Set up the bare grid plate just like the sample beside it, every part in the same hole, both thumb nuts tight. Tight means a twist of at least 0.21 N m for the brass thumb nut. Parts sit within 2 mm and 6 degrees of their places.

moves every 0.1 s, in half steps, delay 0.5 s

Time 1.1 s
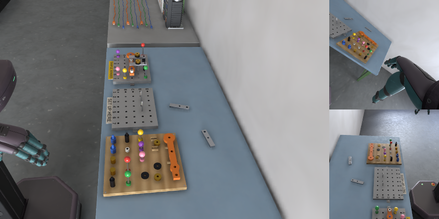C542 R412643360500600500599500514096t515488623i521606624m504606625r487607622l472604602e343535407

hold
R498500500 B503502500
B512507500
B525514500
B537521500
B546526500
B551529500
B554531499
B553530499
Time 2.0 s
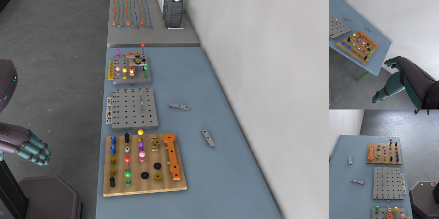C542 R415643363500600500599500514096t515488623i521606624m504606625r487607622l472604602e348535410

B549528500
B542524500
R496498499 B533519500
B522512500
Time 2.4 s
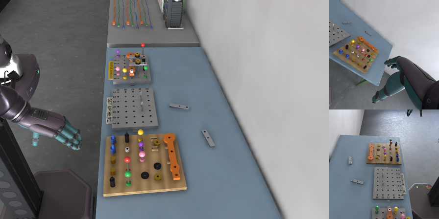C542 R435643379500600500599500514096t515488623i521606624m504606625r487607622l472604602e367535425

B509505500
hold
hold
R500500500
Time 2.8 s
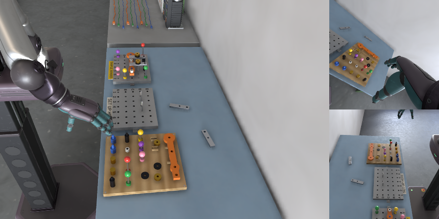C542 R453643392500600500599500514096t515488623i521606624m504606625r487607622l472604602e384535438

hold
hold
hold
hold
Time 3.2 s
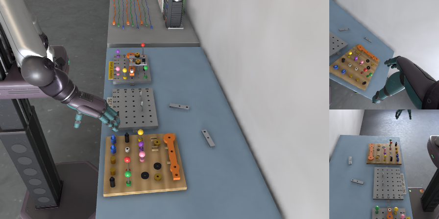C542 R454643393500600500599500513096t515488623i521606624m504606625r487607622l472604602e386535440

R502500528
R506500560500496500500
R512498605500488500500
R516498639500480500500
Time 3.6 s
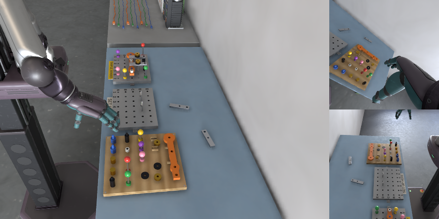C542 R454643393500600500599500514096t515488623i521606624m504606625r487607622l472604602e386535439

R518498663500472500500
R519500673500466500500
R519502677500462500500
R520504679500458500500
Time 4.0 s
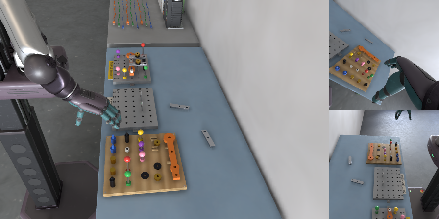C542 R455643400500600500599500515096t515488623i521606624m504606625r487607622l472604602e386534444

R517514677502458500500
R517530673502460500500
R514558653502464500500
R513582627502470500500e554518402
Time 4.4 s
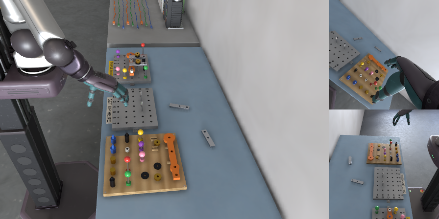C542 R459643427500600499595500532096t515488623i521606624m504606625r487607622l472604602e386531457

R509590586502480500500
R504582548502488500500
R501556522
hold
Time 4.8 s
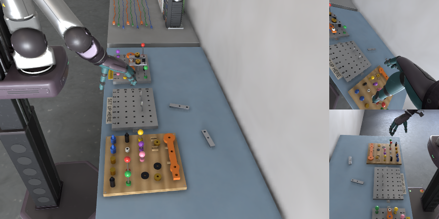C542 R463647456500600499585500553096t515488623i521606624m504606625r487607622l472604602e386531460

hold
hold
hold
hold
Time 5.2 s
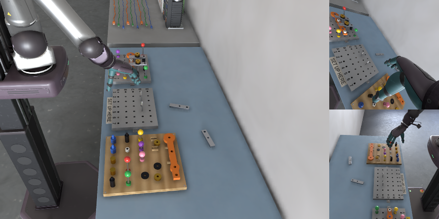C542 R464661467499600500580500560096t515488623i521606624m504606625r487607622l472604602e396536441

hold
R498498498
hold
hold
hold
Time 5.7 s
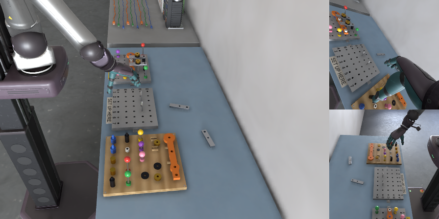C542 R464662467500600500579500561096t515488623i521606624m504606625r487607622l472604602e397537439

hold
Rr500499500
Ri501500500m501500500r500480501l501492504
Ri502500500m502500500r501448487l503463506
Ri502500500r502437457l507439486
Rr502458447l506447460
Rr502486461l505473456
Rr501499487l501496474
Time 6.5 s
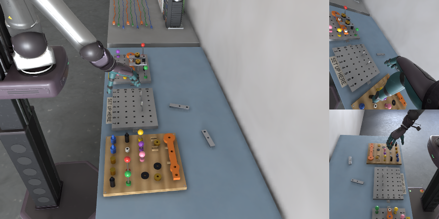C542 R464662467500600500580500561096t515488623i521606624m504606625r487606622l472604602e397537439

Rr500500498l500500491
R497500494t500505501i501493501m500494500r500500497l500501494
R496502472498506502500t500512501i501485501m500488500l500500496
R496502442499512506500t500513501i500486501m500488500
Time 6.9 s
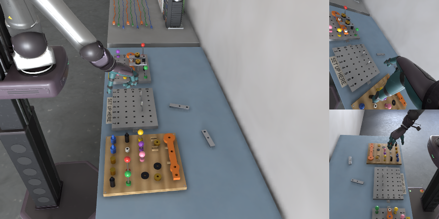C542 R464662467500600500580500561096t515488623i523606624m506606625r489540576l479539579e397537439

R494506410497530510500t500513500i500489500m500488500
R494508390496548515500t500512500i500489500m500488500
R492514380492564517500t500513500i500489500m500488500
R494518380490574517500t500513500i500489500m500488500
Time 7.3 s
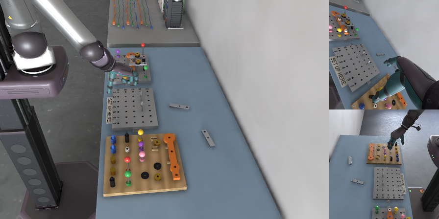C542 R464662467500600500580500561096t515491624i524601625m506603625r490540568l479539561e397536439

R495524384488576516500t500511500i500488500m500488500
R495530386487578512500t500510500i500495500m500488500
R493540388487578508500t500507500i500494500m500495500
R493552388487578506500t500502500m500496500
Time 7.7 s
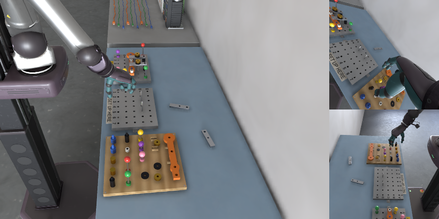C542 R463663452494600499589506545063t515507624i524584626m506587625r490540566l479539560e396536442

R490568390486578502500t500499500i500498500m500499500e523548400
R490582394485576496500t500508499i499495499m500494499r500501499l500500499e511574357
R489602403488574487500t500504499i500497499m500498499e500610318
R490620412491572479500t500501500i500500499m501500500r499500500l501500500e494648303
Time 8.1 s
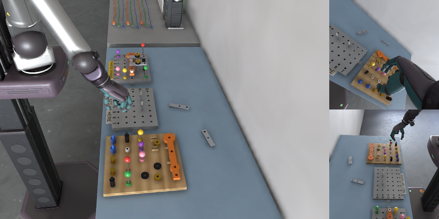C542 R462667434485599499599515504036t515521624i524573626m506572625r490540566l479539560e401536442

R493636432495562474500i500502501r500500501l500500501e491680308
R496644452496552472500i500502501e488700332
R498632472499536478500e489682374
R498608488500520484500e493646416
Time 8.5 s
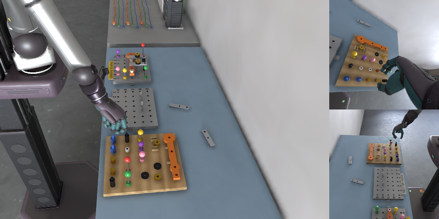C542 R460678416483599499591515462027t515526624i523568625m506568625r490540566l479539559e404546423

R499570496e496594452
hold
hold
hold
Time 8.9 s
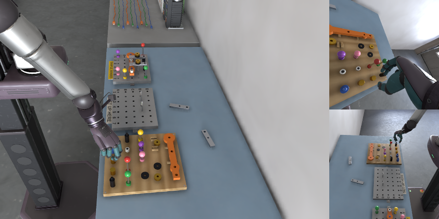C542 R459700404495600500574504433030t515525624i523569626m507569625r490540566l478539560e402575395

hold
R498500502
hold
R498504502
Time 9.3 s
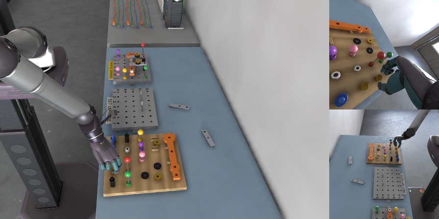C542 R459712403500600501570501429030t515525624i524569626m507569625r490541566l478539560e401586389

R501514504
R503524504t500505500i500494500m500495500
R503528504
R500524502t500505500i500494500m500495500
Rt500504500i500495500m500495500
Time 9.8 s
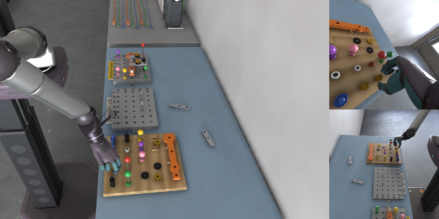C542 R459712403500600500570500429030t515525624i524569626m507569625r490541566l478539560e401587389

Rt500504500m500499500
R498502502t500506498i499495498m499497498r500500499l501500499
Rt502521492i498489495m499490495r500500497l501500497
Rt503526489i498486494m499487494
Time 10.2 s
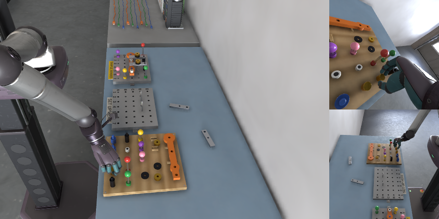C542 R460716404500600500570500429020t515529624i524564626m507565625r490541566l478539560e403591388

R498494500t502521492i498489496m500489496r500500497l501500497
R498478500t502523491i498488496m500489495r500500497l501500497
R499454504t502522491
R500426514t502520492m499489495r500500497l500500498e492426527
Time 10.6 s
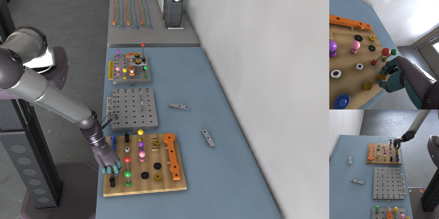C542 R460717404500600500570500429015t515532624i523561625m506563624r490541565l479539559e403592388

R503408538r500500497l500500498e497412539
R508406580t502522491m499488495l500500498e520418546
R514422621t503524490i498487495r500501497l500501498e555444547
R518450655t503525490m499487495e590482543
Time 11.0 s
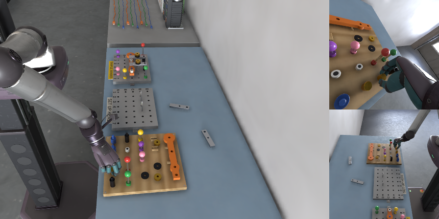C542 R460714403500600500570500429014t515533623i524560625m507562625r490540562l480539555e403589388

R521474671t503524490l500501499e619518543
R521490677t502523491m500488495r499501499l500501499e640544548
R519496677e649558561
R519498677t502521492i497489496m500489495r499501499l500501499e652564579
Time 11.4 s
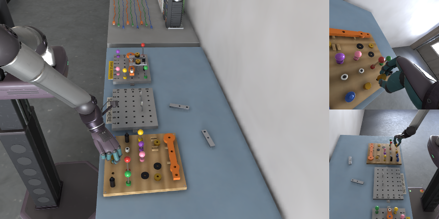C542 R461700413500600500570500429013t515533623i524560625m506562624r491540558l479539553e405576395

R518500679t502520492i497490496r500501499e650566597
R518500679t502519493m500490495e640566613
R518504679r500501499e630568628
R517512677e617572636
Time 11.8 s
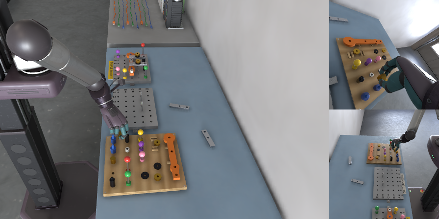C542 R466697441500600500570500429013t515533623i525560625m506562625r490542557l478541551e426581402

R516528663500498500500t502520492e599574636
R513554631e577580621
R508572594t502522491i498488496m499489495e553582596
R503572552t502523491m499488495
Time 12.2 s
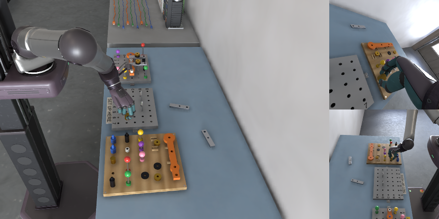C542 R470697470500600500570500429013t515533623i524560625m506562625r490543556l478541551e450592419

R499558524
R499534506
Rt502522492
hold
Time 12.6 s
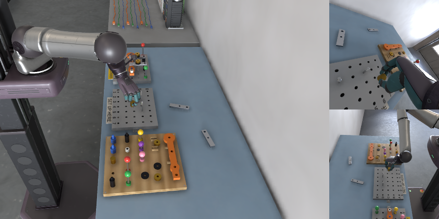C542 R473704493500600500571500429013t515533623i524560625m507562625r490543556l478541551e464604439

Rt502520492i497489496m500489495
Ri497490496
Rt502519493m500490496
R500500498i498490496
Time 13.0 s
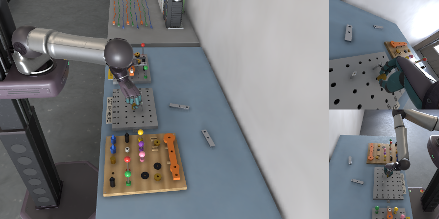C542 R473712496500600500571500429013t515533623i524560625m506562625r490543556l478541551e466611443

R502500498t502520492i498489496
R502504498
R500506498t502521492m499489495
R500510498
R500510498t502522492i498488496m499488495
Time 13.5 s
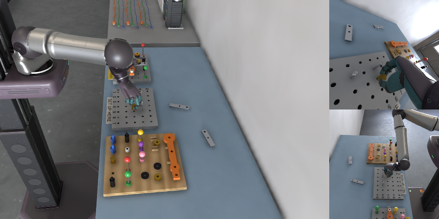C542 R473712496500600500571500429013t515533623i523560625m506562625r490543556l478541551e466611443

R500510498t502523491
R498510498i498488495
R498512498t502522492
R498512498
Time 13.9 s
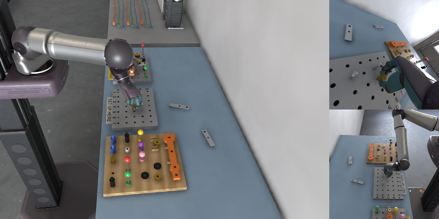C542 R473713496500600500571500429013t515533623i523560625m506562625r490543556l478541551e466611443

R498508500
R498504500
hold
hold
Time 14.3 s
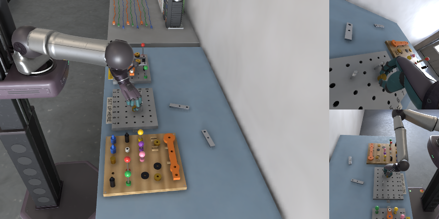C542 R474715496500600500571500429013t515533623i523560625m505562625r490543556l478541551e467613444

Rt501514496i499493498m500493497
R498498498t500502500i500499500m500499500
Rt500498500i500502500m500502500
R498494498t500497500i500504500m500504500
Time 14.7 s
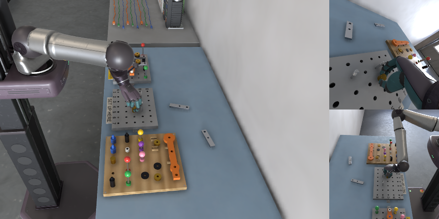C542 R474716496500600500571500429013t515533623i523559625m505562625r490543556l478541551e467613444

R497472496t500494500i500507500m500506500r500499501l500499501
R496444488500502500500t500494500i500507500m501506500r500499502l501498503e489464479
R490422457500510500500m501503500r500498506l500498505e477442447
R485416415500520500500r500499504e459432419
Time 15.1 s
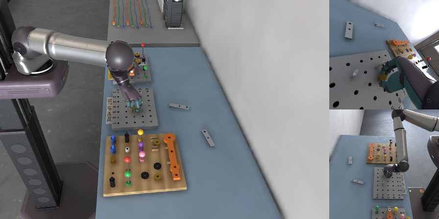C542 R474716496500600500571500429016t515531624i524561625m505563625r490543556l478541551e467613444

R477434374500534500500l500500502e443438390
R472460346500544500500r500498503l500501503e431450378
R468482333500550500500r500498503e419464374
R467494327500554500500r500499503e409466379
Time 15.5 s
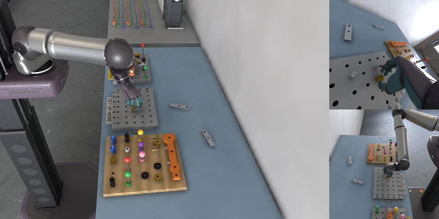C542 R473710494500600500570500428029t515525624i524568625m506569625r490541558l478539553e465608441

R465498325500556500500r500500502l501500501e398466384
R465498325498558500500e393464395
R465500325498556500500r500501501l501500501e387464406
R465504327498552500500r500501501l500499501e386466418
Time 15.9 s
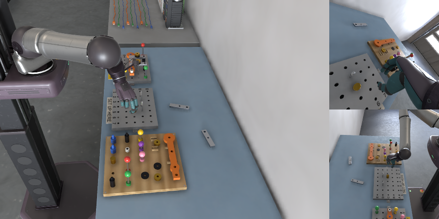C542 R469701472500600500553500415030t515524624i524569625m506569625r490539563l478540557e455599422

R469520339500546500500r500501501e396482431
R471538359500538500500e416502443
R479554400500524500500
R486558441
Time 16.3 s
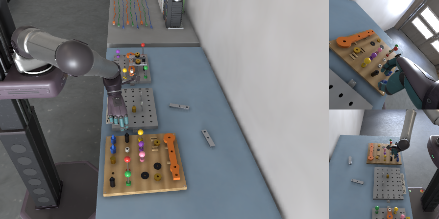C542 R464701444500600500524500403030t515524624i524569625m506569625r490539565l479540559e438594405

R493544477
hold
hold
hold
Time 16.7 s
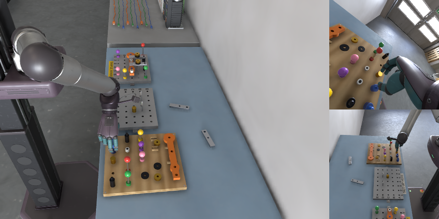C542 R459706420500600501501501400030t515524624i524569625m506569625r490540566l478539559e423593395

R498500500
hold
R500506500
R500516502
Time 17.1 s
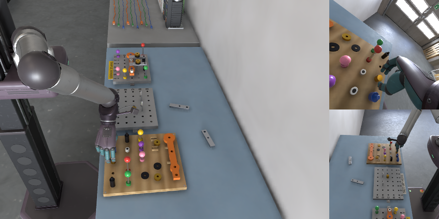C542 R458712417500600501500501400030t515524624i524569625m506569625r490540566l478539559e423596394

R500524502t500509500i500491500m500496500
R500528502
R500522500t500504500i500496500m500496500
Ri500501500m500496500
Rt500498500m500496500
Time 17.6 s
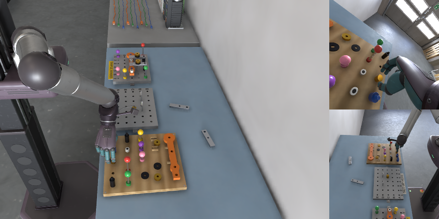C542 R458713417500600500500500400030t515524624i524569625m506569625r490540566l478539559e423597394

Rt501506498i499497499m500498499
Rt502520493i498490497m500493496r500500498l501500498
Rt503522493i498489497m500492496r500500497
R498490500m499491496l501501497
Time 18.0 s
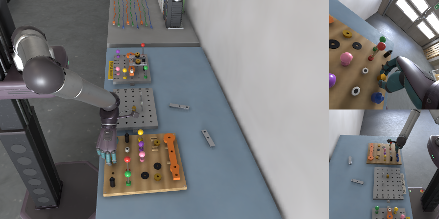C542 R459717417500600500500500400019t515530624i524563625m506564625r490540566l478539559e425600394

R498476500t502523492i498488496m499488496r500500497e490486499
R499452510t503526489i498485494m499486494r500500497l501500498e486466500
R499428526r500500497l500500498e489452508
R504426560500492500500m500486494r500500497l500500498e513454522
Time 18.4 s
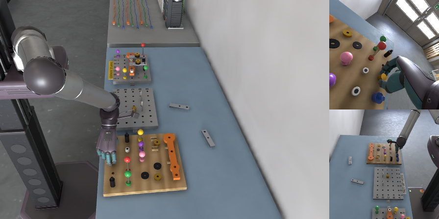C542 R459717417500600500500500400014t515533623i523561625m506563624r490540564l479539558e425601394

R510442606500482500500t502526489i498485495l500500498e549478538
R515466645500470500500t502528488i498484494m500485493r500501497l500501498e586508557
R518484667500464500500t503529487i497483494m499484493l500501498e611528576
R517494675500458500500t503528488i497485494l500501498e619542591
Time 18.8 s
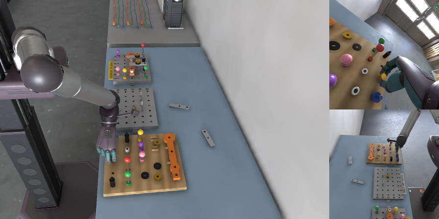C542 R459711418500600500500500400013t515534623i523561625m506562625r490540561l479540555e424596394

R515498678500454500500t503525490i497487495m499486494r499501499e616544602
R515498678500452500500t502522492i498489496m499488495l500501499e610546615
R515498678500450500500t502520493i498490497m499490496r499501499e601542626
R515498678500450500500t502518494i498491497r500501499e591540637
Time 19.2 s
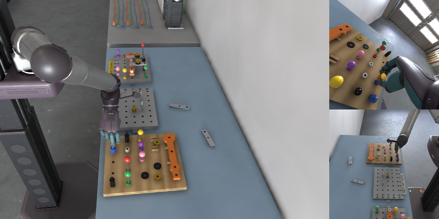C542 R462704438500600500513500401013t515534623i524560625m507563625r490541558l479541553e435595402

R515498678500452500500t502516494i498492497m500491496r500502499e579532641
R515500678500454500500t502515495m500492496e567528642
R515498678502458500500t502514496m500492497e553528642
R514508666502464500500t502519494i498491497m500490496e540530638
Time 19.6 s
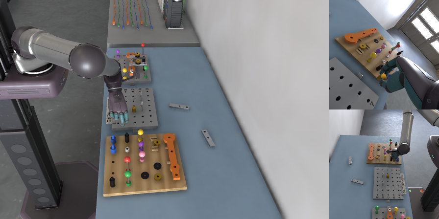C542 R465703466500600500538500408013t514533624i524560625m506562625r490542557l478542551e453602419

R513524644502474500500t502522492i498489496m500489495e528542623
R508540604502482500500
R504548560t502521492i498490496
R499542526t502520493m500490496
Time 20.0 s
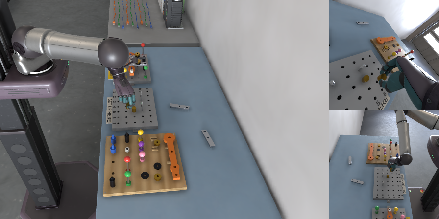C542 R469704495500600499561500421014t515533624i524560625m506562625r490543556l478542551e466607442

hold
R500510500
hold
hold
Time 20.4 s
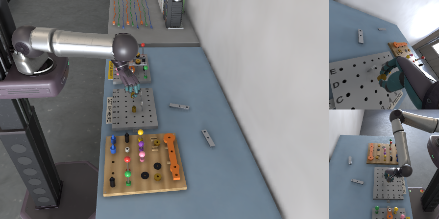C542 R471709515500600500570500429013t515533624i524560625m506562625r490543556l478542551e470614459

Rt502519493i498491497m499491496
hold
hold
Rm500490496
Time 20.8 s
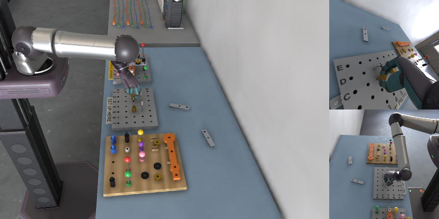C542 R471712516500600500571500429014t515533624i524560625m507562625r490543556l478542551e470616461

Ri499490497
R498502498
R498504498
R498508498
R498510498t502517494i498491497m499491496
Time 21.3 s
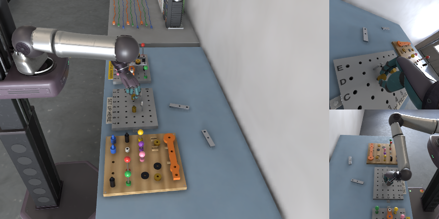C542 R471712516500600500570500429014t515533624i523560625m506562625r490543556l478542551e470616461

R498512498t502516494i498492497
R500512498t502515495
R500512498m500492497
R498512498t502518494i498491497m500491496
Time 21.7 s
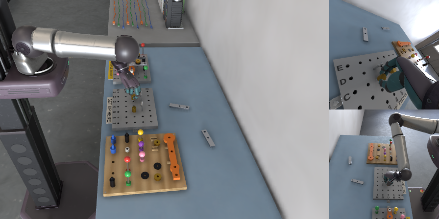C542 R471713516500600500570500429013t515533624i524560625m506562625r490543556l478542551e470616461

R498508498t502519493i498490496
Rm500490496
hold
R498500498t502521493
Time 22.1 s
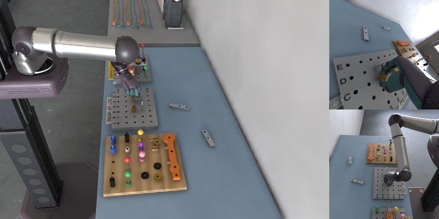C542 R471715516500600500570500429014t515533624i524560625m506562625r490543556l478542551e470618462

Rt502522492i498489496
hold
Rt501516495i499492498m500492497
Rt501506498i500497499m500497499
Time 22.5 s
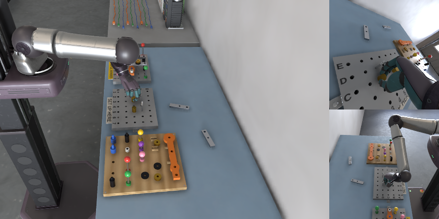C542 R471716516500600500571500429013t515533624i524560625m506562625r490543556l478542551e470618462

R498498498t500499500i500501500m500501500
Rt500497500i500503500m500503500
R500494498t500499500i499501500m500501500
R500474498t500498500i500502500m500502500
R499450492500502500500t500494500i500506500m500506500r500499502l500499501
R493432465500506500500i500507500r500496504l500500503e494456456
R486430427500512500500m500504500r500499505l500499503e488450425
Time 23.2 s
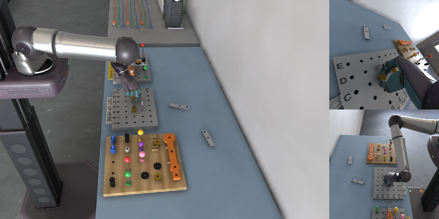C542 R471716516500600500570500429017t515531624i524562625m506564625r490543556l478542551e470618462

R481448386500522500500t500498500i500503500r500499503l501498506e479458400
R477472358500532500500r500501504e470468383
R475490342500542500500l500500503e461478374
R472496336498548500500r500501503l500500502e452482367
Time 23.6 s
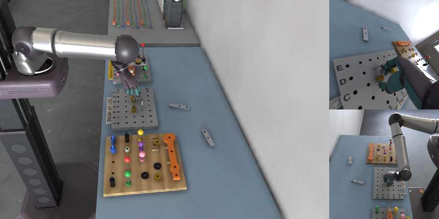C542 R471710515500600500570500428028t515526624i524567625m506569625r490542558l478541552e470614460

R472498334498552500500r500500502e442478366
R472498334498554500500e430476368
R472500334500556500500r500499501l501500501e416474370
R470500334500554500500r500499501e405468377
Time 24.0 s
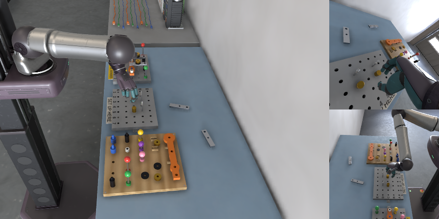C542 R468704495500600501558501419031t514524624i524570625m506570625r490541563l478539558e466608442

R470500334498550500500e396466383
R472500336498546500500
R474510350498536500500r500500501
R477520370500526500500
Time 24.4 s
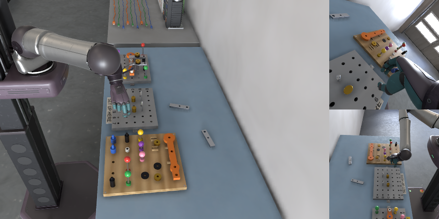C542 R463704468500600500532500405032t514524624i524570625m506570625r490541565l478539559e455604420

R483536414e448506460
R490544453e479526479
R496538484
hold
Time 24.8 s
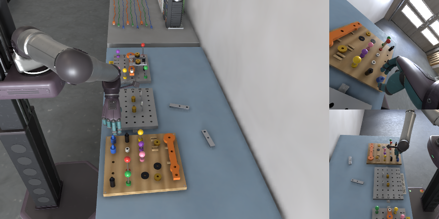C542 R459705442500600500506500400032t514524624i524570625m506570625r490540566l479539560e437599403

hold
hold
hold
hold
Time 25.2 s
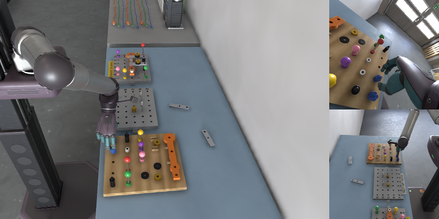C542 R457711430500600501500501400032t514524624i524570625m506570625r490540566l479539560e431600398

hold
R498498502
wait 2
R498510502
R498522502t501504500i500496500m500496500
R498528502
R500526500i500496500m500496500
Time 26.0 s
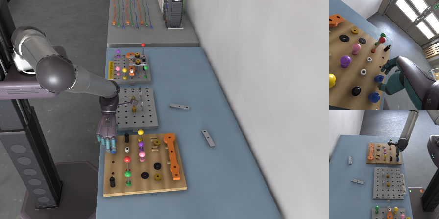C542 R457712431500600500500500400032t514524624i524570625m506570625r490540566l479539560e431601398

Rt500503500i500496500m500496500
R498508500t500503500i500496500m500496500
Ri500496500m500496500
Rt500501500i500499500m501500500
Rt501515496i499493498m500493497r500500498l500500499
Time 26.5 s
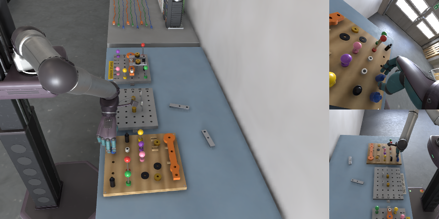C542 R457715431500600500500500400025t515527624i524567625m506567625r490540566l479539560e433604398

R498496500t503531487i497486494m499485493r500500497l500500497
R498482500t505538481i497481492m499480490
R498464502t504535483m499482491r500500497l501500497e490476499
R502438518500496500500m499481491r500500497l501501498e490460503
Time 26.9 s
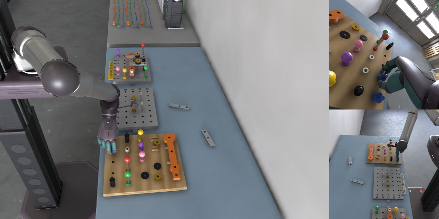C542 R457717431500600500500500400019t515529624i524563625m506564625r490540566l479539560e433605398

R511424541500488500500t503531486i496483494m499482492l501501498
R525434585500468500500t503527488i496485495m501484493r500500497l500500498
R537456628500450500500t502524490i497487495m501486494l500500498e575488567
R545478657500434500500t501520493i498489496m500488495r500501497l500500498e599510590
R549490669500426500500t501516495i498491497m500490496r500501497l500501498e603518605
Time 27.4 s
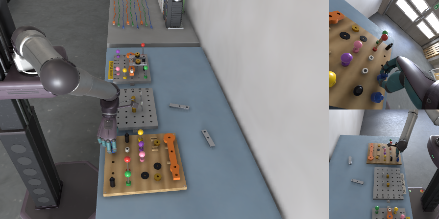C542 R457713431500600500500500400014t516533623i525561625m506563625r490540562l479540556e432602398

R549496671500422500500t501514495i498492497m500491496l500501498e596520612
R549500669500424498500t501513496i498493498m500492497r499501498e586520614
R542516654500436498500m500491497l500501499e575528607
R533532631500450500500t501519493i498491497m500489495r500502499e561540595
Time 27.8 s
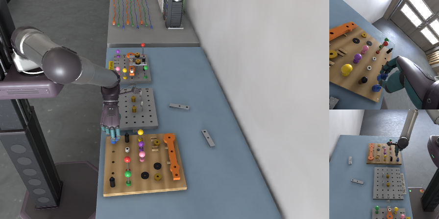C542 R462704445500600500518500402015t516533623i524562625m506563625r490540559l479540554e442598407

R521546586502470500500t502522492i498490496m499488494
R510548545m499488495
R504536516t502523492i498489497
Rt502525490i498488496m500487494
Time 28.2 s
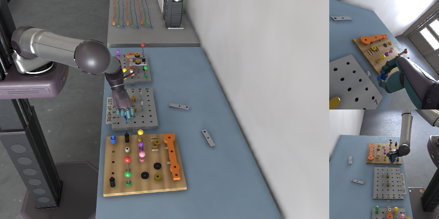C542 R471703472500600500557500418016t515532624i524561625m506563625r490541556l478541552e457601425

Rt502525490
Rt502523491i498489496
Rt501520493m501488495
Rt501519493i498490496m501489495
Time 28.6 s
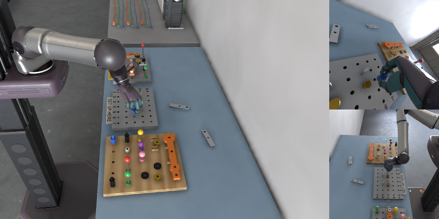C542 R474710486499600500570500429015t515532624i524561625m505562625r490543556l478542551e462608434

Rt501517494i498491497m501490496
Rt500516494i499492497m500491496
R498498498t500516495i499493498
hold
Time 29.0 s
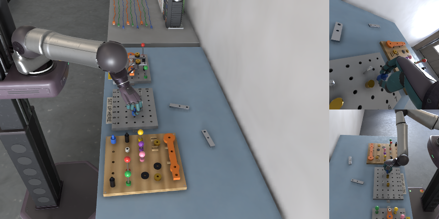C542 R475712486500600500570500429015t515532624i524561625m505563625r490543556l478542551e463608434

Rt501519493i498492497m500489495
hold
hold
Rt502521493i498491497m499488495
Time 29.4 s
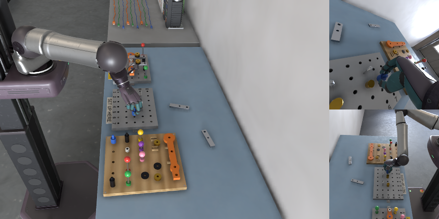C542 R475712486500600500570500429016t515532624i524561625m506563625r490543556l478542551e463608434

Rt502522492i498490497m499487495
R500502498t502523491m499487494
R500504498
R498508498t502521493
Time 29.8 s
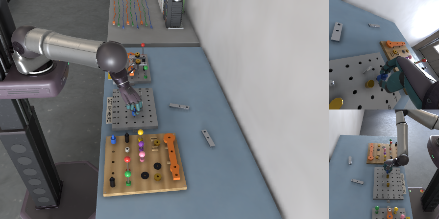C542 R475712486500600500570500429015t515532624i524561625m506563625r490543556l478542551e463608434

R498510498t502519493m500488495
R498512500i498491497
R498512500t501517494i498492497m501490495
R498512500m501490496
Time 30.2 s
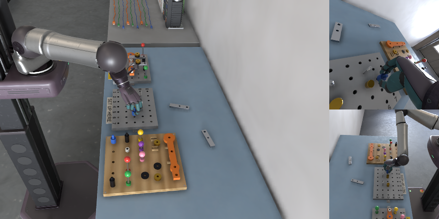C542 R475712486500600500570500429015t515532623i524561625m505563625r490543556l478542551e463608434

R498512498t501516495
R498510498t501517495
Rt501518494
hold
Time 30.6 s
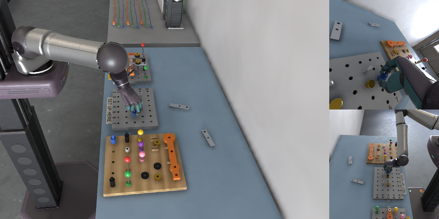C542 R475714486500600500570500429015t515532624i524561625m505563625r490543556l478542551e463610434

hold
Rt501513496i498494498m500492497
R498498500t500505499i499498499m500497499
Rt500499500i500501500m500501500
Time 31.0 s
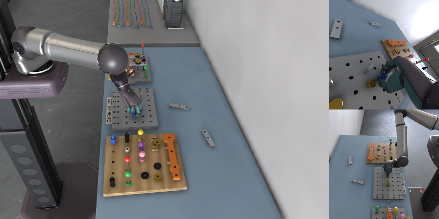C542 R475716486500600500570500429016t515531624i524561625m506563625r490543556l478542551e463611435

R498492498t500497500i500503500m500503500
R498472498t500495500i500505500m500505500
R495448493500502500500t500493500i500508500m500507500r500498504l501498502e488466483
R483434464500512500500t500495500i500506500m500505500r500499504l500499503e475456461
R467434430500528500500m500502500r500498507l501498506
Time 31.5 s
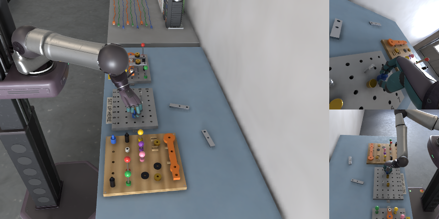C542 R475716486500600500570500429017t515531624i524562625m506563625r490543556l478542551e463611435

R449452392500546500500
R439474371500562500500r499500504l500500503e442478409
R433490360498570500500r500500502l500500502e435490404
R433498358498572500500r500500502l500500502e424494401
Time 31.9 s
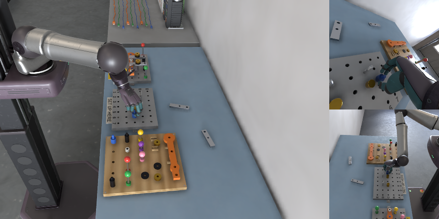C542 R474711485500600500570500428030t515525624i524568625m506570625r490542558l479541552e462607432

R436508365498564500500e421496406
R442520379500552500500
R459536417500532500500r500500501
R476546455
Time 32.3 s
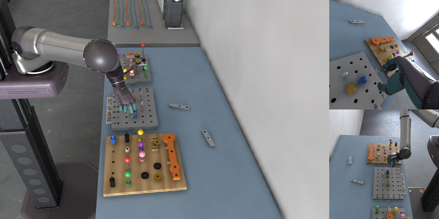C542 R467704469500600501549500413032t515523624i524570625m506570625r490541564l479540557e453601418

R490540485
R496524497498502500500
R498508500
hold
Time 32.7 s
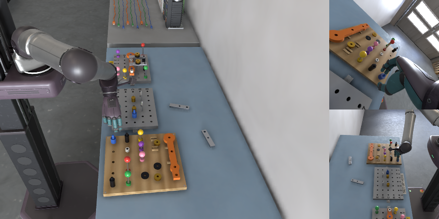C542 R457706448500600500517500401033t515523624i524570625m506570625r490541565l479540559e440601405

hold
R498510500
R500522502t500504500i500496500m500495500
R500528502i500491500
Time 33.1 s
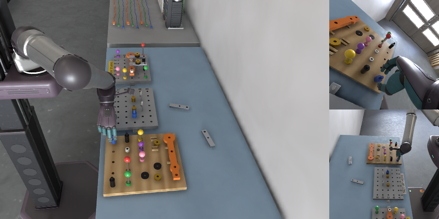C542 R455712444500600500513500401033t515523624i524570625m506570625r490541566l479540559e441605404

R500526502t500504500i500497500m500495500
R498516500t500503500i500496500m500495500e502516498
Rt500503500i500497500m500496500e500510498
Rt500503500
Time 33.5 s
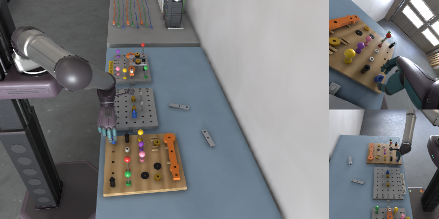C542 R455713444500600500513500401031t515524624i524570625m506569625r490541566l479540559e441606405

R498500500t500501500m500500499
Rt501515496i498494498m499492497r500500499l500500499
R498498500t503530488i497487495m499485493r500500497l500500497
R498486500t505538482i497482493m499480491
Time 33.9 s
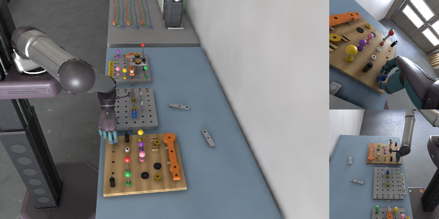C542 R455717444500600500513500401021t515528624i524563625m506563626r490541566l479540559e442609405

R498468502t504534484i497483493m499482491r500500497
R500442512500498500500t503532485r500500497l501501498e490462497
R502426528500494500500t503529487i497484494m500483492l501501498
R509432569500476500500t502526490i499485495m502485494r500500497l501501498
R517452611500458500500t501519494i499489497m501489496r500500497l500500498
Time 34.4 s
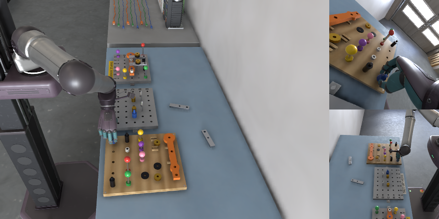C542 R455716444500600500513500401015t516532623i524561625m506562625r490541564l479540557e442609405

R521474641500440500500t500514496i499493498m499491497l500500498e583506596
R522488648500432500500t500511497i498495498m499493497r500501497l500500498e583518606
R521496644500426500500t500508498i499497499m500495498l500501498e574514603
R520498639500426500500t500508498e563510607
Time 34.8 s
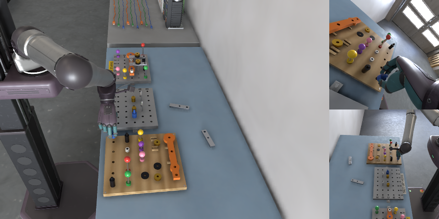C542 R456706448500600500516500401015t516532624i524561625m506562625r490541561l479541555e442602406

R518498635500426500500t500510497r499501499e553502598
R518498635502426500500t501515496i499494498m500492497e541498599
R518498637502424500500t501517494i499492497m500491496r499501499e534494592
R520498639502424500500t501519494m500490496r500501499e528492587
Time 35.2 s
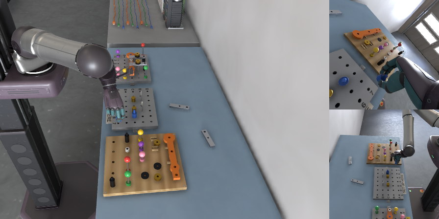C542 R460703471500600500550500413017t515530624i523561625m506562625r490541557l479541552e456603422

R521498644502426500500e524492588
R522502648502430500500t501520493i498491497m500489495e520498590
R520518635502444498500e519514586
R517534611500460498500e518528576
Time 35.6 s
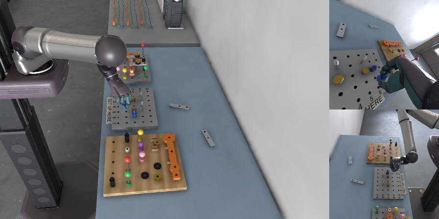C542 R464703493500600500581500441016t515530624i524561625m506562625r490542556l478542551e464603438

R509546571500476500500e513540555
R505546536
R500532512502496500500
hold
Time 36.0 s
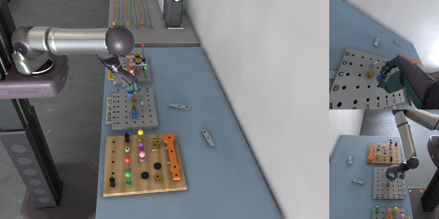C542 R468704516500600500597500476016t515531624i524561625m506562625r490543556l478542551e468603453

R498506498t501519494
hold
hold
Rt501518494i499492498m499490496
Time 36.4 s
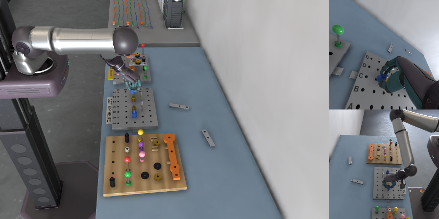C542 R469711526500600499599500487016t515531624i524561625m506562625r490543556l478542551e470609461

R499498496
R501498496t501517495i499493498m500491496
R501500496t501516495
R499504496t501515496i499494498
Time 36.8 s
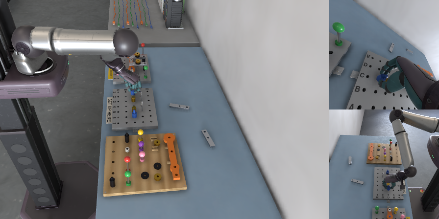C542 R469712526500600500599500487016t515530624i524561625m506562625r490543556l478542551e470610461

R500508498t501514496m500492497
R498510498
R498512498t501513496i498495498
R498512498
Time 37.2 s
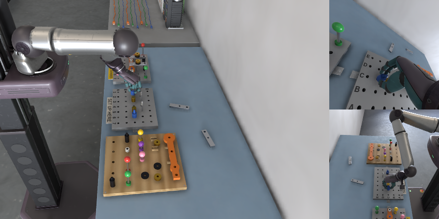C542 R470712525500600500599500486016t515530624i524561625m506562625r490543556l478542551e470609460

R498512498i499496498m499493497
R498512498t501514496i499495499m499492497
Rt502517495i499493498m499491496
R498504498t502519493i498491497m500489495
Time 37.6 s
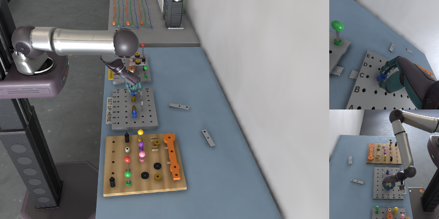C542 R470714525500600500599500486016t514530624i524561625m507562626r490543556l478542551e470610461

Rt502518494
Ri499492497m500490496
hold
hold
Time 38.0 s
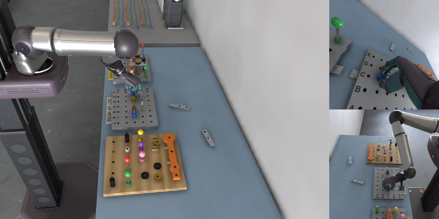C542 R470716525500600500599500486016t515530624i524561625m506562626r490543556l478542551e470612461

Rt501510497i499496499m500495498
R500498498t499500500i499500500m501500500
Rt500498500i499502500m500502500
R500494498t500496500i500504500m500504500
R498470498t500494500i500508500m500508500r500499502l500499502
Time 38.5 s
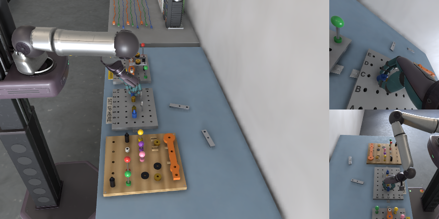C542 R470716525500600500599500486016t515530624i524561625m506562625r490543556l478542551e470612462

R497440494t500494500i500508500r500497503l500499504e494458483
R498410468500504500500t500497500i500505500m500504500r500498506l500499503e486432453
R497398432500508500500t500502500i500499500m500499500r500499504l501499505e475416419
R495416386500516500500r500500503e464420392
R492446350500526500500m500498500r500500502l501499504e455436371
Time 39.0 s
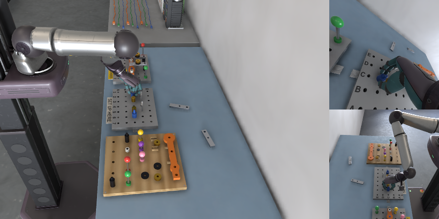C542 R470715525500600500599500486025t515526624i524565625m506566625r490542556l478541551e470611461

R490476330500534500500r500500502l500500502e446452366
R488490320500540500500r500500502e436462365
R488498318500544500500r500500502l500500501e426464371
R488498318500546500500r500500502e415462374
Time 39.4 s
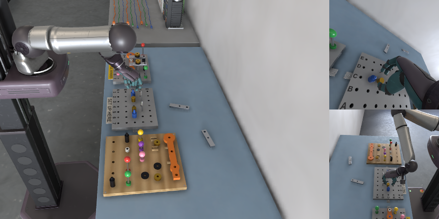C542 R469701517500600500598500483029t515525624i524568625m506569625r490540562l479540557e466599451

R488500318500548500500e404462382
R490498318498548500500e393458389
R488500320498550500500e388458400
R490498320498550500500e384456416
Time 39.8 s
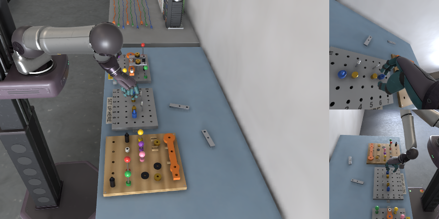C542 R468698489500600500593500463028t515526624i524568625m506568625r490540564l478540559e456592429

R488498320500550500500e382456431
R490498320500548500500e384456443
R488498318500546500500e389460456
R488498318498544500500e399464467
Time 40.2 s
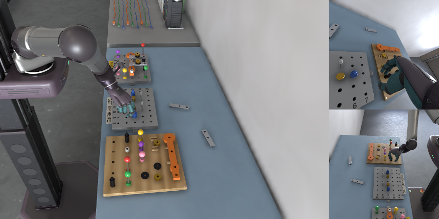C542 R466698460500600500580500439028t515526624i524568625m506568625r490540566l479539560e440585410

R488498318498542500500e410470476
R489502322498536500500e423480480
R491518338500528500500e441500478
R492536360500520498500e458524471
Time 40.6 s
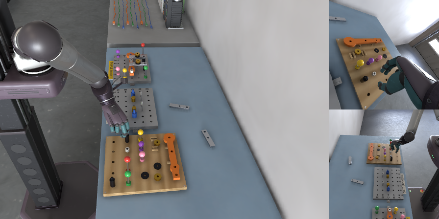C542 R464698430500600501560501420028t515526624i524568625m506568625r490540566l479539560e420578400

R494554406e482546468
R495560450e500556472
R498546484e508546481
R498526498498500500500e507526489
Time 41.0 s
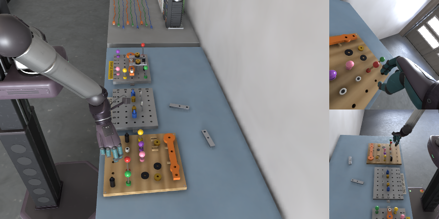C542 R463698401500600500542500409028t515526624i524568625m506568625r490540566l479539560e407575396

hold
hold
hold
hold
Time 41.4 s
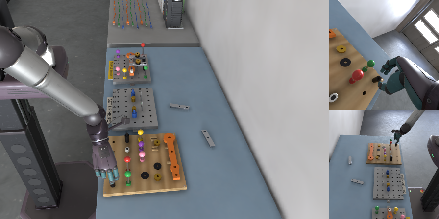C542 R462707389500600501538501407028t515526624i524568625m506568625r490540566l479539560e405582392

hold
hold
R501498504
hold
hold
R498498502
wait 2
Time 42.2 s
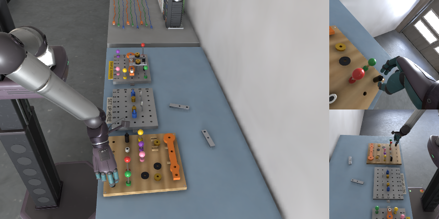C542 R462708389500600500538500407028t515526624i524568625m506568625r490540566l479539560e406583391

R498512502
R498524500t500504500i500496500m500495500
R498532502i500491500
R498528500t500504500i500496500m500495499
R498518502t500504500i500496500m500495500
Ri500498500
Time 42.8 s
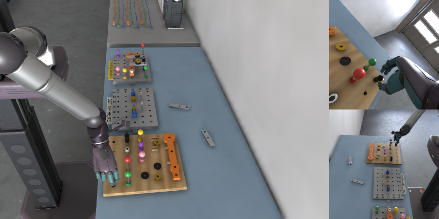C542 R462709390500600500538500407028t515526624i524568625m506568625r490540566l479539560e406584391

Rt500503500m500499500
Rt501507498i499497499m500496498
Rt502523491i498490496m499489494r500501498l500500498
R498498500t504535483i497483493m499482491r500500497l501500497
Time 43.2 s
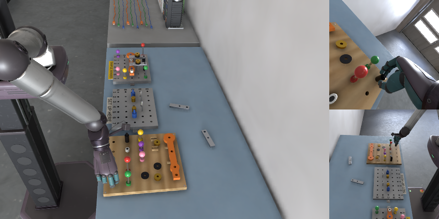C542 R462713390500600500538500408017t515530624i524562625m506562625r490540566l479539560e407588390

R498484500t503528488i498486495m499485493
R498464502t502522491i498488496m500487494r500500497l501501497e487470508
R501436506r500500497e483442520
R502412518t502520492i497490496m500488495l500500498e482420533
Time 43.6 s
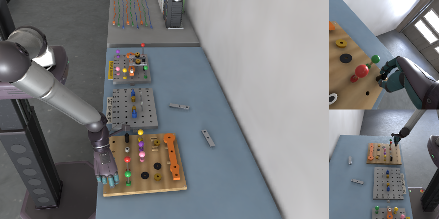C542 R462714390500600500538500408013t515533624i524560625m506561625r490540565l479539559e407588390

R513398551500494500500r500500497l500500498e492408545
R522396590500486500500t502521492l500500498e507410554
R533418627500480500500t502522491i498489496m499487494r500501497l500501498e531434552
R538444648500476500500e555462547
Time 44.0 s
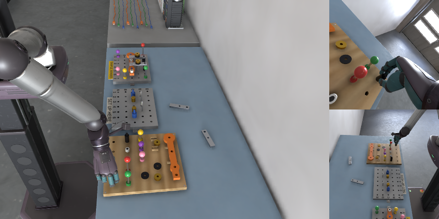C542 R462710390500600500538500407011t515534623i524559625m507561625r490540561l479540555e406584391

R542472662500472502500t502520492i498490496m499488494l500501498e576492540
R542488666500470502500r499501499e590510539
R542496668500470500500e600522541
R542498668500468500500e603528547
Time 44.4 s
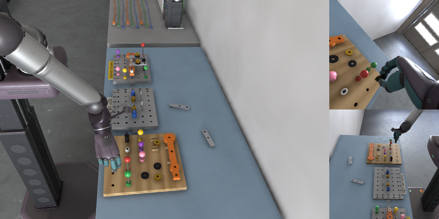C542 R465694401500600500543500410011t515534623i524559625m507561625r490540558l479540553e407571399

R542498668502468500500t502522491i498489496r500501499e602530553
R542498668502466500500t502523491m499487494e601530565
R542498668502468500500r500501499e600532573
R543498670500468500500e600534584
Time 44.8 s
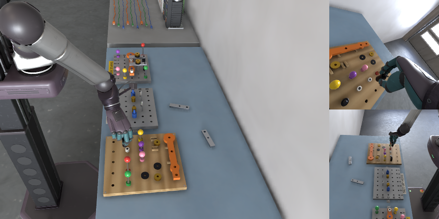C542 R473690427500600500557500418012t515534623i524559625m507560625r490542557l478541551e420571405

R542500668500470500500e595538590
R542506668500470500500e589542597
R540522662502472500500e586556602
R536544653502474500500e582568604
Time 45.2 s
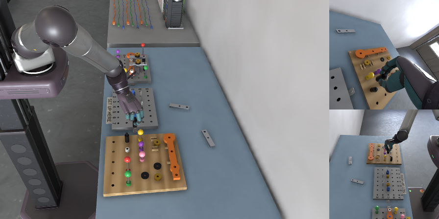C542 R481690454500600500571500429011t515534623i524559625m507560625r490542556l478541551e437575415

R528568621502482500500e573582591
R519586586500488498500e559584577
R510582547e541576551
R503566520
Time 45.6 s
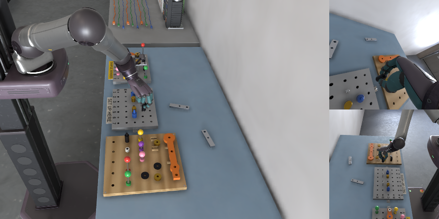C542 R488692481500600500582500442011t515534623i524559625m507560625r490543556l478541551e453582429

R501540506t501522491
hold
hold
hold
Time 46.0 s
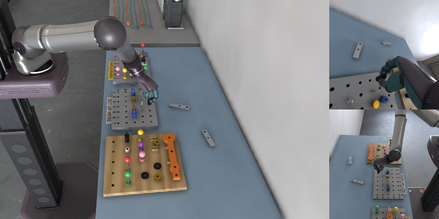C542 R493704498500600500586500449011t515534623i524559625m507560625r490543556l478541551e463595443

hold
hold
R498498498
R497498496
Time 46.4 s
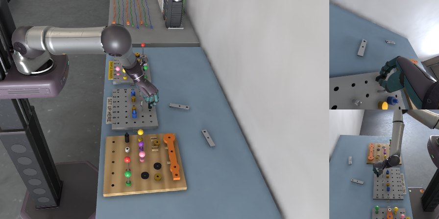C542 R493709499500600500586500450011t515534623i524559625m507560625r490543556l478541551e465599444

R497498494
hold
hold
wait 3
R498498498
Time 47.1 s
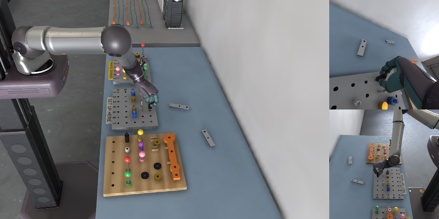C542 R493709498500600500586500449011t515534623i524559625m507560625r490543556l478541551e465599444

R498502498
R498506498
R498508498
R498510498
R498510498
R498512498
R498512500
R498512500
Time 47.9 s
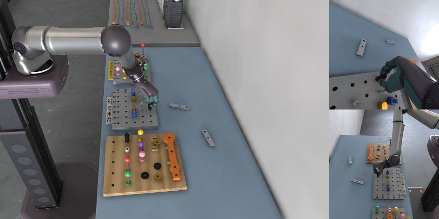C542 R493710498500600500586500449011t515534623i524559625m507560625r490543556l478541551e465600444

R498508498
R498504498
hold
hold
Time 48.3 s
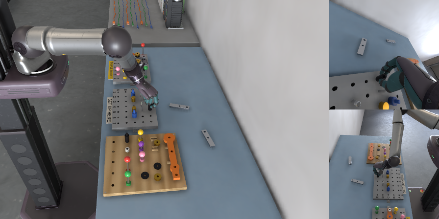C542 R493712498500600500586500450011t515534623i524559625m507560625r490543556l478541551e465601445

Rt500511496i499495498m499493497
Rt499500500i500499500m500499500
R498498498t500498500i500502500m500502500
R498494498i500501500
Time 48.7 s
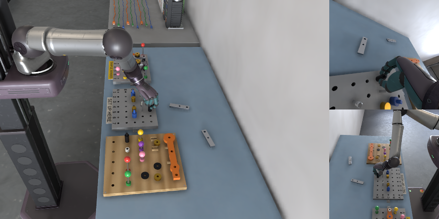C542 R493713498500600500586500449011t515534623i524559625m507560625r490543556l478541551e466602445

R498472498t500498500i500503500m500503500
R501450494500498500500t500495500i500506500m500506500r500500501l500500501e487464479
R515442460500494500500t500490500i500511500m500509500r500500503l500500503
R530448421500488500500t500492500i500509500r500499504l500499503
R545466381500476500500r500498506l501498505e440442399
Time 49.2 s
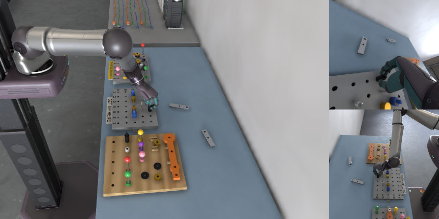C542 R493713498500600500586500450016t515531624i524561625m507562625r490543556l478541551e466602445

R554482358500466500500r500499504l500499503e429448386
R556492345500456500500r500501504l500500503e418454384
R558496341500450500500r500500502l500500502e415460394
R558498341500448500500r500500502e419466410
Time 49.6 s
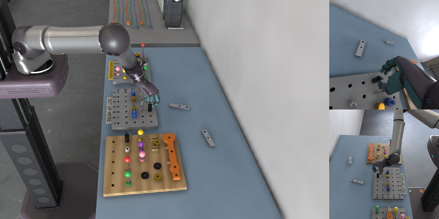C542 R495706493500600500588500452033t515523624i524571625m507571625r490542559l478541553e462595439

R558498341500448500500l501500501e428470429
R560498341502450500500r500499501l501500501
R558500343502452500500r500499501
R554514358502462498500r500499501
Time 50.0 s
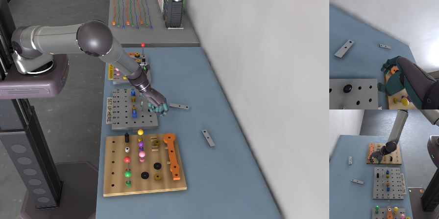C542 R504704470500600500596500472036t515521624i524572625m507572625r490542564l478540557e450587422

R545530379500472498500l500499501
R528546422
R513552460500492500500
R502540488
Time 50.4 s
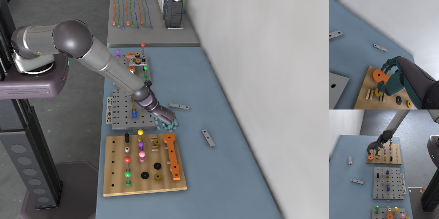C542 R514704444499600500600501500036t515521624i524572625m507572625r490540565l479540559e440582413

hold
hold
R498500500
hold
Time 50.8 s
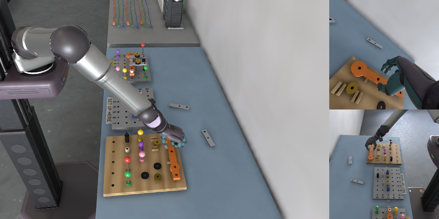C542 R519710428500600500599500513036t515521624i524572625m507572625r490540566l479539560e440588410

hold
hold
R498498502
R499498504
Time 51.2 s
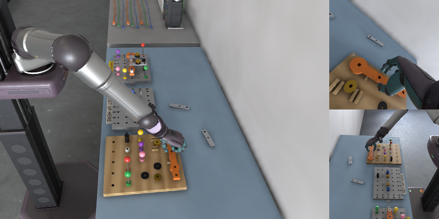C542 R519713428500600500599500513036t515521624i524572625m507572625r490540566l479539560e441591409

hold
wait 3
R498510502
R498520502t500504500i500495500m500494500
R498528502t500502500i500499500m500498500
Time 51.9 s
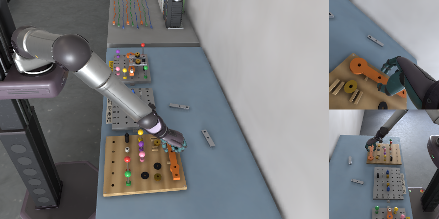C542 R519713428500600500599500513036t515521624i524572625m507572625r490540566l479539560e441591409

R498526500t501517497i499493499m499492498r500501498l500501498
R498518500t500508500i500496500m500495500r500501500l500501500
Rt500498501i500497501r500500501
Rt500504499i500499500m500497499r500500501
Rt502522492i498491497m499490495r500500498l501500498
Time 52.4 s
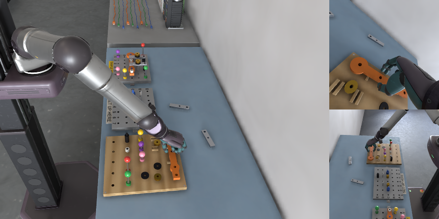C542 R520716428500600500599500513030t515524624i524569625m507568625r490540566l479539560e441593408

Rt505538483i497483494m499484492r500500497
Rt506540480i498482493m499482491r500500497
Rt506540480i498480493m499480491r500500497l500500498
R498494500i498479493m499479491r500500497l500500498
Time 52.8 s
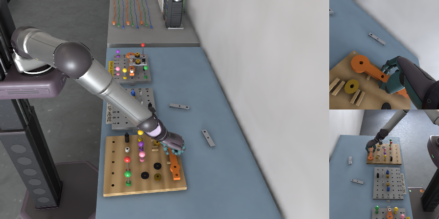C542 R520718428500600500599500513024t515527624i524567625m506566625r490540566l478540560e441596407

R498474502t505539480r500500497l500500498
R495448505r500500497l501501498
R483414526
R465392553t504537482i497481493m500481491r500501497l500501498
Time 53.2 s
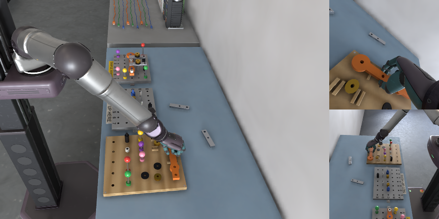C542 R520718428500600500599500513020t515531623i523565625m506565624r490540563l479540557e441596407

R441400590t504535484i498482494m500482492l500500498e466408521
R423426619t504534485i498483494m500483492l500500498e467436508
R407458639t503533485i498484494r499501498l500501498e477474497
R403478648t503532486m499484492e496498499
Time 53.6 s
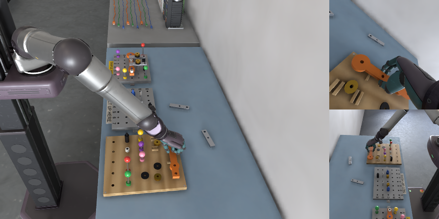C542 R519712429500600500599500513020t515530623i524565625m505565625r490540559l479541554e440590409

R401490652t503531487i498485495m499484493r500501499
R399494655r500501500
R399496655t503532486i499484495e546532528
R399496653e560540543
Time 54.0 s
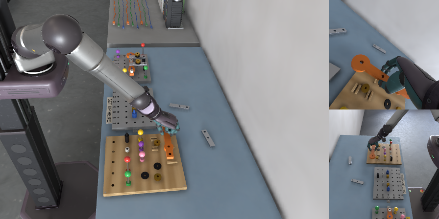C542 R509699446500600500599500513020t515530623i523565625m506565625r490541557l479541552e435578411

R399496653e572546559
R401500650e583552578
R411514635e586564585
R426530611e578578585
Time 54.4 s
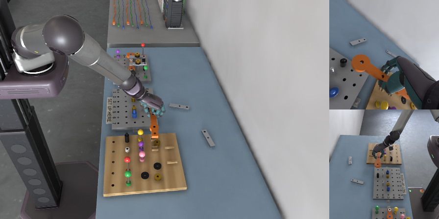C542 R494698471500600500599500513020t515530623i523565625m506565625r490542556l478542551e439581412

R449544571e559574565
R471548538e538566541
R488534514t503531487i497486495e519542520
Re507522507
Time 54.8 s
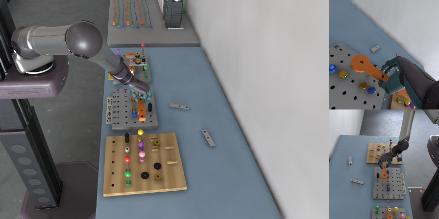C542 R479699495500600500599500513020t515530623i524565625m506565625r490543556l478542551e451589422

hold
R498500498
Rt503532486i499484495m499483492
hold
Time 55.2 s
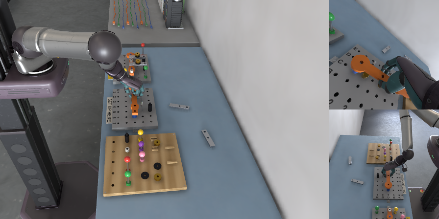C542 R473706505500600500599500513020t515530623i524565625m506565625r490543556l478542551e459600430

R496498499500500498500
R492498497499500496500
R490498497
R492498497
R496500499
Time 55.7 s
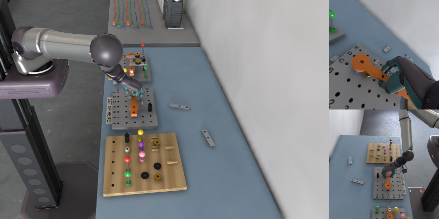C542 R472707505500600500599500513020t515530623i524565625m506565625r490543556l478542551e460601430

R498504498
R498508498
R498510498
R498512500
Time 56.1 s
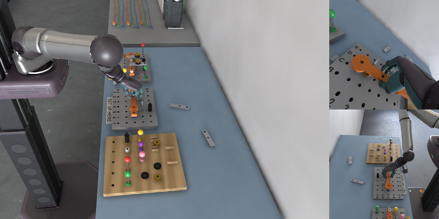C542 R472707505501600500599499513020t515530623i524565625m506565625r490543556l478542551e460602431

R498512500t503531487i498485495
R498512500
R498512498
R498514498
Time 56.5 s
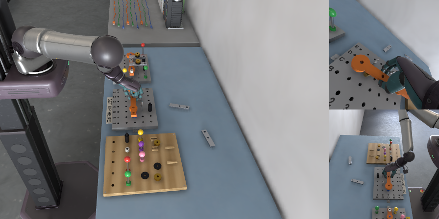C542 R471708504501600500599499513020t515530623i524565625m506565625r490543556l478542551e460603431

R498498500t503533486
R498496498t503534485
hold
hold
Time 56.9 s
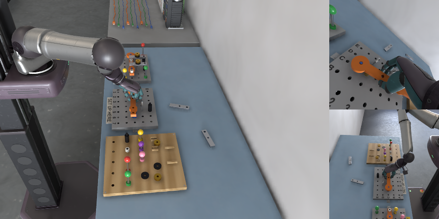C542 R471710505501600500599499513020t515530623i524565625m505565625r490543556l478542551e461604431

hold
hold
hold
R498492498t503535484i498484494m500482492
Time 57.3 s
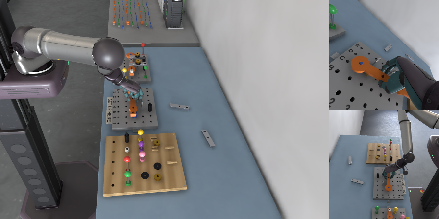C542 R471710505501600500599499513020t515530623i524565625m505564624r490543556l478542551e461604432

R497484496
R498478498
R498476498
hold
Rt504534484i497486495
hold
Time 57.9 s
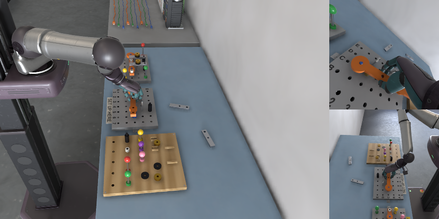C542 R471710505501600500599499513020t515530623i524565625m506565625r490543556l478542551e461603432

Rt505533485m498482491
hold
Rt505534484i498485495
Rt504536483i498483494m500481491
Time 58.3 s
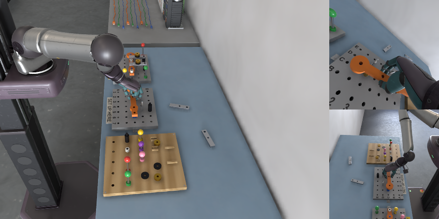C542 R471707504501600500599499513020t514530623i524565625m507565625r490543556l478542551e460601431

Rt504537482i498482494
Rt504538481m501480490
R500498498
hold
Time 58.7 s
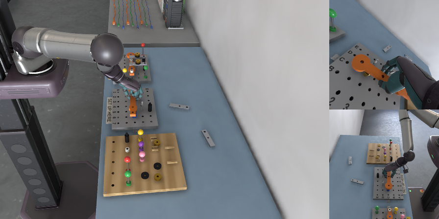C542 R471707504501600500599499513020t515530623i523565625m505564624r490543556l478542551e460601431

Rt504537482i498484494m497481491
R498496498t503536483
Rt503534484i498486495m497482491
hold
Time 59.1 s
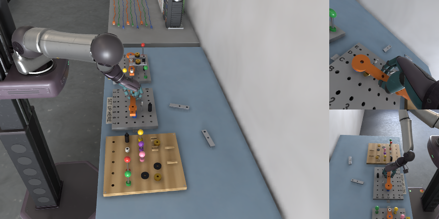C542 R471707504501600500599499513020t515530623i523565625m508565625r490543556l478542551e460601431

R500498498502498500500
R504500497506496499500
R503500496506494499500
R501500496
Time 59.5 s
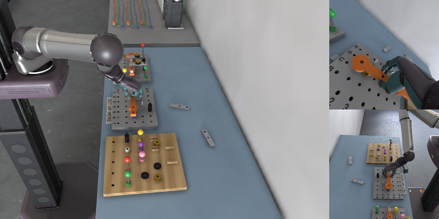C542 R471707504501600500599499513020t515530623i523565625m506565625r490543556l478542551e460601431

R500502498
R500504500
R498506500
R498508500
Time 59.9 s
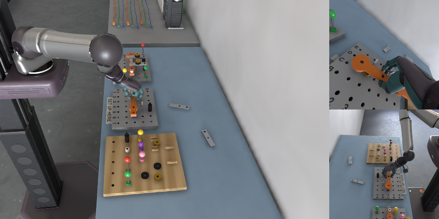C542 R472707504501600502599498514020t515530623i523565625m506565625r490543556l478542551e459601429

R498510498e501516496
R498514498
R498496498t503536483i499484495m500481491
hold
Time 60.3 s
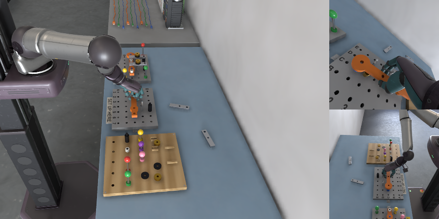C542 R472708504501600503599498516020t515530623i523565625m506565625r490543556l478542551e459601429

hold
hold
hold
hold
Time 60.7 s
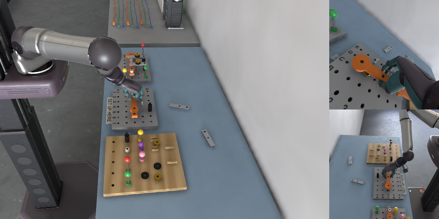C542 R472709504502600503599498516020t515530623i523565625m506565624r490543556l478542551e459602428

R498492500t503534484i497485495
R498486500
Rt503533485i497486495m498482491
hold
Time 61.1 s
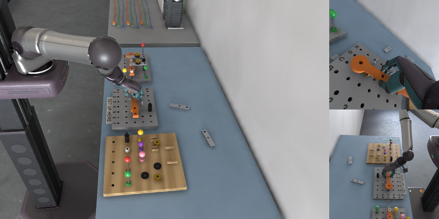C542 R472708504501600503599498515020t515530623i525565625m508565625r490543556l478542551e459602428

R498494498
hold
hold
hold
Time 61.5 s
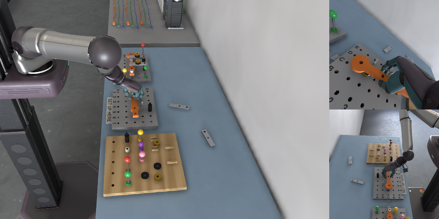C542 R472707504501600503599498516020t515530623i524565625m508565625r490543556l478542551e459601428

R498498500500502500500t504534485m498481491
R498500502500504500500
hold
R498500502500504500500
R498500500
R498504500
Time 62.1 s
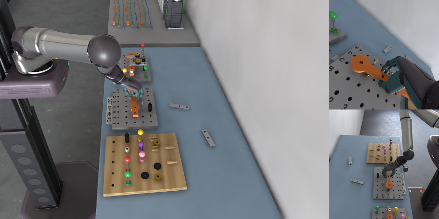C542 R472707504501600503599498516020t515530623i524565625m508565625r490543556l478542551e459600428

R498506498
R498510498
R498512498t503533485i499487496
R498512500
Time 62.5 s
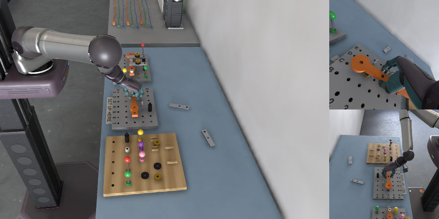C542 R472707504501600503599498513020t515530623i524565625m508565625r490543556l478542551e459601429

R498512500
R498512500
R498512498
R498512498i498488496
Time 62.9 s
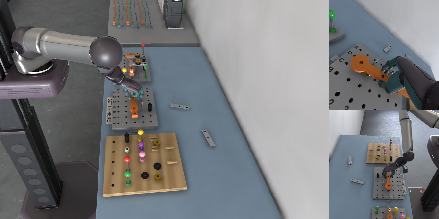C542 R472709504501600502599498513020t515530623i524565625m508565625r490543556l478542551e460603430

R498510500t504532486m497482491
R498506500
hold
hold
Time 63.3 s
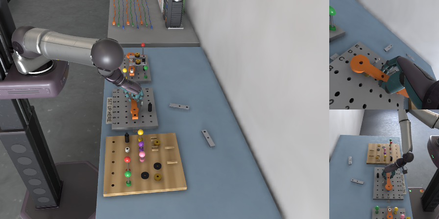C542 R472711504501600503599498513020t515530623i525565625m508565625r490543556l478542551e460605430

Rt503526490i498490497m499486494
Rt501509497i499497499m500495498
R498498498t500499500i500501500m500501500
Rt500497500i501503500m500503500
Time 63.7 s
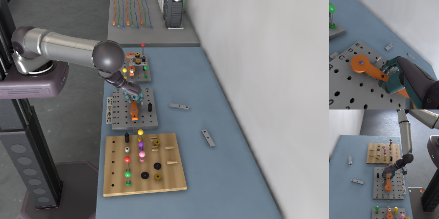C542 R472713505501600503599498513020t516530623i525565625m506565625r490543556l478542551e461606430

Rt500495500i501505500m500505500
R498494498t500492500i500507500m500507500r500500503l501498502
R497470496i499504500m500504500r500499504l501497503
R498444484500498500500t500497501i499501500r500498507l500499504
R499430444500484500500r500499504l500499503e441406437
R498434395500468500500t500505500i500495500m500496500r500499506l500500506e398384397
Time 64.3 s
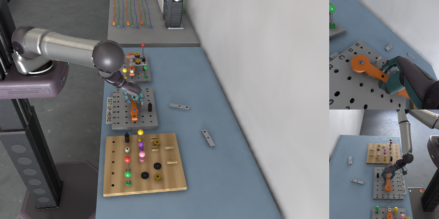C542 R472713504501600503599498513027t515527623i525569625m506569625r490543556l478542551e461606430

R497454353498452500500t500505500e360386369
R492474330498442502500t500501500i499500500m501500500e335402368
R490490318498436502500t500511498i499496499m500496499r500500499l500500499
R490498314498436502500t500499500i500499500m500500501r499500500l501500500
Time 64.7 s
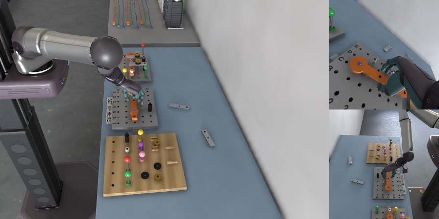C542 R472706502501600502599498515037t515521624i524573625m506573625r490541562l478540555e458598427

R488508316496440503500t501511498i500493499m500494499r500500499l501500499
R488520330496448503500t500497501i500502501m500501501r500500501l500500501
R489538372498464500500t499497501i500501500m500500501
R492550420498480500500t499494501m500502500
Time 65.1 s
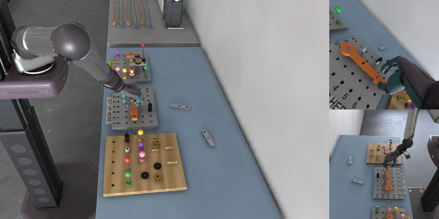C542 R472700478501600502590499543029t515526624i523569625m507570625r490540566l478539560e434582407

R495542464
hold
hold
R498502500
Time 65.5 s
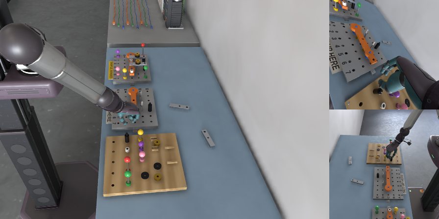C542 R470703450500600500574500568024t515529624i524567625m506568625r490540566l478539560e411582394

R498500500500500500500
hold
hold
R498512502
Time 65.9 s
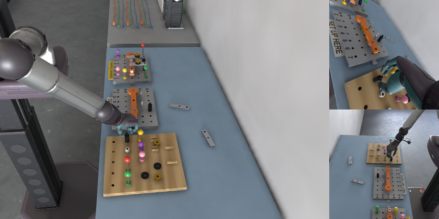C542 R470708446500600500571500570027t515526624i524568625m506568625r490540566l478539560e410587391

R498524502t500505500i500497500m500495500
R498530502m500491500
R498528502i500496500m500496500
R498518502t500504500i500496500m500496500
Rm500497500
Rt500504500i500496500
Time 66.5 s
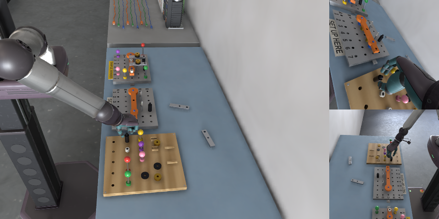C542 R469709446499600500571500570027t515526624i524568625m506568625r490540566l478539560e410589391

Rt501507498m500497499r500500499l501500499
Rt502524491i498490497m499490495r500500497l501500498
R498498500t505537482i497484493m499483491l501500497
R498484502t504533484m499484492r500500497
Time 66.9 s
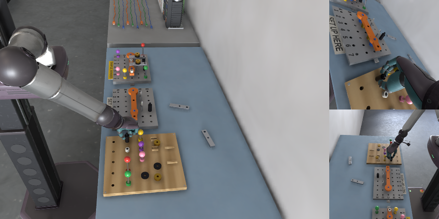C542 R470714446499600500571500570016t515531624i524563625m506562625r490540566l478539560e411592390

R498464502t503526489i498486495m499486494r500500497l501500497
R501434508500498500500t502520492i498489496m499488495r500500497
R505408520500496500500t501519493i498490496m500489495r500500497l500500498
R515394554500486500500t501518493r500500497l500500498
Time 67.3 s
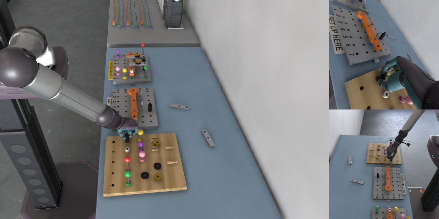C542 R470714446499600500571500570012t515534624i524561625m506560625r490540565l479539558e411592390

R523398596500476500500t501519493l500500498
R534422635500466500500t501521492i498489496r500501497l500501498
R541450656500460500500t501522492m499488495l500501498
R545474670500456500500
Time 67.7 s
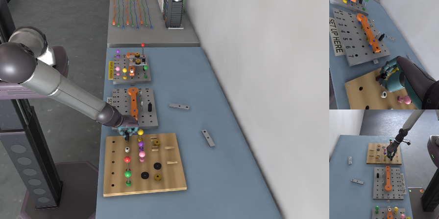C542 R470708446499600500571500571011t516535624i524561625m506560625r490540561l479539555e410584392

R545488672500454500500r500501499l500501499
R545496674500452500500e625510609
R543502674502454500500e618522614
R543518670502456500500t501520492r499501499l500501499
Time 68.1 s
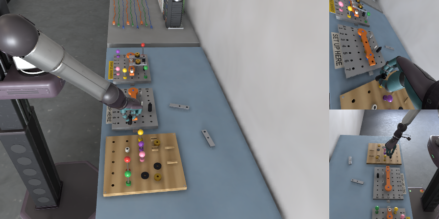C542 R474693461500600500561501579011t515534624i524561625m506560625r490540558l479540553e420572403

R539538660502460500500
R531566629500468500500
R522586594500476498500
R511584553
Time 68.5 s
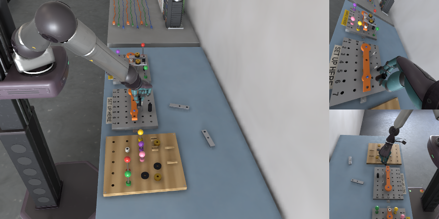C542 R483691488499600499538501592011t515535624i524561625m505560625r490541557l478541551e440573420

R503570524
R499542506
hold
hold
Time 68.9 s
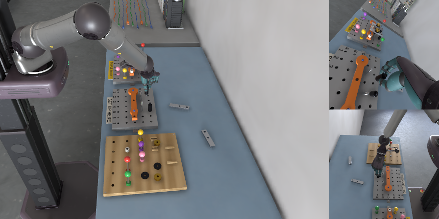C542 R489698513499600499517501598011t515534624i524561625m505560625r490542556l478542551e457583436

hold
hold
hold
R502500498
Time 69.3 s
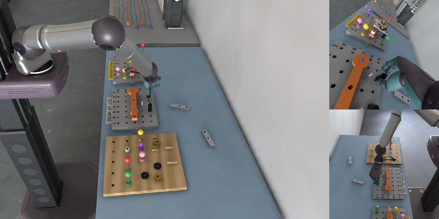C542 R491709518499600499513501599011t515534624i524561625m505560625r490542556l478542551e461592439

hold
R504504497
R502506500
R500508500
R498510500
R498510498
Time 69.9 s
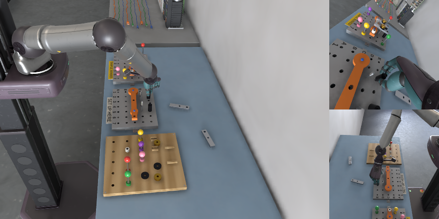C542 R491709518500600499513501599011t515534624i524561625m505560625r490542556l478542551e461592439

R498512498
R498512498
R498510498
R498506498
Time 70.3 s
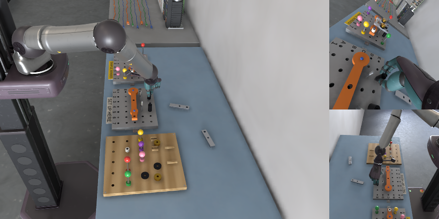C542 R491711518500600499513501599011t515534624i524561625m505560625r490542556l478542551e462594439

hold
hold
Rt500515495i498492498m500491496r500501500
Rt500505499i499497500m500497499
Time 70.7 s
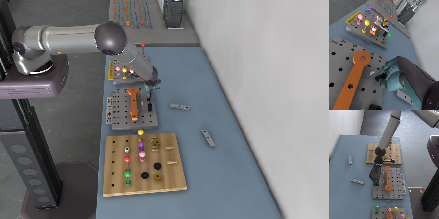C542 R491713518500600499513501599011t515534624i524561625m505560625r490542556l478542551e462595439

Rt500499500i500501500m500501500r500499500
R500496500r500499500
R500476500t500498500i500503500m500503500
R508456499t500497500i500504500m500504500
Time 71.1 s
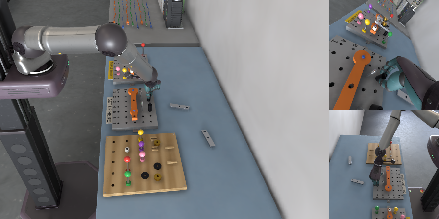C542 R491713518500600499513501599011t515534624i524561625m505560625r490542556l478542550e462596439

R538442495t500490500i500511500m500510500r500499502l501498502
R575446490i500508500r500499506l501498505
R613464487500502500500t500494500i500504500m501506500r500499505l500499504
R637482486l500500504
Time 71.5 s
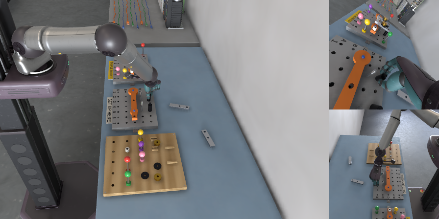C542 R491713518500600499513501599016t515532624i524563625m505562625r490542556l478542550e462595439

R645506483500504500500r500500505l500499504
R643524483l501499504
R623552484
R595572487500502500500
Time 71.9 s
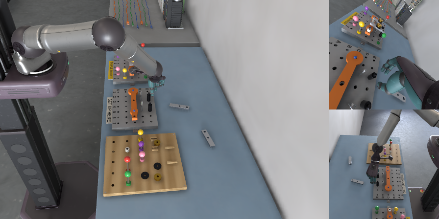C542 R501704516500600499514501599034t515523624i524572625m506571625r490540561l478540554e461592439

R559576492r500500501l500500501
R530566496
R510544497
hold
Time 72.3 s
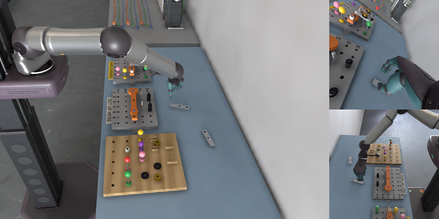C542 R525707514499600500515501599034t515522624i524571625m506572625r490540565l479539559e466604445

hold
hold
hold
R498508500
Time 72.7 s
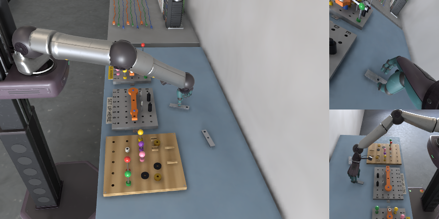C542 R532719513499600500516501599034t515522624i524571625m506572625r490540566l478539560e468617449

R498518500t500505500i500495500m500495500
R498526500
R498524500t500505500i500495500m500495500
R498516500t500504500i500495500m500495500
Rt500504500i500495500m500495500
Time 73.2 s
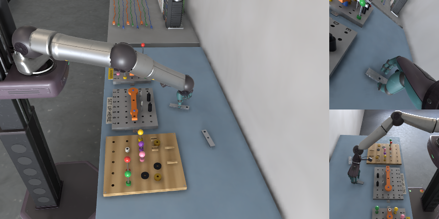C542 R532720512499600499516501599034t515522624i524571625m506572625r490540566l478539560e468618450

Rt500504499i499499500m500498499
Rt502521493i498492497m499492496r500500498l501500498
Rt504535484i497485493m499485492r500500497
R498496500t504537482i498482492m499483491l501500497
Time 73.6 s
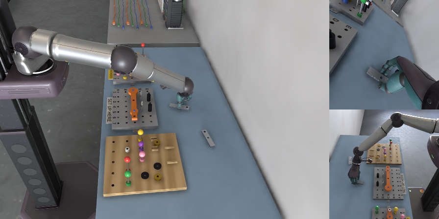C542 R532724513499600499516501599024t515527624i524566625m506566625r490540566l478539560e468621451

R498476498t505538481i498480492m499482491r500500497l501500497
R496450499t504538480m499481490r500500497
R485410494502496500500t504538481m500481491r500500497l500500498
R466380488502492500500t504535483i497481493m501482492r500500497l500500498
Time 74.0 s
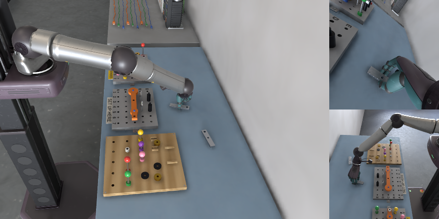C542 R532724513499600499516501599019t515530624i523564625m506564625r490540564l479539558e468621451

R435370478502484500500t503532485i497482494m500484493l500500498
R403378466500480500500t503529487i497484494m499485493r500501497l500501498
R371404456500476500500t502526489i498486495m499486494l500501498
R352428449500474500500t502524490m500488494
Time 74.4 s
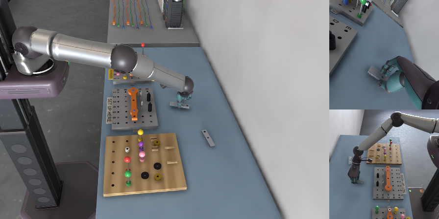C542 R532718513499600500516501599018t516531623i524564625m505564624r490540561l479539555e468616449

R337454445500474502500t501523491i499487496m499488495r500501498l500501499
R335476445500474502500i499488496l500501499
R350504451500480502500t502526490i498487496r499501499
R378528460500484502500t502527489i498486495m500487494r499502499l500501499
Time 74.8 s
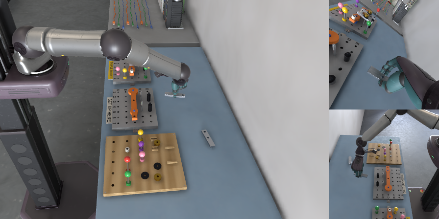C542 R519699508500600500506500600018t516531624i523564625m506564625r490541558l479540553e462596438

R420544474t503528489m500486494
R456546486t503529488i498485494m499486493
R481534494i498485495m499485493
hold
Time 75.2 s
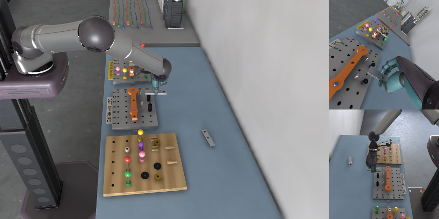C542 R494694500500600500492500600019t515531623i524564625m506564625r490542556l478541551e452585426

Rt503530487
hold
R498498500
Rt503529488
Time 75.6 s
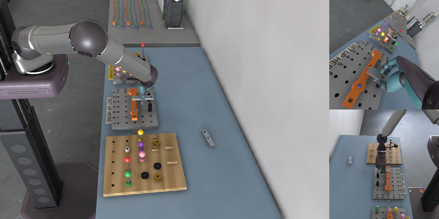C542 R484701497500600500488500599018t515531623i524564625m506564625r490543556l478542551e450588422

R498498500502500500500
R500500498506502501500
R499500496510504503500t503528489i497486495m498486494
hold
R498502498
R498504498
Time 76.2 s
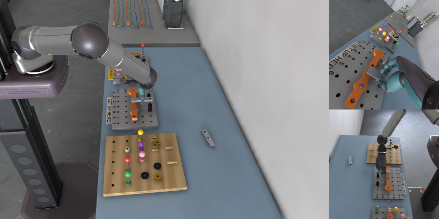C542 R483702497499600500488500599018t515531623i524563625m507564625r490543556l478542551e450588422

R498508500
R498510500
R498512500
R498514500
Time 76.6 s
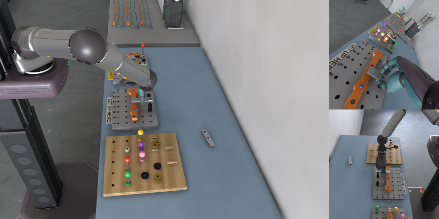C542 R484702497498600505490495599018t515531624i523564625m506564625r490543556l478542551e449591418

R498514500
R498514500
R498512500
R498512500
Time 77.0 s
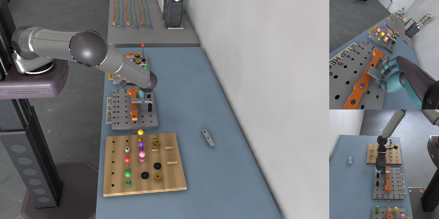C542 R484704497498600505490495599018t515531624i523564625m506564625r490543556l478542551e450593418

R498512498
R500514498
R500512500
R498506500
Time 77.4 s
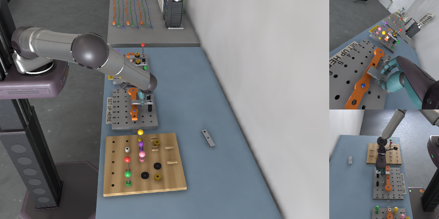C542 R484706497498600505490495599018t515531624i523564625m506564625r490543556l478542551e451595418

hold
Rt502529488
hold
hold
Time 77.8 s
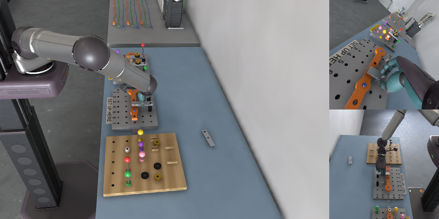C542 R484709497498600505490495599018t515531624i523564625m506564625r490543556l478542551e451597418

Rt501515495i500492497m500493497
Rt501500500i500499500m500499500
R498498500t500498500i500502500m500502500
Rt500496500i499504500m500504500
Rt500494500i500507500m500506500r500499502l500499501
R498494498t500494500i500507500m500506500r501496504l501497503
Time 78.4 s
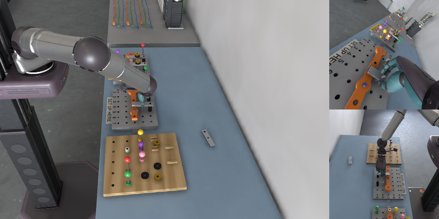C542 R484709497498600505490495599019t515530624i523564625m506564625r490543556l478542551e451597418

R497472496i501503500m500503500r500499505l500499504
R496450486500502498500r500499503l501499503
R493442446498512498500r500501505l501499506
R487450401498524500500t500504501i500496501m500496501r500499506
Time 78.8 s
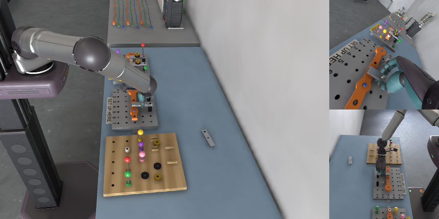C542 R484709497498600505490495599027t515526624i523568625m506568625r490543556l478542551e451597418

R482466361498538500500
R479482339498548502500i500496500m500496500
R476494330498556500500t500504499i500497499m500497499
R475498328496560503500t500501500i500499500m500499500
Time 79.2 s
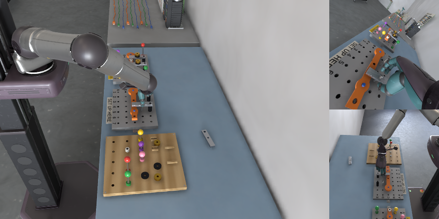C542 R483703494499600504491495600035t515522624i524572625m506571625r490541561l479539556e448592417

R475500328496564501500
R475500328496564501500
R476508330496562501500
R476518334496558501500
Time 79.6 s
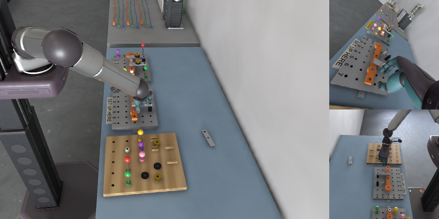C542 R480699470499600504516496599026t515527624i524567625m506567625r490540566l479539559e431586403

R478544352496552501500
R482570375496542501500
R487580419498526500500
R492576455498514500500e502558482
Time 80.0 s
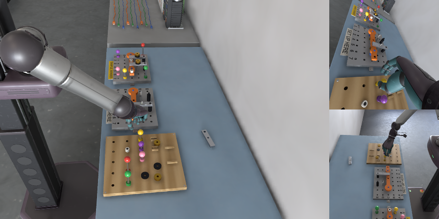C542 R476699442500600502549498587025t515527625i524567626m506567626r490540566l479539559e411583393

R498550484e511538490
Re510518497
hold
R498502502
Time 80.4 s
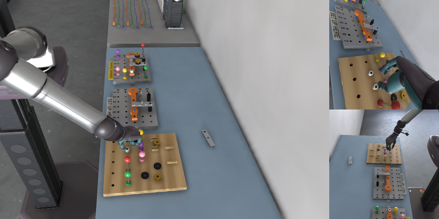C542 R473709421500600501569500572025t515527625i524567626m506567626r490540566l479539559e400590387

hold
hold
hold
hold
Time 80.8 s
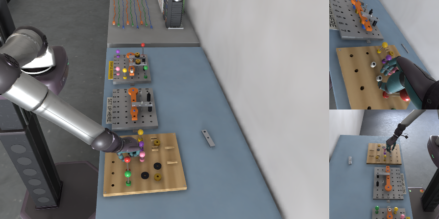C542 R473715418500600500571500570025t515527625i524567626m506567626r490540566l479539559e401595386

R498498502
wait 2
R498508502
R498518502t500505500i500494500m500494500
R498524502
R498522502t500505500i500493500m500494500
Rt500505500i500495500m500496500
Rt500505499i500496499m500497499
Rt502518493i498491496m500491495r500500498l500501498
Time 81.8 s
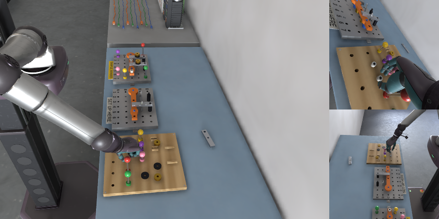C542 R473716419500600500571500570023t515528625i524566626m506565626r490540566l479539559e402596386

Rt503528488i497486494m499486493r500500497l501500497
Rt502523490i498489495m500489494l501500497
Rt502524490i498488495m500488494r500500497l501500497
R500484502r500500497
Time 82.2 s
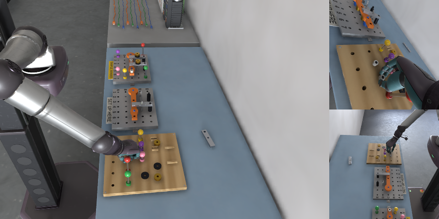C542 R473719419500600500571500570012t515532625i524559626m506560626r490540566l479539559e402598385

R498466502l500500498
R499438506t502523491r500500497l500500498
R498416516
R498402549t502521492i498489496m499489495r500501497l500501498
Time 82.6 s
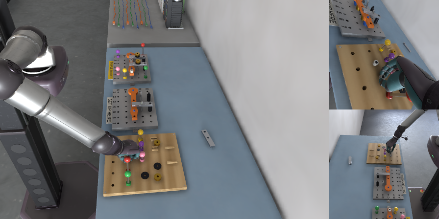C542 R473719419500600500571500570009t516535624i524558625m506559625r490540563l479539556e402599385

R495400585i498490496
R494418624t501520492m499490495r500501498
R493442648r500501498l500501499
R493468662t501519493i498490497
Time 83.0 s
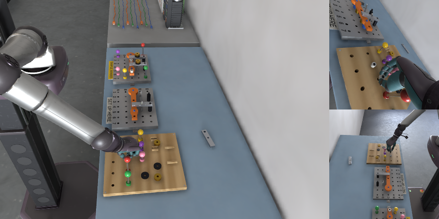C542 R473711419500600500571500570009t516535624i524558625m507559625r490540559l479539553e401592387

R492484668t502520492i498490496r499501499l500501499
R492494670
R492498670
R492500670r500502499
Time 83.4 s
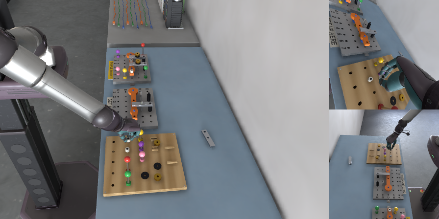C542 R473697436500600500571500570009t515535624i524558625m506559625r490541557l479540552e404578394

R492498668t502521492i498489496m500489495e619500589
R492498668t502522491e616504602
R491502665e611510610
R491518644e604528601
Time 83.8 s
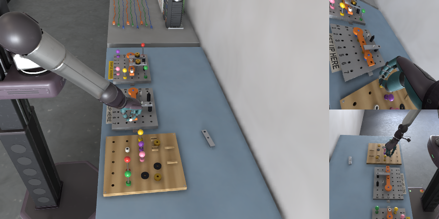C542 R473696463500600500571500570009t516535624i524558625m506559625r490542556l478541551e419574402

R491534616e592548583
R494546573t501521492e569560549
R495546537e545560520
R496534513e525542503
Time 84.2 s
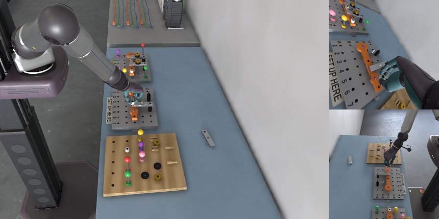C542 R473696490500600500571500570009t516535624i524558625m506559625r490543555l478541551e439574418

Rt501520492i497490496e510524499
hold
Rt502519493m499490495
hold
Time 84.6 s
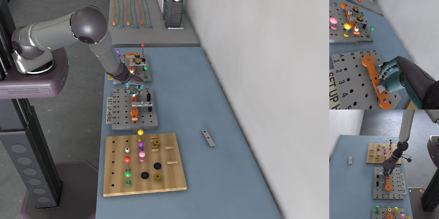C542 R472702505500600500571500570009t515535624i524558625m506559625r490543555l478541551e452582428

Rt502520492m500489495
hold
Rt502522492i498489496m500489495
R500498498
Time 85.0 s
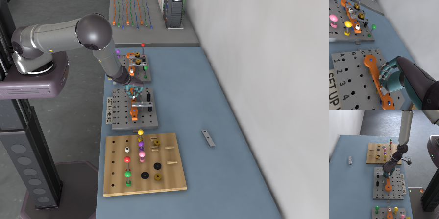C542 R472704506500600500571500570009t515535624i523559625m506559625r490543555l478541551e453585428

hold
Rt501521492
R498500498
Rt501519492i499490496m499490495
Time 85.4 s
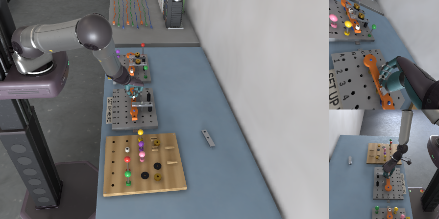C542 R472704506500600500571500570009t516535624i523559625m507559625r490543555l478541551e453585428

Rt501518493i499490497
Ri499491497
Rt501519492i498490496
R498500498m500490495
R500502498
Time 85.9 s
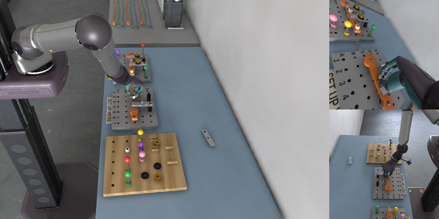C542 R472704506500600500571500570009t516535624i523559625m506559625r490543555l478541551e453585428

R500506498t502521492m500489495
R500508498t502524491i497489496m500488495
R498510498t502525490i497488496m500487494
R498512500t502524490
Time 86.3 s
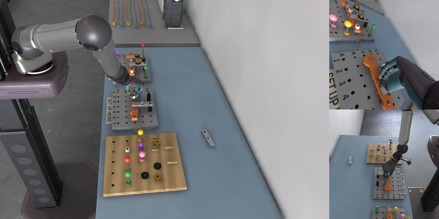C542 R472705506500600500571500570009t515535623i524558625m505559625r490543555l478541551e453585428

R498512500t502522491m500488494
R498512500t502520492i498489495
R498512498t501518493i498490496m500489495
R498510498t501517493m500490495
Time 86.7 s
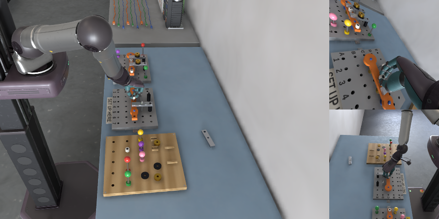C542 R472706505500600500571500570009t515535623i524559625m506559625r490543555l478541551e453586427

Rt501517494i498491497
Rt501518493
Rt502520492i498490496
hold
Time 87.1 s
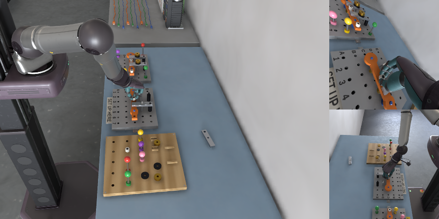C542 R472708505500600500571500570009t515535624i524558625m506559625r490543555l478541551e454589427

Rt502521492m499489495
Rt501517494i499492497m499491496
Rt500506498i500497499m500497499
R498498500t500499500i500501500m501501500
Rt500497500i499503500m501503500
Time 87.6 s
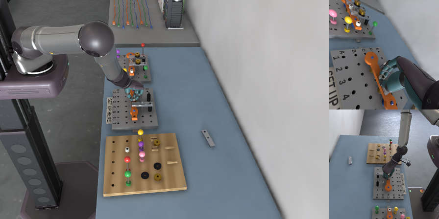C542 R472709505500600500571500570009t515535623i524558625m506559625r490543555l478541551e454589427

R498494500t500499500i499501500m500501500
R502472498t500498500i500502500m500502500
R511450492t500491500i500509500m500510500r500499502l500499501
R545442476500504500500i500510500r500496503l501497503e468428504
R583448457500508500500r500499505l501498505e466434502
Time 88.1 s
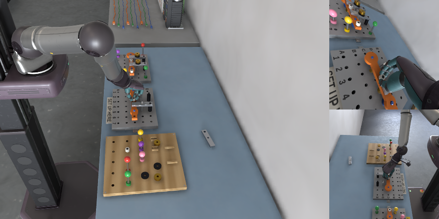C542 R472709505500600500571500570013t515532624i524560625m507561625r490543555l478541551e454589427

R621466440500512500500r500499504e476452503
R642482429500516500500r500500506e489472508
R651492424500520500500t500499501r500499505l500500502
R653496421500524500500
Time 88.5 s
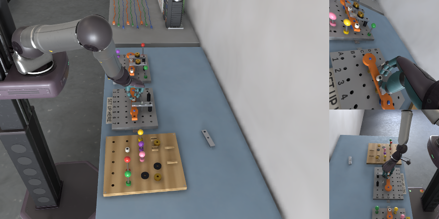C542 R474703504500600500571500570028t515525624i524568625m507569625r490542557l478540552e452582428

R653496421500526500500r500500502l500500502
R653496421500526500500
R653498421500526498500l501500502
R653498421500526498500
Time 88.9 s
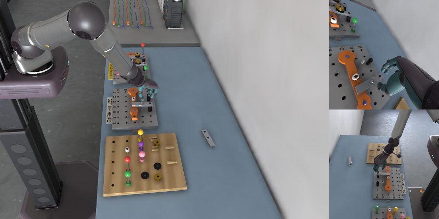C542 R495699493499600500577500564034t515523624i524571625m507571625r490540564l479539556e449576429

R651500424500528498500
R651504424500526498500
R650520426500524498500
R644538429500522498500
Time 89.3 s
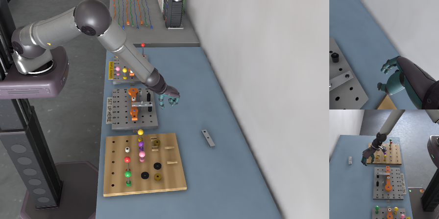C542 R520699480499600500585501552034t515522625i524571625m507571625r490540566l478539558e453577435

R621568440500520498500
R593590453498516498500
R557594470
R528582484
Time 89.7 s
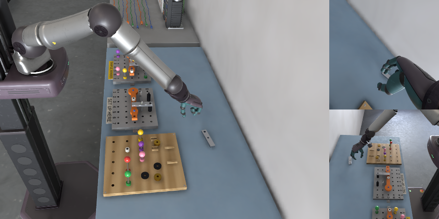C542 R545700467499600501592501539034t515522625i524571625m507571625r490540566l479539559e460585445

R509554493
R499528496
hold
hold
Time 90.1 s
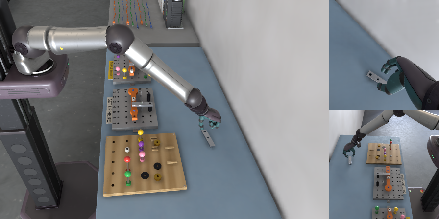C542 R562712459499600501595501531034t515522625i524571625m507571625r490540566l479539559e468606451

hold
hold
R498510500
R498520500t500506500i500495500m500495500
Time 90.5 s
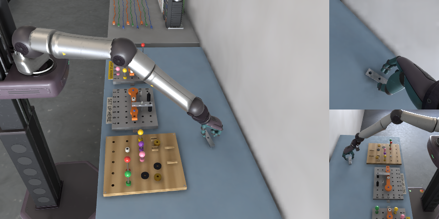C542 R564719458499600500595501530034t515522625i524571625m507571625r490540566l479539559e468613451

R498526500i500491500
R498524500t500506500i500496500m500495500
Rt500505500i500496500m500495500
R498508500t500501500i500501500m499500500
Rt502517495i499491498m499493497r500500499l500500499
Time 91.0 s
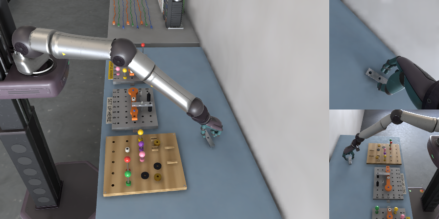C542 R564720458500600500595500530034t515522625i524571625m507571625r490540566l479539559e469615451

Rt504532486i498484494m499486493r500500497l500500498
Rt505539480i497480492m499482491l501500497
R498496500t504537482m499483492r500500497
R496476501i497479492m499482492r500500497l501501497
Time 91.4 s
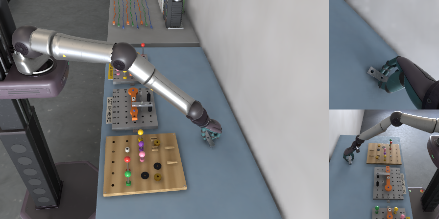C542 R564724458499600500595500530022t515528625i524565625m507565625r490540566l479539559e469618451

R494450501t505536483r500500497e499450506
R485412508501506494500t505534484i497481493m500484493r500500497l500500498e494402503
R470386518503512490500t504531487i497483494m500486494r500500497l500500498e483368496
R444378536502526486500t503527489i498485495m500487495l500500498e469342496
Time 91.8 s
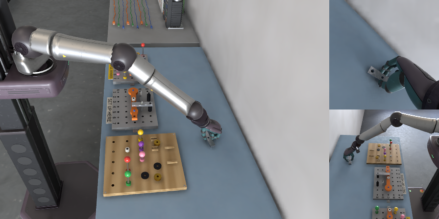C542 R564724458500600500595500530018t515531624i523563625m506564624r490540563l479539557e469618451

R418384551504540485500t503524491i499486495m500489496r500501497l500501498
R392404571506552483500t503522492i498487496m500490496
R376426581510562485500t502520493l500501499
R368450586510568487500i498488496m500490496r499501499l500501499
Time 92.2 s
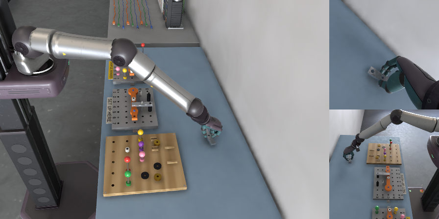C542 R563716459501600500596499529018t515531624i523564625m505564624r490540560l479540554e468605451

R368468586513572490500i499487496e474434562
R372482583511574494500t503522493r500502499e484456575
R377492579512574498500t503524491i498486495m500488495
R383496574511576505500t503525491
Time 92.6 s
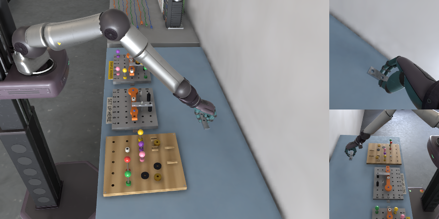C542 R551698467511599502599489507019t515531624i523564625m506564625r490541557l479540552e460581451

R388500571511576507500m500489495
R393500573510576511500
R393500573508574513500
R393500575508574515500
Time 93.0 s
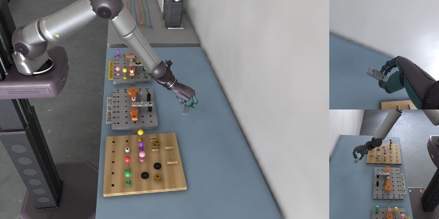C542 R531693482518598503593484467019t514530624i524563625m506564625r490542556l478541551e457572460

R391500575506574517500
R387502579504574518500
R386502582503572520500
R393516577502560518500
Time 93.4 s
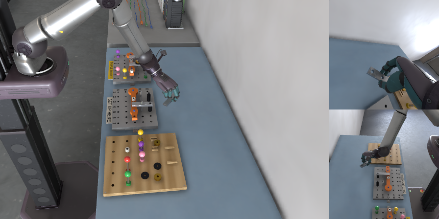C542 R514693493516599502572490431019t514530624i523563625m507564625r490543556l478541551e456570472

R408532565502546514500
R435546545501528510500
R461550525
R481536511
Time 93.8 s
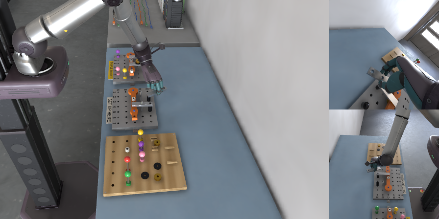C542 R496693506508600501538497408019t514530624i523563625m507564625r490543556l478541551e457573481

R492520503
hold
hold
hold
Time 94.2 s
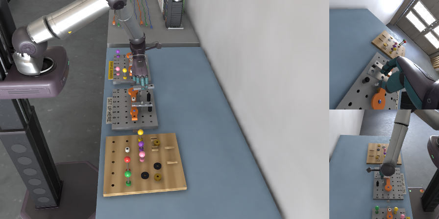C542 R482698516501600500515500401019t514530624i523563625m507564625r490543556l478541551e459580488

hold
R498498498500502500500
R497500496500504500500
R497500496500506500500
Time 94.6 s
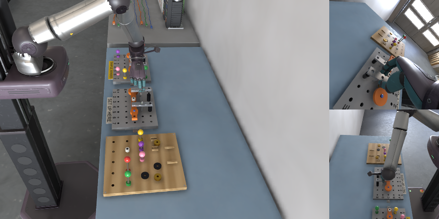C542 R481702517500600500514500401019t515530624i523563625m507564625r490543556l478541551e460583489

R499500496
R499502496
R500504498
R498508498
R498510498t504525490r499500500
R498512498
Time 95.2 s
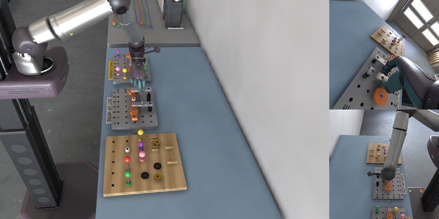C542 R481702517500600500512500401019t515530624i523563625m507564625r490543556l478541551e460583489

R498512498
R498512498t504526490i498485495m499488495
R498512498t504528490
R500512498t504528489i498484494
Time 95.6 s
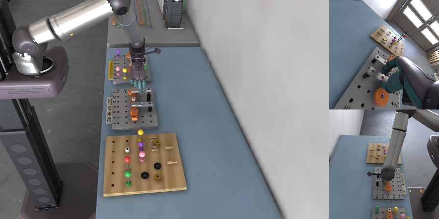C542 R481703517500600500511500401019t515530624i523563625m507564625r490543556l478541551e461584490

R500514498t503527489
R499514496t503525491i498485495
R497514496t503524491m499489496
R498510498i499486496m499490496
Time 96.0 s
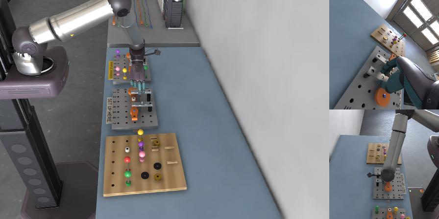C542 R481705517500600500511500401019t515530624i523563625m507564625r490543556l478541551e461586490

Rt502523492
Rt502522492i498487495
R500500498t502520493m500491496
Rt502519494i498488496m500492497
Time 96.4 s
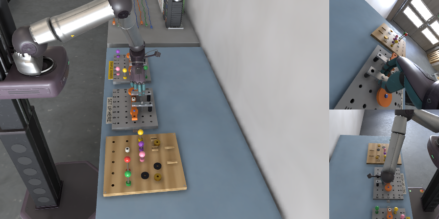C542 R481708517500600500511500401019t516530624i523563625m507564625r490543556l478541551e462588491

Rt502521493m499491497
R498500498t502520494i499489497m499492497
Rt501508498i499496499m500497499
R498498498t500499500i499501500m501501500
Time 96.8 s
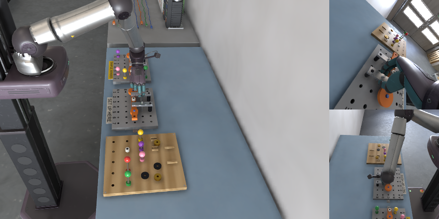C542 R481709517500600500511500401019t515530624i524563625m506564625r490543556l478541551e462589491

Rt500497500i499503500m501503500
Rt500495500i500505500m500505500
Rt500493500i500507500m500507500r500498503l501498502
R497494496t500495500i500505500m500504500r500498506l500498505
R499472492t500498500i500502500r500500505l500499504
R498448482r500500503l500500503
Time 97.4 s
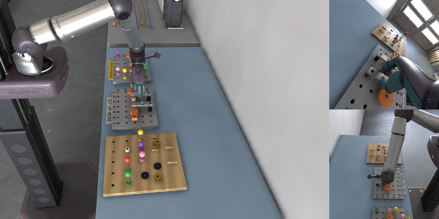C542 R481709517500600500511500401022t515528624i523565625m507565625r490543556l478541551e462588491

R494440442r500500502l500501503
R488450393t500505500i500496500m500496500r500499505l501499504
R484468351t501510498i500496499m499496499r500499503
R481484327500498500500t500503500i500497500m500497500r500499503
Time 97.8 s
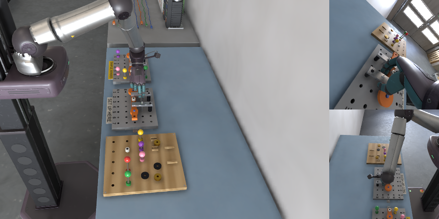C542 R481709517500600500511500401034t515522624i523571625m507571625r490541560l478539554e462588491

R480492319t501511498i500494499m500495499r501500500
R478496315t499498501i500500501m500500501r500500501
R478498315t501510498i500495499m500495499r500500499l500501499
R478500315t499494501i500502500m500502501r500500501l500501500
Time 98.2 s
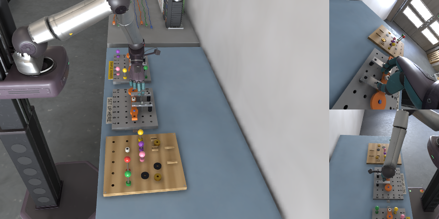C542 R480700507500600500511500401030t515524624i523569625m507569625r490541565l478539558e459577481

R478504315e471474405
R478512319r500500501l500500501e474486407
R480536335500498500500e491512416
R483564359e513544430
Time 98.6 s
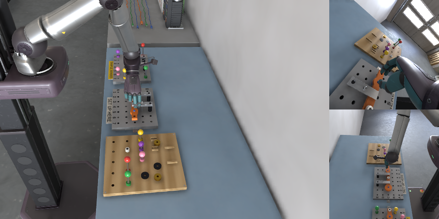C542 R477699478501600501512500401020t515531624i523565625m506566625r490540566l479539559e455569465

R487580403e530564450
R490580443e536572469
R495556476
R495530493
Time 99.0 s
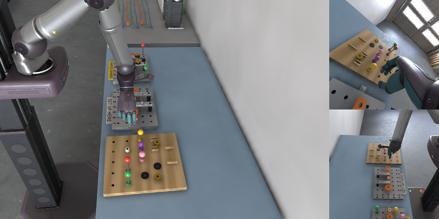C542 R474701448500600501512501401025t515527624i523566625m506567625r490540566l479539560e451566450

R498510498
hold
hold
hold
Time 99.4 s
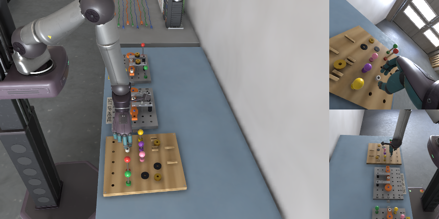C542 R472713433500600501513501401026t515527624i523567625m506567625r490540566l478539560e455576443

R500508500
R500518500t500505500i500496500m500495500
R500524500i500492500
R498522500t500505500i500497500m500495500
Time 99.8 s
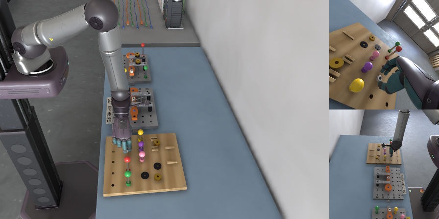C542 R471715432500600501513501401026t515527624i523567625m506567625r490540566l478539560e456578443

R498514500t500504500i500496500m500495500
R498506500t500504500i500497500
R498502500t501506498i500498499m500497498r500500499
Rt502520492i499492497m499491495r500500497l501500498
Rt504532485i498487494m499485492
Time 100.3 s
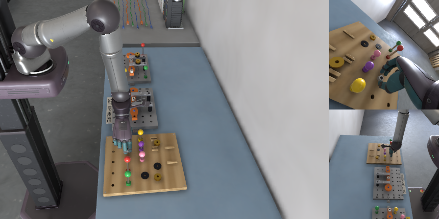C542 R472718432500600501513501401017t515531624i523561625m506563625r490540566l478539560e458581443

R498498500t503526489i498488496m499487494r500500497l501500497
R498484498t503526488i497488495m499486493r500500497
R498468500i497488495r500500497l501500497
R498442502500498500500t502524489r500500497
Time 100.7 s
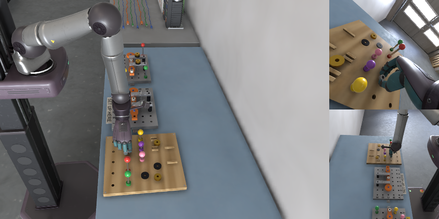C542 R472719432500600501513501401012t515533624i524560625m506560625r490540566l478539560e458582443

R500418512500494500500t502523490r500500497l500500498
R502402544500482500500t502522491i498488496m500487494l500500498
R505400580500468500500r500501497l500500498
R507418616498454500500t502523490i498488495l500501498e461430558
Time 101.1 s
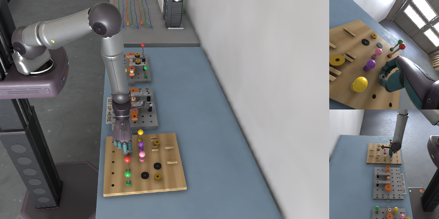C542 R472718432500600501513501401009t516536623i523559625m505560625r490540562l479539556e457580443

R511442642498448500500t502526488i498486494m500485492e480456565
R510468654500446500500t502528487i498485494m500484492r499501499l500501499
R511488658500448500500t503530486i498485494m500483492l500501499
R508514638500456500500t502526488i498487495m500485493r499501499
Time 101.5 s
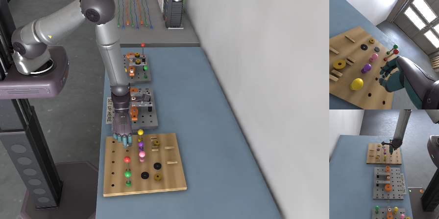C542 R472705436500600501518501402009t516536623i523559625m505560625r490540559l479539554e451566447

R507534612500468500500t501519492i498491496m500488494r500501499l500501499
R503546570502480500500t501518493i497492497r500502499
R501546536t501517494m499489495
R500532512t501518493i498492497
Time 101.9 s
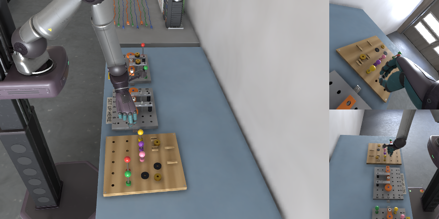C542 R474696458500600500545500411008t515536623i524558624m506560625r490541557l479541552e449561458

Rt501519493
hold
Rt501520492i498490496m500488494
hold
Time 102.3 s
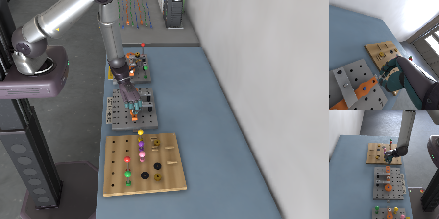C542 R476701476500600500560500420009t515535623i523559624m506560625r490543556l478542551e455568467

hold
R498500498
Rt501521491
R497504496
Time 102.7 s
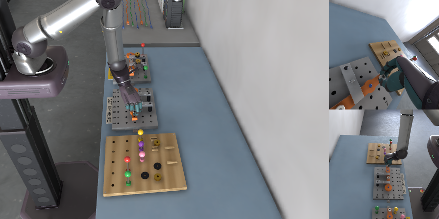C542 R476704477500600500561500421009t515535623i523559624m505560625r490543556l478542551e456570467

R497506496
R498510498m500487494
R498510498
R498512500
R498512498
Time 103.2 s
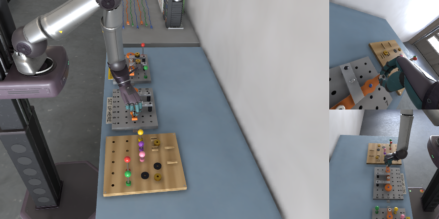C542 R476705477500600500561500421009t515536623i523559624m505560625r490543556l478542551e456570467

R498512498
R498512498
R498510498
hold
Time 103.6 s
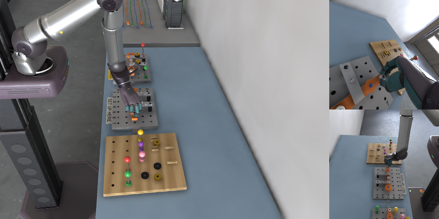C542 R476706476500600500561500421009t515535623i523559624m505560625r490543556l478542551e457572467

hold
Rt501524490i498489496m500486493
Rt502528487i498487494m500484492
Rt503531485i498485494m499483491
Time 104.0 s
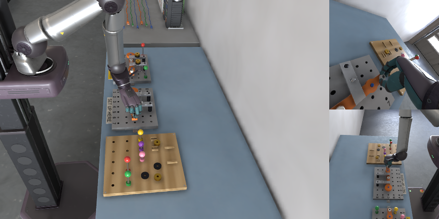C542 R476709477500600500561500421009t515535623i523559624m505560625r490543556l478542551e459574468

Rt502526489i498488495m499486493
Rt501509497i499496499m500495498
R498498498t501498500i499503500m501501500
Rt501496500i500505500m501503500
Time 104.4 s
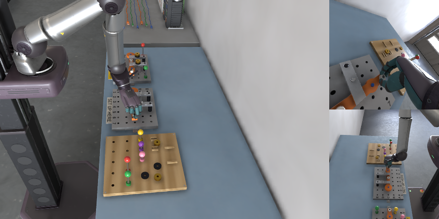C542 R476709476500600500561500421009t514535623i523558624m506560625r490543556l478542551e459574468

R498494498t500495500i500506500m501505500
R499476496
R504456487500496500500t500497500m500503500r500499502l500499501
R522452453500482500500t500497501i500502501m500502500r500498504l500498504e464448454
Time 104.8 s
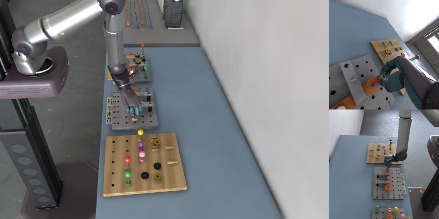C542 R476709476500600500561500421010t514534623i523558624m505560625r490543556l478542551e459574468

R539460414500464500500i500502501r500499503l501497504e462452426
R551478384500450500500r500499506l501499505e463466404
R552490376500446500500e469480399
R543508396500456500500t501499500i500501500l500500503e480500412
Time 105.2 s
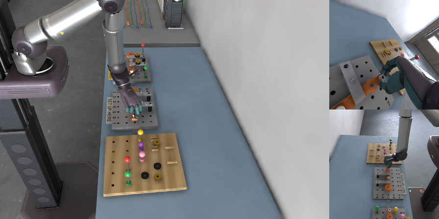C542 R476706476500600500561500421020t514530623i523564624m506565625r490543556l478542551e457571467

R528518424500470500500r500500502
R515520458r500500502l500500502
Rr500500502
hold
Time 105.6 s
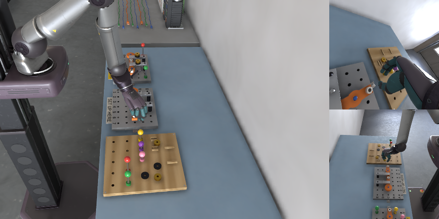C542 R483701461500600500577500437024t514527624i523566625m506566625r490541562l479539557e451565454

Rr500499501
hold
hold
Rt500499501i500502501
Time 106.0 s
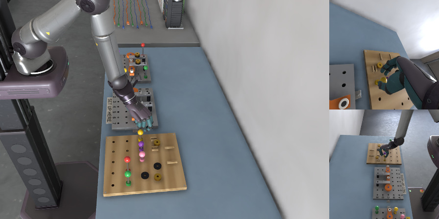C542 R487704451499600500585501447025t515526624i523567625m506566625r490541565l478539559e450567446

Rt499491502i499512503m500493496
Rt500478502i497525502m499482478
Rt500468499i494531498m500480463
Rt501470497i493526496m501488460
Rm501495473
Rm500498489
Rm500499495
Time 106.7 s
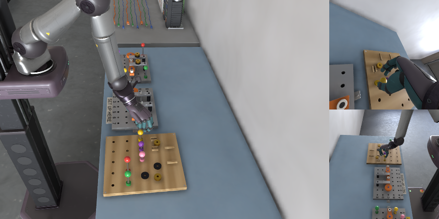C542 R487704451500600500585500447036t514517626i522580628m505557618r490540566l478539559e450567446

hold
Rt500511501i500489501
hold
Rt500513501i500487500
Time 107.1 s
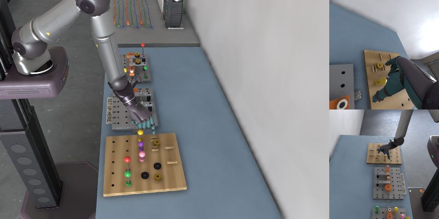C542 R487704451500600500585500447072t515488623i516605624m506544577r490540566l478539559e450567446

Rt500510496i500487489
Rt500512490i500486484
Rt501513483i501489484
Rt500510486i500497493
Rt500504492i501497498
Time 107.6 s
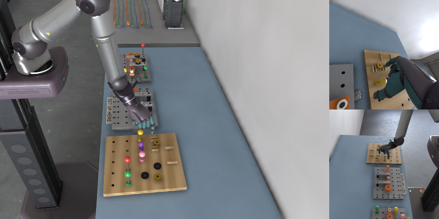C542 R487704451500600500585500447055t515499624i515593625m506544575r490540566l478539559e450567446

Rt499501500i500499499
Rt500509500i501490497m500500497r500501498l501500499
Rt500505499i500496499m500500499r500501500l501500500
Rt501511496i501491497m500500497r500501498l501500498
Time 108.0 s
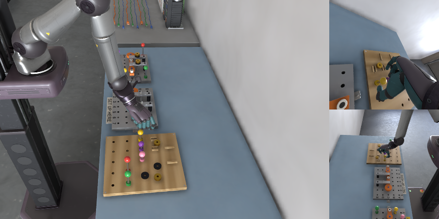C542 R487704451500600500585500447031t516515609i516577608m506544575r490540566l478539559e450567446

R501492494t500496498i499505501m500500502r500500501l500500501
R506480483t500495500
R521476457500492498500
R536482425500476498500
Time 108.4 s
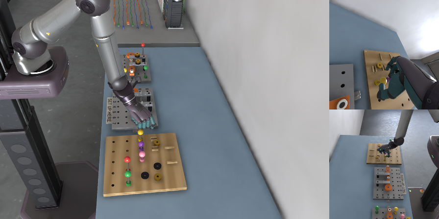C542 R487704451500600500585500447021t516522608i517571606m506544573r490541565l479539559e450567446

R550492392500458500500
R559496369500444500500
R560506359500436500500
R560518357500434500500
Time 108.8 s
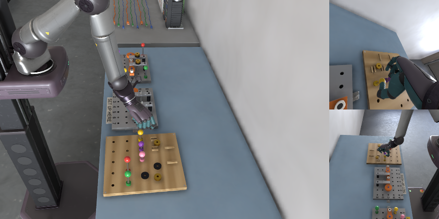C542 R488702449500600500586500448026t516519606i516575607m506544575r490541566l479539559e448565445

R550544374500444500500
R534578407500462498500
R517596447500478498500
R505592479
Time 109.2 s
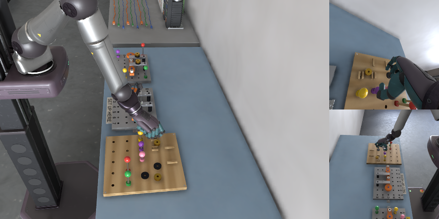C542 R498701431500600500596500473027t516518607i516576607m506544575r490541566l479539560e441567427

R501566496
R498536500
hold
hold
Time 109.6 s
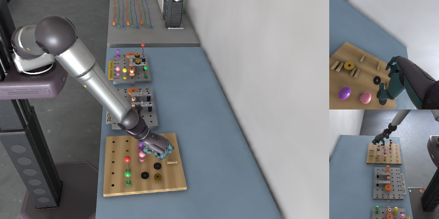C542 R504712414499600500600501498027t516518607i516576607m506544575r490541566l479539560e432584405

hold
hold
hold
hold
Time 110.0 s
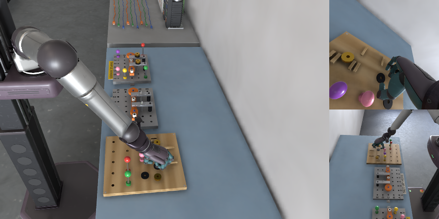C542 R505720413500600500600500500027t516518607i516576607m506544575r490541566l479539560e433592402

hold
R499498504
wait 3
R498508500
R498518500
R498524500
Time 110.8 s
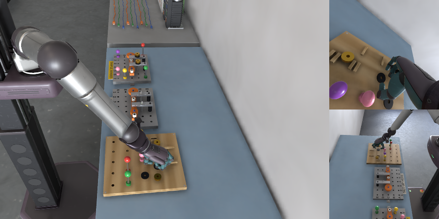C542 R505720413500600500600500500027t516518607i516576607m506544575r490541566l479539560e433592402

R498522500t501505500i501495501
hold
R498508502i501495500
Ri500495500
Ri500495500
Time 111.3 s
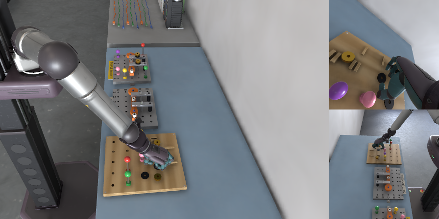C542 R505722413500600500600500500027t516518607i516576607m506544575r490541566l479539560e434594401

Rt500502500i500495501
R496500501t500503500i500495501
Rt500504500i500495501
Rt500501499i500499499m500500499
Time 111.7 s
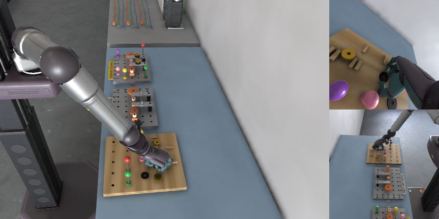C542 R505724413500600500600500500020t517523607i517571607m506544575r490541566l479539560e434596401

Rt500503498i501497498m500500498r500500498l500500499
Rm500500497r500500497l500500497
Rt501504499i501495499m500500497
Rt500504499m500500497r500500497l501500497
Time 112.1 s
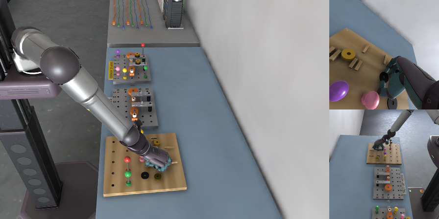C542 R505724413500600500600500500016t517524607i517566608m506544575r490541566l479539560e434596401

Rt500505498i500493498m500500497r500500497l501501498
Ri501493498m500500497l501501498
Rt500506498m500500497r500500497l500501498
hold
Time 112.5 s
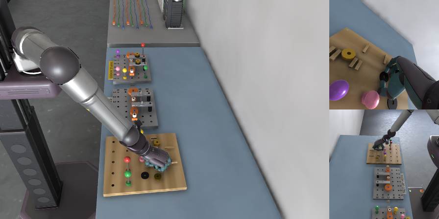C542 R505724413500600500600500500015t517525607i518567607m506544572r490541564l478539558e434596401

Rm500500497r500501497l500500498
hold
Rm500500497l500501498
R498500502r499501498
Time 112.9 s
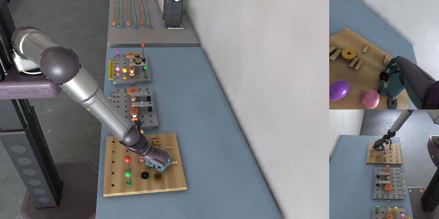C542 R505724413500600500600500500015t517525607i517566608m506544568r490540561l479540555e434596401

R498494502
R498482502m500501499
R498458502
R497430506500498500500
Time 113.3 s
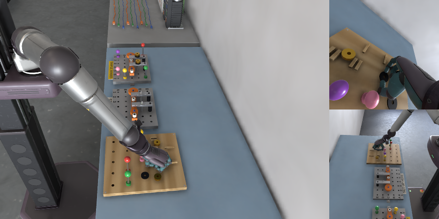C542 R505724413500600500600500500015t517525607i518566608m506544565r490541558l479541552e434596401

R490402530502486500500
R482382559502470502500
R471388599502450502500
R463408630502436502500
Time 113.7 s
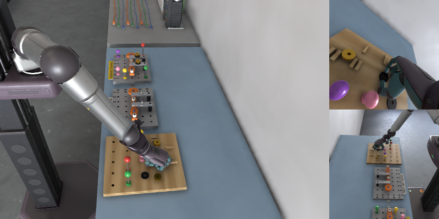C542 R505722413500600500600500500015t517525607i518566608m506545563r490542556l478542551e434594402

R458438653504426503500
R456462659504420503500
R457480661504418503500e507526489
R455490661504418503500
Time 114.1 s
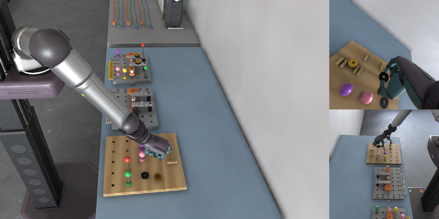C542 R503705421499600501599500513016t517525607i518566608m506545563r490542556l478542551e427581403

R455496665504418503500
R454498668506420503500
R452498672506422503500
R452502670504428501500
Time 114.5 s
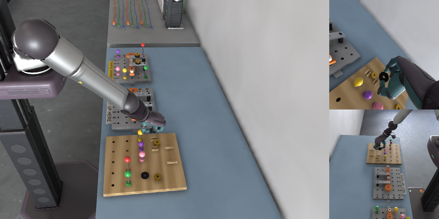C542 R497697445497600501585502553016t517525607i518566608m506545563r490542556l478542551e424579401

R456516655504442501500
R463532630502458502500
R475544586502474502500
R484546547
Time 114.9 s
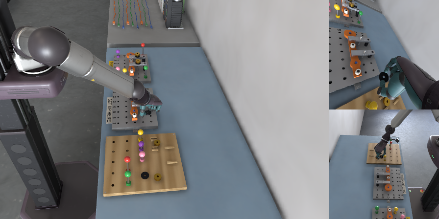C542 R490697472494600502554501584016t517525607i518566608m506545563r490542556l478542551e432585404

R492534517
R495520505
hold
hold
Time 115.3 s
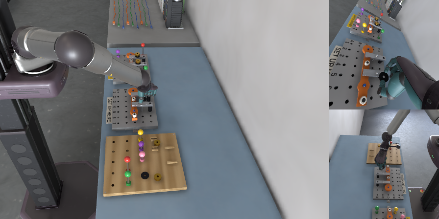C542 R484701495493600501528501596016t517525607i518566608m506545563r490542556l478542551e445591413

hold
hold
hold
hold
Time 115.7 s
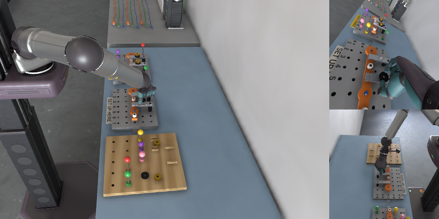C542 R484706497492600502526500597016t517525607i518566608m506545563r490542556l478542551e447595414

R500498498
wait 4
R498498500503500504500
R498500500503500508500
R498500500506500511500t502506497r500501499
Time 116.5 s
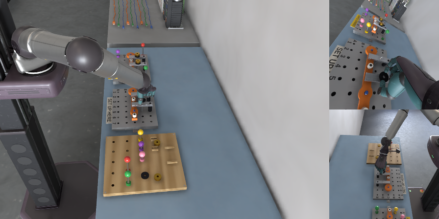C542 R484706497492600502526500597016t517525607i518566608m506545563r490542556l478542551e447595414

R500500500506500511500
R500500500506500513500
R500500500506500513500
hold
R498502500
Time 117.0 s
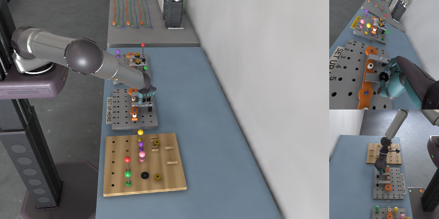C542 R484706497489599503526500597016t517525607i518566608m506545563r490542556l478542551e447597413

R498504500
R498506500
R498510500t499505497i501492496
R498512500
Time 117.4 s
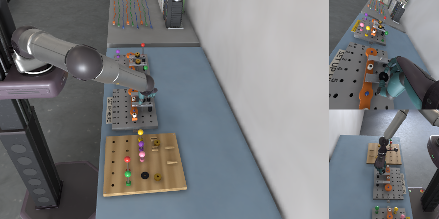C542 R484706497482598507526498597015t519526607i518566608m506545563r490543556l478542551e447601411

R498514500
R498514500
R498514500
R498512500
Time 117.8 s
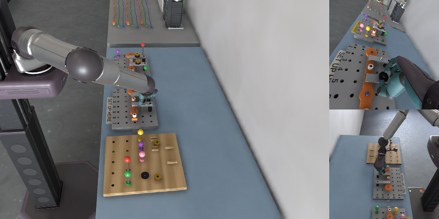C542 R484707497482598507526498596015t518526607i518566608m506545563r490543556l478542551e447602411

R498508500
hold
hold
hold
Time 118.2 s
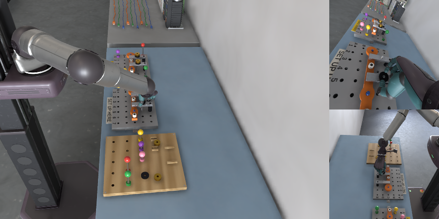C542 R484710497482598507526498597015t518526607i517566608m506545563r490543556l478542551e448604411

Rt499504498i501494497
R498498500t500501499i500498499
Rt500499500i500501500
Rt500496500i500503500
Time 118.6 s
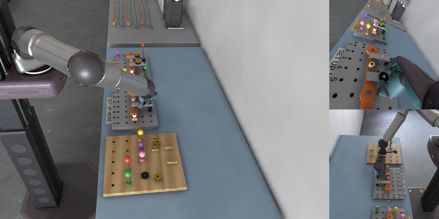C542 R484711497482598507526498597015t518526607i517566608m506545563r490543556l478542551e448605412

Rt499494502i499506500
R498492498t499493500i499509500m500499505r500499504l500499502
R499470494i499507499m500500506l501498505
R500448484t499498498m500500506r500498507l500499504
R504440441500502498500t499500499m500500506r500500504
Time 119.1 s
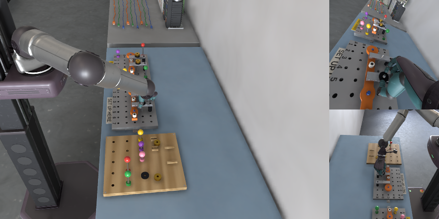C542 R484711497482598507526498597017t518524607i517567608m506545563r490543556l478542551e448605412

R508450394497504496500t499500500m500499505r500500503l500500502
R513468353497504494500i500499500r500500502
R514484333497506492500r500500502e405502422
R515494323497506490500m500500501r500500502l500500502e403514426
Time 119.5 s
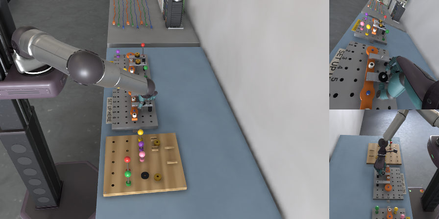C542 R484707496482598507526498597028t517518607i516576608m506545569r490541560l478540555e447602411

R515498321495508491500r500500502e405516434
R515500321495508491500
R515500323495508491500r500499501
R515500323494508489500l501499501
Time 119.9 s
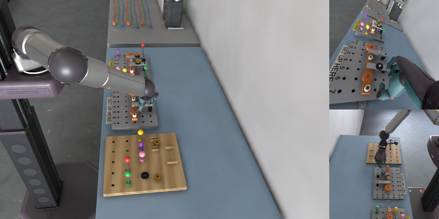C542 R486701476485599506528498596027t516518607i516576607m506544574r490541564l478540557e434598400

R515502323494508489500
R515514323495508491500
R514532329495508491500
R513560351495506493500
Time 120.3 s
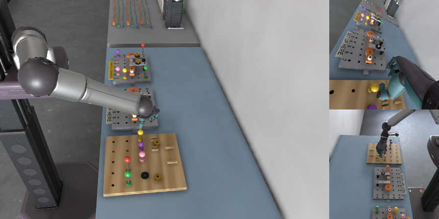C542 R488701447491599504533499595027t516518607i516575607m506544574r490541566l478540559e419601391

R508586380495504493500e497586492
R504594423
R501584460
R498554486
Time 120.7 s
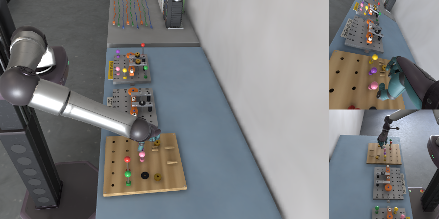C542 R491703418497600502537499593027t516518607i516575607m506544574r490540566l479539560e410607386

R497528496
hold
hold
hold
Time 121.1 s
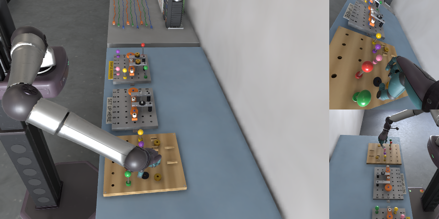C542 R492717402500600501538499592027t516518607i516575607m506544574r490540566l479539560e411620386

R498498502
hold
hold
R499496504
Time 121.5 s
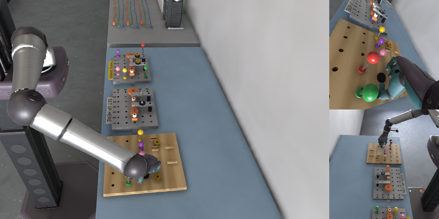C542 R492720401500600500538500592027t516518607i516575607m506544574r490540566l479539560e411622386

hold
hold
R498498502
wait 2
R498508502
R498518502
R498524502
R498522500t501505500i501495500
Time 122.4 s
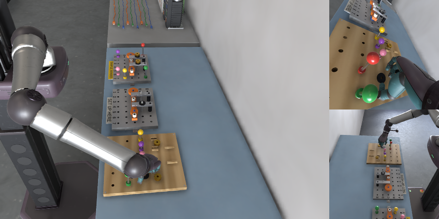C542 R492720401500600500538500592027t516518607i516575607m506544574r490540566l479539560e411622386

R498514500
Ri501495500
Ri500495500
Rt500501500i500495501
Ri500495501
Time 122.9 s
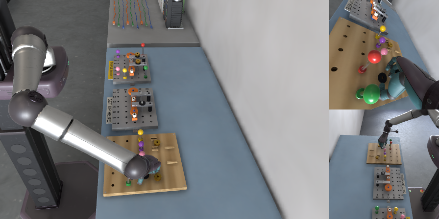C542 R492723402500600500538500592027t516518607i516575607m506544574r490540566l479539560e412624386

Rt500503500i500495501
Rt501504500i501495500
Rt500501499i500499499
Rt500503499i501496498m500500499r500500498l500500499
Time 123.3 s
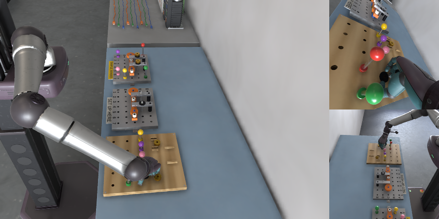C542 R492724401500600500538500592018t517523607i517568607m506544574r490540566l479539560e412625387

Rt500504498m500500497r500500497l500500497
Ri501495498
Ri501494498m500500497r500500497l501500497
Rm500500497r500500497l501501498
hold
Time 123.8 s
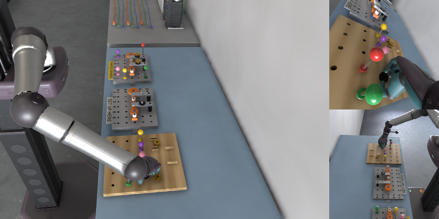C542 R492724402500600500538500592016t517524607i517566608m506544574r490540566l479539560e412625387

Rt500505498i501492497m500500497r500500497l500501498
hold
Rm500500497r500501497l500501498
hold
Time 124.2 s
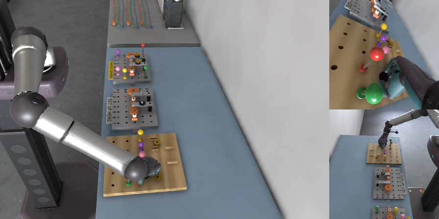C542 R492724401500600500538500592015t518525607i518566608m506544570r490540562l479539556e412625387

Rt499505498m500500497r500501498l500501498
R498500502
R498494502
R498482502m500501498r500501499l500500499
R499460504
R497434508
R495404527500498500500i501491496r499501499
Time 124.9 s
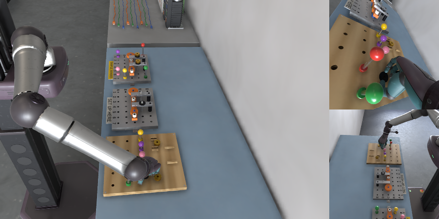C542 R492724401500600500538500592015t518525607i517566608m506544564r490541557l478541552e412625387

R491384556500496502500e483414496
R488388594501492504500e492410503
R483406629501488506500e503418510
R480436656503484508500
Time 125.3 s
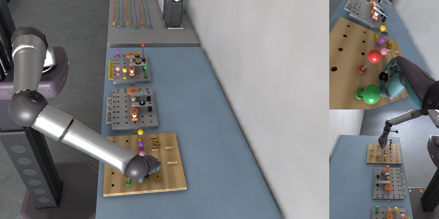C542 R492719402500600500538500592016t517525607i517566608m506545563r490542557l478541551e411621386

R478460670503482508500
R479478676503480508500
R477490679501480508500
R477496679501480508500
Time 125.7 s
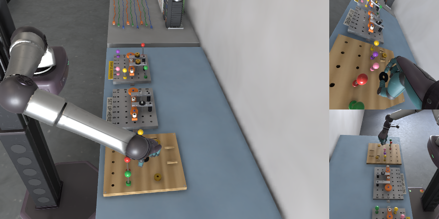C542 R491702414498600500535501594016t517525607i517566608m506545562r490542556l478541551e410607386

R477498679503480508500e583488550
R477498679503480508500e588494557
R477498679503480508500e593498566
R477498679503482508500e597498578
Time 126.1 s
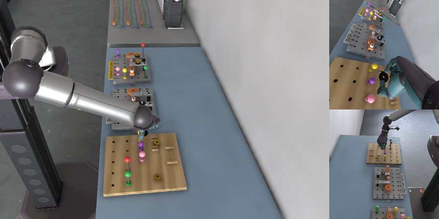C542 R489697442494600501525501597016t517525607i517566608m506545562r490542556l478541551e418599391

R477498679501482508500e598500588
R477498679501484506500
R477500677503484506500
R478516656503488504500
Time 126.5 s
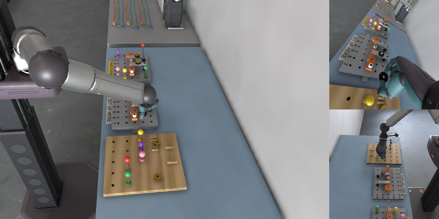C542 R486697471489599501514501599016t517525607i517566608m506545562r490542556l478541551e432597399

R483532629
R487546584
R492546545
R496534517
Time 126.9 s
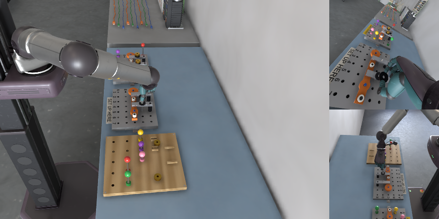C542 R483697499485599500504501600016t517525607i517566608m506545562r490542556l478541551e448597414

R499518504
hold
hold
hold
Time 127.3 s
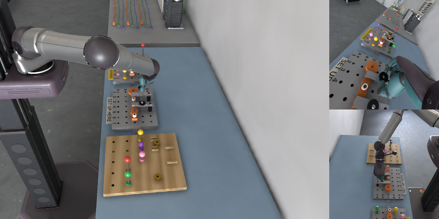C542 R481703517484599500501500600016t517525607i517566608m506545562r490542556l478541551e458601427

hold
hold
hold
R497500496
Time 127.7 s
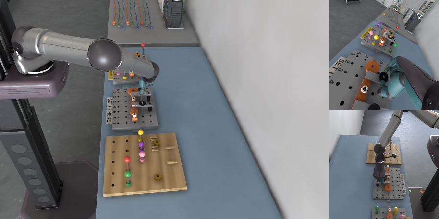C542 R481706517484599500501500600016t517525607i517566608m506545562r490542556l478541551e458603427

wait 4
R498498498500500498500
R496498499499500492500
R496498499498500488500
R496498501496500486500
R496498501496500484500
R496500501496500484500
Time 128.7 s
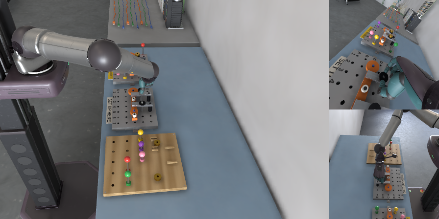C542 R481706517484599500501500600016t517525607i517566608m506545562r490542556l478541551e458603427

R496500499498500486500t498505497i502492496r500501500
R498500498
R500502498499500496500
R500506500
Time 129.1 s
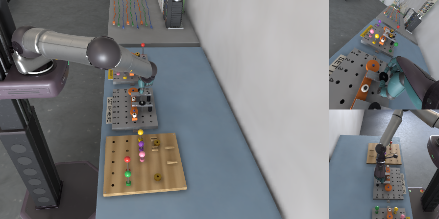C542 R481706517490599499501501600016t517525607i517566608m506545562r490542556l478541551e458599428

R498508500
R498512500
R498512498
R498514498
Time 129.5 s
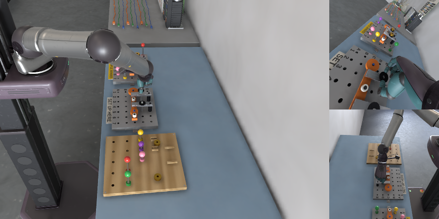C542 R481706517497600497501503600016t517525607i518566608m506545562r490543556l478541551e458596429

R498514498
R498514500
R498512500
hold
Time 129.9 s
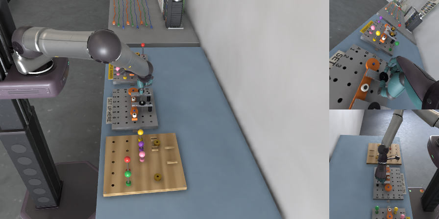C542 R481708517497600497501503600016t517525607i518566608m506545562r490543556l478541551e459598430

hold
hold
R498498498t500504498i501494497
Rt500501499i500498499
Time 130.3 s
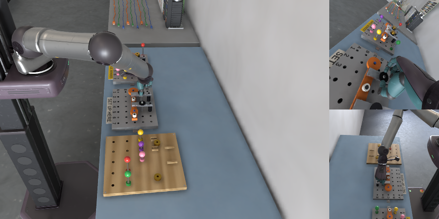C542 R481710517497600497501503600015t516525607i518566608m506545562r490543556l478541551e459599430

R498496498t500499500i500501500
Rt500496500i500503500
Rt499494500i500505500
R500494498t499493500i499509500m500499505r500498503l500500503
R501472494m500499506r500499503l500499503
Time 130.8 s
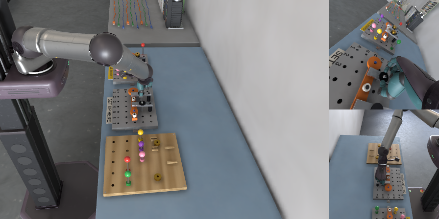C542 R481711517497600497501503600016t517525607i518566608m506545562r490543556l478541551e459600430

R503452479500504500500m500500506r500498507l501498506
R512450436500518500500i499501499m500500506r500500504l501499503
R522464388500534498500m500500505r500500504l500500503
R530480349500550498500m500499504r500500502l500500502
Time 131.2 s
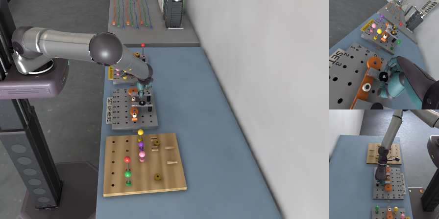C542 R481711517497600497501503600022t516521607i518570608m506545563r490543556l478541551e459599430

R532492332500558498500m500500502r500500502
R532496330502560498500
R531500339500556498500m500500501r500499501l501500501
R525512368500542498500
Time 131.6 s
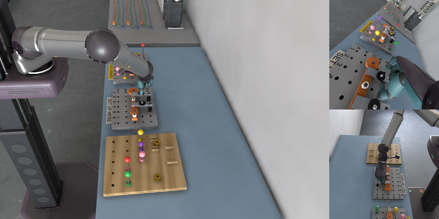C542 R482704511497600497506503600028t516517607i517576608m506544571r490541563l478540556e454593424

R518522405500526500500r500499501
R509520446500514500500l500499501
hold
hold
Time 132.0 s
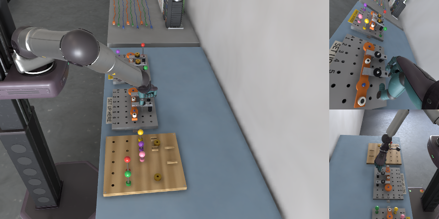C542 R487703485497600499536502593028t516517607i516576607m506544574r490541565l478540558e439589408

hold
hold
Rt501501500
Rt501499504i500503506m500500504
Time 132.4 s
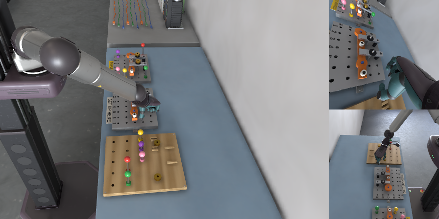C542 R490706470497600499551502586028t516517607i516576607m506543574r490540566l479539559e434592403

Rt502492512i501513514m499505522
Rt501481516i503523516m498529544
Rt500474512i505523510m499554544
Rt501479504i505512503m500552526
Rt498490500i505504500m502537507
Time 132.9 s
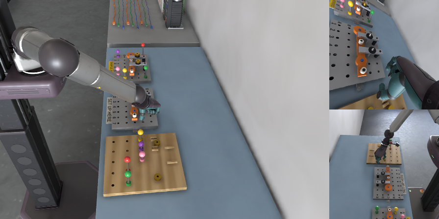C542 R490706469497600499551502586028t516517608i516577609m506543575r490540566l478539560e434591403

Rt498496499i503503499
Rm501507500
Rt499501500i501500500m501500499
R501486492t500516501i500484501m500489499
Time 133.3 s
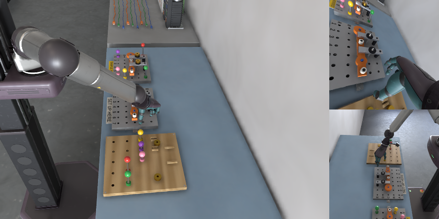C542 R490706469497600499551502586090t517492624i521603625m505590625r490540566l478539560e434591403

R505466475500502500500m500488500
R512458440500512498500t500514500i500487500m500487500
R521464396500526498500t500512500i500488500m500487500
R528480359500540498500t499514500i500487500m500488500
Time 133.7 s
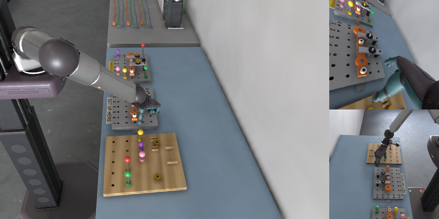C542 R490706469497600499551502586096t515489623i524606624m506606625r490540566l478539560e434591403

R533490336500552498500t500514500i500487500m500488500
R536496328500558498500t500505500i500495500m500488500
R536498326500562498500t500502500i500496500m500495500
R535502324500562498500t500502500m500495500
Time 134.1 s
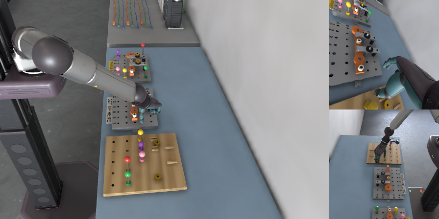C542 R492701461498600499556502583067t515507624i524587625m506589625r490540566l478539560e428589400

R533504324500562498500m500500499
R531522337500556498500t500507499i500496499m500497499r500500498l501501498
R527548353500550498500t500502500i500499500m500499500r500500501l501500500
R520568390498536498500t500505499i500497500m500497500r500500499l500500499
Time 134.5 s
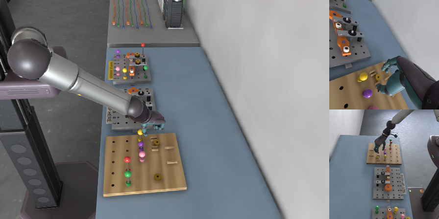C542 R498700434498600500578501563043t515518624i524575625m506575625r490540566l478539560e417589394

R511576432t500498501i500501501m500500501r500500501l500500501
R504560471
R501536492
Rt500499500i500501500
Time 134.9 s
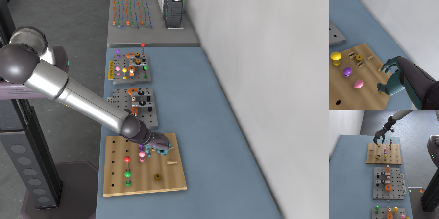C542 R503703407499600501594500534035t515523624i524572625m506573624r490540565l479539559e413592391

hold
hold
hold
hold
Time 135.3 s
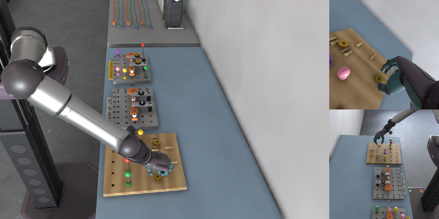C542 R505713398499600500597500526037t515521625i524572626m506573625r490540566l479539560e415601389

hold
R499498504
R499496504
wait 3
R496512503
R496524503t500506500i500494500m500495500
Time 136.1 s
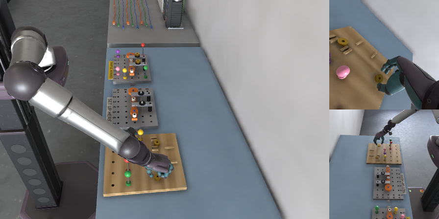C542 R505714398500600500597500526037t515521625i524573626m506573625r490540566l479539560e415601389

R496532503
R498528502i500494500m500495500
R498518502t500505500i500494500m500495500
Rt500505500i500494500m500495500
Rt500500499i500499500m500495500
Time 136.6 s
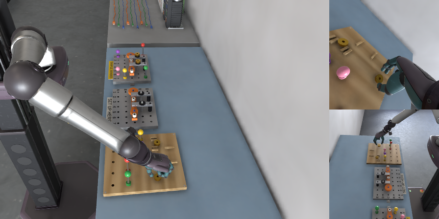C542 R505714399500600500597500526037t515521625i524573626m506573625r490540566l479539560e415603389

R498502502t501507498i499496499m500498499
Rt501514496i499494497m500496497r500500497l500500497
Rt502520495i499491497m500494497l501500497
Rt502519495r500500497
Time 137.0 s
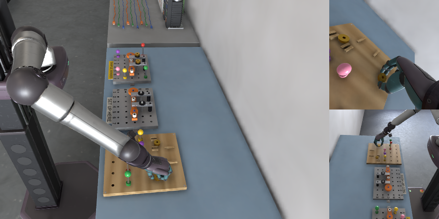C542 R505719399500600500597500526025t515527625i524566626m506567626r490540566l479539560e416606388

R498496502t502518495r500500497l501501497
R498478502t502517495m500493498
R499452504r500500497
R494416517r500501497l500500498
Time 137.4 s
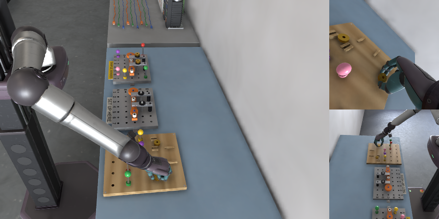C542 R505719399500600500597500526022t515528624i524564625m506565625r490540564l479539557e416606388

R491390536500498500500
R481384573500494500500r500501497l500500498
R476396606502490500500
R468422637502486500500
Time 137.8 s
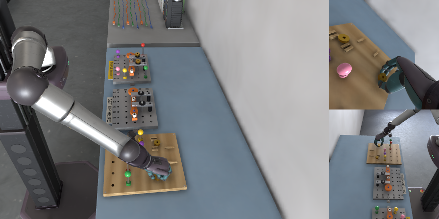C542 R505717399500600500597500526022t515529624i524565625m506566625r490540561l479540555e415604389

R464446654500484500500r500501499l500501499
R461470663500484500500
R459484667500484500500
R460492669500482502500i498490497r499501499l500501499
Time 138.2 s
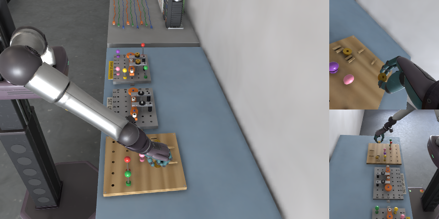C542 R503700408500600500596500528022t515529624i524565625m506566625r490541557l479540552e414586393

R460496669500480502500
R460498669500480502500
R460498669502482500500
R459498667502482500500
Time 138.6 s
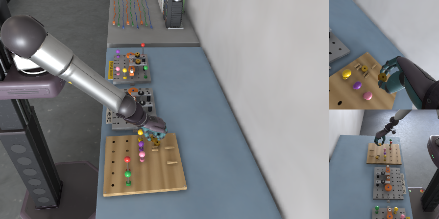C542 R498693433500600500593500537022t515529624i524565625m506566625r490542556l478541551e420574403

R459498667500482500500
R459498667500482500500
R459498667500484500500
R459498667500484500500
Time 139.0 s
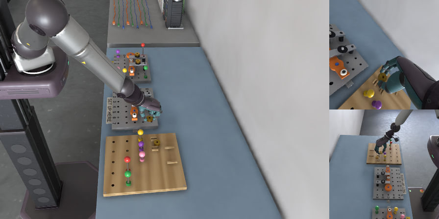C542 R492693461499600500589501546022t515529624i524565625m506566625r490543556l478542551e432566417

R461502663500486500500
R465516644500490500500
R471534617500494498500
R481546573
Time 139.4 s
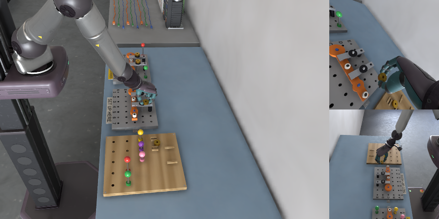C542 R487693488499600500584500555022t515529624i524565625m506566625r490543556l478542551e443562437

R491546536
R493532511
hold
hold
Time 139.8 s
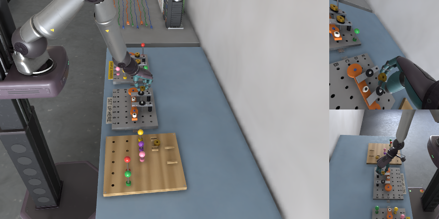C542 R482695513499600500580501560022t515529624i524565625m506566625r490543556l478542551e450562460

hold
R500500498
hold
hold
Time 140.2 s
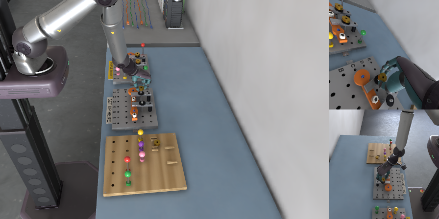C542 R481701517500600500580500560022t515529624i524565625m506566625r490543556l478542551e455568465

R499498496
R499500494
R497504494
R497508496
R498508498
R500508498
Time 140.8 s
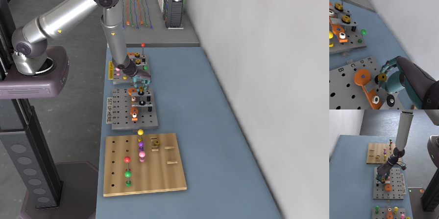C542 R481701517500600500580500560022t515529624i524565625m506566625r490543556l478542551e455568465

R498508498
R498506498
R498504498
hold
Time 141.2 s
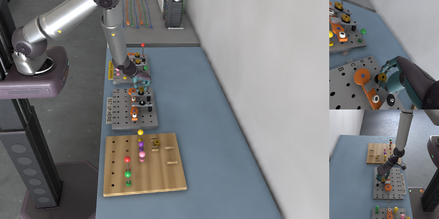C542 R481702517500600500580500560022t515529624i524565625m506566625r490543556l478542551e456569465

hold
hold
hold
R498500500500522500500
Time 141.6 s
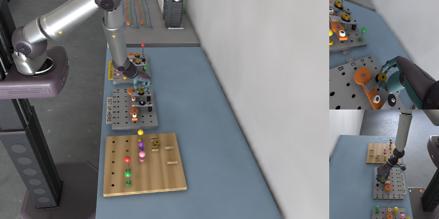C542 R481704517500600500580500560022t515529624i524565625m506565625r490543556l478542551e456570465

R500500500500546500500
R500500500500564500500t503516495m500492497r500501500
R500500498500572500500e489494584
R498500498500574500500
R498500498500576500500
R498500500498576500500
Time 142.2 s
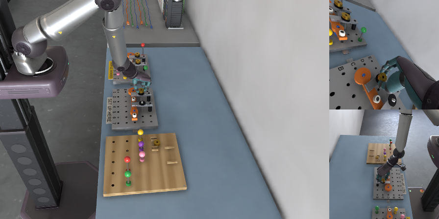C542 R481704517500600500583500556022t515529624i524565625m506565625r490543556l478542551e456570469

R498498500498576500500e486506564
R498498500498576500500
R498500500500572500500t503513497i499494498m500495498
R500500498500552500500t501505499i500498499m500498499
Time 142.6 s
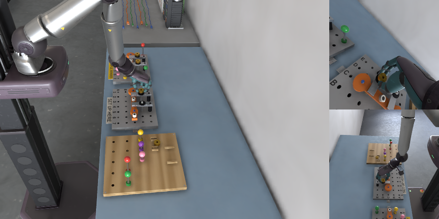C542 R481704517500600501598500520022t515528624i524564625m506565625r490543556l478542551e454569481

Rt500499500i500501500m500501500
R504500497t500497500i500503500m500503500
R509500495t501495500i500505500m500505500
R513500492t501489500i500512500m500512500r500498504l501498504
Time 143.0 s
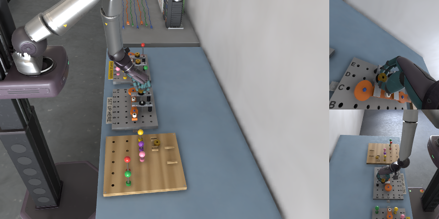C542 R481704517500600500598500478022t515528624i524564625m506565625r490543556l478542551e453570490

R517500492t501489499m500510500r500499503l500499503
R524500501500496500500t501491499m500506500r500498507l501498506
R534500512500494500500t500498500r500499504l500499503
R538500513500490500500t500502500r500500504l500500503
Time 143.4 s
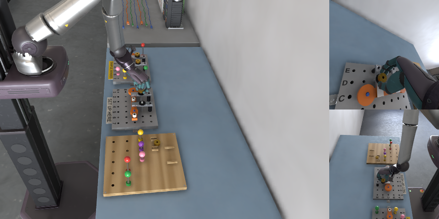C542 R481704517500600500592500462027t514525624i524566625m506567625r490543556l478542551e453571492

R539500507500488500500t500505501i499500500r500500502l500500502
R533500492500488500500t500507500r500500502
R527498476500488498500t500509500r500500502
R513498464500488498500t498510500r500500502l501500501
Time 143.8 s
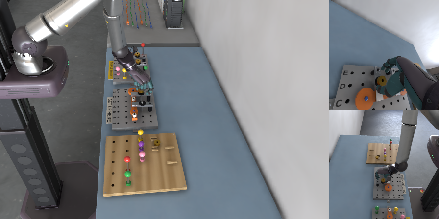C542 R485704517500600500593500463051t515512624i524577625m507577625r490541561l478540555e453571491

R498500458500488500500r500499501
R483500460500488500500t492505499r500499501l501500501
R470502468500486500500t490500500
R462502485500486500500t490495500
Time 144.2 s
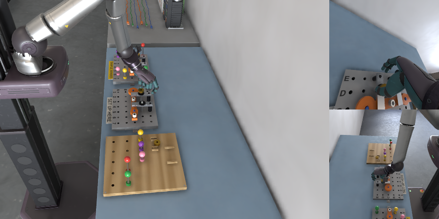C542 R491705518499600500595501468052t518511625i523577625m507577625r490541564l478539558e454572490

R460502503500486500500t493491501
R467502523502486500500t497488501
R476502535502486500500t500487501
R492502543502488500500t504488501
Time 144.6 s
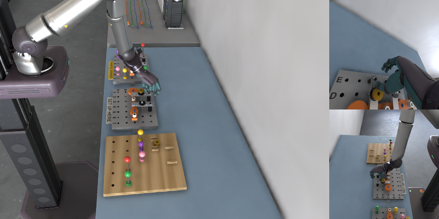C542 R492704512500600500597500474036t519526623i523577625m507577625r490540566l479539559e454570486

R504500544500488500500t507492501
R519500536500488500500t510498501
R529498524500488500500t511504501
R533498504500488500500t509508500
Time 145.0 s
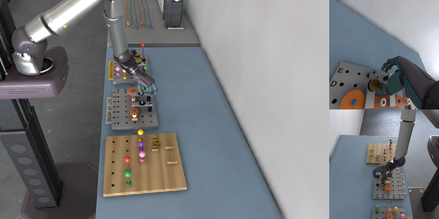C542 R487704513500600500598500481042t507521624i523577625m507577625r490540566l479539559e454570487

R530498486500488500500t506511500
R520498469502488500500t502512499
R507498463502488500500t498508500
R493498461500488500500t494507500
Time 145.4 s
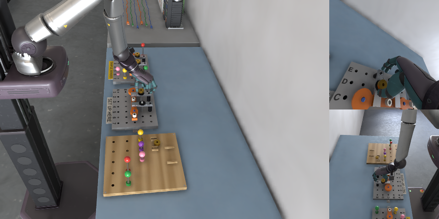C542 R487705519500600500599500489057t512506624i523577625m507577625r490540566l479539559e454571489

R481500462500488500500t492503500
R467502476500486500500t490497500
R459502493500486500500t488491501
R457504514500486500500t490487501
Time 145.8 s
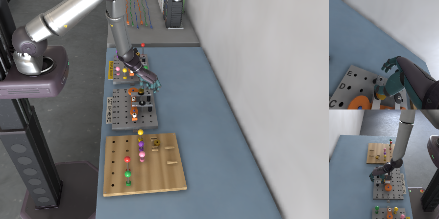C542 R492705518499600500600501495048t525515624i523577625m507577625r490540566l479539559e454571486

R466502531500486502500t494484502e503506506
R479502541500486502500t500484501
R492502545502488500500t506488501
R507500541502488500500t510494501
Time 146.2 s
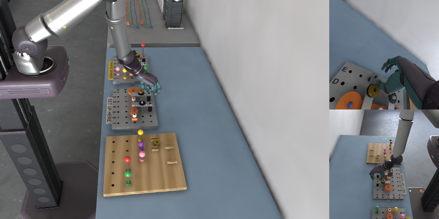C542 R491704513500600500600500501034t518529622i523577625m507577625r490540566l479539559e455570481

R520500532502488500500t512501501
R530498514500488500500t511507501
R534498496500488500500t508511501
R527498478500488500500t504513501
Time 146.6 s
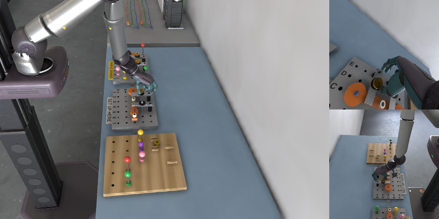C542 R486705517500600500600501509051t503511623i523577625m507577625r490540566l479539559e455570483

R520498465500488498500t499514500
R505498459500488498500t495513500
R491500459500488498500t489509500
R474502469500486500500t487501500
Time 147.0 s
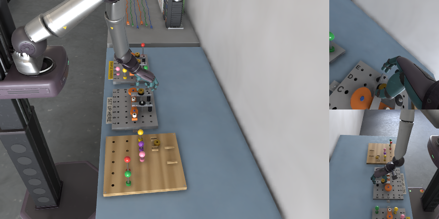C542 R489705522499600500599501516059t518504624i523577625m507577625r490540566l479539559e455571483

R462502485502486500500t488494500
R456502504502486502500t490489501
R458502522502486502500t494485501
R468502534500486502500t499484502
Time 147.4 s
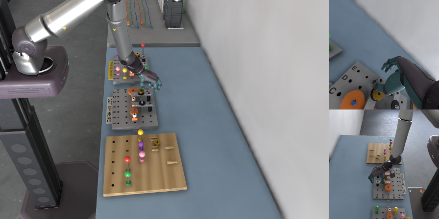C542 R492705518500600500598500522039t527524624i523577625m507577625r490540566l479539559e456571478

R479502543500486500500t505485502
R496500545500488500500t510490501
R511500541502488500500t515498501
R525500525502488500500t515505501
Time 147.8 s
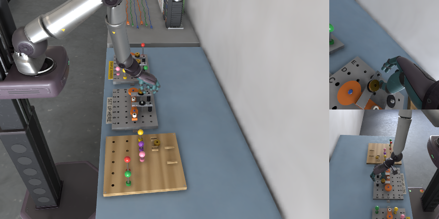C542 R488705515500600500596500528035t509528623i523577625m507577625r490540566l479539559e456571474

R533498506502488500500t511511501
R530498486500488500500t505513500
R524498471500488500500t500514500
R511498462500488498500t496512500
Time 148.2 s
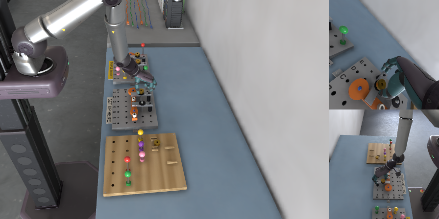C542 R486705521500600500593501536059t507504623i523577625m507577625r490540566l479539559e456571478

R498500458500488498500t493508500
R481502460500486500500t490501500
R464504470500486500500t489494501
R448504487500486502500t486487502
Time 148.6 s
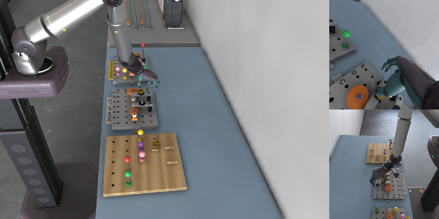C542 R490705523499600500591501542052t526511624i523577625m507577625r490540566l479539559e457572476

R437504500500486502500t488482502e503508479
R446504507t494479502e504508487
Rt501484501e503506494
Rt505494501
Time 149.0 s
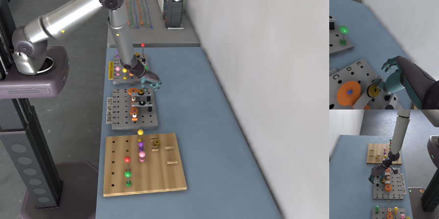C542 R491705518500600500588500547031t523532622i523577625m507577625r490540566l479539559e457572468

Rt506502501
Rt505505500
Rt503505500
hold
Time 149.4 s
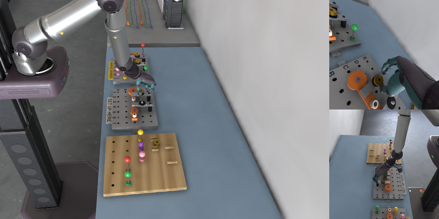C542 R483705517500600500585501553048t508515624i523577625m507577625r490540566l479539559e458572466

hold
R497498496
hold
hold
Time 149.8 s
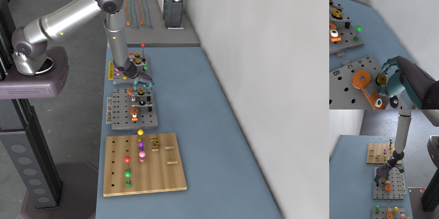C542 R482706518499600500585501553048t514515624i523577625m507577625r490540566l479539559e458573466

R499500496
hold
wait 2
R503496504
R507496509
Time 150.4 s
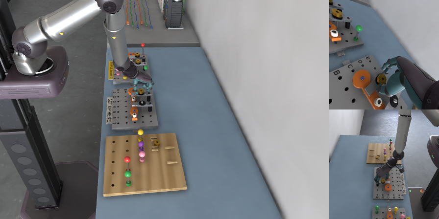C542 R482706517499600500585501553046t515516624i523577625m507577625r490540566l479539559e458573466

R505496524
R501498536
R506498544
R519498540t501504500
R536498526t501506500
R545498506t500508499
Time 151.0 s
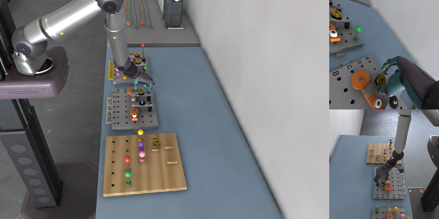C542 R483705518499600500585501553049t514514624i523577625m507577625r490540566l479539559e458572467

R544498484
R538498465t496507499
R522498451t494503500
R503498445t493499500
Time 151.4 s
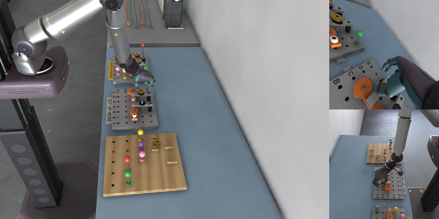C542 R485705525499600500585501553051t517512625i523577625m507577625r490540566l479539559e458573473

R478500453t494495501
R461498467t497495501
R448498489t500495500
R448498503t502497500
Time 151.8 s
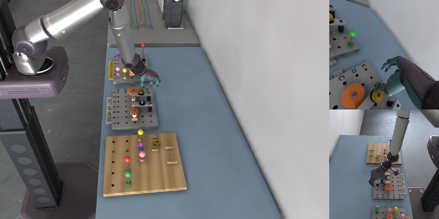C542 R492705522499600500585501553039t518523623i523577625m507577625r490540566l479539559e458573470

R459500509t503497500
Rt503499500
hold
hold
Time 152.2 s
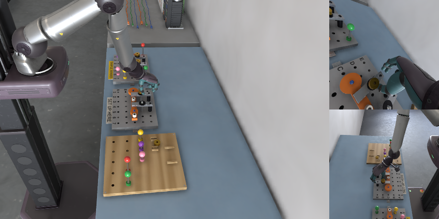C542 R487705516499600500585501553044t512518624i523577625m507577625r490540566l479539559e457572464

hold
R494498497t500505500i500496500m500496500
R491498495
R489498493i500496500m500496500
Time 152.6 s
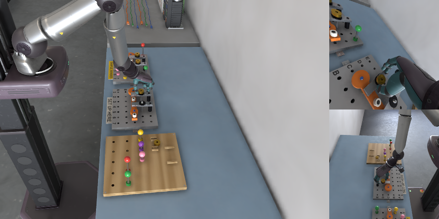C542 R482705517499600500585501553047t515516624i523577625m507577625r490540566l479539559e457572466

R489500493t500500501i500499500m500499500
Rt501510498i500495499m500495499r500500499l500500499
Rt500502500i500498500m500498500r500501500l500500501
Rt501515497i500493499m500493498r500500498l500500499
R498498498t499501501i500498501m500497501r500500501l500500501
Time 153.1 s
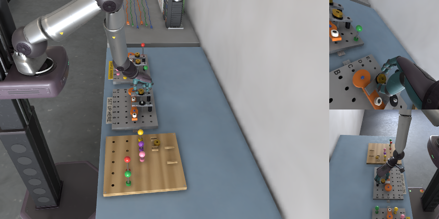C542 R482705517499600500585501553039t515520624i523574625m507573625r490540566l479539559e457572466

Rt500498501i500497501m500497501
Rt500495501i500498501m500503501r500500501
Ri500495500
Ri500494500
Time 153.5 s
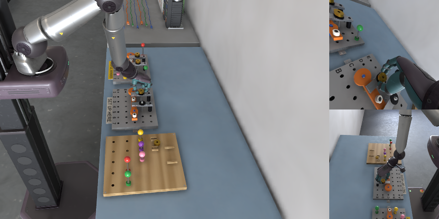C542 R481705517499600500585501553029t515526624i523570625m506570624r490541566l479539559e457572465

Rt500509498i500495499m500496499r500500499l500500499
Rt502527492i498488496m499487496r500500497l500500498
Rt504540483i497480492m499480492l501500497
Rt506541480i497477490m499482492r500500497
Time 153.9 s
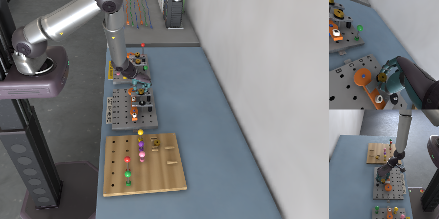C542 R481705517499600500585501553030t515524624i523566626m507569625r490540566l479539560e457572466

R500498498500512498500t505535485i497478492m500485494r500500497l501501497e503502504
R498498498500524498500t504529489i497482493m500488496r500500497
R498498498500534500500r500500497l500500498
R498498498500538500500r500500497l500500498
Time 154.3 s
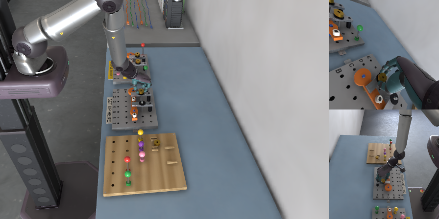C542 R481705517499600500585501553021t515529623i523565626m506564624r490540564l479539558e457572466

R498498498500542500500
R498498498500542500500r500501497l500501498
R498498498500544500500t507530488m499487494l500501498
R498498498500544500500
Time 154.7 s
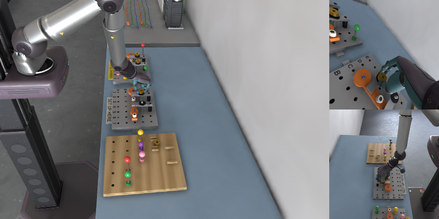C542 R481705517500600500590500544021t513529624i524564625m507564624r490540561l479540555e458572467

R498498498500544498500
R498498498500544498500t508530488r500501499l500501499
R498498498500544500500t508532487i497482493m499486494
R498498498500544500500t509536484i496479492m499484493
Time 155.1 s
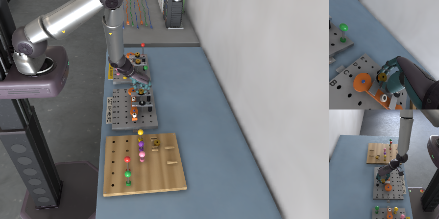C542 R481705517499600500597500523020t512529624i524564625m507565624r490541558l478541552e457572474

R498498498500544500500t509540481i496477491m499482492r499502499
R498498498500544500500t510541479i496476490m499481491
R498498498500542500500
R498498498500542500500
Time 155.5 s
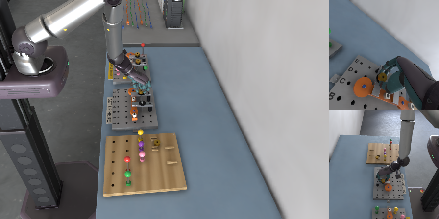C542 R481705517500600500600500498020t513529624i524564625m507564624r490542556l478542551e457572481

R498498500500544500500
R498498500500544500500
R498498500500544500500
R498498498500544500500
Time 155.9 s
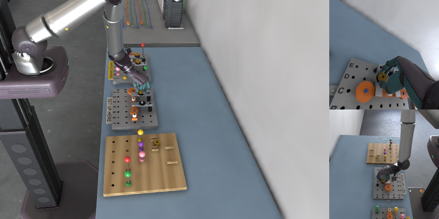C542 R481705517500600501596500474020t513529624i524564625m508564624r490543556l478542551e456573485

R498498498500544500500t513541478
R498498498500544500500
R500498498500544500500
R500498498500544500500
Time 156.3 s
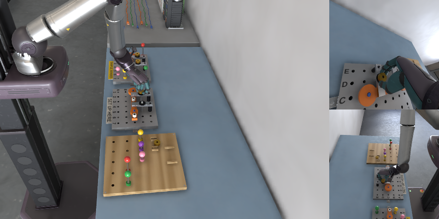C542 R481705517500600501587500452020t512530624i524564625m508565624r490543556l478542551e456575489

R500498498500544500500m497480490
R500498500500542500500
R498498498500536500500
R498498498500528500500t515541478
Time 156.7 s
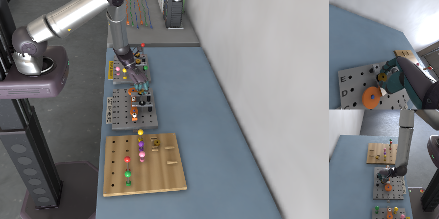C542 R481705517500600500573500432020t512530623i524564625m508565624r490543556l478542551e457577490

R498498498500520500500
R498498498500518500500
R498498498500516500500
R498498498500516500500
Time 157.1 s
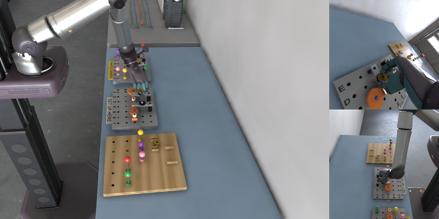C542 R481705517500600500556500417019t511530623i524564625m507565624r490543556l478542551e458579491

R498498498500516500500t517541478
R500498498500516500500
R500498498500516500500
R500498498500516500500
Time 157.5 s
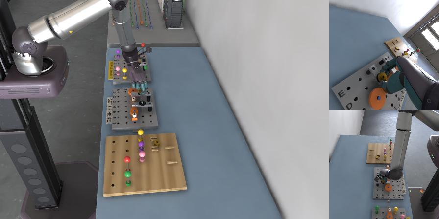C542 R481705517500600500547500412019t511530623i524564625m507565624r490543556l478542551e459581492

R500498498500516500500
R498498498500500500500
hold
Rt517541477m498479489
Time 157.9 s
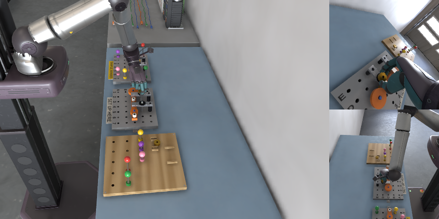C542 R481705517500600500540500408020t512530623i524564625m507565624r490543556l478542551e459582492

hold
hold
R500498498t516540479i496476490m501483492
Rt509520493i498488496m501492497
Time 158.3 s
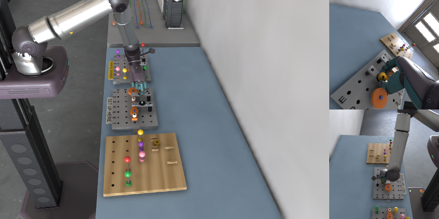C542 R481705517500600500538500408020t513530623i524564625m507565624r490543556l478542551e459582492

R500496498t499500500i499500500m501500500
Rt500498500i500502500m500502500
Rt500496500i500504500m500504500
Rt502491500i500508500m500509500r500498502l500499502
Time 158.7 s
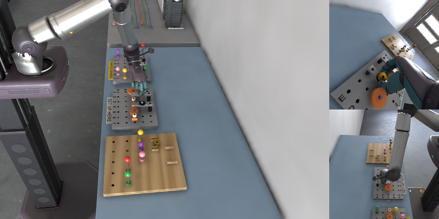C542 R481705517500600500540500408019t514530623i524565626m504563624r490543556l478542551e459582492

R497494496t503491501m501511501r500499504l500499503
R499472494t502495501m502505501r500498507l501498506
R502450484500498500500i500501500m502500501l501499503
R515442446500488500500t500501500r500500504l501498503
R529448401500474500500r500500502l501499503
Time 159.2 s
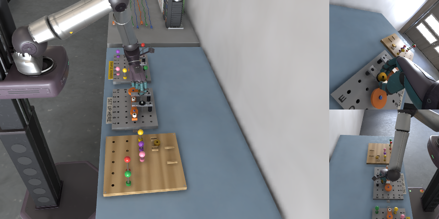C542 R481705517500600500539500408029t513525624i524569626m504569624r490543556l478542551e459582492

R542466363500458500500r500500502
R548482342500444500500r500500502l500500502
R549494336500434500500
R548498332500428500500r500499501
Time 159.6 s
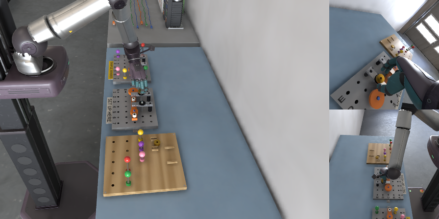C542 R482699515500600500540500408039t515520625i524574626m506573625r490541563l478540556e457576489

R548498332500426500500e468466379
R546502332500426500500e468480365
R546512332500426502500e470502351
R543530339500430502500e474528336
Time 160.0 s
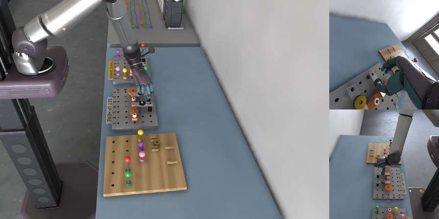C542 R489695492501600500564500423039t515520624i524574626m506573625r490541565l479539559e453566473

R538558358500440500500e486564334
R529582383500452500500
R520588423502468498500
R511580458
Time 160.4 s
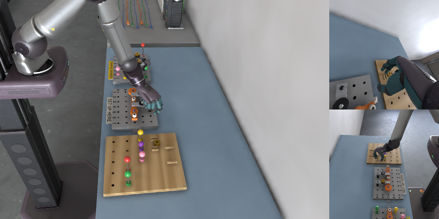C542 R498696465500600500589500455039t515520624i524574626m506573625r490540566l478539559e448562452

R504554485
hold
hold
hold
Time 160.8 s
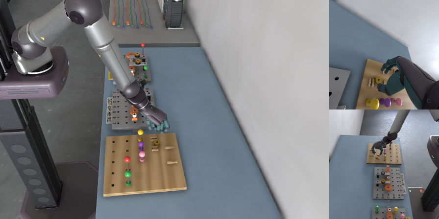C542 R503707445499600500599501483039t515520624i524574626m506573625r490540566l478539559e447573429

hold
hold
hold
hold
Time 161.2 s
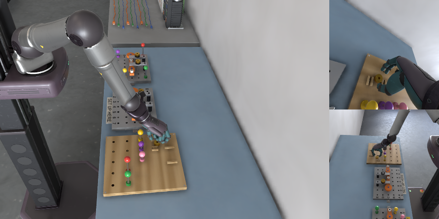C542 R503713443500600501599500486039t515520624i524574626m506573625r490540566l478539559e448581423

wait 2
R498512502
R498524502t500505500i500493500m500495500
R498532502
R498530502t500505500i500493500m500495500
Rt500504500i500493500m500495500
Rt500504500i500493500m500495500
R498502500t500504500i499498499m500495500
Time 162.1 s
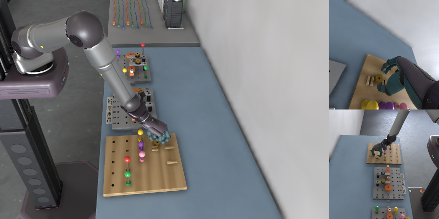C542 R503714443500600501599500486038t515520624i524573626m506573625r490540566l478539559e448582423

Rt500503499i499496498m500499499
Rt501510498i499493498m500497498r500500498l501500499
Rt502516495i499490497m500494497r500500497l501500497
Rt502513497i499492498m500495498
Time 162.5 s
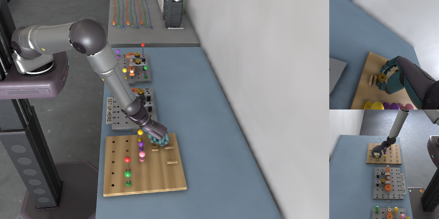C542 R504719443500600501599500486025t515526624i524565626m506566626r490540566l478539559e450586422

R498496500i498492498r500500497l501500497
R498476500r500500497
R497448504500496500500l501501498
R490410519500486500500t501512497r500500497l500500498
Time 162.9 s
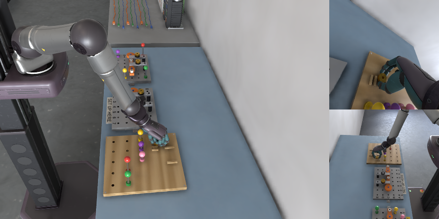C542 R504719443500600501599500486023t515527624i524564626m506565625r490540565l479539559e450586422

R481384543500474500500
R466382581500458500500r500501497l500500498e445398527
R453398615500444500500t501513497l500501498e451414527
R442428643500434500500t502514496i498491497m500494498r500501498e467444525
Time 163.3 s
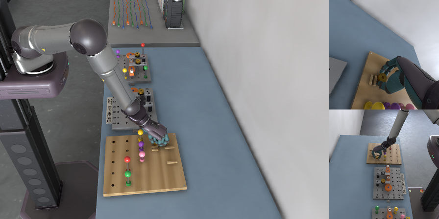C542 R503718443500600501599500486022t515527624i524563626m506564625r490540561l479539555e449583423

R436452658500428500500t502516496i498490497r500501499l500501499e487468526
R433474666500428500500t502517495i498489497m500493498r500501499l500501499e508488531
R433490664500432500500e525500537
R439512649500444500500r500501499l500501499e542520543
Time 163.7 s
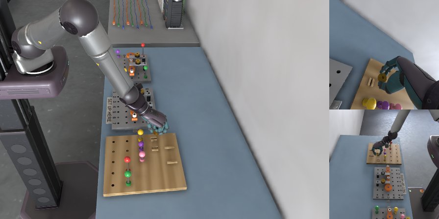C542 R501700451500600500600500501022t515527624i524563626m506564625r490540558l479539553e441567427

R448532626500458502500e552536544
R465544583502474500500t502515496i498490497m500494498r499501499e553546531
R480546545t502511497i499492497m500496498e544548514
R490534515e529536502
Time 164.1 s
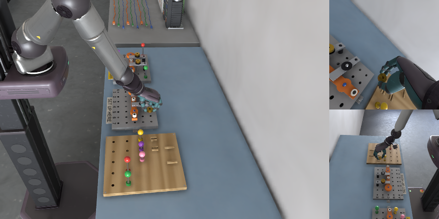C542 R491693476500600500592500539022t514527624i524563626m506564625r490541557l478541551e441563433

Rr500501500e514522498
R496506499500500500500t501512497i498493498
R498502498
hold
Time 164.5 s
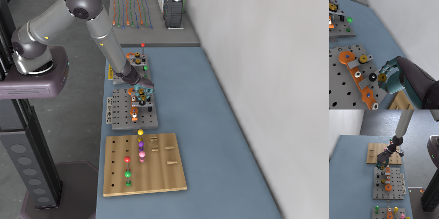C542 R484698496500600500581501559022t515527624i524563626m506564625r490542556l478542551e449569439

hold
hold
hold
hold
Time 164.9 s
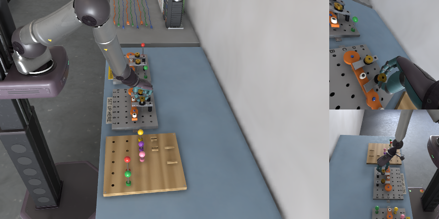C542 R483701497500600500580500560022t515527624i524563626m506564625r490543556l478542551e451572439

R498498498
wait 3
R500498500
R500500500
R500504500
R498508500
R498508500
R498508500
R498508500
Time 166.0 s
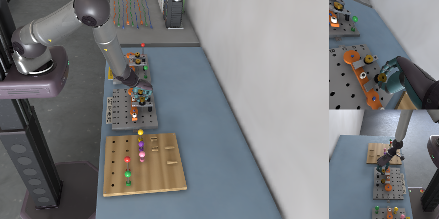C542 R483701497500600500580500560022t515527624i524563626m506564625r490543556l478542551e451572439

R498508500
hold
hold
Rm500496499
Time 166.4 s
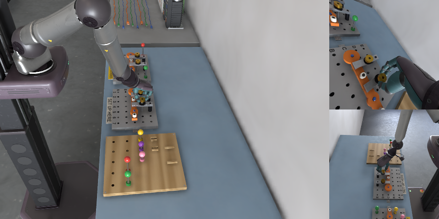C542 R484703497500600500580500560022t515527624i524563626m506564625r490543556l478542551e452573438

hold
hold
R498500498500524500500
R498500498500546500500e512492547
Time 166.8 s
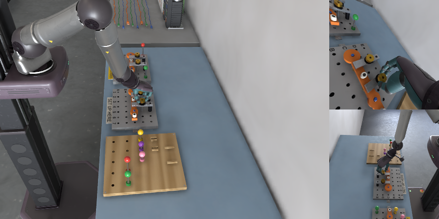C542 R483704497500600500580500560022t515527624i524563626m506564625r490543556l478542551e452574438

R498500498500564500500
R498500498500572500500t503513497i499492498
R498500498498574500500t503515496i499491497m500495498
R498500498498574500500t503517495i498490497m500494497e516500573
R498500498498574500500
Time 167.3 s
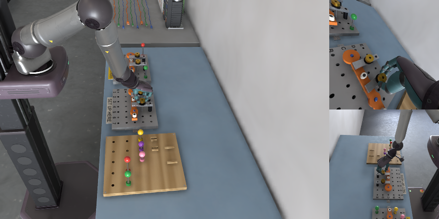C542 R483704497500600500585500552022t514527624i524563626m506564625r490543556l478542551e453573441

R498498498498576500500t504518495m500494498
R498498498498576500500t504517495
R498500498498570500500t503513497i499493498m500495499e512514547
R498500498498550500500t500504499i500497499m500498499
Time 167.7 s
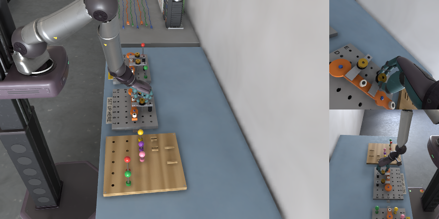C542 R484704497500600501599500514022t514527624i525563625m506564625r490543556l478542551e456572453

R499500496500528500500t499499500i500501500m500501500
R503500496500512500500t500497500i500503500m500503500
R507500493t500495500i499505500m500505500
R513500492t501488500i499515500m500512500r500498504l500499504
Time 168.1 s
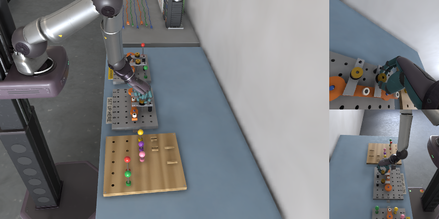C542 R484704497500600501596500473022t514527624i524563626m506564625r490543556l478542551e458573462

R517502494t502488500i499512500m500510500r500499503l500499503
R525502503500496500500r500498507l501498506
R532500512500492500500t501500500r500499504l501499502
R538500513500488500500t500503500r500500504l501498503
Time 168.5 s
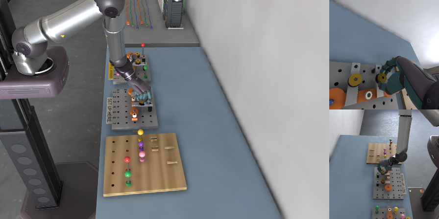C542 R484704497500600500592500461029t514523624i525566626m506567625r490543556l478542551e459575463

R539498507500488498500t500507500i500499500r500500502l501499503
R535498491500488498500t500508500r500500502
R527498476500488498500t499510500r500500502
R515498464500488500500t498511500r500500502
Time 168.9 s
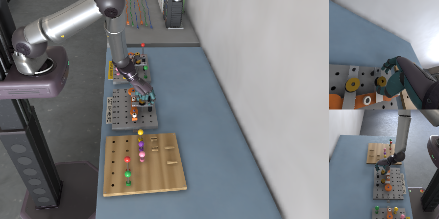C542 R488704497499600500593501462053t515510624i524578626m506577625r490541562l478540556e459575463

R500500458500488500500t495509499r500499501l500501501
R483500460500488500500t491506499
R470502470500486500500t490500499
R462502487500486500500t491494500
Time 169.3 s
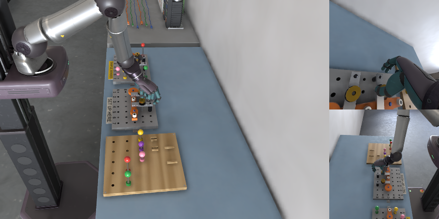C542 R494704498500600500595500469050t519512625i524577626m506577625r490541565l479539559e459575463

R462502505500486500500t495491501
R469500522500486500500t498489501
R478500535500486500500t501489501e505506509
R492500543502488500500t504490501
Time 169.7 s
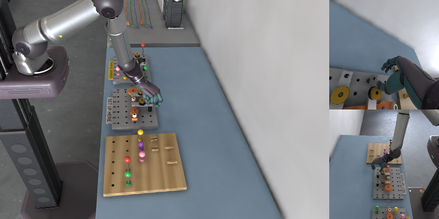C542 R493704492500600500597500474036t516527623i524577626m506577625r490540566l479539560e457573458

R504500546502488500500t507492501
R519498538502488500500t511497501
R529498524500488500500t512503501
R533498506500488500500t510509501
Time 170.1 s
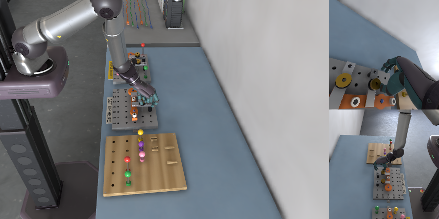C542 R489705493500600500598500482043t507519623i524577626m506577625r490540566l479539560e457573458

R531498488500488498500t506512501
R521498473500488498500t502513500
R509498462500488498500t498512500
R495500458500488500500t495509499
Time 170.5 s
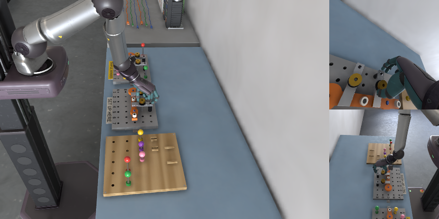C542 R490705499499600500599501489057t514505624i524577626m506577625r490540566l479539560e458574460

R481500462500486500500t492504500
R467502476500486500500t490497500
R461502493500486500500t488491501
R459502513500486500500t490487501
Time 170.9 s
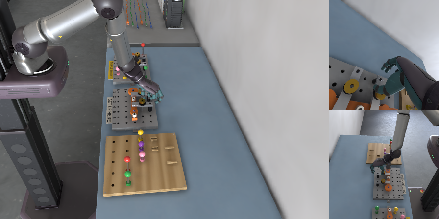C542 R495705498500600500600500495045t526518624i524577626m506577625r490540566l479539560e458574458

R465502529500486500500t494483502
R477502541502486502500t499484501e508510511
R492502547502486502500t504486501e508510517
R510500543502488500500t509493501e508508517
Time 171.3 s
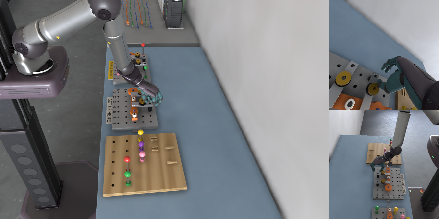C542 R492704493500600500600500502032t516530622i524577626m506577625r490540566l479539560e456573453

R523500533500488500500t512499501e506504515
R530498516500488500500t512506501
R532498498500488498500t508511501
R527498478500488498500t504514501
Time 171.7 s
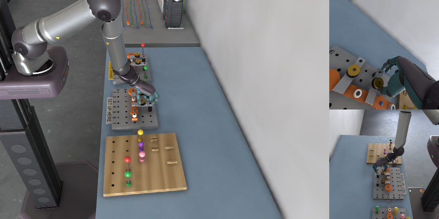C542 R488705498499600500600501509052t504510623i524577626m506577625r490540566l479539560e457574454

R518498465500488498500t499516500
R505498459500488500500t495515500
R492500457500488500500t492511500
R475502467500486500500t489502500
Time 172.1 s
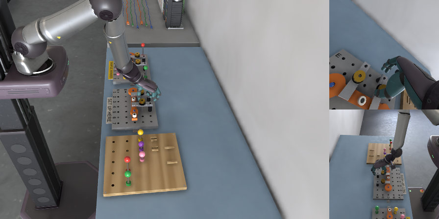C542 R492705502499600500599501516059t520504624i524577626m506577625r490540566l479539560e458574455

R463502483502486500500t488494501
R458502504502486500500t486488501
R458502522500486500500t490484501
R467504537500486500500t495482501
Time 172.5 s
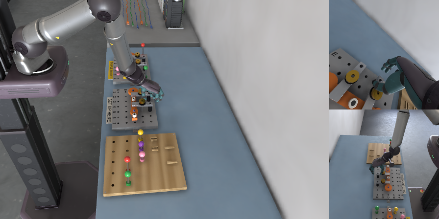C542 R495705498500600500598500522036t527527623i524577626m506577625r490540566l479539560e456574451

R480502545500486500500t502484501
R496502545502486502500t507488502
R511500539502488500500t512496502
R523500525500488500500t515504502
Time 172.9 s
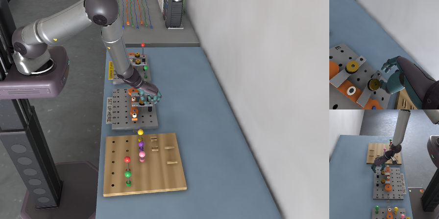C542 R490705496500600500596500529036t508526623i524577626m506577625r490540566l479539560e456574446

R531498508500488500500t513511501
R533498490500488500500t508516501
R529498474500488498500t502518500
R515498462500488498500t497518500
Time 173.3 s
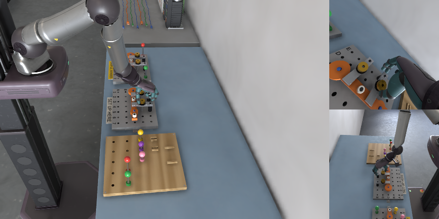C542 R488705502499600500593501536060t505502623i524577626m506577625r490540566l479539560e457575450

R502498457500486498500t494514499
R489500459500486498500t488511500
R473500465500486498500t484502501
R451500482500486500500t486492502e488510455
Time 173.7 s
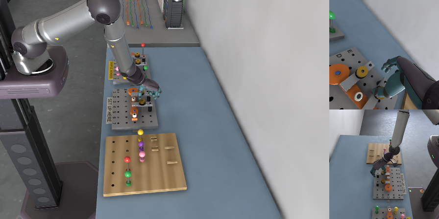C542 R493705503499600500591501542053t528509624i524577626m506577625r490540566l479539560e457575450

R441502498500486500500t484485502e494510467
R446502507t489480502e497508480
Rt496478502e501506492
Rt502485501
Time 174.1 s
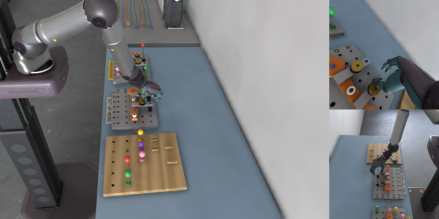C542 R493705497500600500588500548028t524534621i524577626m506577625r490540566l479539560e455575443

Rt506496501
Rt507503501
Rt506505501
R500498502
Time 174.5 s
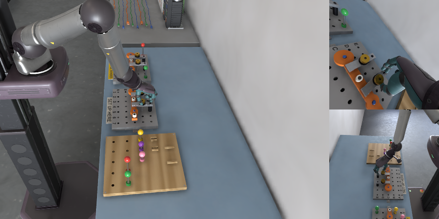C542 R485705497500600500585500553045t507517623i524577626m506577625r490540566l479539560e454576439

R505496505
R506496515
R502498530
R503498540
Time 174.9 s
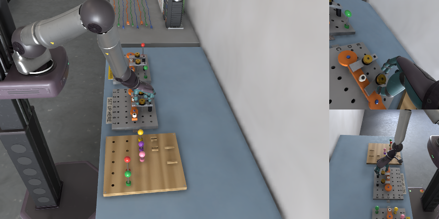C542 R485705498500600500585500553048t513515624i524577626m506577625r490540566l479539560e454577439

R512498543t501504499
R527498535
R541498519t501508499
R546498496t500508499
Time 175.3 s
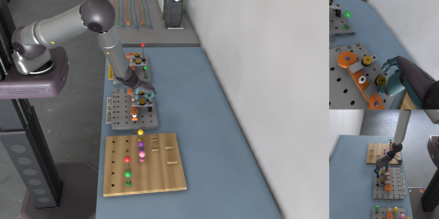C542 R486705499500600500585500553049t514513625i524577626m506577625r490540566l479539560e455576441

R543498474
R529498458t496503500
R511498448t495500500
R491500449t494497500
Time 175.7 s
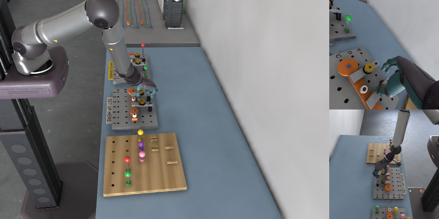C542 R489705506499600500585501553049t517514624i524577626m506577625r490540566l479539560e457576447

R470500458t495494501
R454500476t498494501
R443500497t500494501
R451498509t501495500
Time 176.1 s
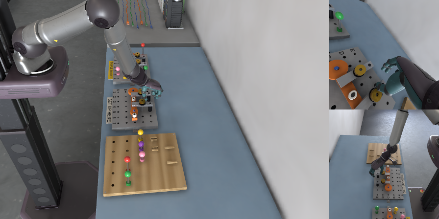C542 R495705501500600500585501553039t517524623i524577626m506577625r490540566l479539560e456576444

R467498510t503497500
Rt502499500
Rt502501500
Rt501502500
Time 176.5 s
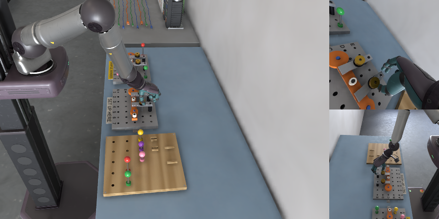C542 R489705496500600500585500553045t511517624i524577626m506577625r490540566l479539560e454576439

hold
Rt500505500i500494500m500496500
R494500497
R491500495t500505500m500496500
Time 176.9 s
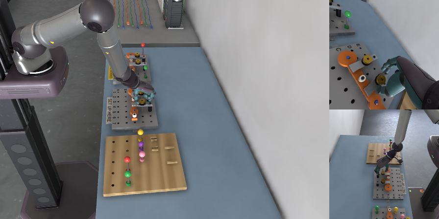C542 R485705498500600500585500553047t515516624i524577626m506577625r490540566l479539560e454576439

R489500493t501500500m501500500
R489500493t501510499i500494499m500496499r500500499l500500499
Rt500502500i500500499m500498500r500501500l500499500
Rt500510498i499495499m500495499r500500499l500500499
Rt500497501i500503501m500500501r500500501l500500501
Rt500502501i500497501m500496501
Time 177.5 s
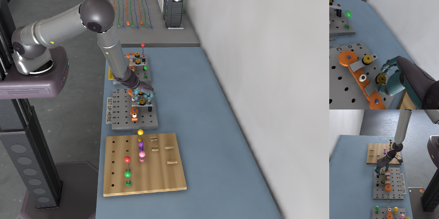C542 R484705497500600500585500553037t515520624i524571626m506573625r490540566l479539560e454576439

Rt500497501i501496500
Ri500494500m500495500
Rm500494500
Ri500499500m500494500
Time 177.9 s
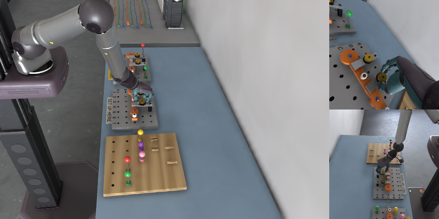C542 R483705497500600500585500553027t515527623i523568625m506569624r490540565l478539559e453576438

Rt501518496i499491497m500493497r500500498l501500498
Rt503534488i498483494m499486492r500500497l501500497
Rt505544478i496477490m499479488
R498498498502502500500t505541479r500500497l501500497
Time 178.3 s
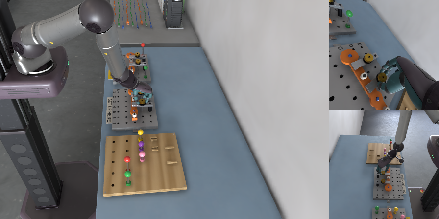C542 R484705497500600500585500553027t515524625i524565626m506566626r490540566l478539560e453576438

R498498498502510500500t505541479i496476490m499478489r500500497
R498498498500522500500t504539482i498478491m497479490l501500498
R498498498500534500500t504535484i498480492m496481491r500500497l500500498
R498498500500540500500t503530488i497484495m497483493l500500498e511498535
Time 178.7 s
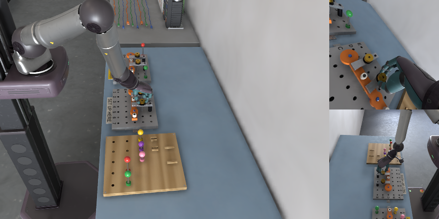C542 R483705497500600500585500553020t515529624i524563625m506564625r490540564l479539558e454576438

R498498498500542500500i496484494m501485493r500501497l500500498
R498498500500544500500t505530488l500501498
R498498500500544500500t506535485i495481493m500483492r500501498
R498498500498544500500t507535484i495480492l500501499
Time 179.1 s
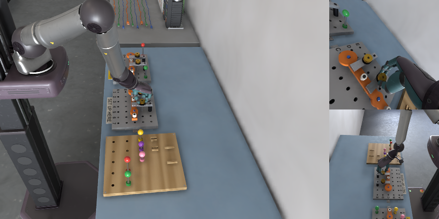C542 R483705497500600500590500545019t514529624i525562625m505563625r490540561l479539555e454576440

R498498500498542500500t508539481i495478491m499480490r499501499l500501499e513506535
R498498500498544500500t509542479i495477490m499479490
R498498500500544500500l500501499
R498498500500544500500r500501499
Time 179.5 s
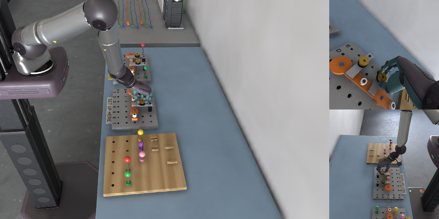C542 R483705497500600501598500522019t513529624i525563625m506563625r490541558l479540552e456576445

R496498503500542500500t510542478m495478489
R496498503500542500500
R498498500500544500500
R500498500500544500500i493477489m505484491r500501500
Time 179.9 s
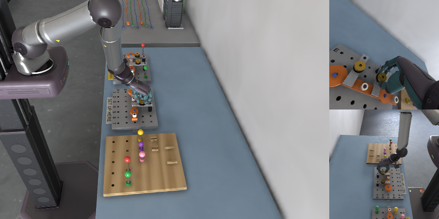C542 R483705496500600500600500497019t513529624i527562625m510564625r490541557l478541551e458577451

R500498500500544500500e511514521
R500498500500544500500
R501498504500544500500
R501498504500544500500m500484492
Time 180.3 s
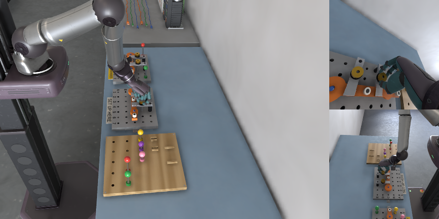C542 R483705497500600501596500474016t513530623i526562625m500559624r490542556l478542551e460578456

R501498504500544500500
R501498504500542500500
R501498504500542500500
R501498504500544500500t508542479i502473489
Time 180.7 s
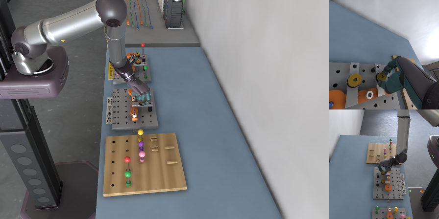C542 R483705496500600500587500451019t516529624i517565625m506561624r490543556l478542551e461581459

R501498504500544500500e509520509
R501498504500544500500
R503498506502544498500i493476490m497481491
R503498506502544498500
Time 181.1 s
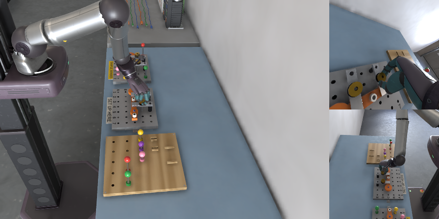C542 R483705496500600500573500432019t514529624i518565625m507562624r490543556l478542551e463583462

R503498504502544500500t514541479
R498498502500542500500
R498498502500542500500t516542478i502474489m499481491
R498498502500542500500
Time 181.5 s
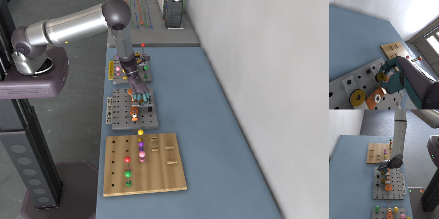C542 R483705496500600500554500416018t510530623i526562625m508563625r490543556l478542551e464586463

R498498502502536500500
R498498502502528500500
R498498502502520500500
R498498502502518500500t517542478m500482491
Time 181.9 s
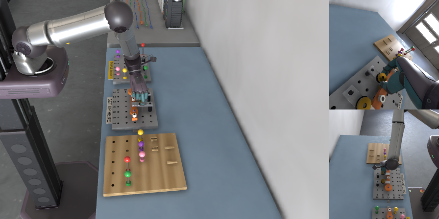C542 R483705497500600499533499405019t509530623i518564625m506562625r490543556l478542551e465588465

R498498502502516502500
R498498502502516500500
R498498498500498500500
hold
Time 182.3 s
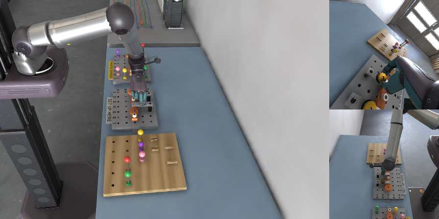C542 R484705497501600499516499401019t508530623i518564625m505562625r490543556l478542551e466590465

hold
Rt518542477i502473488
hold
R500498500t513532487i501479492m499487495
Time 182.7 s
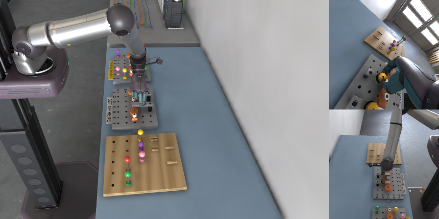C542 R483705497500600500510499401019t508530623i518564625m506562625r490543556l478542551e466590465

Rt502510498i498494498m499496499
R504496499t498498500i496501500m500502500
Rt499497500i497503500m500504500
Rt500494500i498505500m500505500
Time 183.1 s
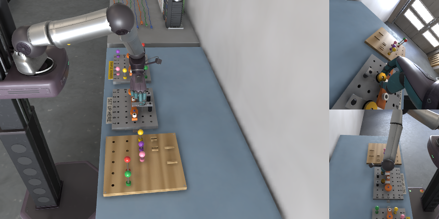C542 R483705497500600499514499401019t511530623i522564626m506562625r490543556l478542551e466590465

Rt504490500i501511500m500510500r500498504l500499501
R497492496t505493500i503509499r500499503l501498505
R497470492t504497500i502503499m501505500r500498507l500499504
R499450478500498500500t502501501i503498500l500499503
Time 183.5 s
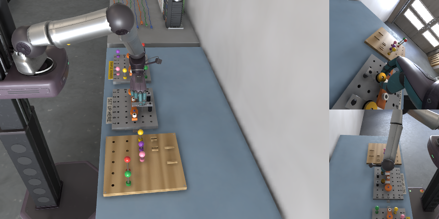C542 R483705497500600499513499401024t509527624i519566626m506564625r490543556l478542551e466590465

R500450437500494500500r500500504l500499504
R503464401500492500500t501501500m500499500r500500502l501499504
R501482389500492500500i501500500r500500502
R502492405i501500500
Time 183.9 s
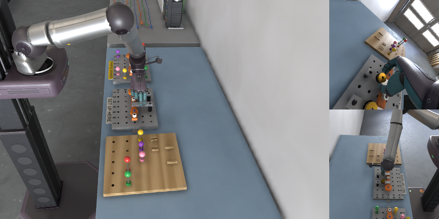C542 R483704497500600499513499401041t513519624i521576625m506574625r490541560l478540555e465589464

R500496441
hold
hold
R497498496500500500500
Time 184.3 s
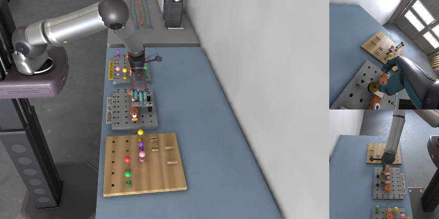C542 R484697484501600499517499401038t514520624i523573626m506573625r490541565l479539559e461580455

hold
hold
Rt501499501i500502501m500499500
Rt500491502i498511502m499490494
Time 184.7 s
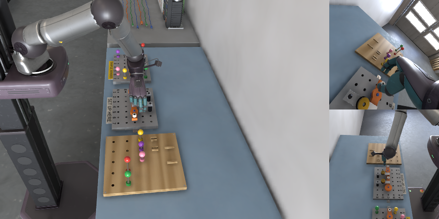C542 R484697477500600500518500402038t515520624i524573626m506573625r490541566l479539559e459578451

Rt500480502i495522501m499476477
Rt500473499i493527498m500473458
Rt500477497i496521496m499482461
Rm501495474
Rt500494498i497504498m501498492
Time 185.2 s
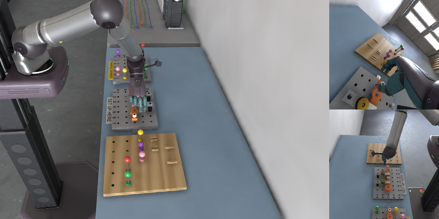C542 R484697477500600500518500402041t515518625i524577627m506570624r490541566l479539559e459578450

Rm501500496
Ri498503499
R499500492t500512501i499492500m500501498
R500500470500498500500t501517502i500488501
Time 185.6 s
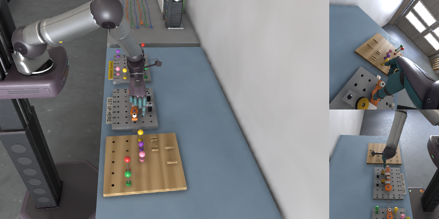C542 R484697477500600500518500402068t515490624i518603625m506543579r490541566l479539559e459578450

R500500439t500516501i500487500e484490458
R503498403502494500500t500513500i500489500e471482435
R504500378502490500500t500512500i500489500e462478422
R503506367502490500500t500513500i500488500e457478421
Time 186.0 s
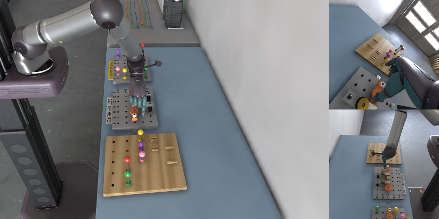C542 R484697477500600500518500402067t515491623i515601625m506543575r490541566l479539559e459578450

R502514379500490500500t500512500i500488500e465492432
R501528413t500505499i500494499m500500499e484510454
R499536450500496500500t500498500i500499500m500500499
R497528478t500502500i500498500m500501500
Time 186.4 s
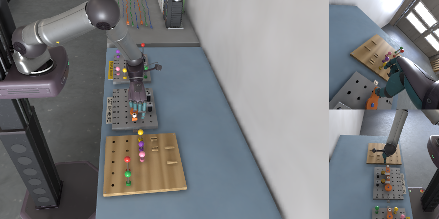C542 R485697464500600500521500402039t515510624i515584625m506544575r490541566l479539559e455576442

R499514492t501515497i502483497m500500499r500500499l500500499
R498504498t500501500i500499500r500499500l501500500
Rt500499500i499502500m500500501r500500501l500500501
Rm500500501r500500501l500500501
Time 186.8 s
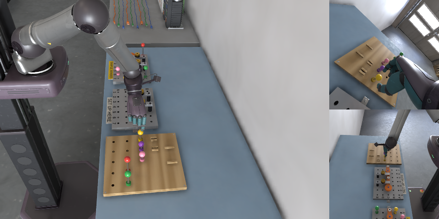C542 R485701448500600501525501403025t515519624i515574625m506544574r490541566l479539559e451576433

hold
R498508500
R498520500t500502500i500499500
R498528500t500504500i500497500
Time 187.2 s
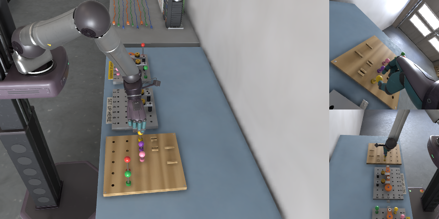C542 R485703447500600501525501403019t515523624i516570625m506544573r490540566l479539559e451577432

R498528500
R498520500t500503500i500496500
Rt500503500
Ri500496500
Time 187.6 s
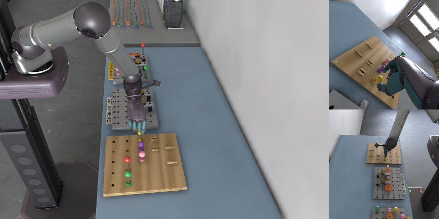C542 R485704447500600500525500403021t515522624i515572625m506544574r490540566l479539560e452578433

Rt500503500
Rt500503500i500496500
Ri500496500
Rt500501500i500499500
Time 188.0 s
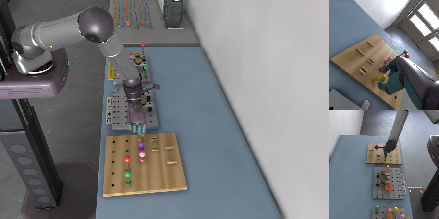C542 R485708447500600500525500403015t515526624i515568625m506544574r490540566l479539560e454581433

Rt500507498i501493498m500500498r500500498l500500498
R498490500t501514496i502487496m500500497r500500497l501500497
R498476500t501516495i502485495m500500497
R495452505t501516495i502484495m500500497r500500497l501501497
R489432510500498500500m500500497r500500497
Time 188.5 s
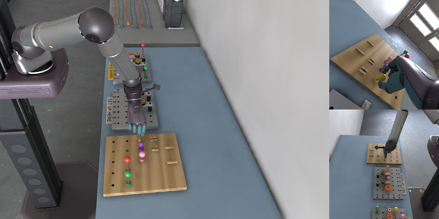C542 R485708447500600500525500403011t515528624i515565625m506544574r490540566l479539560e454581433

R470430536500494500500m500500497l500500498
R447442570500490500500m500500497r500500497l500500498e484454530
R427462600500486500500e504476548
R415482618500482500500m500500497r500501497l500501498e522496560
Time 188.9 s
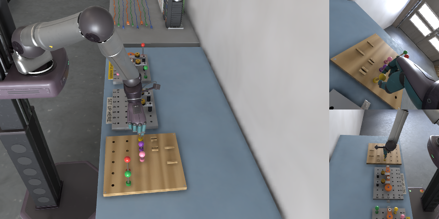C542 R485706448500600500525500403009t515530624i515564625m506544571r490540563l479539557e453579433

R422506609500484500500
R433530590500486500500m500500497l500501498
R455544558m500501498r499501498
R474548530
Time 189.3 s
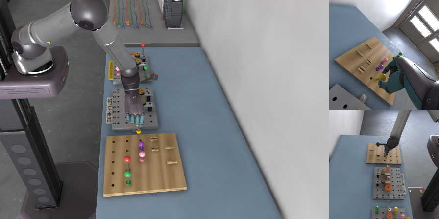C542 R480696454500600501528500404009t515530624i515564625m506544567r490540560l479540554e449570437

R487536510
Rm500500499r500502499l500501499
hold
R498502500
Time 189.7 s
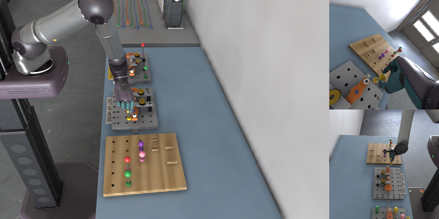C542 R468697472501600500537500407009t515530624i515564625m507544564r490541557l479541552e456575447

hold
hold
hold
hold
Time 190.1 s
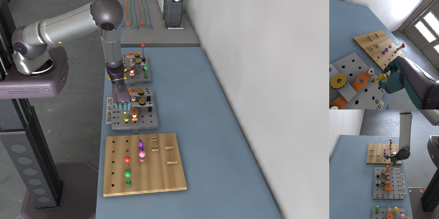C542 R466703474500600500537500407009t515530624i515564625m507545563r490543556l478542551e459579449

R500500498
R500506498
R500510498
R498510498
R498508498
R498506498
hold
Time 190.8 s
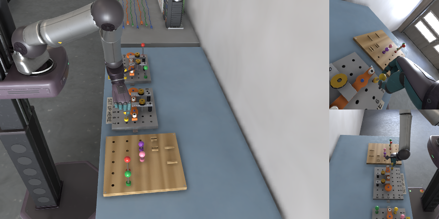C542 R466703474500600500538500407009t515530624i515564625m507545563r490543556l478542550e459580449

R498506500
R498510500
R498512500
R498512498
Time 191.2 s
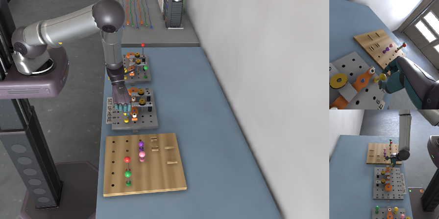C542 R466705474500600500537500407009t515530624i515564625m507545563r490543556l478542550e460581450

R498510498
hold
hold
hold
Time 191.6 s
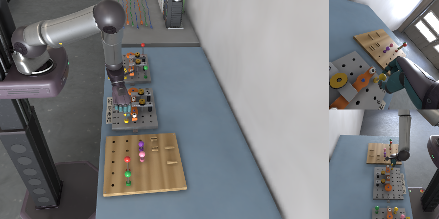C542 R466706474500600500538500407009t515530624i515564625m507545563r490543556l478542550e461583450

Rt501509498i502491498
R498498498t500502500i500498500
Rt500498500i500502500
R500494498t500496500i500504500
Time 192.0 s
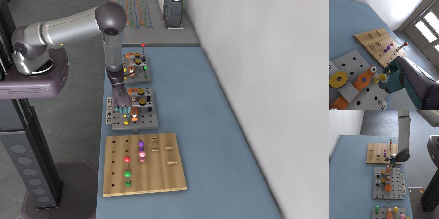C542 R466708474500600500538500407009t515530624i515564625m507545563r490543556l478542550e461584450

R501472494t500494500i500505500m500500502r500499501l500499501
R506448483t500494500i500505500m500499506r500499502l501497503e470452474
R521440445500502500500m500498507r500498506l500499504e452436446
R539450400500506500500m500499507r500499504l501498504e439438423
R556470361500510500500m500500506r500499507l501499505e436448412
R566484340500512500500r500499505e438464409
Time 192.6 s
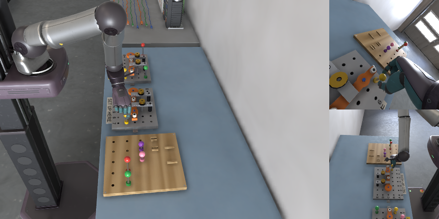C542 R467707474500600500537500407016t515526624i515568625m507545563r490543556l478542551e461583450

R569492334500512500500r500499504e443476417
R567498332500512500500l500500502e450490424
R563510338500512500500r500500501e463506432
R557524353500510500500e478524442
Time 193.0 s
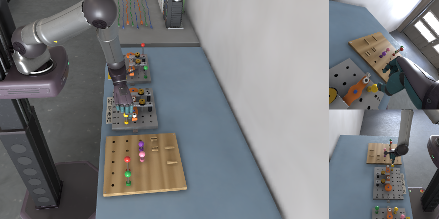C542 R472699461500600500535500406021t515522624i515571625m507543572r490541562l479539556e452573440

R540542392e498540458
R524552434498504498500e515548474
R510542470e516540486
hold
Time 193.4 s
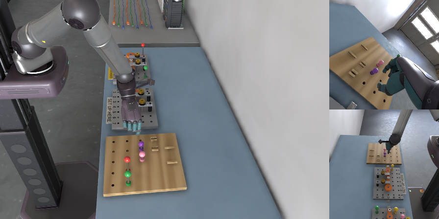C542 R483698435500600501529501404021t515522624i515572625m507543574r490540566l479539559e443570427

hold
hold
hold
R498512502
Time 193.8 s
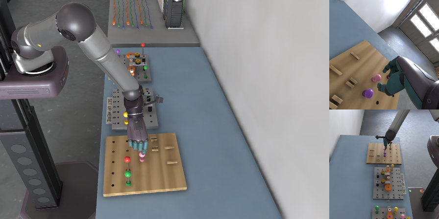C542 R488706420499600501526501403021t515522624i515572625m507543574r490540566l479539559e444577421

R498522502t500504500i500496500
R498528502
R498526502i500496500
R498518502t500503500i500496500
Rt500503500i500496500
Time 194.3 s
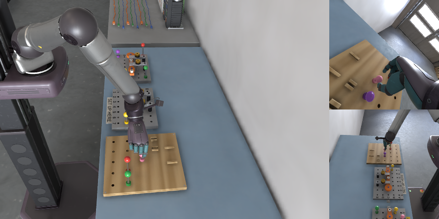C542 R488707420500600500525500403021t515522624i515572625m507543574r490540566l479539559e445578421

Ri500496500
Rt500503500i500496500
Rt500499500i500499500
Rt501505499i501494498r500500499
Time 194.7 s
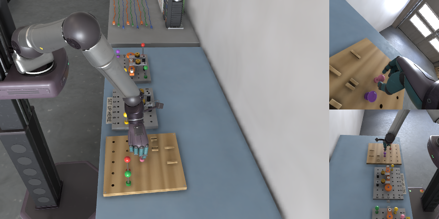C542 R488711420500600500525500403015t515526624i515568625m507543574r490540566l479539559e447582421

Rt501512497i502488496m500500497r500500497l501501498
R498496500t501517495i502484495
R498482500i502486495m500500497r500500497l501500497
R496464501t501516495i502485495m500500497r500500497l500500497
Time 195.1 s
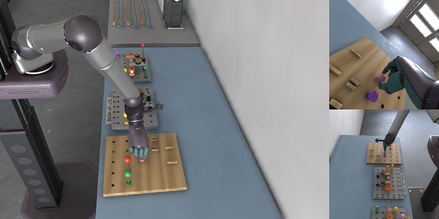C542 R488712420500600500525500403012t515527624i515564626m507543574r490540566l479539559e447582421

R495436505m500500497r500500497
R490412515m500500497r500500497l500500498
R474398546m500500497r500500497l500501498e457416526
R454398579
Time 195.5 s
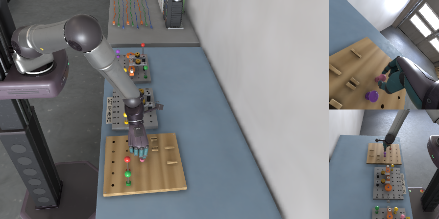C542 R488712420500600500525500403010t515529624i515562625m507543571r490540563l479540557e447582421

R436420613m500500497r500501498l500501498
R425446633
R418472646e518478562
R415486650m500501498r499501498l500501499e535496566
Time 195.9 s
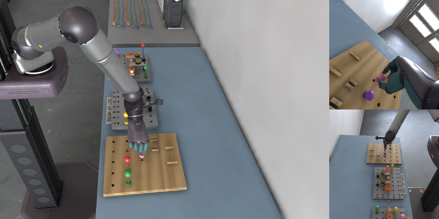C542 R488702421500600500525500403009t515529624i515562625m507544568r490540560l479539554e442571423

R413496651e548512570
R413506651
R414524646r500502499
R421546637
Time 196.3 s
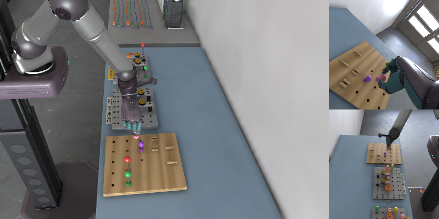C542 R478689439501600500525500403009t515529624i515563625m507544564r490541558l479541552e440562433

R436570609
R454586577
R471582542
R486566518e538570527
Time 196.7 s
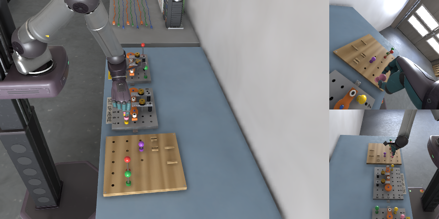C542 R465689464501600500525500403010t515529624i515563625m507545563r490542556l478542551e449565445

R493540505e522544511
R496520499
hold
hold
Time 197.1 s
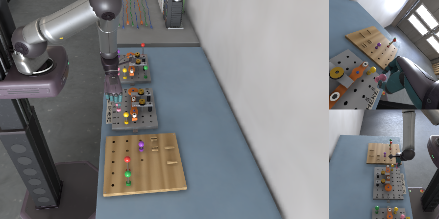C542 R456700482500600500525500403010t515529624i515563625m507545563r490543556l478542551e461579460

hold
hold
R500500498
R500502498
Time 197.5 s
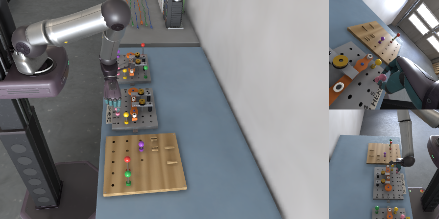C542 R455707483500600500525500403010t515529624i515563625m507545563r490543556l478542551e464585461

R500506498
R500510498
R500510498
R500508498
R498506498
R498504498
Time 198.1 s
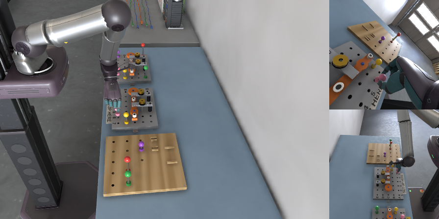C542 R455707483500600500525500403010t515529624i515563625m507545563r490543556l478542551e464585461

R498506500
R498508500
R498512498
R498512498
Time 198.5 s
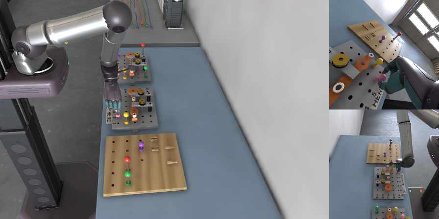C542 R455709483500600500525500403010t515529624i515563625m507545563r490543556l478542551e465587462

R498510498
hold
hold
hold
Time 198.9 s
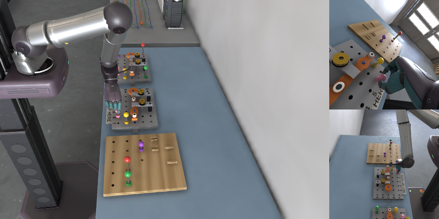C542 R455710483500600500525500403010t515529624i515563625m507545563r490543556l478542551e465588462

Rt501510497i502490497
R500498498t500502500i500498500
Rt500499500i500502500
R498494498t500497500i500503500
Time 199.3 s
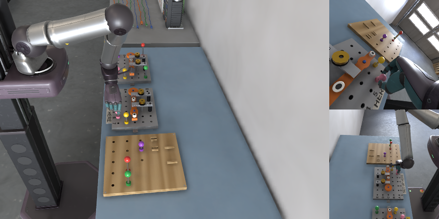C542 R455712483500600500525500403011t515528624i515563625m507545563r490543556l478542551e465589463

R498472498t500495500i500506500m500500501r500499501l500500501
R499442492t500494500i500507500m500499505r500498504
R507412465500506500500t500496500m500498507r500499503l501498505
R515398431500514500500m499498507r500498506l500499503
R526410388500522500500m499500506r500500504e419396392
R532434359500528500500m499501504r500500504l501498503e414416382
R537462338500534500500m500500502r500500502l501498503e418442384
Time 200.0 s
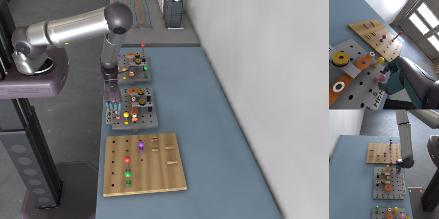C542 R455708483500600500525500403018t515524624i515569625m507544564r490542557l478542552e464586462

R540482329500538500500m500501502r500500502l501499503e428462397
R539492325500540500500r500500502e435476408
R541498325500542500500r500500502l500500501e443488417
R539498325500542500500r500499501l500500501e448498424
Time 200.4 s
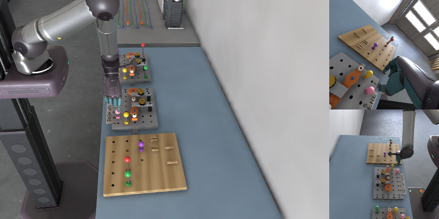C542 R459694468500600500515500401021t515522624i515572625m506543572r490541563l478540556e452569447

R539498325500540498500e455506431
R539498325498538498500e461514437
R540500329498536498500e470524439
R539508336498530500500
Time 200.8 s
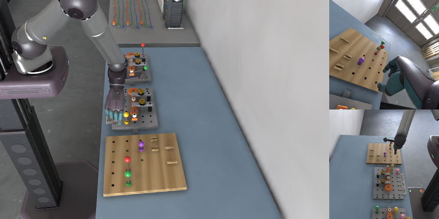C542 R465692441500600501494501400022t515522624i515572625m506544574r490541565l479539559e441564431

R535518350500524500500
R524534390500516500500
R513546434
R504538471
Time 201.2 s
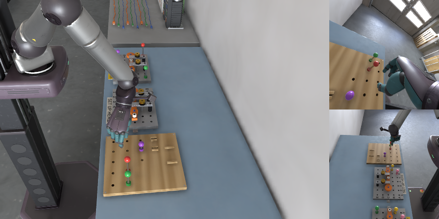C542 R472692413500600500472500404022t515522624i515572625m506544574r490540566l479539559e434566420

hold
hold
R498500500
hold
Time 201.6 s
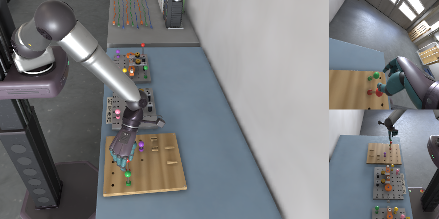C542 R476696392499600501461501408022t515522624i515572625m506544574r490540566l479539559e433573413

hold
hold
hold
R498498502
hold
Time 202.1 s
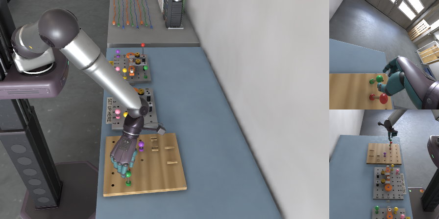C542 R477699391500600500461500408022t515522624i515572625m506544574r490540566l479539559e434576412

hold
R496510503
R496522503t500503500i499496500
R496530503
R498528502t500503501i500496500
R498518502t500503501i500495500
Rt500503500
Rt500505500i500495500
Rt500505500i500495500
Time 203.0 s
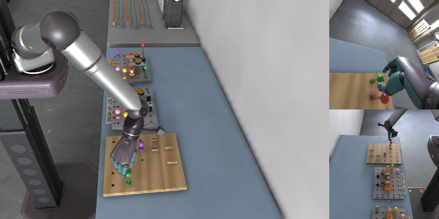C542 R477702391500600500461500408019t515524624i515570625m506544574r490540566l479539559e436577412

Ri501495500
Rt501503499i501496499
Rt501510497i502490497m500500497r500500498l500501498
R498496500t501516495i502484494r500500497l501500497
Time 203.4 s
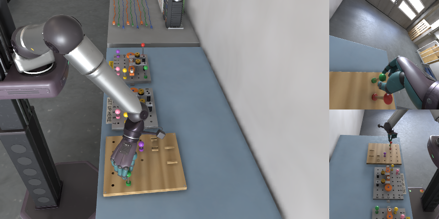C542 R477704391500600500461500408013t515527624i515565625m506544574r490540566l479539559e437579411

R498482500t501517495m500500497r500500497l501501497
R498460502t501517495i502483495m500500497r500500497l501501497
R499428508500498498500i503484495m500500497r500500497
R501400520500496498500m500500497r500500497l500500498
R507382554500486500500m500500497r500500497l500500498
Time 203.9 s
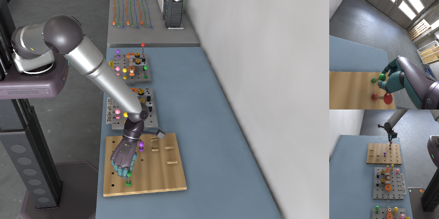C542 R477704391500600500461500408010t515529624i516563625m506544573r490540565l478539558e437579411

R516380591500476500500
R525400630500466500500t502517495m500500497r500501497l500501498e482428561
R529428656500460500500e500448563
R531458671500456500500m500500497e520470562
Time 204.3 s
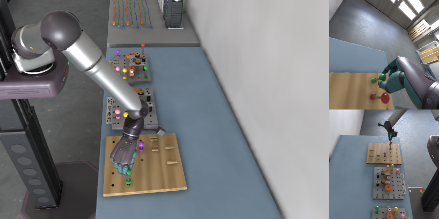C542 R477697392500600500462500408010t515529624i516563625m506544569r490540561l479540555e433572413

R533476677500454500500e534486562
R534490681500452500500m500501498r499501499l500501499
R534496683500452500500
R532504681500452500500
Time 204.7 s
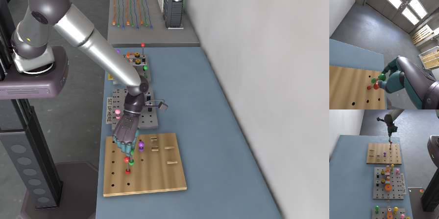C542 R480680406501600500474500403010t515529624i516563625m506544566r490541558l479541552e429560423

R532516679500454500500r500502499
R533538673502456500500
R529564660502460500500e584568572
R523590626502468500500e585584563
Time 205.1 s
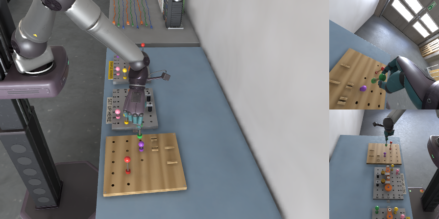C542 R487676435500600500500500400010t515529624i516563625m506545563r490541557l478541551e436558433

R514604589500478500500e578592552
R507598550500488500500e560580539
R501578522
R499546506
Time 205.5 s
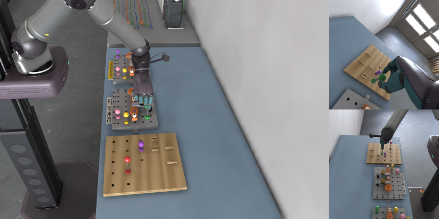C542 R493679463500600500525500403010t515529624i516563625m506545563r490543556l478542551e448564445

R498522500502498498500
hold
hold
hold
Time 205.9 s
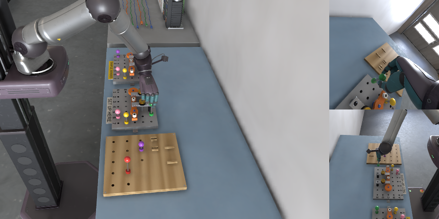C542 R496695478500600500537500407010t515529624i516563625m506545563r490543556l478542551e459577452

Rt503517495
hold
hold
R499498496
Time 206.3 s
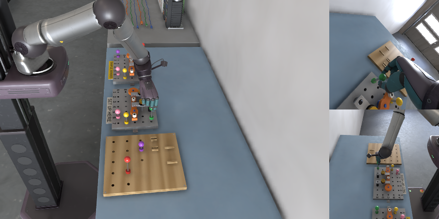C542 R496699479500600500538500407010t515529624i516563625m506545563r490543556l478542551e460579452

hold
hold
hold
hold
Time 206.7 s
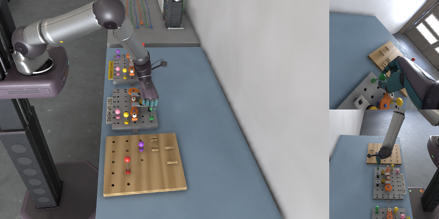C542 R496700478500600500538500408010t516529624i516563625m506545563r490543556l478542551e460579452

R498500498
R496500497
R496504497
R496508497
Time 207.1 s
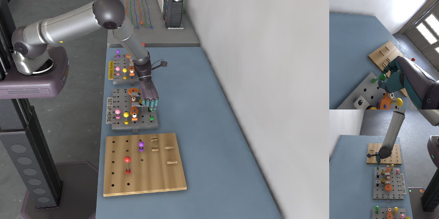C542 R496699478500600500538500407010t516529624i516563625m506545563r490543556l478542551e460579452

R496510499
R498508498
R498506498
hold
R498504498
R498508500
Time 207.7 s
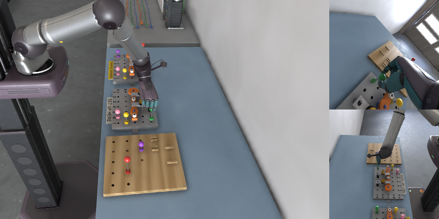C542 R496700478500600500538500408010t516529624i516563625m506545563r490543556l478542551e460580452

R498512500
R498512500
R498510498
hold
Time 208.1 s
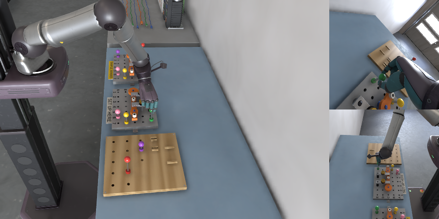C542 R496702478500600500538500408010t516529624i516563625m506545563r490543556l478542551e461581452

hold
hold
Rt501513496i501487496
Rt500504499i500496499
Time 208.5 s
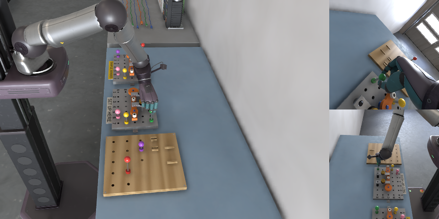C542 R496704478500600500538500407010t516529624i516563625m506545563r490543556l478542551e461582453

R498498498t500499500i500501500
R498494498t500497500i501503500
R497474496t500495500i500505500
R497454490t500492500i500508500m500498503r500498504l500498504
R490444457t499495500i499506500m500498507l500499503
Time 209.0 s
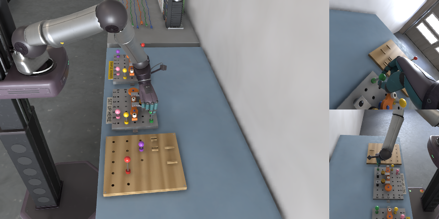C542 R496704478500600500538500408010t516529624i516563625m506545563r490543556l478542551e461582453

R483448419t499498500m500499508r500498507l501498506
R476464380m500500506r500500504l500500503e448448424
R471480359m500500505r500500504l500500503e445458417
R468496347m500500502r500500502l500500502e445468417
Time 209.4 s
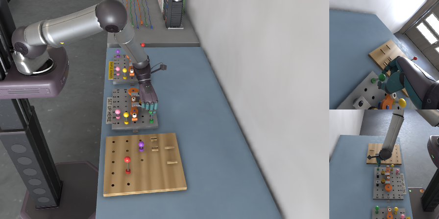C542 R495702477500600500538500408017t516525624i516567626m506545563r490543556l478542551e460580452

R468510347m500500502r500500502e449480422
R470532363r500500502e467504432
R475554388l501500501e488528443
R482564428r500499501e509544460
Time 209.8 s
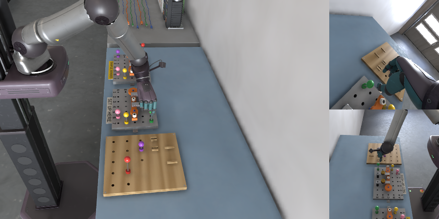C542 R493695465500600500538500408022t515521624i515572626m506543571r490541563l478540557e452571442

R489562461e519548475
R494542485l500499501
R495522495
hold
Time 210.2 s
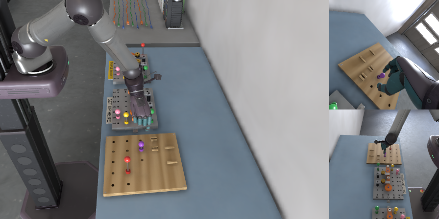C542 R488697441500600501538500408022t515521624i515572626m506543574r490541565l478540558e446570430

hold
hold
R498512500
R500522500t500505500i500494500
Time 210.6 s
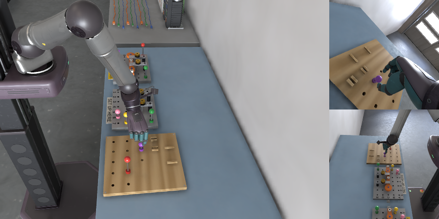C542 R486706434500600501538501408022t515521624i515572626m506543574r490540566l479539559e448576427

R500528500
R500526500t500505500i500494500
R496518501t500504500i500494500
Rt500504500i500494500
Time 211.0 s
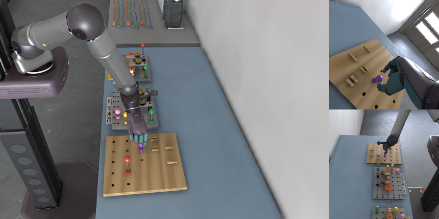C542 R486707434500600500538500408022t515521624i515572626m506543574r490540566l478539560e448577427

Rt500504500i501494500
R498500500t500504499i501495498
Rt500510497i501489496m500500498r500500498l501501498
Rt501517495i502484494m500500497r500500497
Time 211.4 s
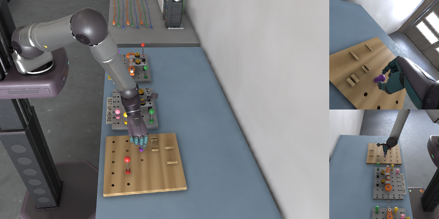C542 R487712434500600500538500408013t515527624i515566626m506543574r490540566l478539560e450581427

Rt501518495i502484495m500500497l501500497
R498496500t502518495i503483495m500500497r500500497l501500497
R498482500m500500497r500500497
R498462500i503483494m500500497r500500497l500500498
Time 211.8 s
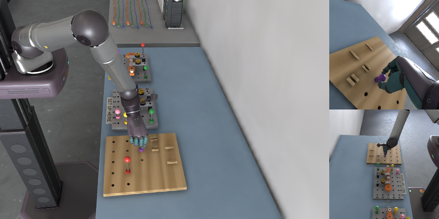C542 R486712434500600500538500408011t515528624i516563625m506543574r490540566l479539559e451581427

R495432507m500500497r500500497l500500498
R490406519e456422516
R477394555500496500500m500500497r500501497l500501498e454414530
R462398594500490502500e462418545
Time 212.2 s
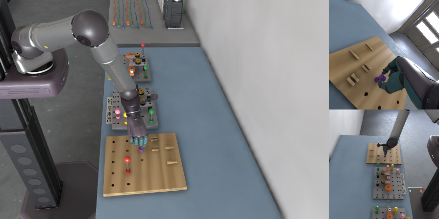C542 R486711434500600500538500407010t515529624i516562626m507544570r490540562l479539556e450581427

R447422630500486502500m500500497l500501498e484440563
R437450652500482502500e508466574
R432476660500480500500i502484494m500501498r499501499l500501499e529492581
R429490665500480500500e542510587
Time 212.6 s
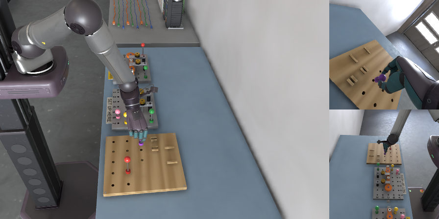C542 R486699437501600500538500408010t515528624i516562625m507544566r490540559l479540553e445570429

R429496665500480500500e549520596
R429498667500478500500t503518495r500502499e548528607
R429498667500478500500e547532615
R429500667500478500500e540538622
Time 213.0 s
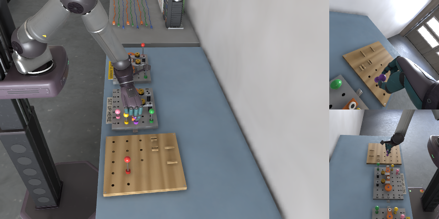C542 R477689459500600500546500411010t515528624i515562625m507544563r490541557l478541552e444562440

R429500667500478502500e533542629
R431506664500480502500e526546634
R431520662500482502500e521558641
R434540654502484500500e515574643
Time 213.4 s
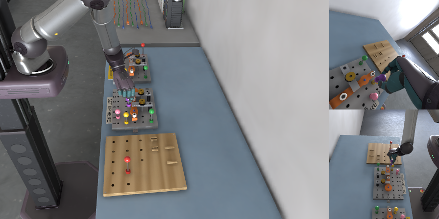C542 R467688487501600500556500417010t515529624i515562625m507545563r490543556l478541551e452566457

R446568624502486500500
R459586588
R476586548500494500500
R487570522
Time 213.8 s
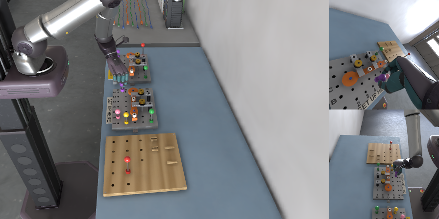C542 R456689514500600500565500424010t516529624i515562625m507545563r490543556l478541551e457573478

R495544507
hold
hold
hold
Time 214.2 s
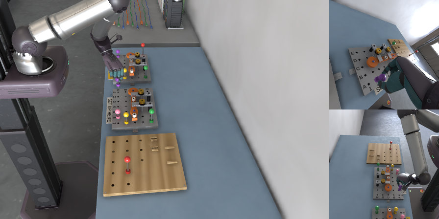C542 R449701532500600500570500428010t516529624i515562625m507545563r490543556l478541551e460587497

hold
hold
hold
R497502496
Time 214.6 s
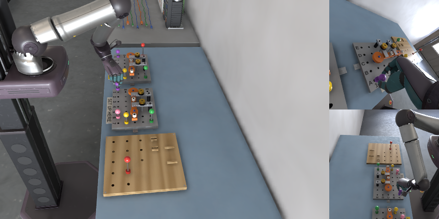C542 R449707533500600500570500429010t516529624i515562625m507545563r490543556l478542551e460592501

R497506496
R498510498
R498508498
R498506498
R498504498
R498504498
R498506498
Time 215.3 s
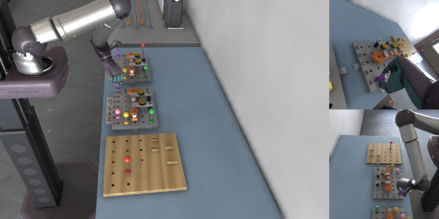C542 R449708533500600500570500429010t516529624i515562625m507545563r490543556l478542551e460592501

R500510498
R499512496
R497512496
R497508496
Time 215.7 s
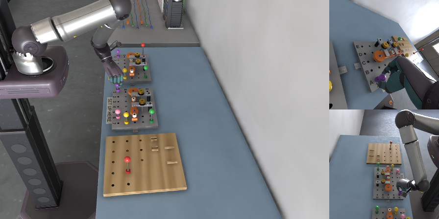C542 R449709533500600500570500429010t516529624i515562625m507545563r490543556l478541551e460593501

R498504498
hold
hold
Rt500509498i501492498
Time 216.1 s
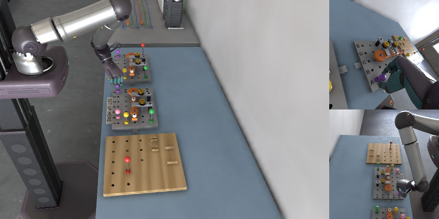C542 R449711533500600500570500429010t516529624i515562625m507545563r490543556l478542551e460595502

R498498498t500499500i500499500
Rt500498500i500502500
R498494498t500496500i500504500
R499472496t500493500i500508500m500500502r500499502l500499502
R501444492i500508500m500497504r500500504l500499504
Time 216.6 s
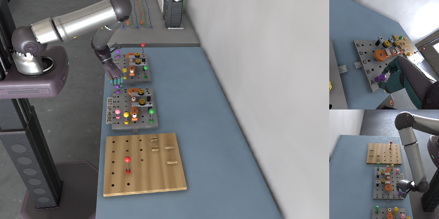C542 R449712533500600500570500429010t516529624i515562625m507545563r490543556l478542551e460595502

R504410471500504500500t500497500i500505500m500498507r500499503l500499503e497428446
R511390444500510500500m500499507r500498506l501498503
R518396405500518500500t500501500m500501506r500498505l501498503
R526416374500524500500m499501504r500500503l501499503
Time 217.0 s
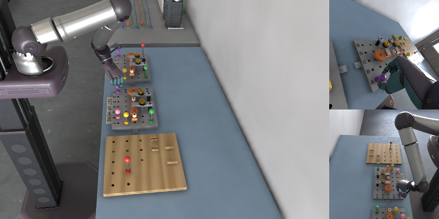C542 R449711533500600500570500429015t515525624i515566626m507545563r490543556l478541551e460594502

R531444351500530500500r500500502
R533466336500534500500r500500502l500500502e482440363
R534484332500538500500m500500501e478454364
R534492330500538500500e471462369
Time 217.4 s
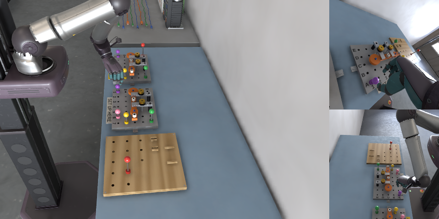C542 R450697528500600500568500427022t515521624i515572626m507542571r490541562l478539556e459581491

R536496330500540500500e461464376
R534498328500540500500e454466381
R534498328498542500500e449470388
R534500328498542500500
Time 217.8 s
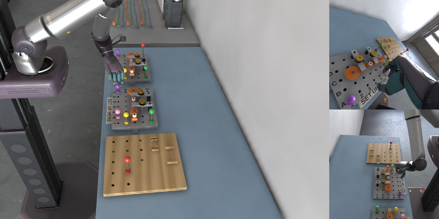C542 R455688504500600500555500417021t515522625i515572626m506543573r490541565l479539559e456569469

R534498330498542500500
R534498330500540500500
R534498330500540498500e445488419
R534498330500538498500e450496424
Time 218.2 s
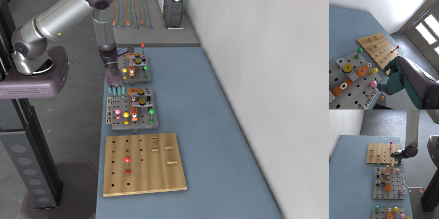C542 R460688477500600501535501407021t515522625i515572626m506543574r490541566l478539559e449564449

R534498330500536498500e455502431
R534500332498532500500e461508437
R531508341498526500500
R530520357498518500500
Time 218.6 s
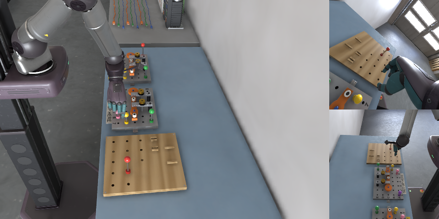C542 R466688449499600501513501401021t515522625i515572626m506543574r490541566l478539559e439560435

R518536395
R510546436500506498500
R505538473500502498500
hold
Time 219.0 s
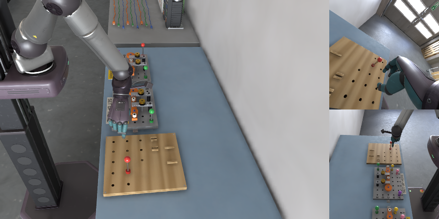C542 R472688422500600501493501400021t515522625i515572626m506543574r490541566l478539559e432561424

hold
hold
hold
hold
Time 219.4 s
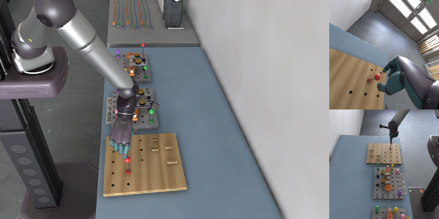C542 R475694405500600501487501401021t515522625i515572626m506543574r490541566l478539559e433567418

hold
R496498503
hold
hold
hold
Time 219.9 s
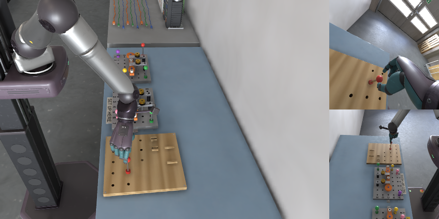C542 R475696405500600500487500401021t515522625i515572626m506543574r490541566l478539559e434568418

R498512500
R498524500t500505500i500494500
R498530500
R498526502t500505500i500494500
R498516502t500505500i500494500
Rt500504500i500494500
R498502500t499505500i500494500
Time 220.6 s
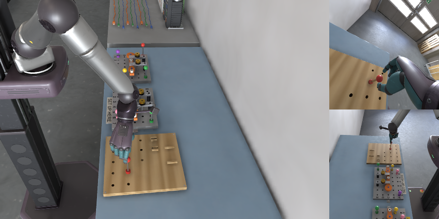C542 R475697405500600500486500401020t515523625i515572626m506543574r490541566l478539559e435569417

Rt500506498i501493498
Rt501512496i502487495m500500497r500500497l501501498
Rt502517494i503483493
Rm500500497r500500497l501501497
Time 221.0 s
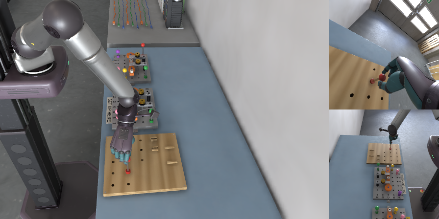C542 R475700405500600500487500401011t515528625i515565626m506543574r490541566l478539559e436572417

R498496500t502518495i502484495m500500497r500500497
R498482500m500500497l500500498
R498462502m500500497r500500497l500500498
R499428508
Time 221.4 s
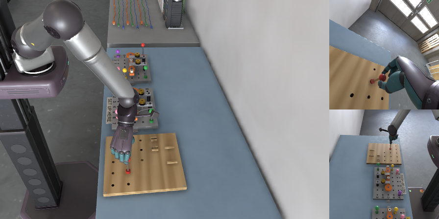C542 R475701405500600500487500401009t515529624i516562625m506543572r490541563l479539558e437572417

R499400520i503483494m500500497r500501497l500501498e451430525
R501382552500492500500
R504380592500484500500m500500497r500501497l500501498
R509400630500476500500
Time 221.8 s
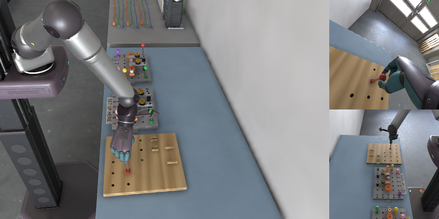C542 R475699405500600500486500401009t515530624i515563625m506543568r490541561l479540555e436570417

R511428658500470500500m500501498r499501498l500501498
R513458674500466502500
R512476680500464502500e536492560
R512488682500462500500e548506558
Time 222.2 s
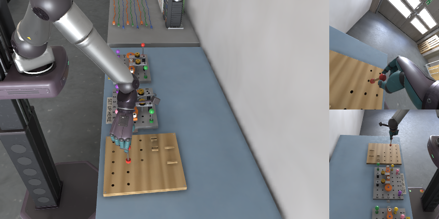C542 R476682411501600500490500401009t515530624i516563625m506543565r490542558l478541553e428558423

R512496684500462500500
R512498684500460500500
R512500684502460500500
R512500684502458500500
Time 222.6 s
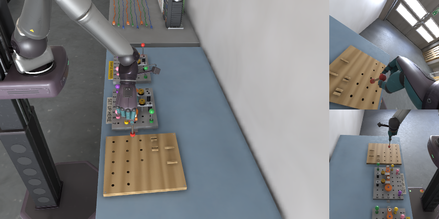C542 R479672438500600500507500400009t515530624i516563625m506544564r490542556l478542551e429551435

R512498684502458500500
R512500684500460500500e558540587
R512500684500462500500
R512506682500462500500
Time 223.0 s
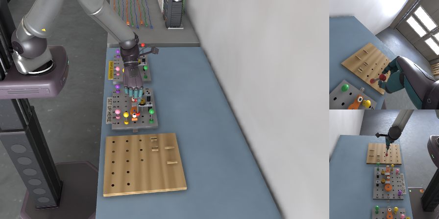C542 R482672468500600500529500404009t515530624i516563625m506544563r490542556l478542551e439554446

R512516680502464500500
R511538674502466500500
R509564660502470500500
R508590624502478500500
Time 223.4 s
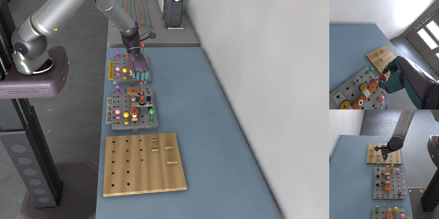C542 R485672498500600500550500413009t515530624i516563625m506544563r490542556l478542551e448560460

R505604586502486498500
R502596546502492498500
R500578518
R499548504
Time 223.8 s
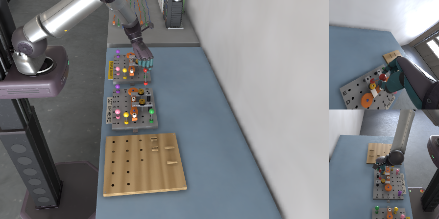C542 R487677527499600500566500425009t515530624i516563625m506544563r490542556l478542551e456570478

hold
hold
hold
R499498496
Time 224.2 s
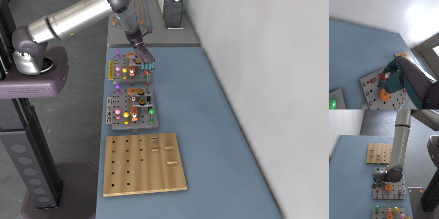C542 R488693538500600500570500429009t515530624i516563625m506544563r490542556l478542551e461583489

hold
hold
hold
R499498494
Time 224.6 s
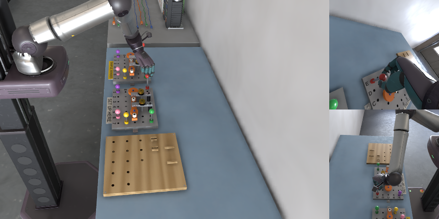C542 R488696538500600500570500429009t515530624i516563625m506544563r490542556l478542551e461585490

hold
hold
hold
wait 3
R497502496
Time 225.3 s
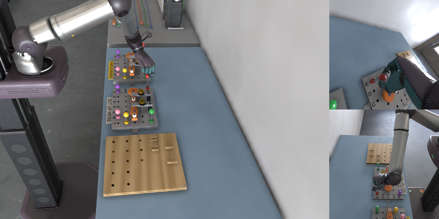C542 R488696538500600500570500429009t515530624i516563625m506544563r490542556l478542551e461585490

R497506496
R497510496
R498508498
R498506498
R498504498
R498504498
R498508498
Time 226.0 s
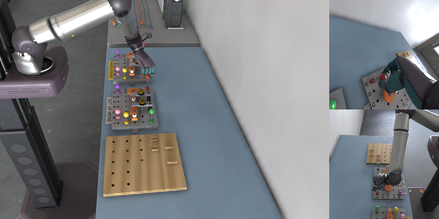C542 R488697537500600500570500429009t515530624i516563625m506544563r490542556l478542551e461586490

R498510498
R498512498
R497510496
hold
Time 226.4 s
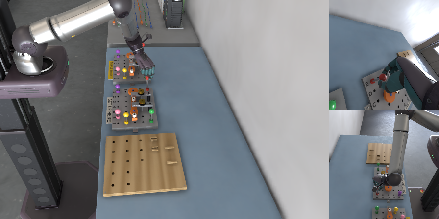C542 R488698538500600500570500429009t515530624i516563625m506544563r490542556l478542551e462586490

R499502496
hold
R500500498
hold
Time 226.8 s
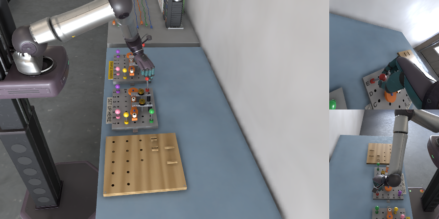C542 R488700538500600500570500429009t515530624i516563625m506544563r490542556l478542551e462588491

Rt502515496i502486496m500501499r500501500
R498498498t501506499i501494499m500500499
Rt500499500i500501500m500499500r500499500
Rt500497500i500502500m500499501r500499500
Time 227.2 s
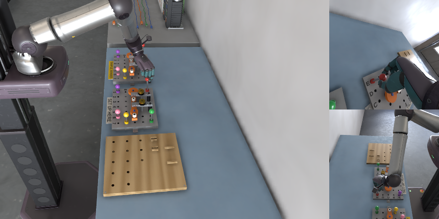C542 R488700537500600500570500429009t515530624i516563625m506544563r490542556l478542551e462588491

R498496498t500501500i500499500e503506496
R498478498t500499500i500501500
R496452501t500494500i500506500m500500501r500500501l500500501
R486422516500488500500t500480499i500521499m500500504r500500503l500499504
R470400536500472500500t500480500i500522500m500500506r500499503l500499503
R446404568500454500500t500486500i500514500m500500506r500499507l501498505
R428420594500442500500m500500506r500500504l501500503
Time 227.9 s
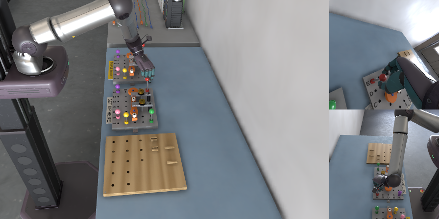C542 R488700538500600500570500429012t515527624i515565626m506544564r490542556l478542551e462588490

R414450610500440500500m500500505r500500504l500500503
R412472614500444500500r500500502l500500502
R422486599500458500500r500500502
R438494579500472500500r500500502
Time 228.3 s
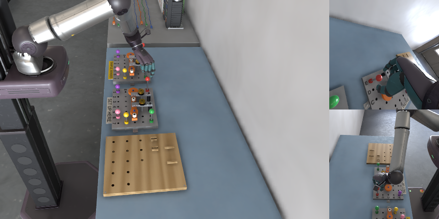C542 R486688541500600500576500435040t515509624i515585626m506544568r490541559l478541554e458579489

R460496548l501500501
R479498523r500499501
hold
Rl500499501
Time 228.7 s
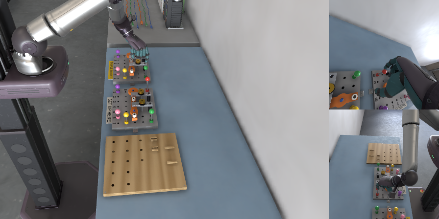C542 R473680559500600500593500463044t515506624i515587626m506544574r490541564l478540558e454575498

hold
hold
hold
R498498498500498500500
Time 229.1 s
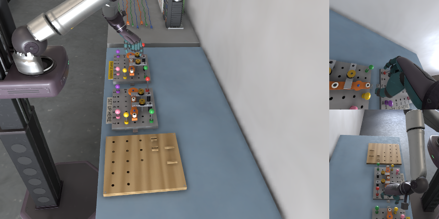C542 R467680567500600500596500471044t515506624i515587626m506544574r490541566l479540559e452576502

hold
hold
hold
hold
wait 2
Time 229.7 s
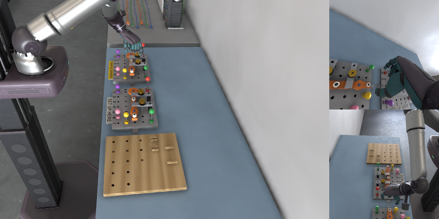C542 R467680567500600500596500471044t515506624i515587626m506544574r490540566l478539560e452576502

hold
hold
hold
hold
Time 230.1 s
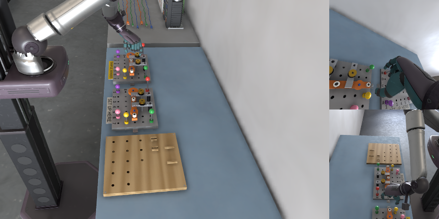C542 R467680568500600500596500472044t515506624i515587626m506544574r490540566l478539560e452576502

hold
hold
hold
hold
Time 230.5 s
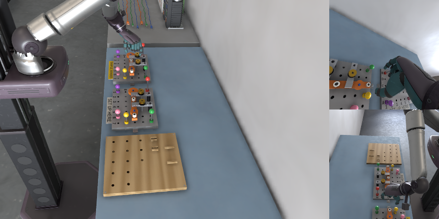C542 R467680568500600500596500472044t515506624i515587626m506544574r490540566l478539560e452576502

done
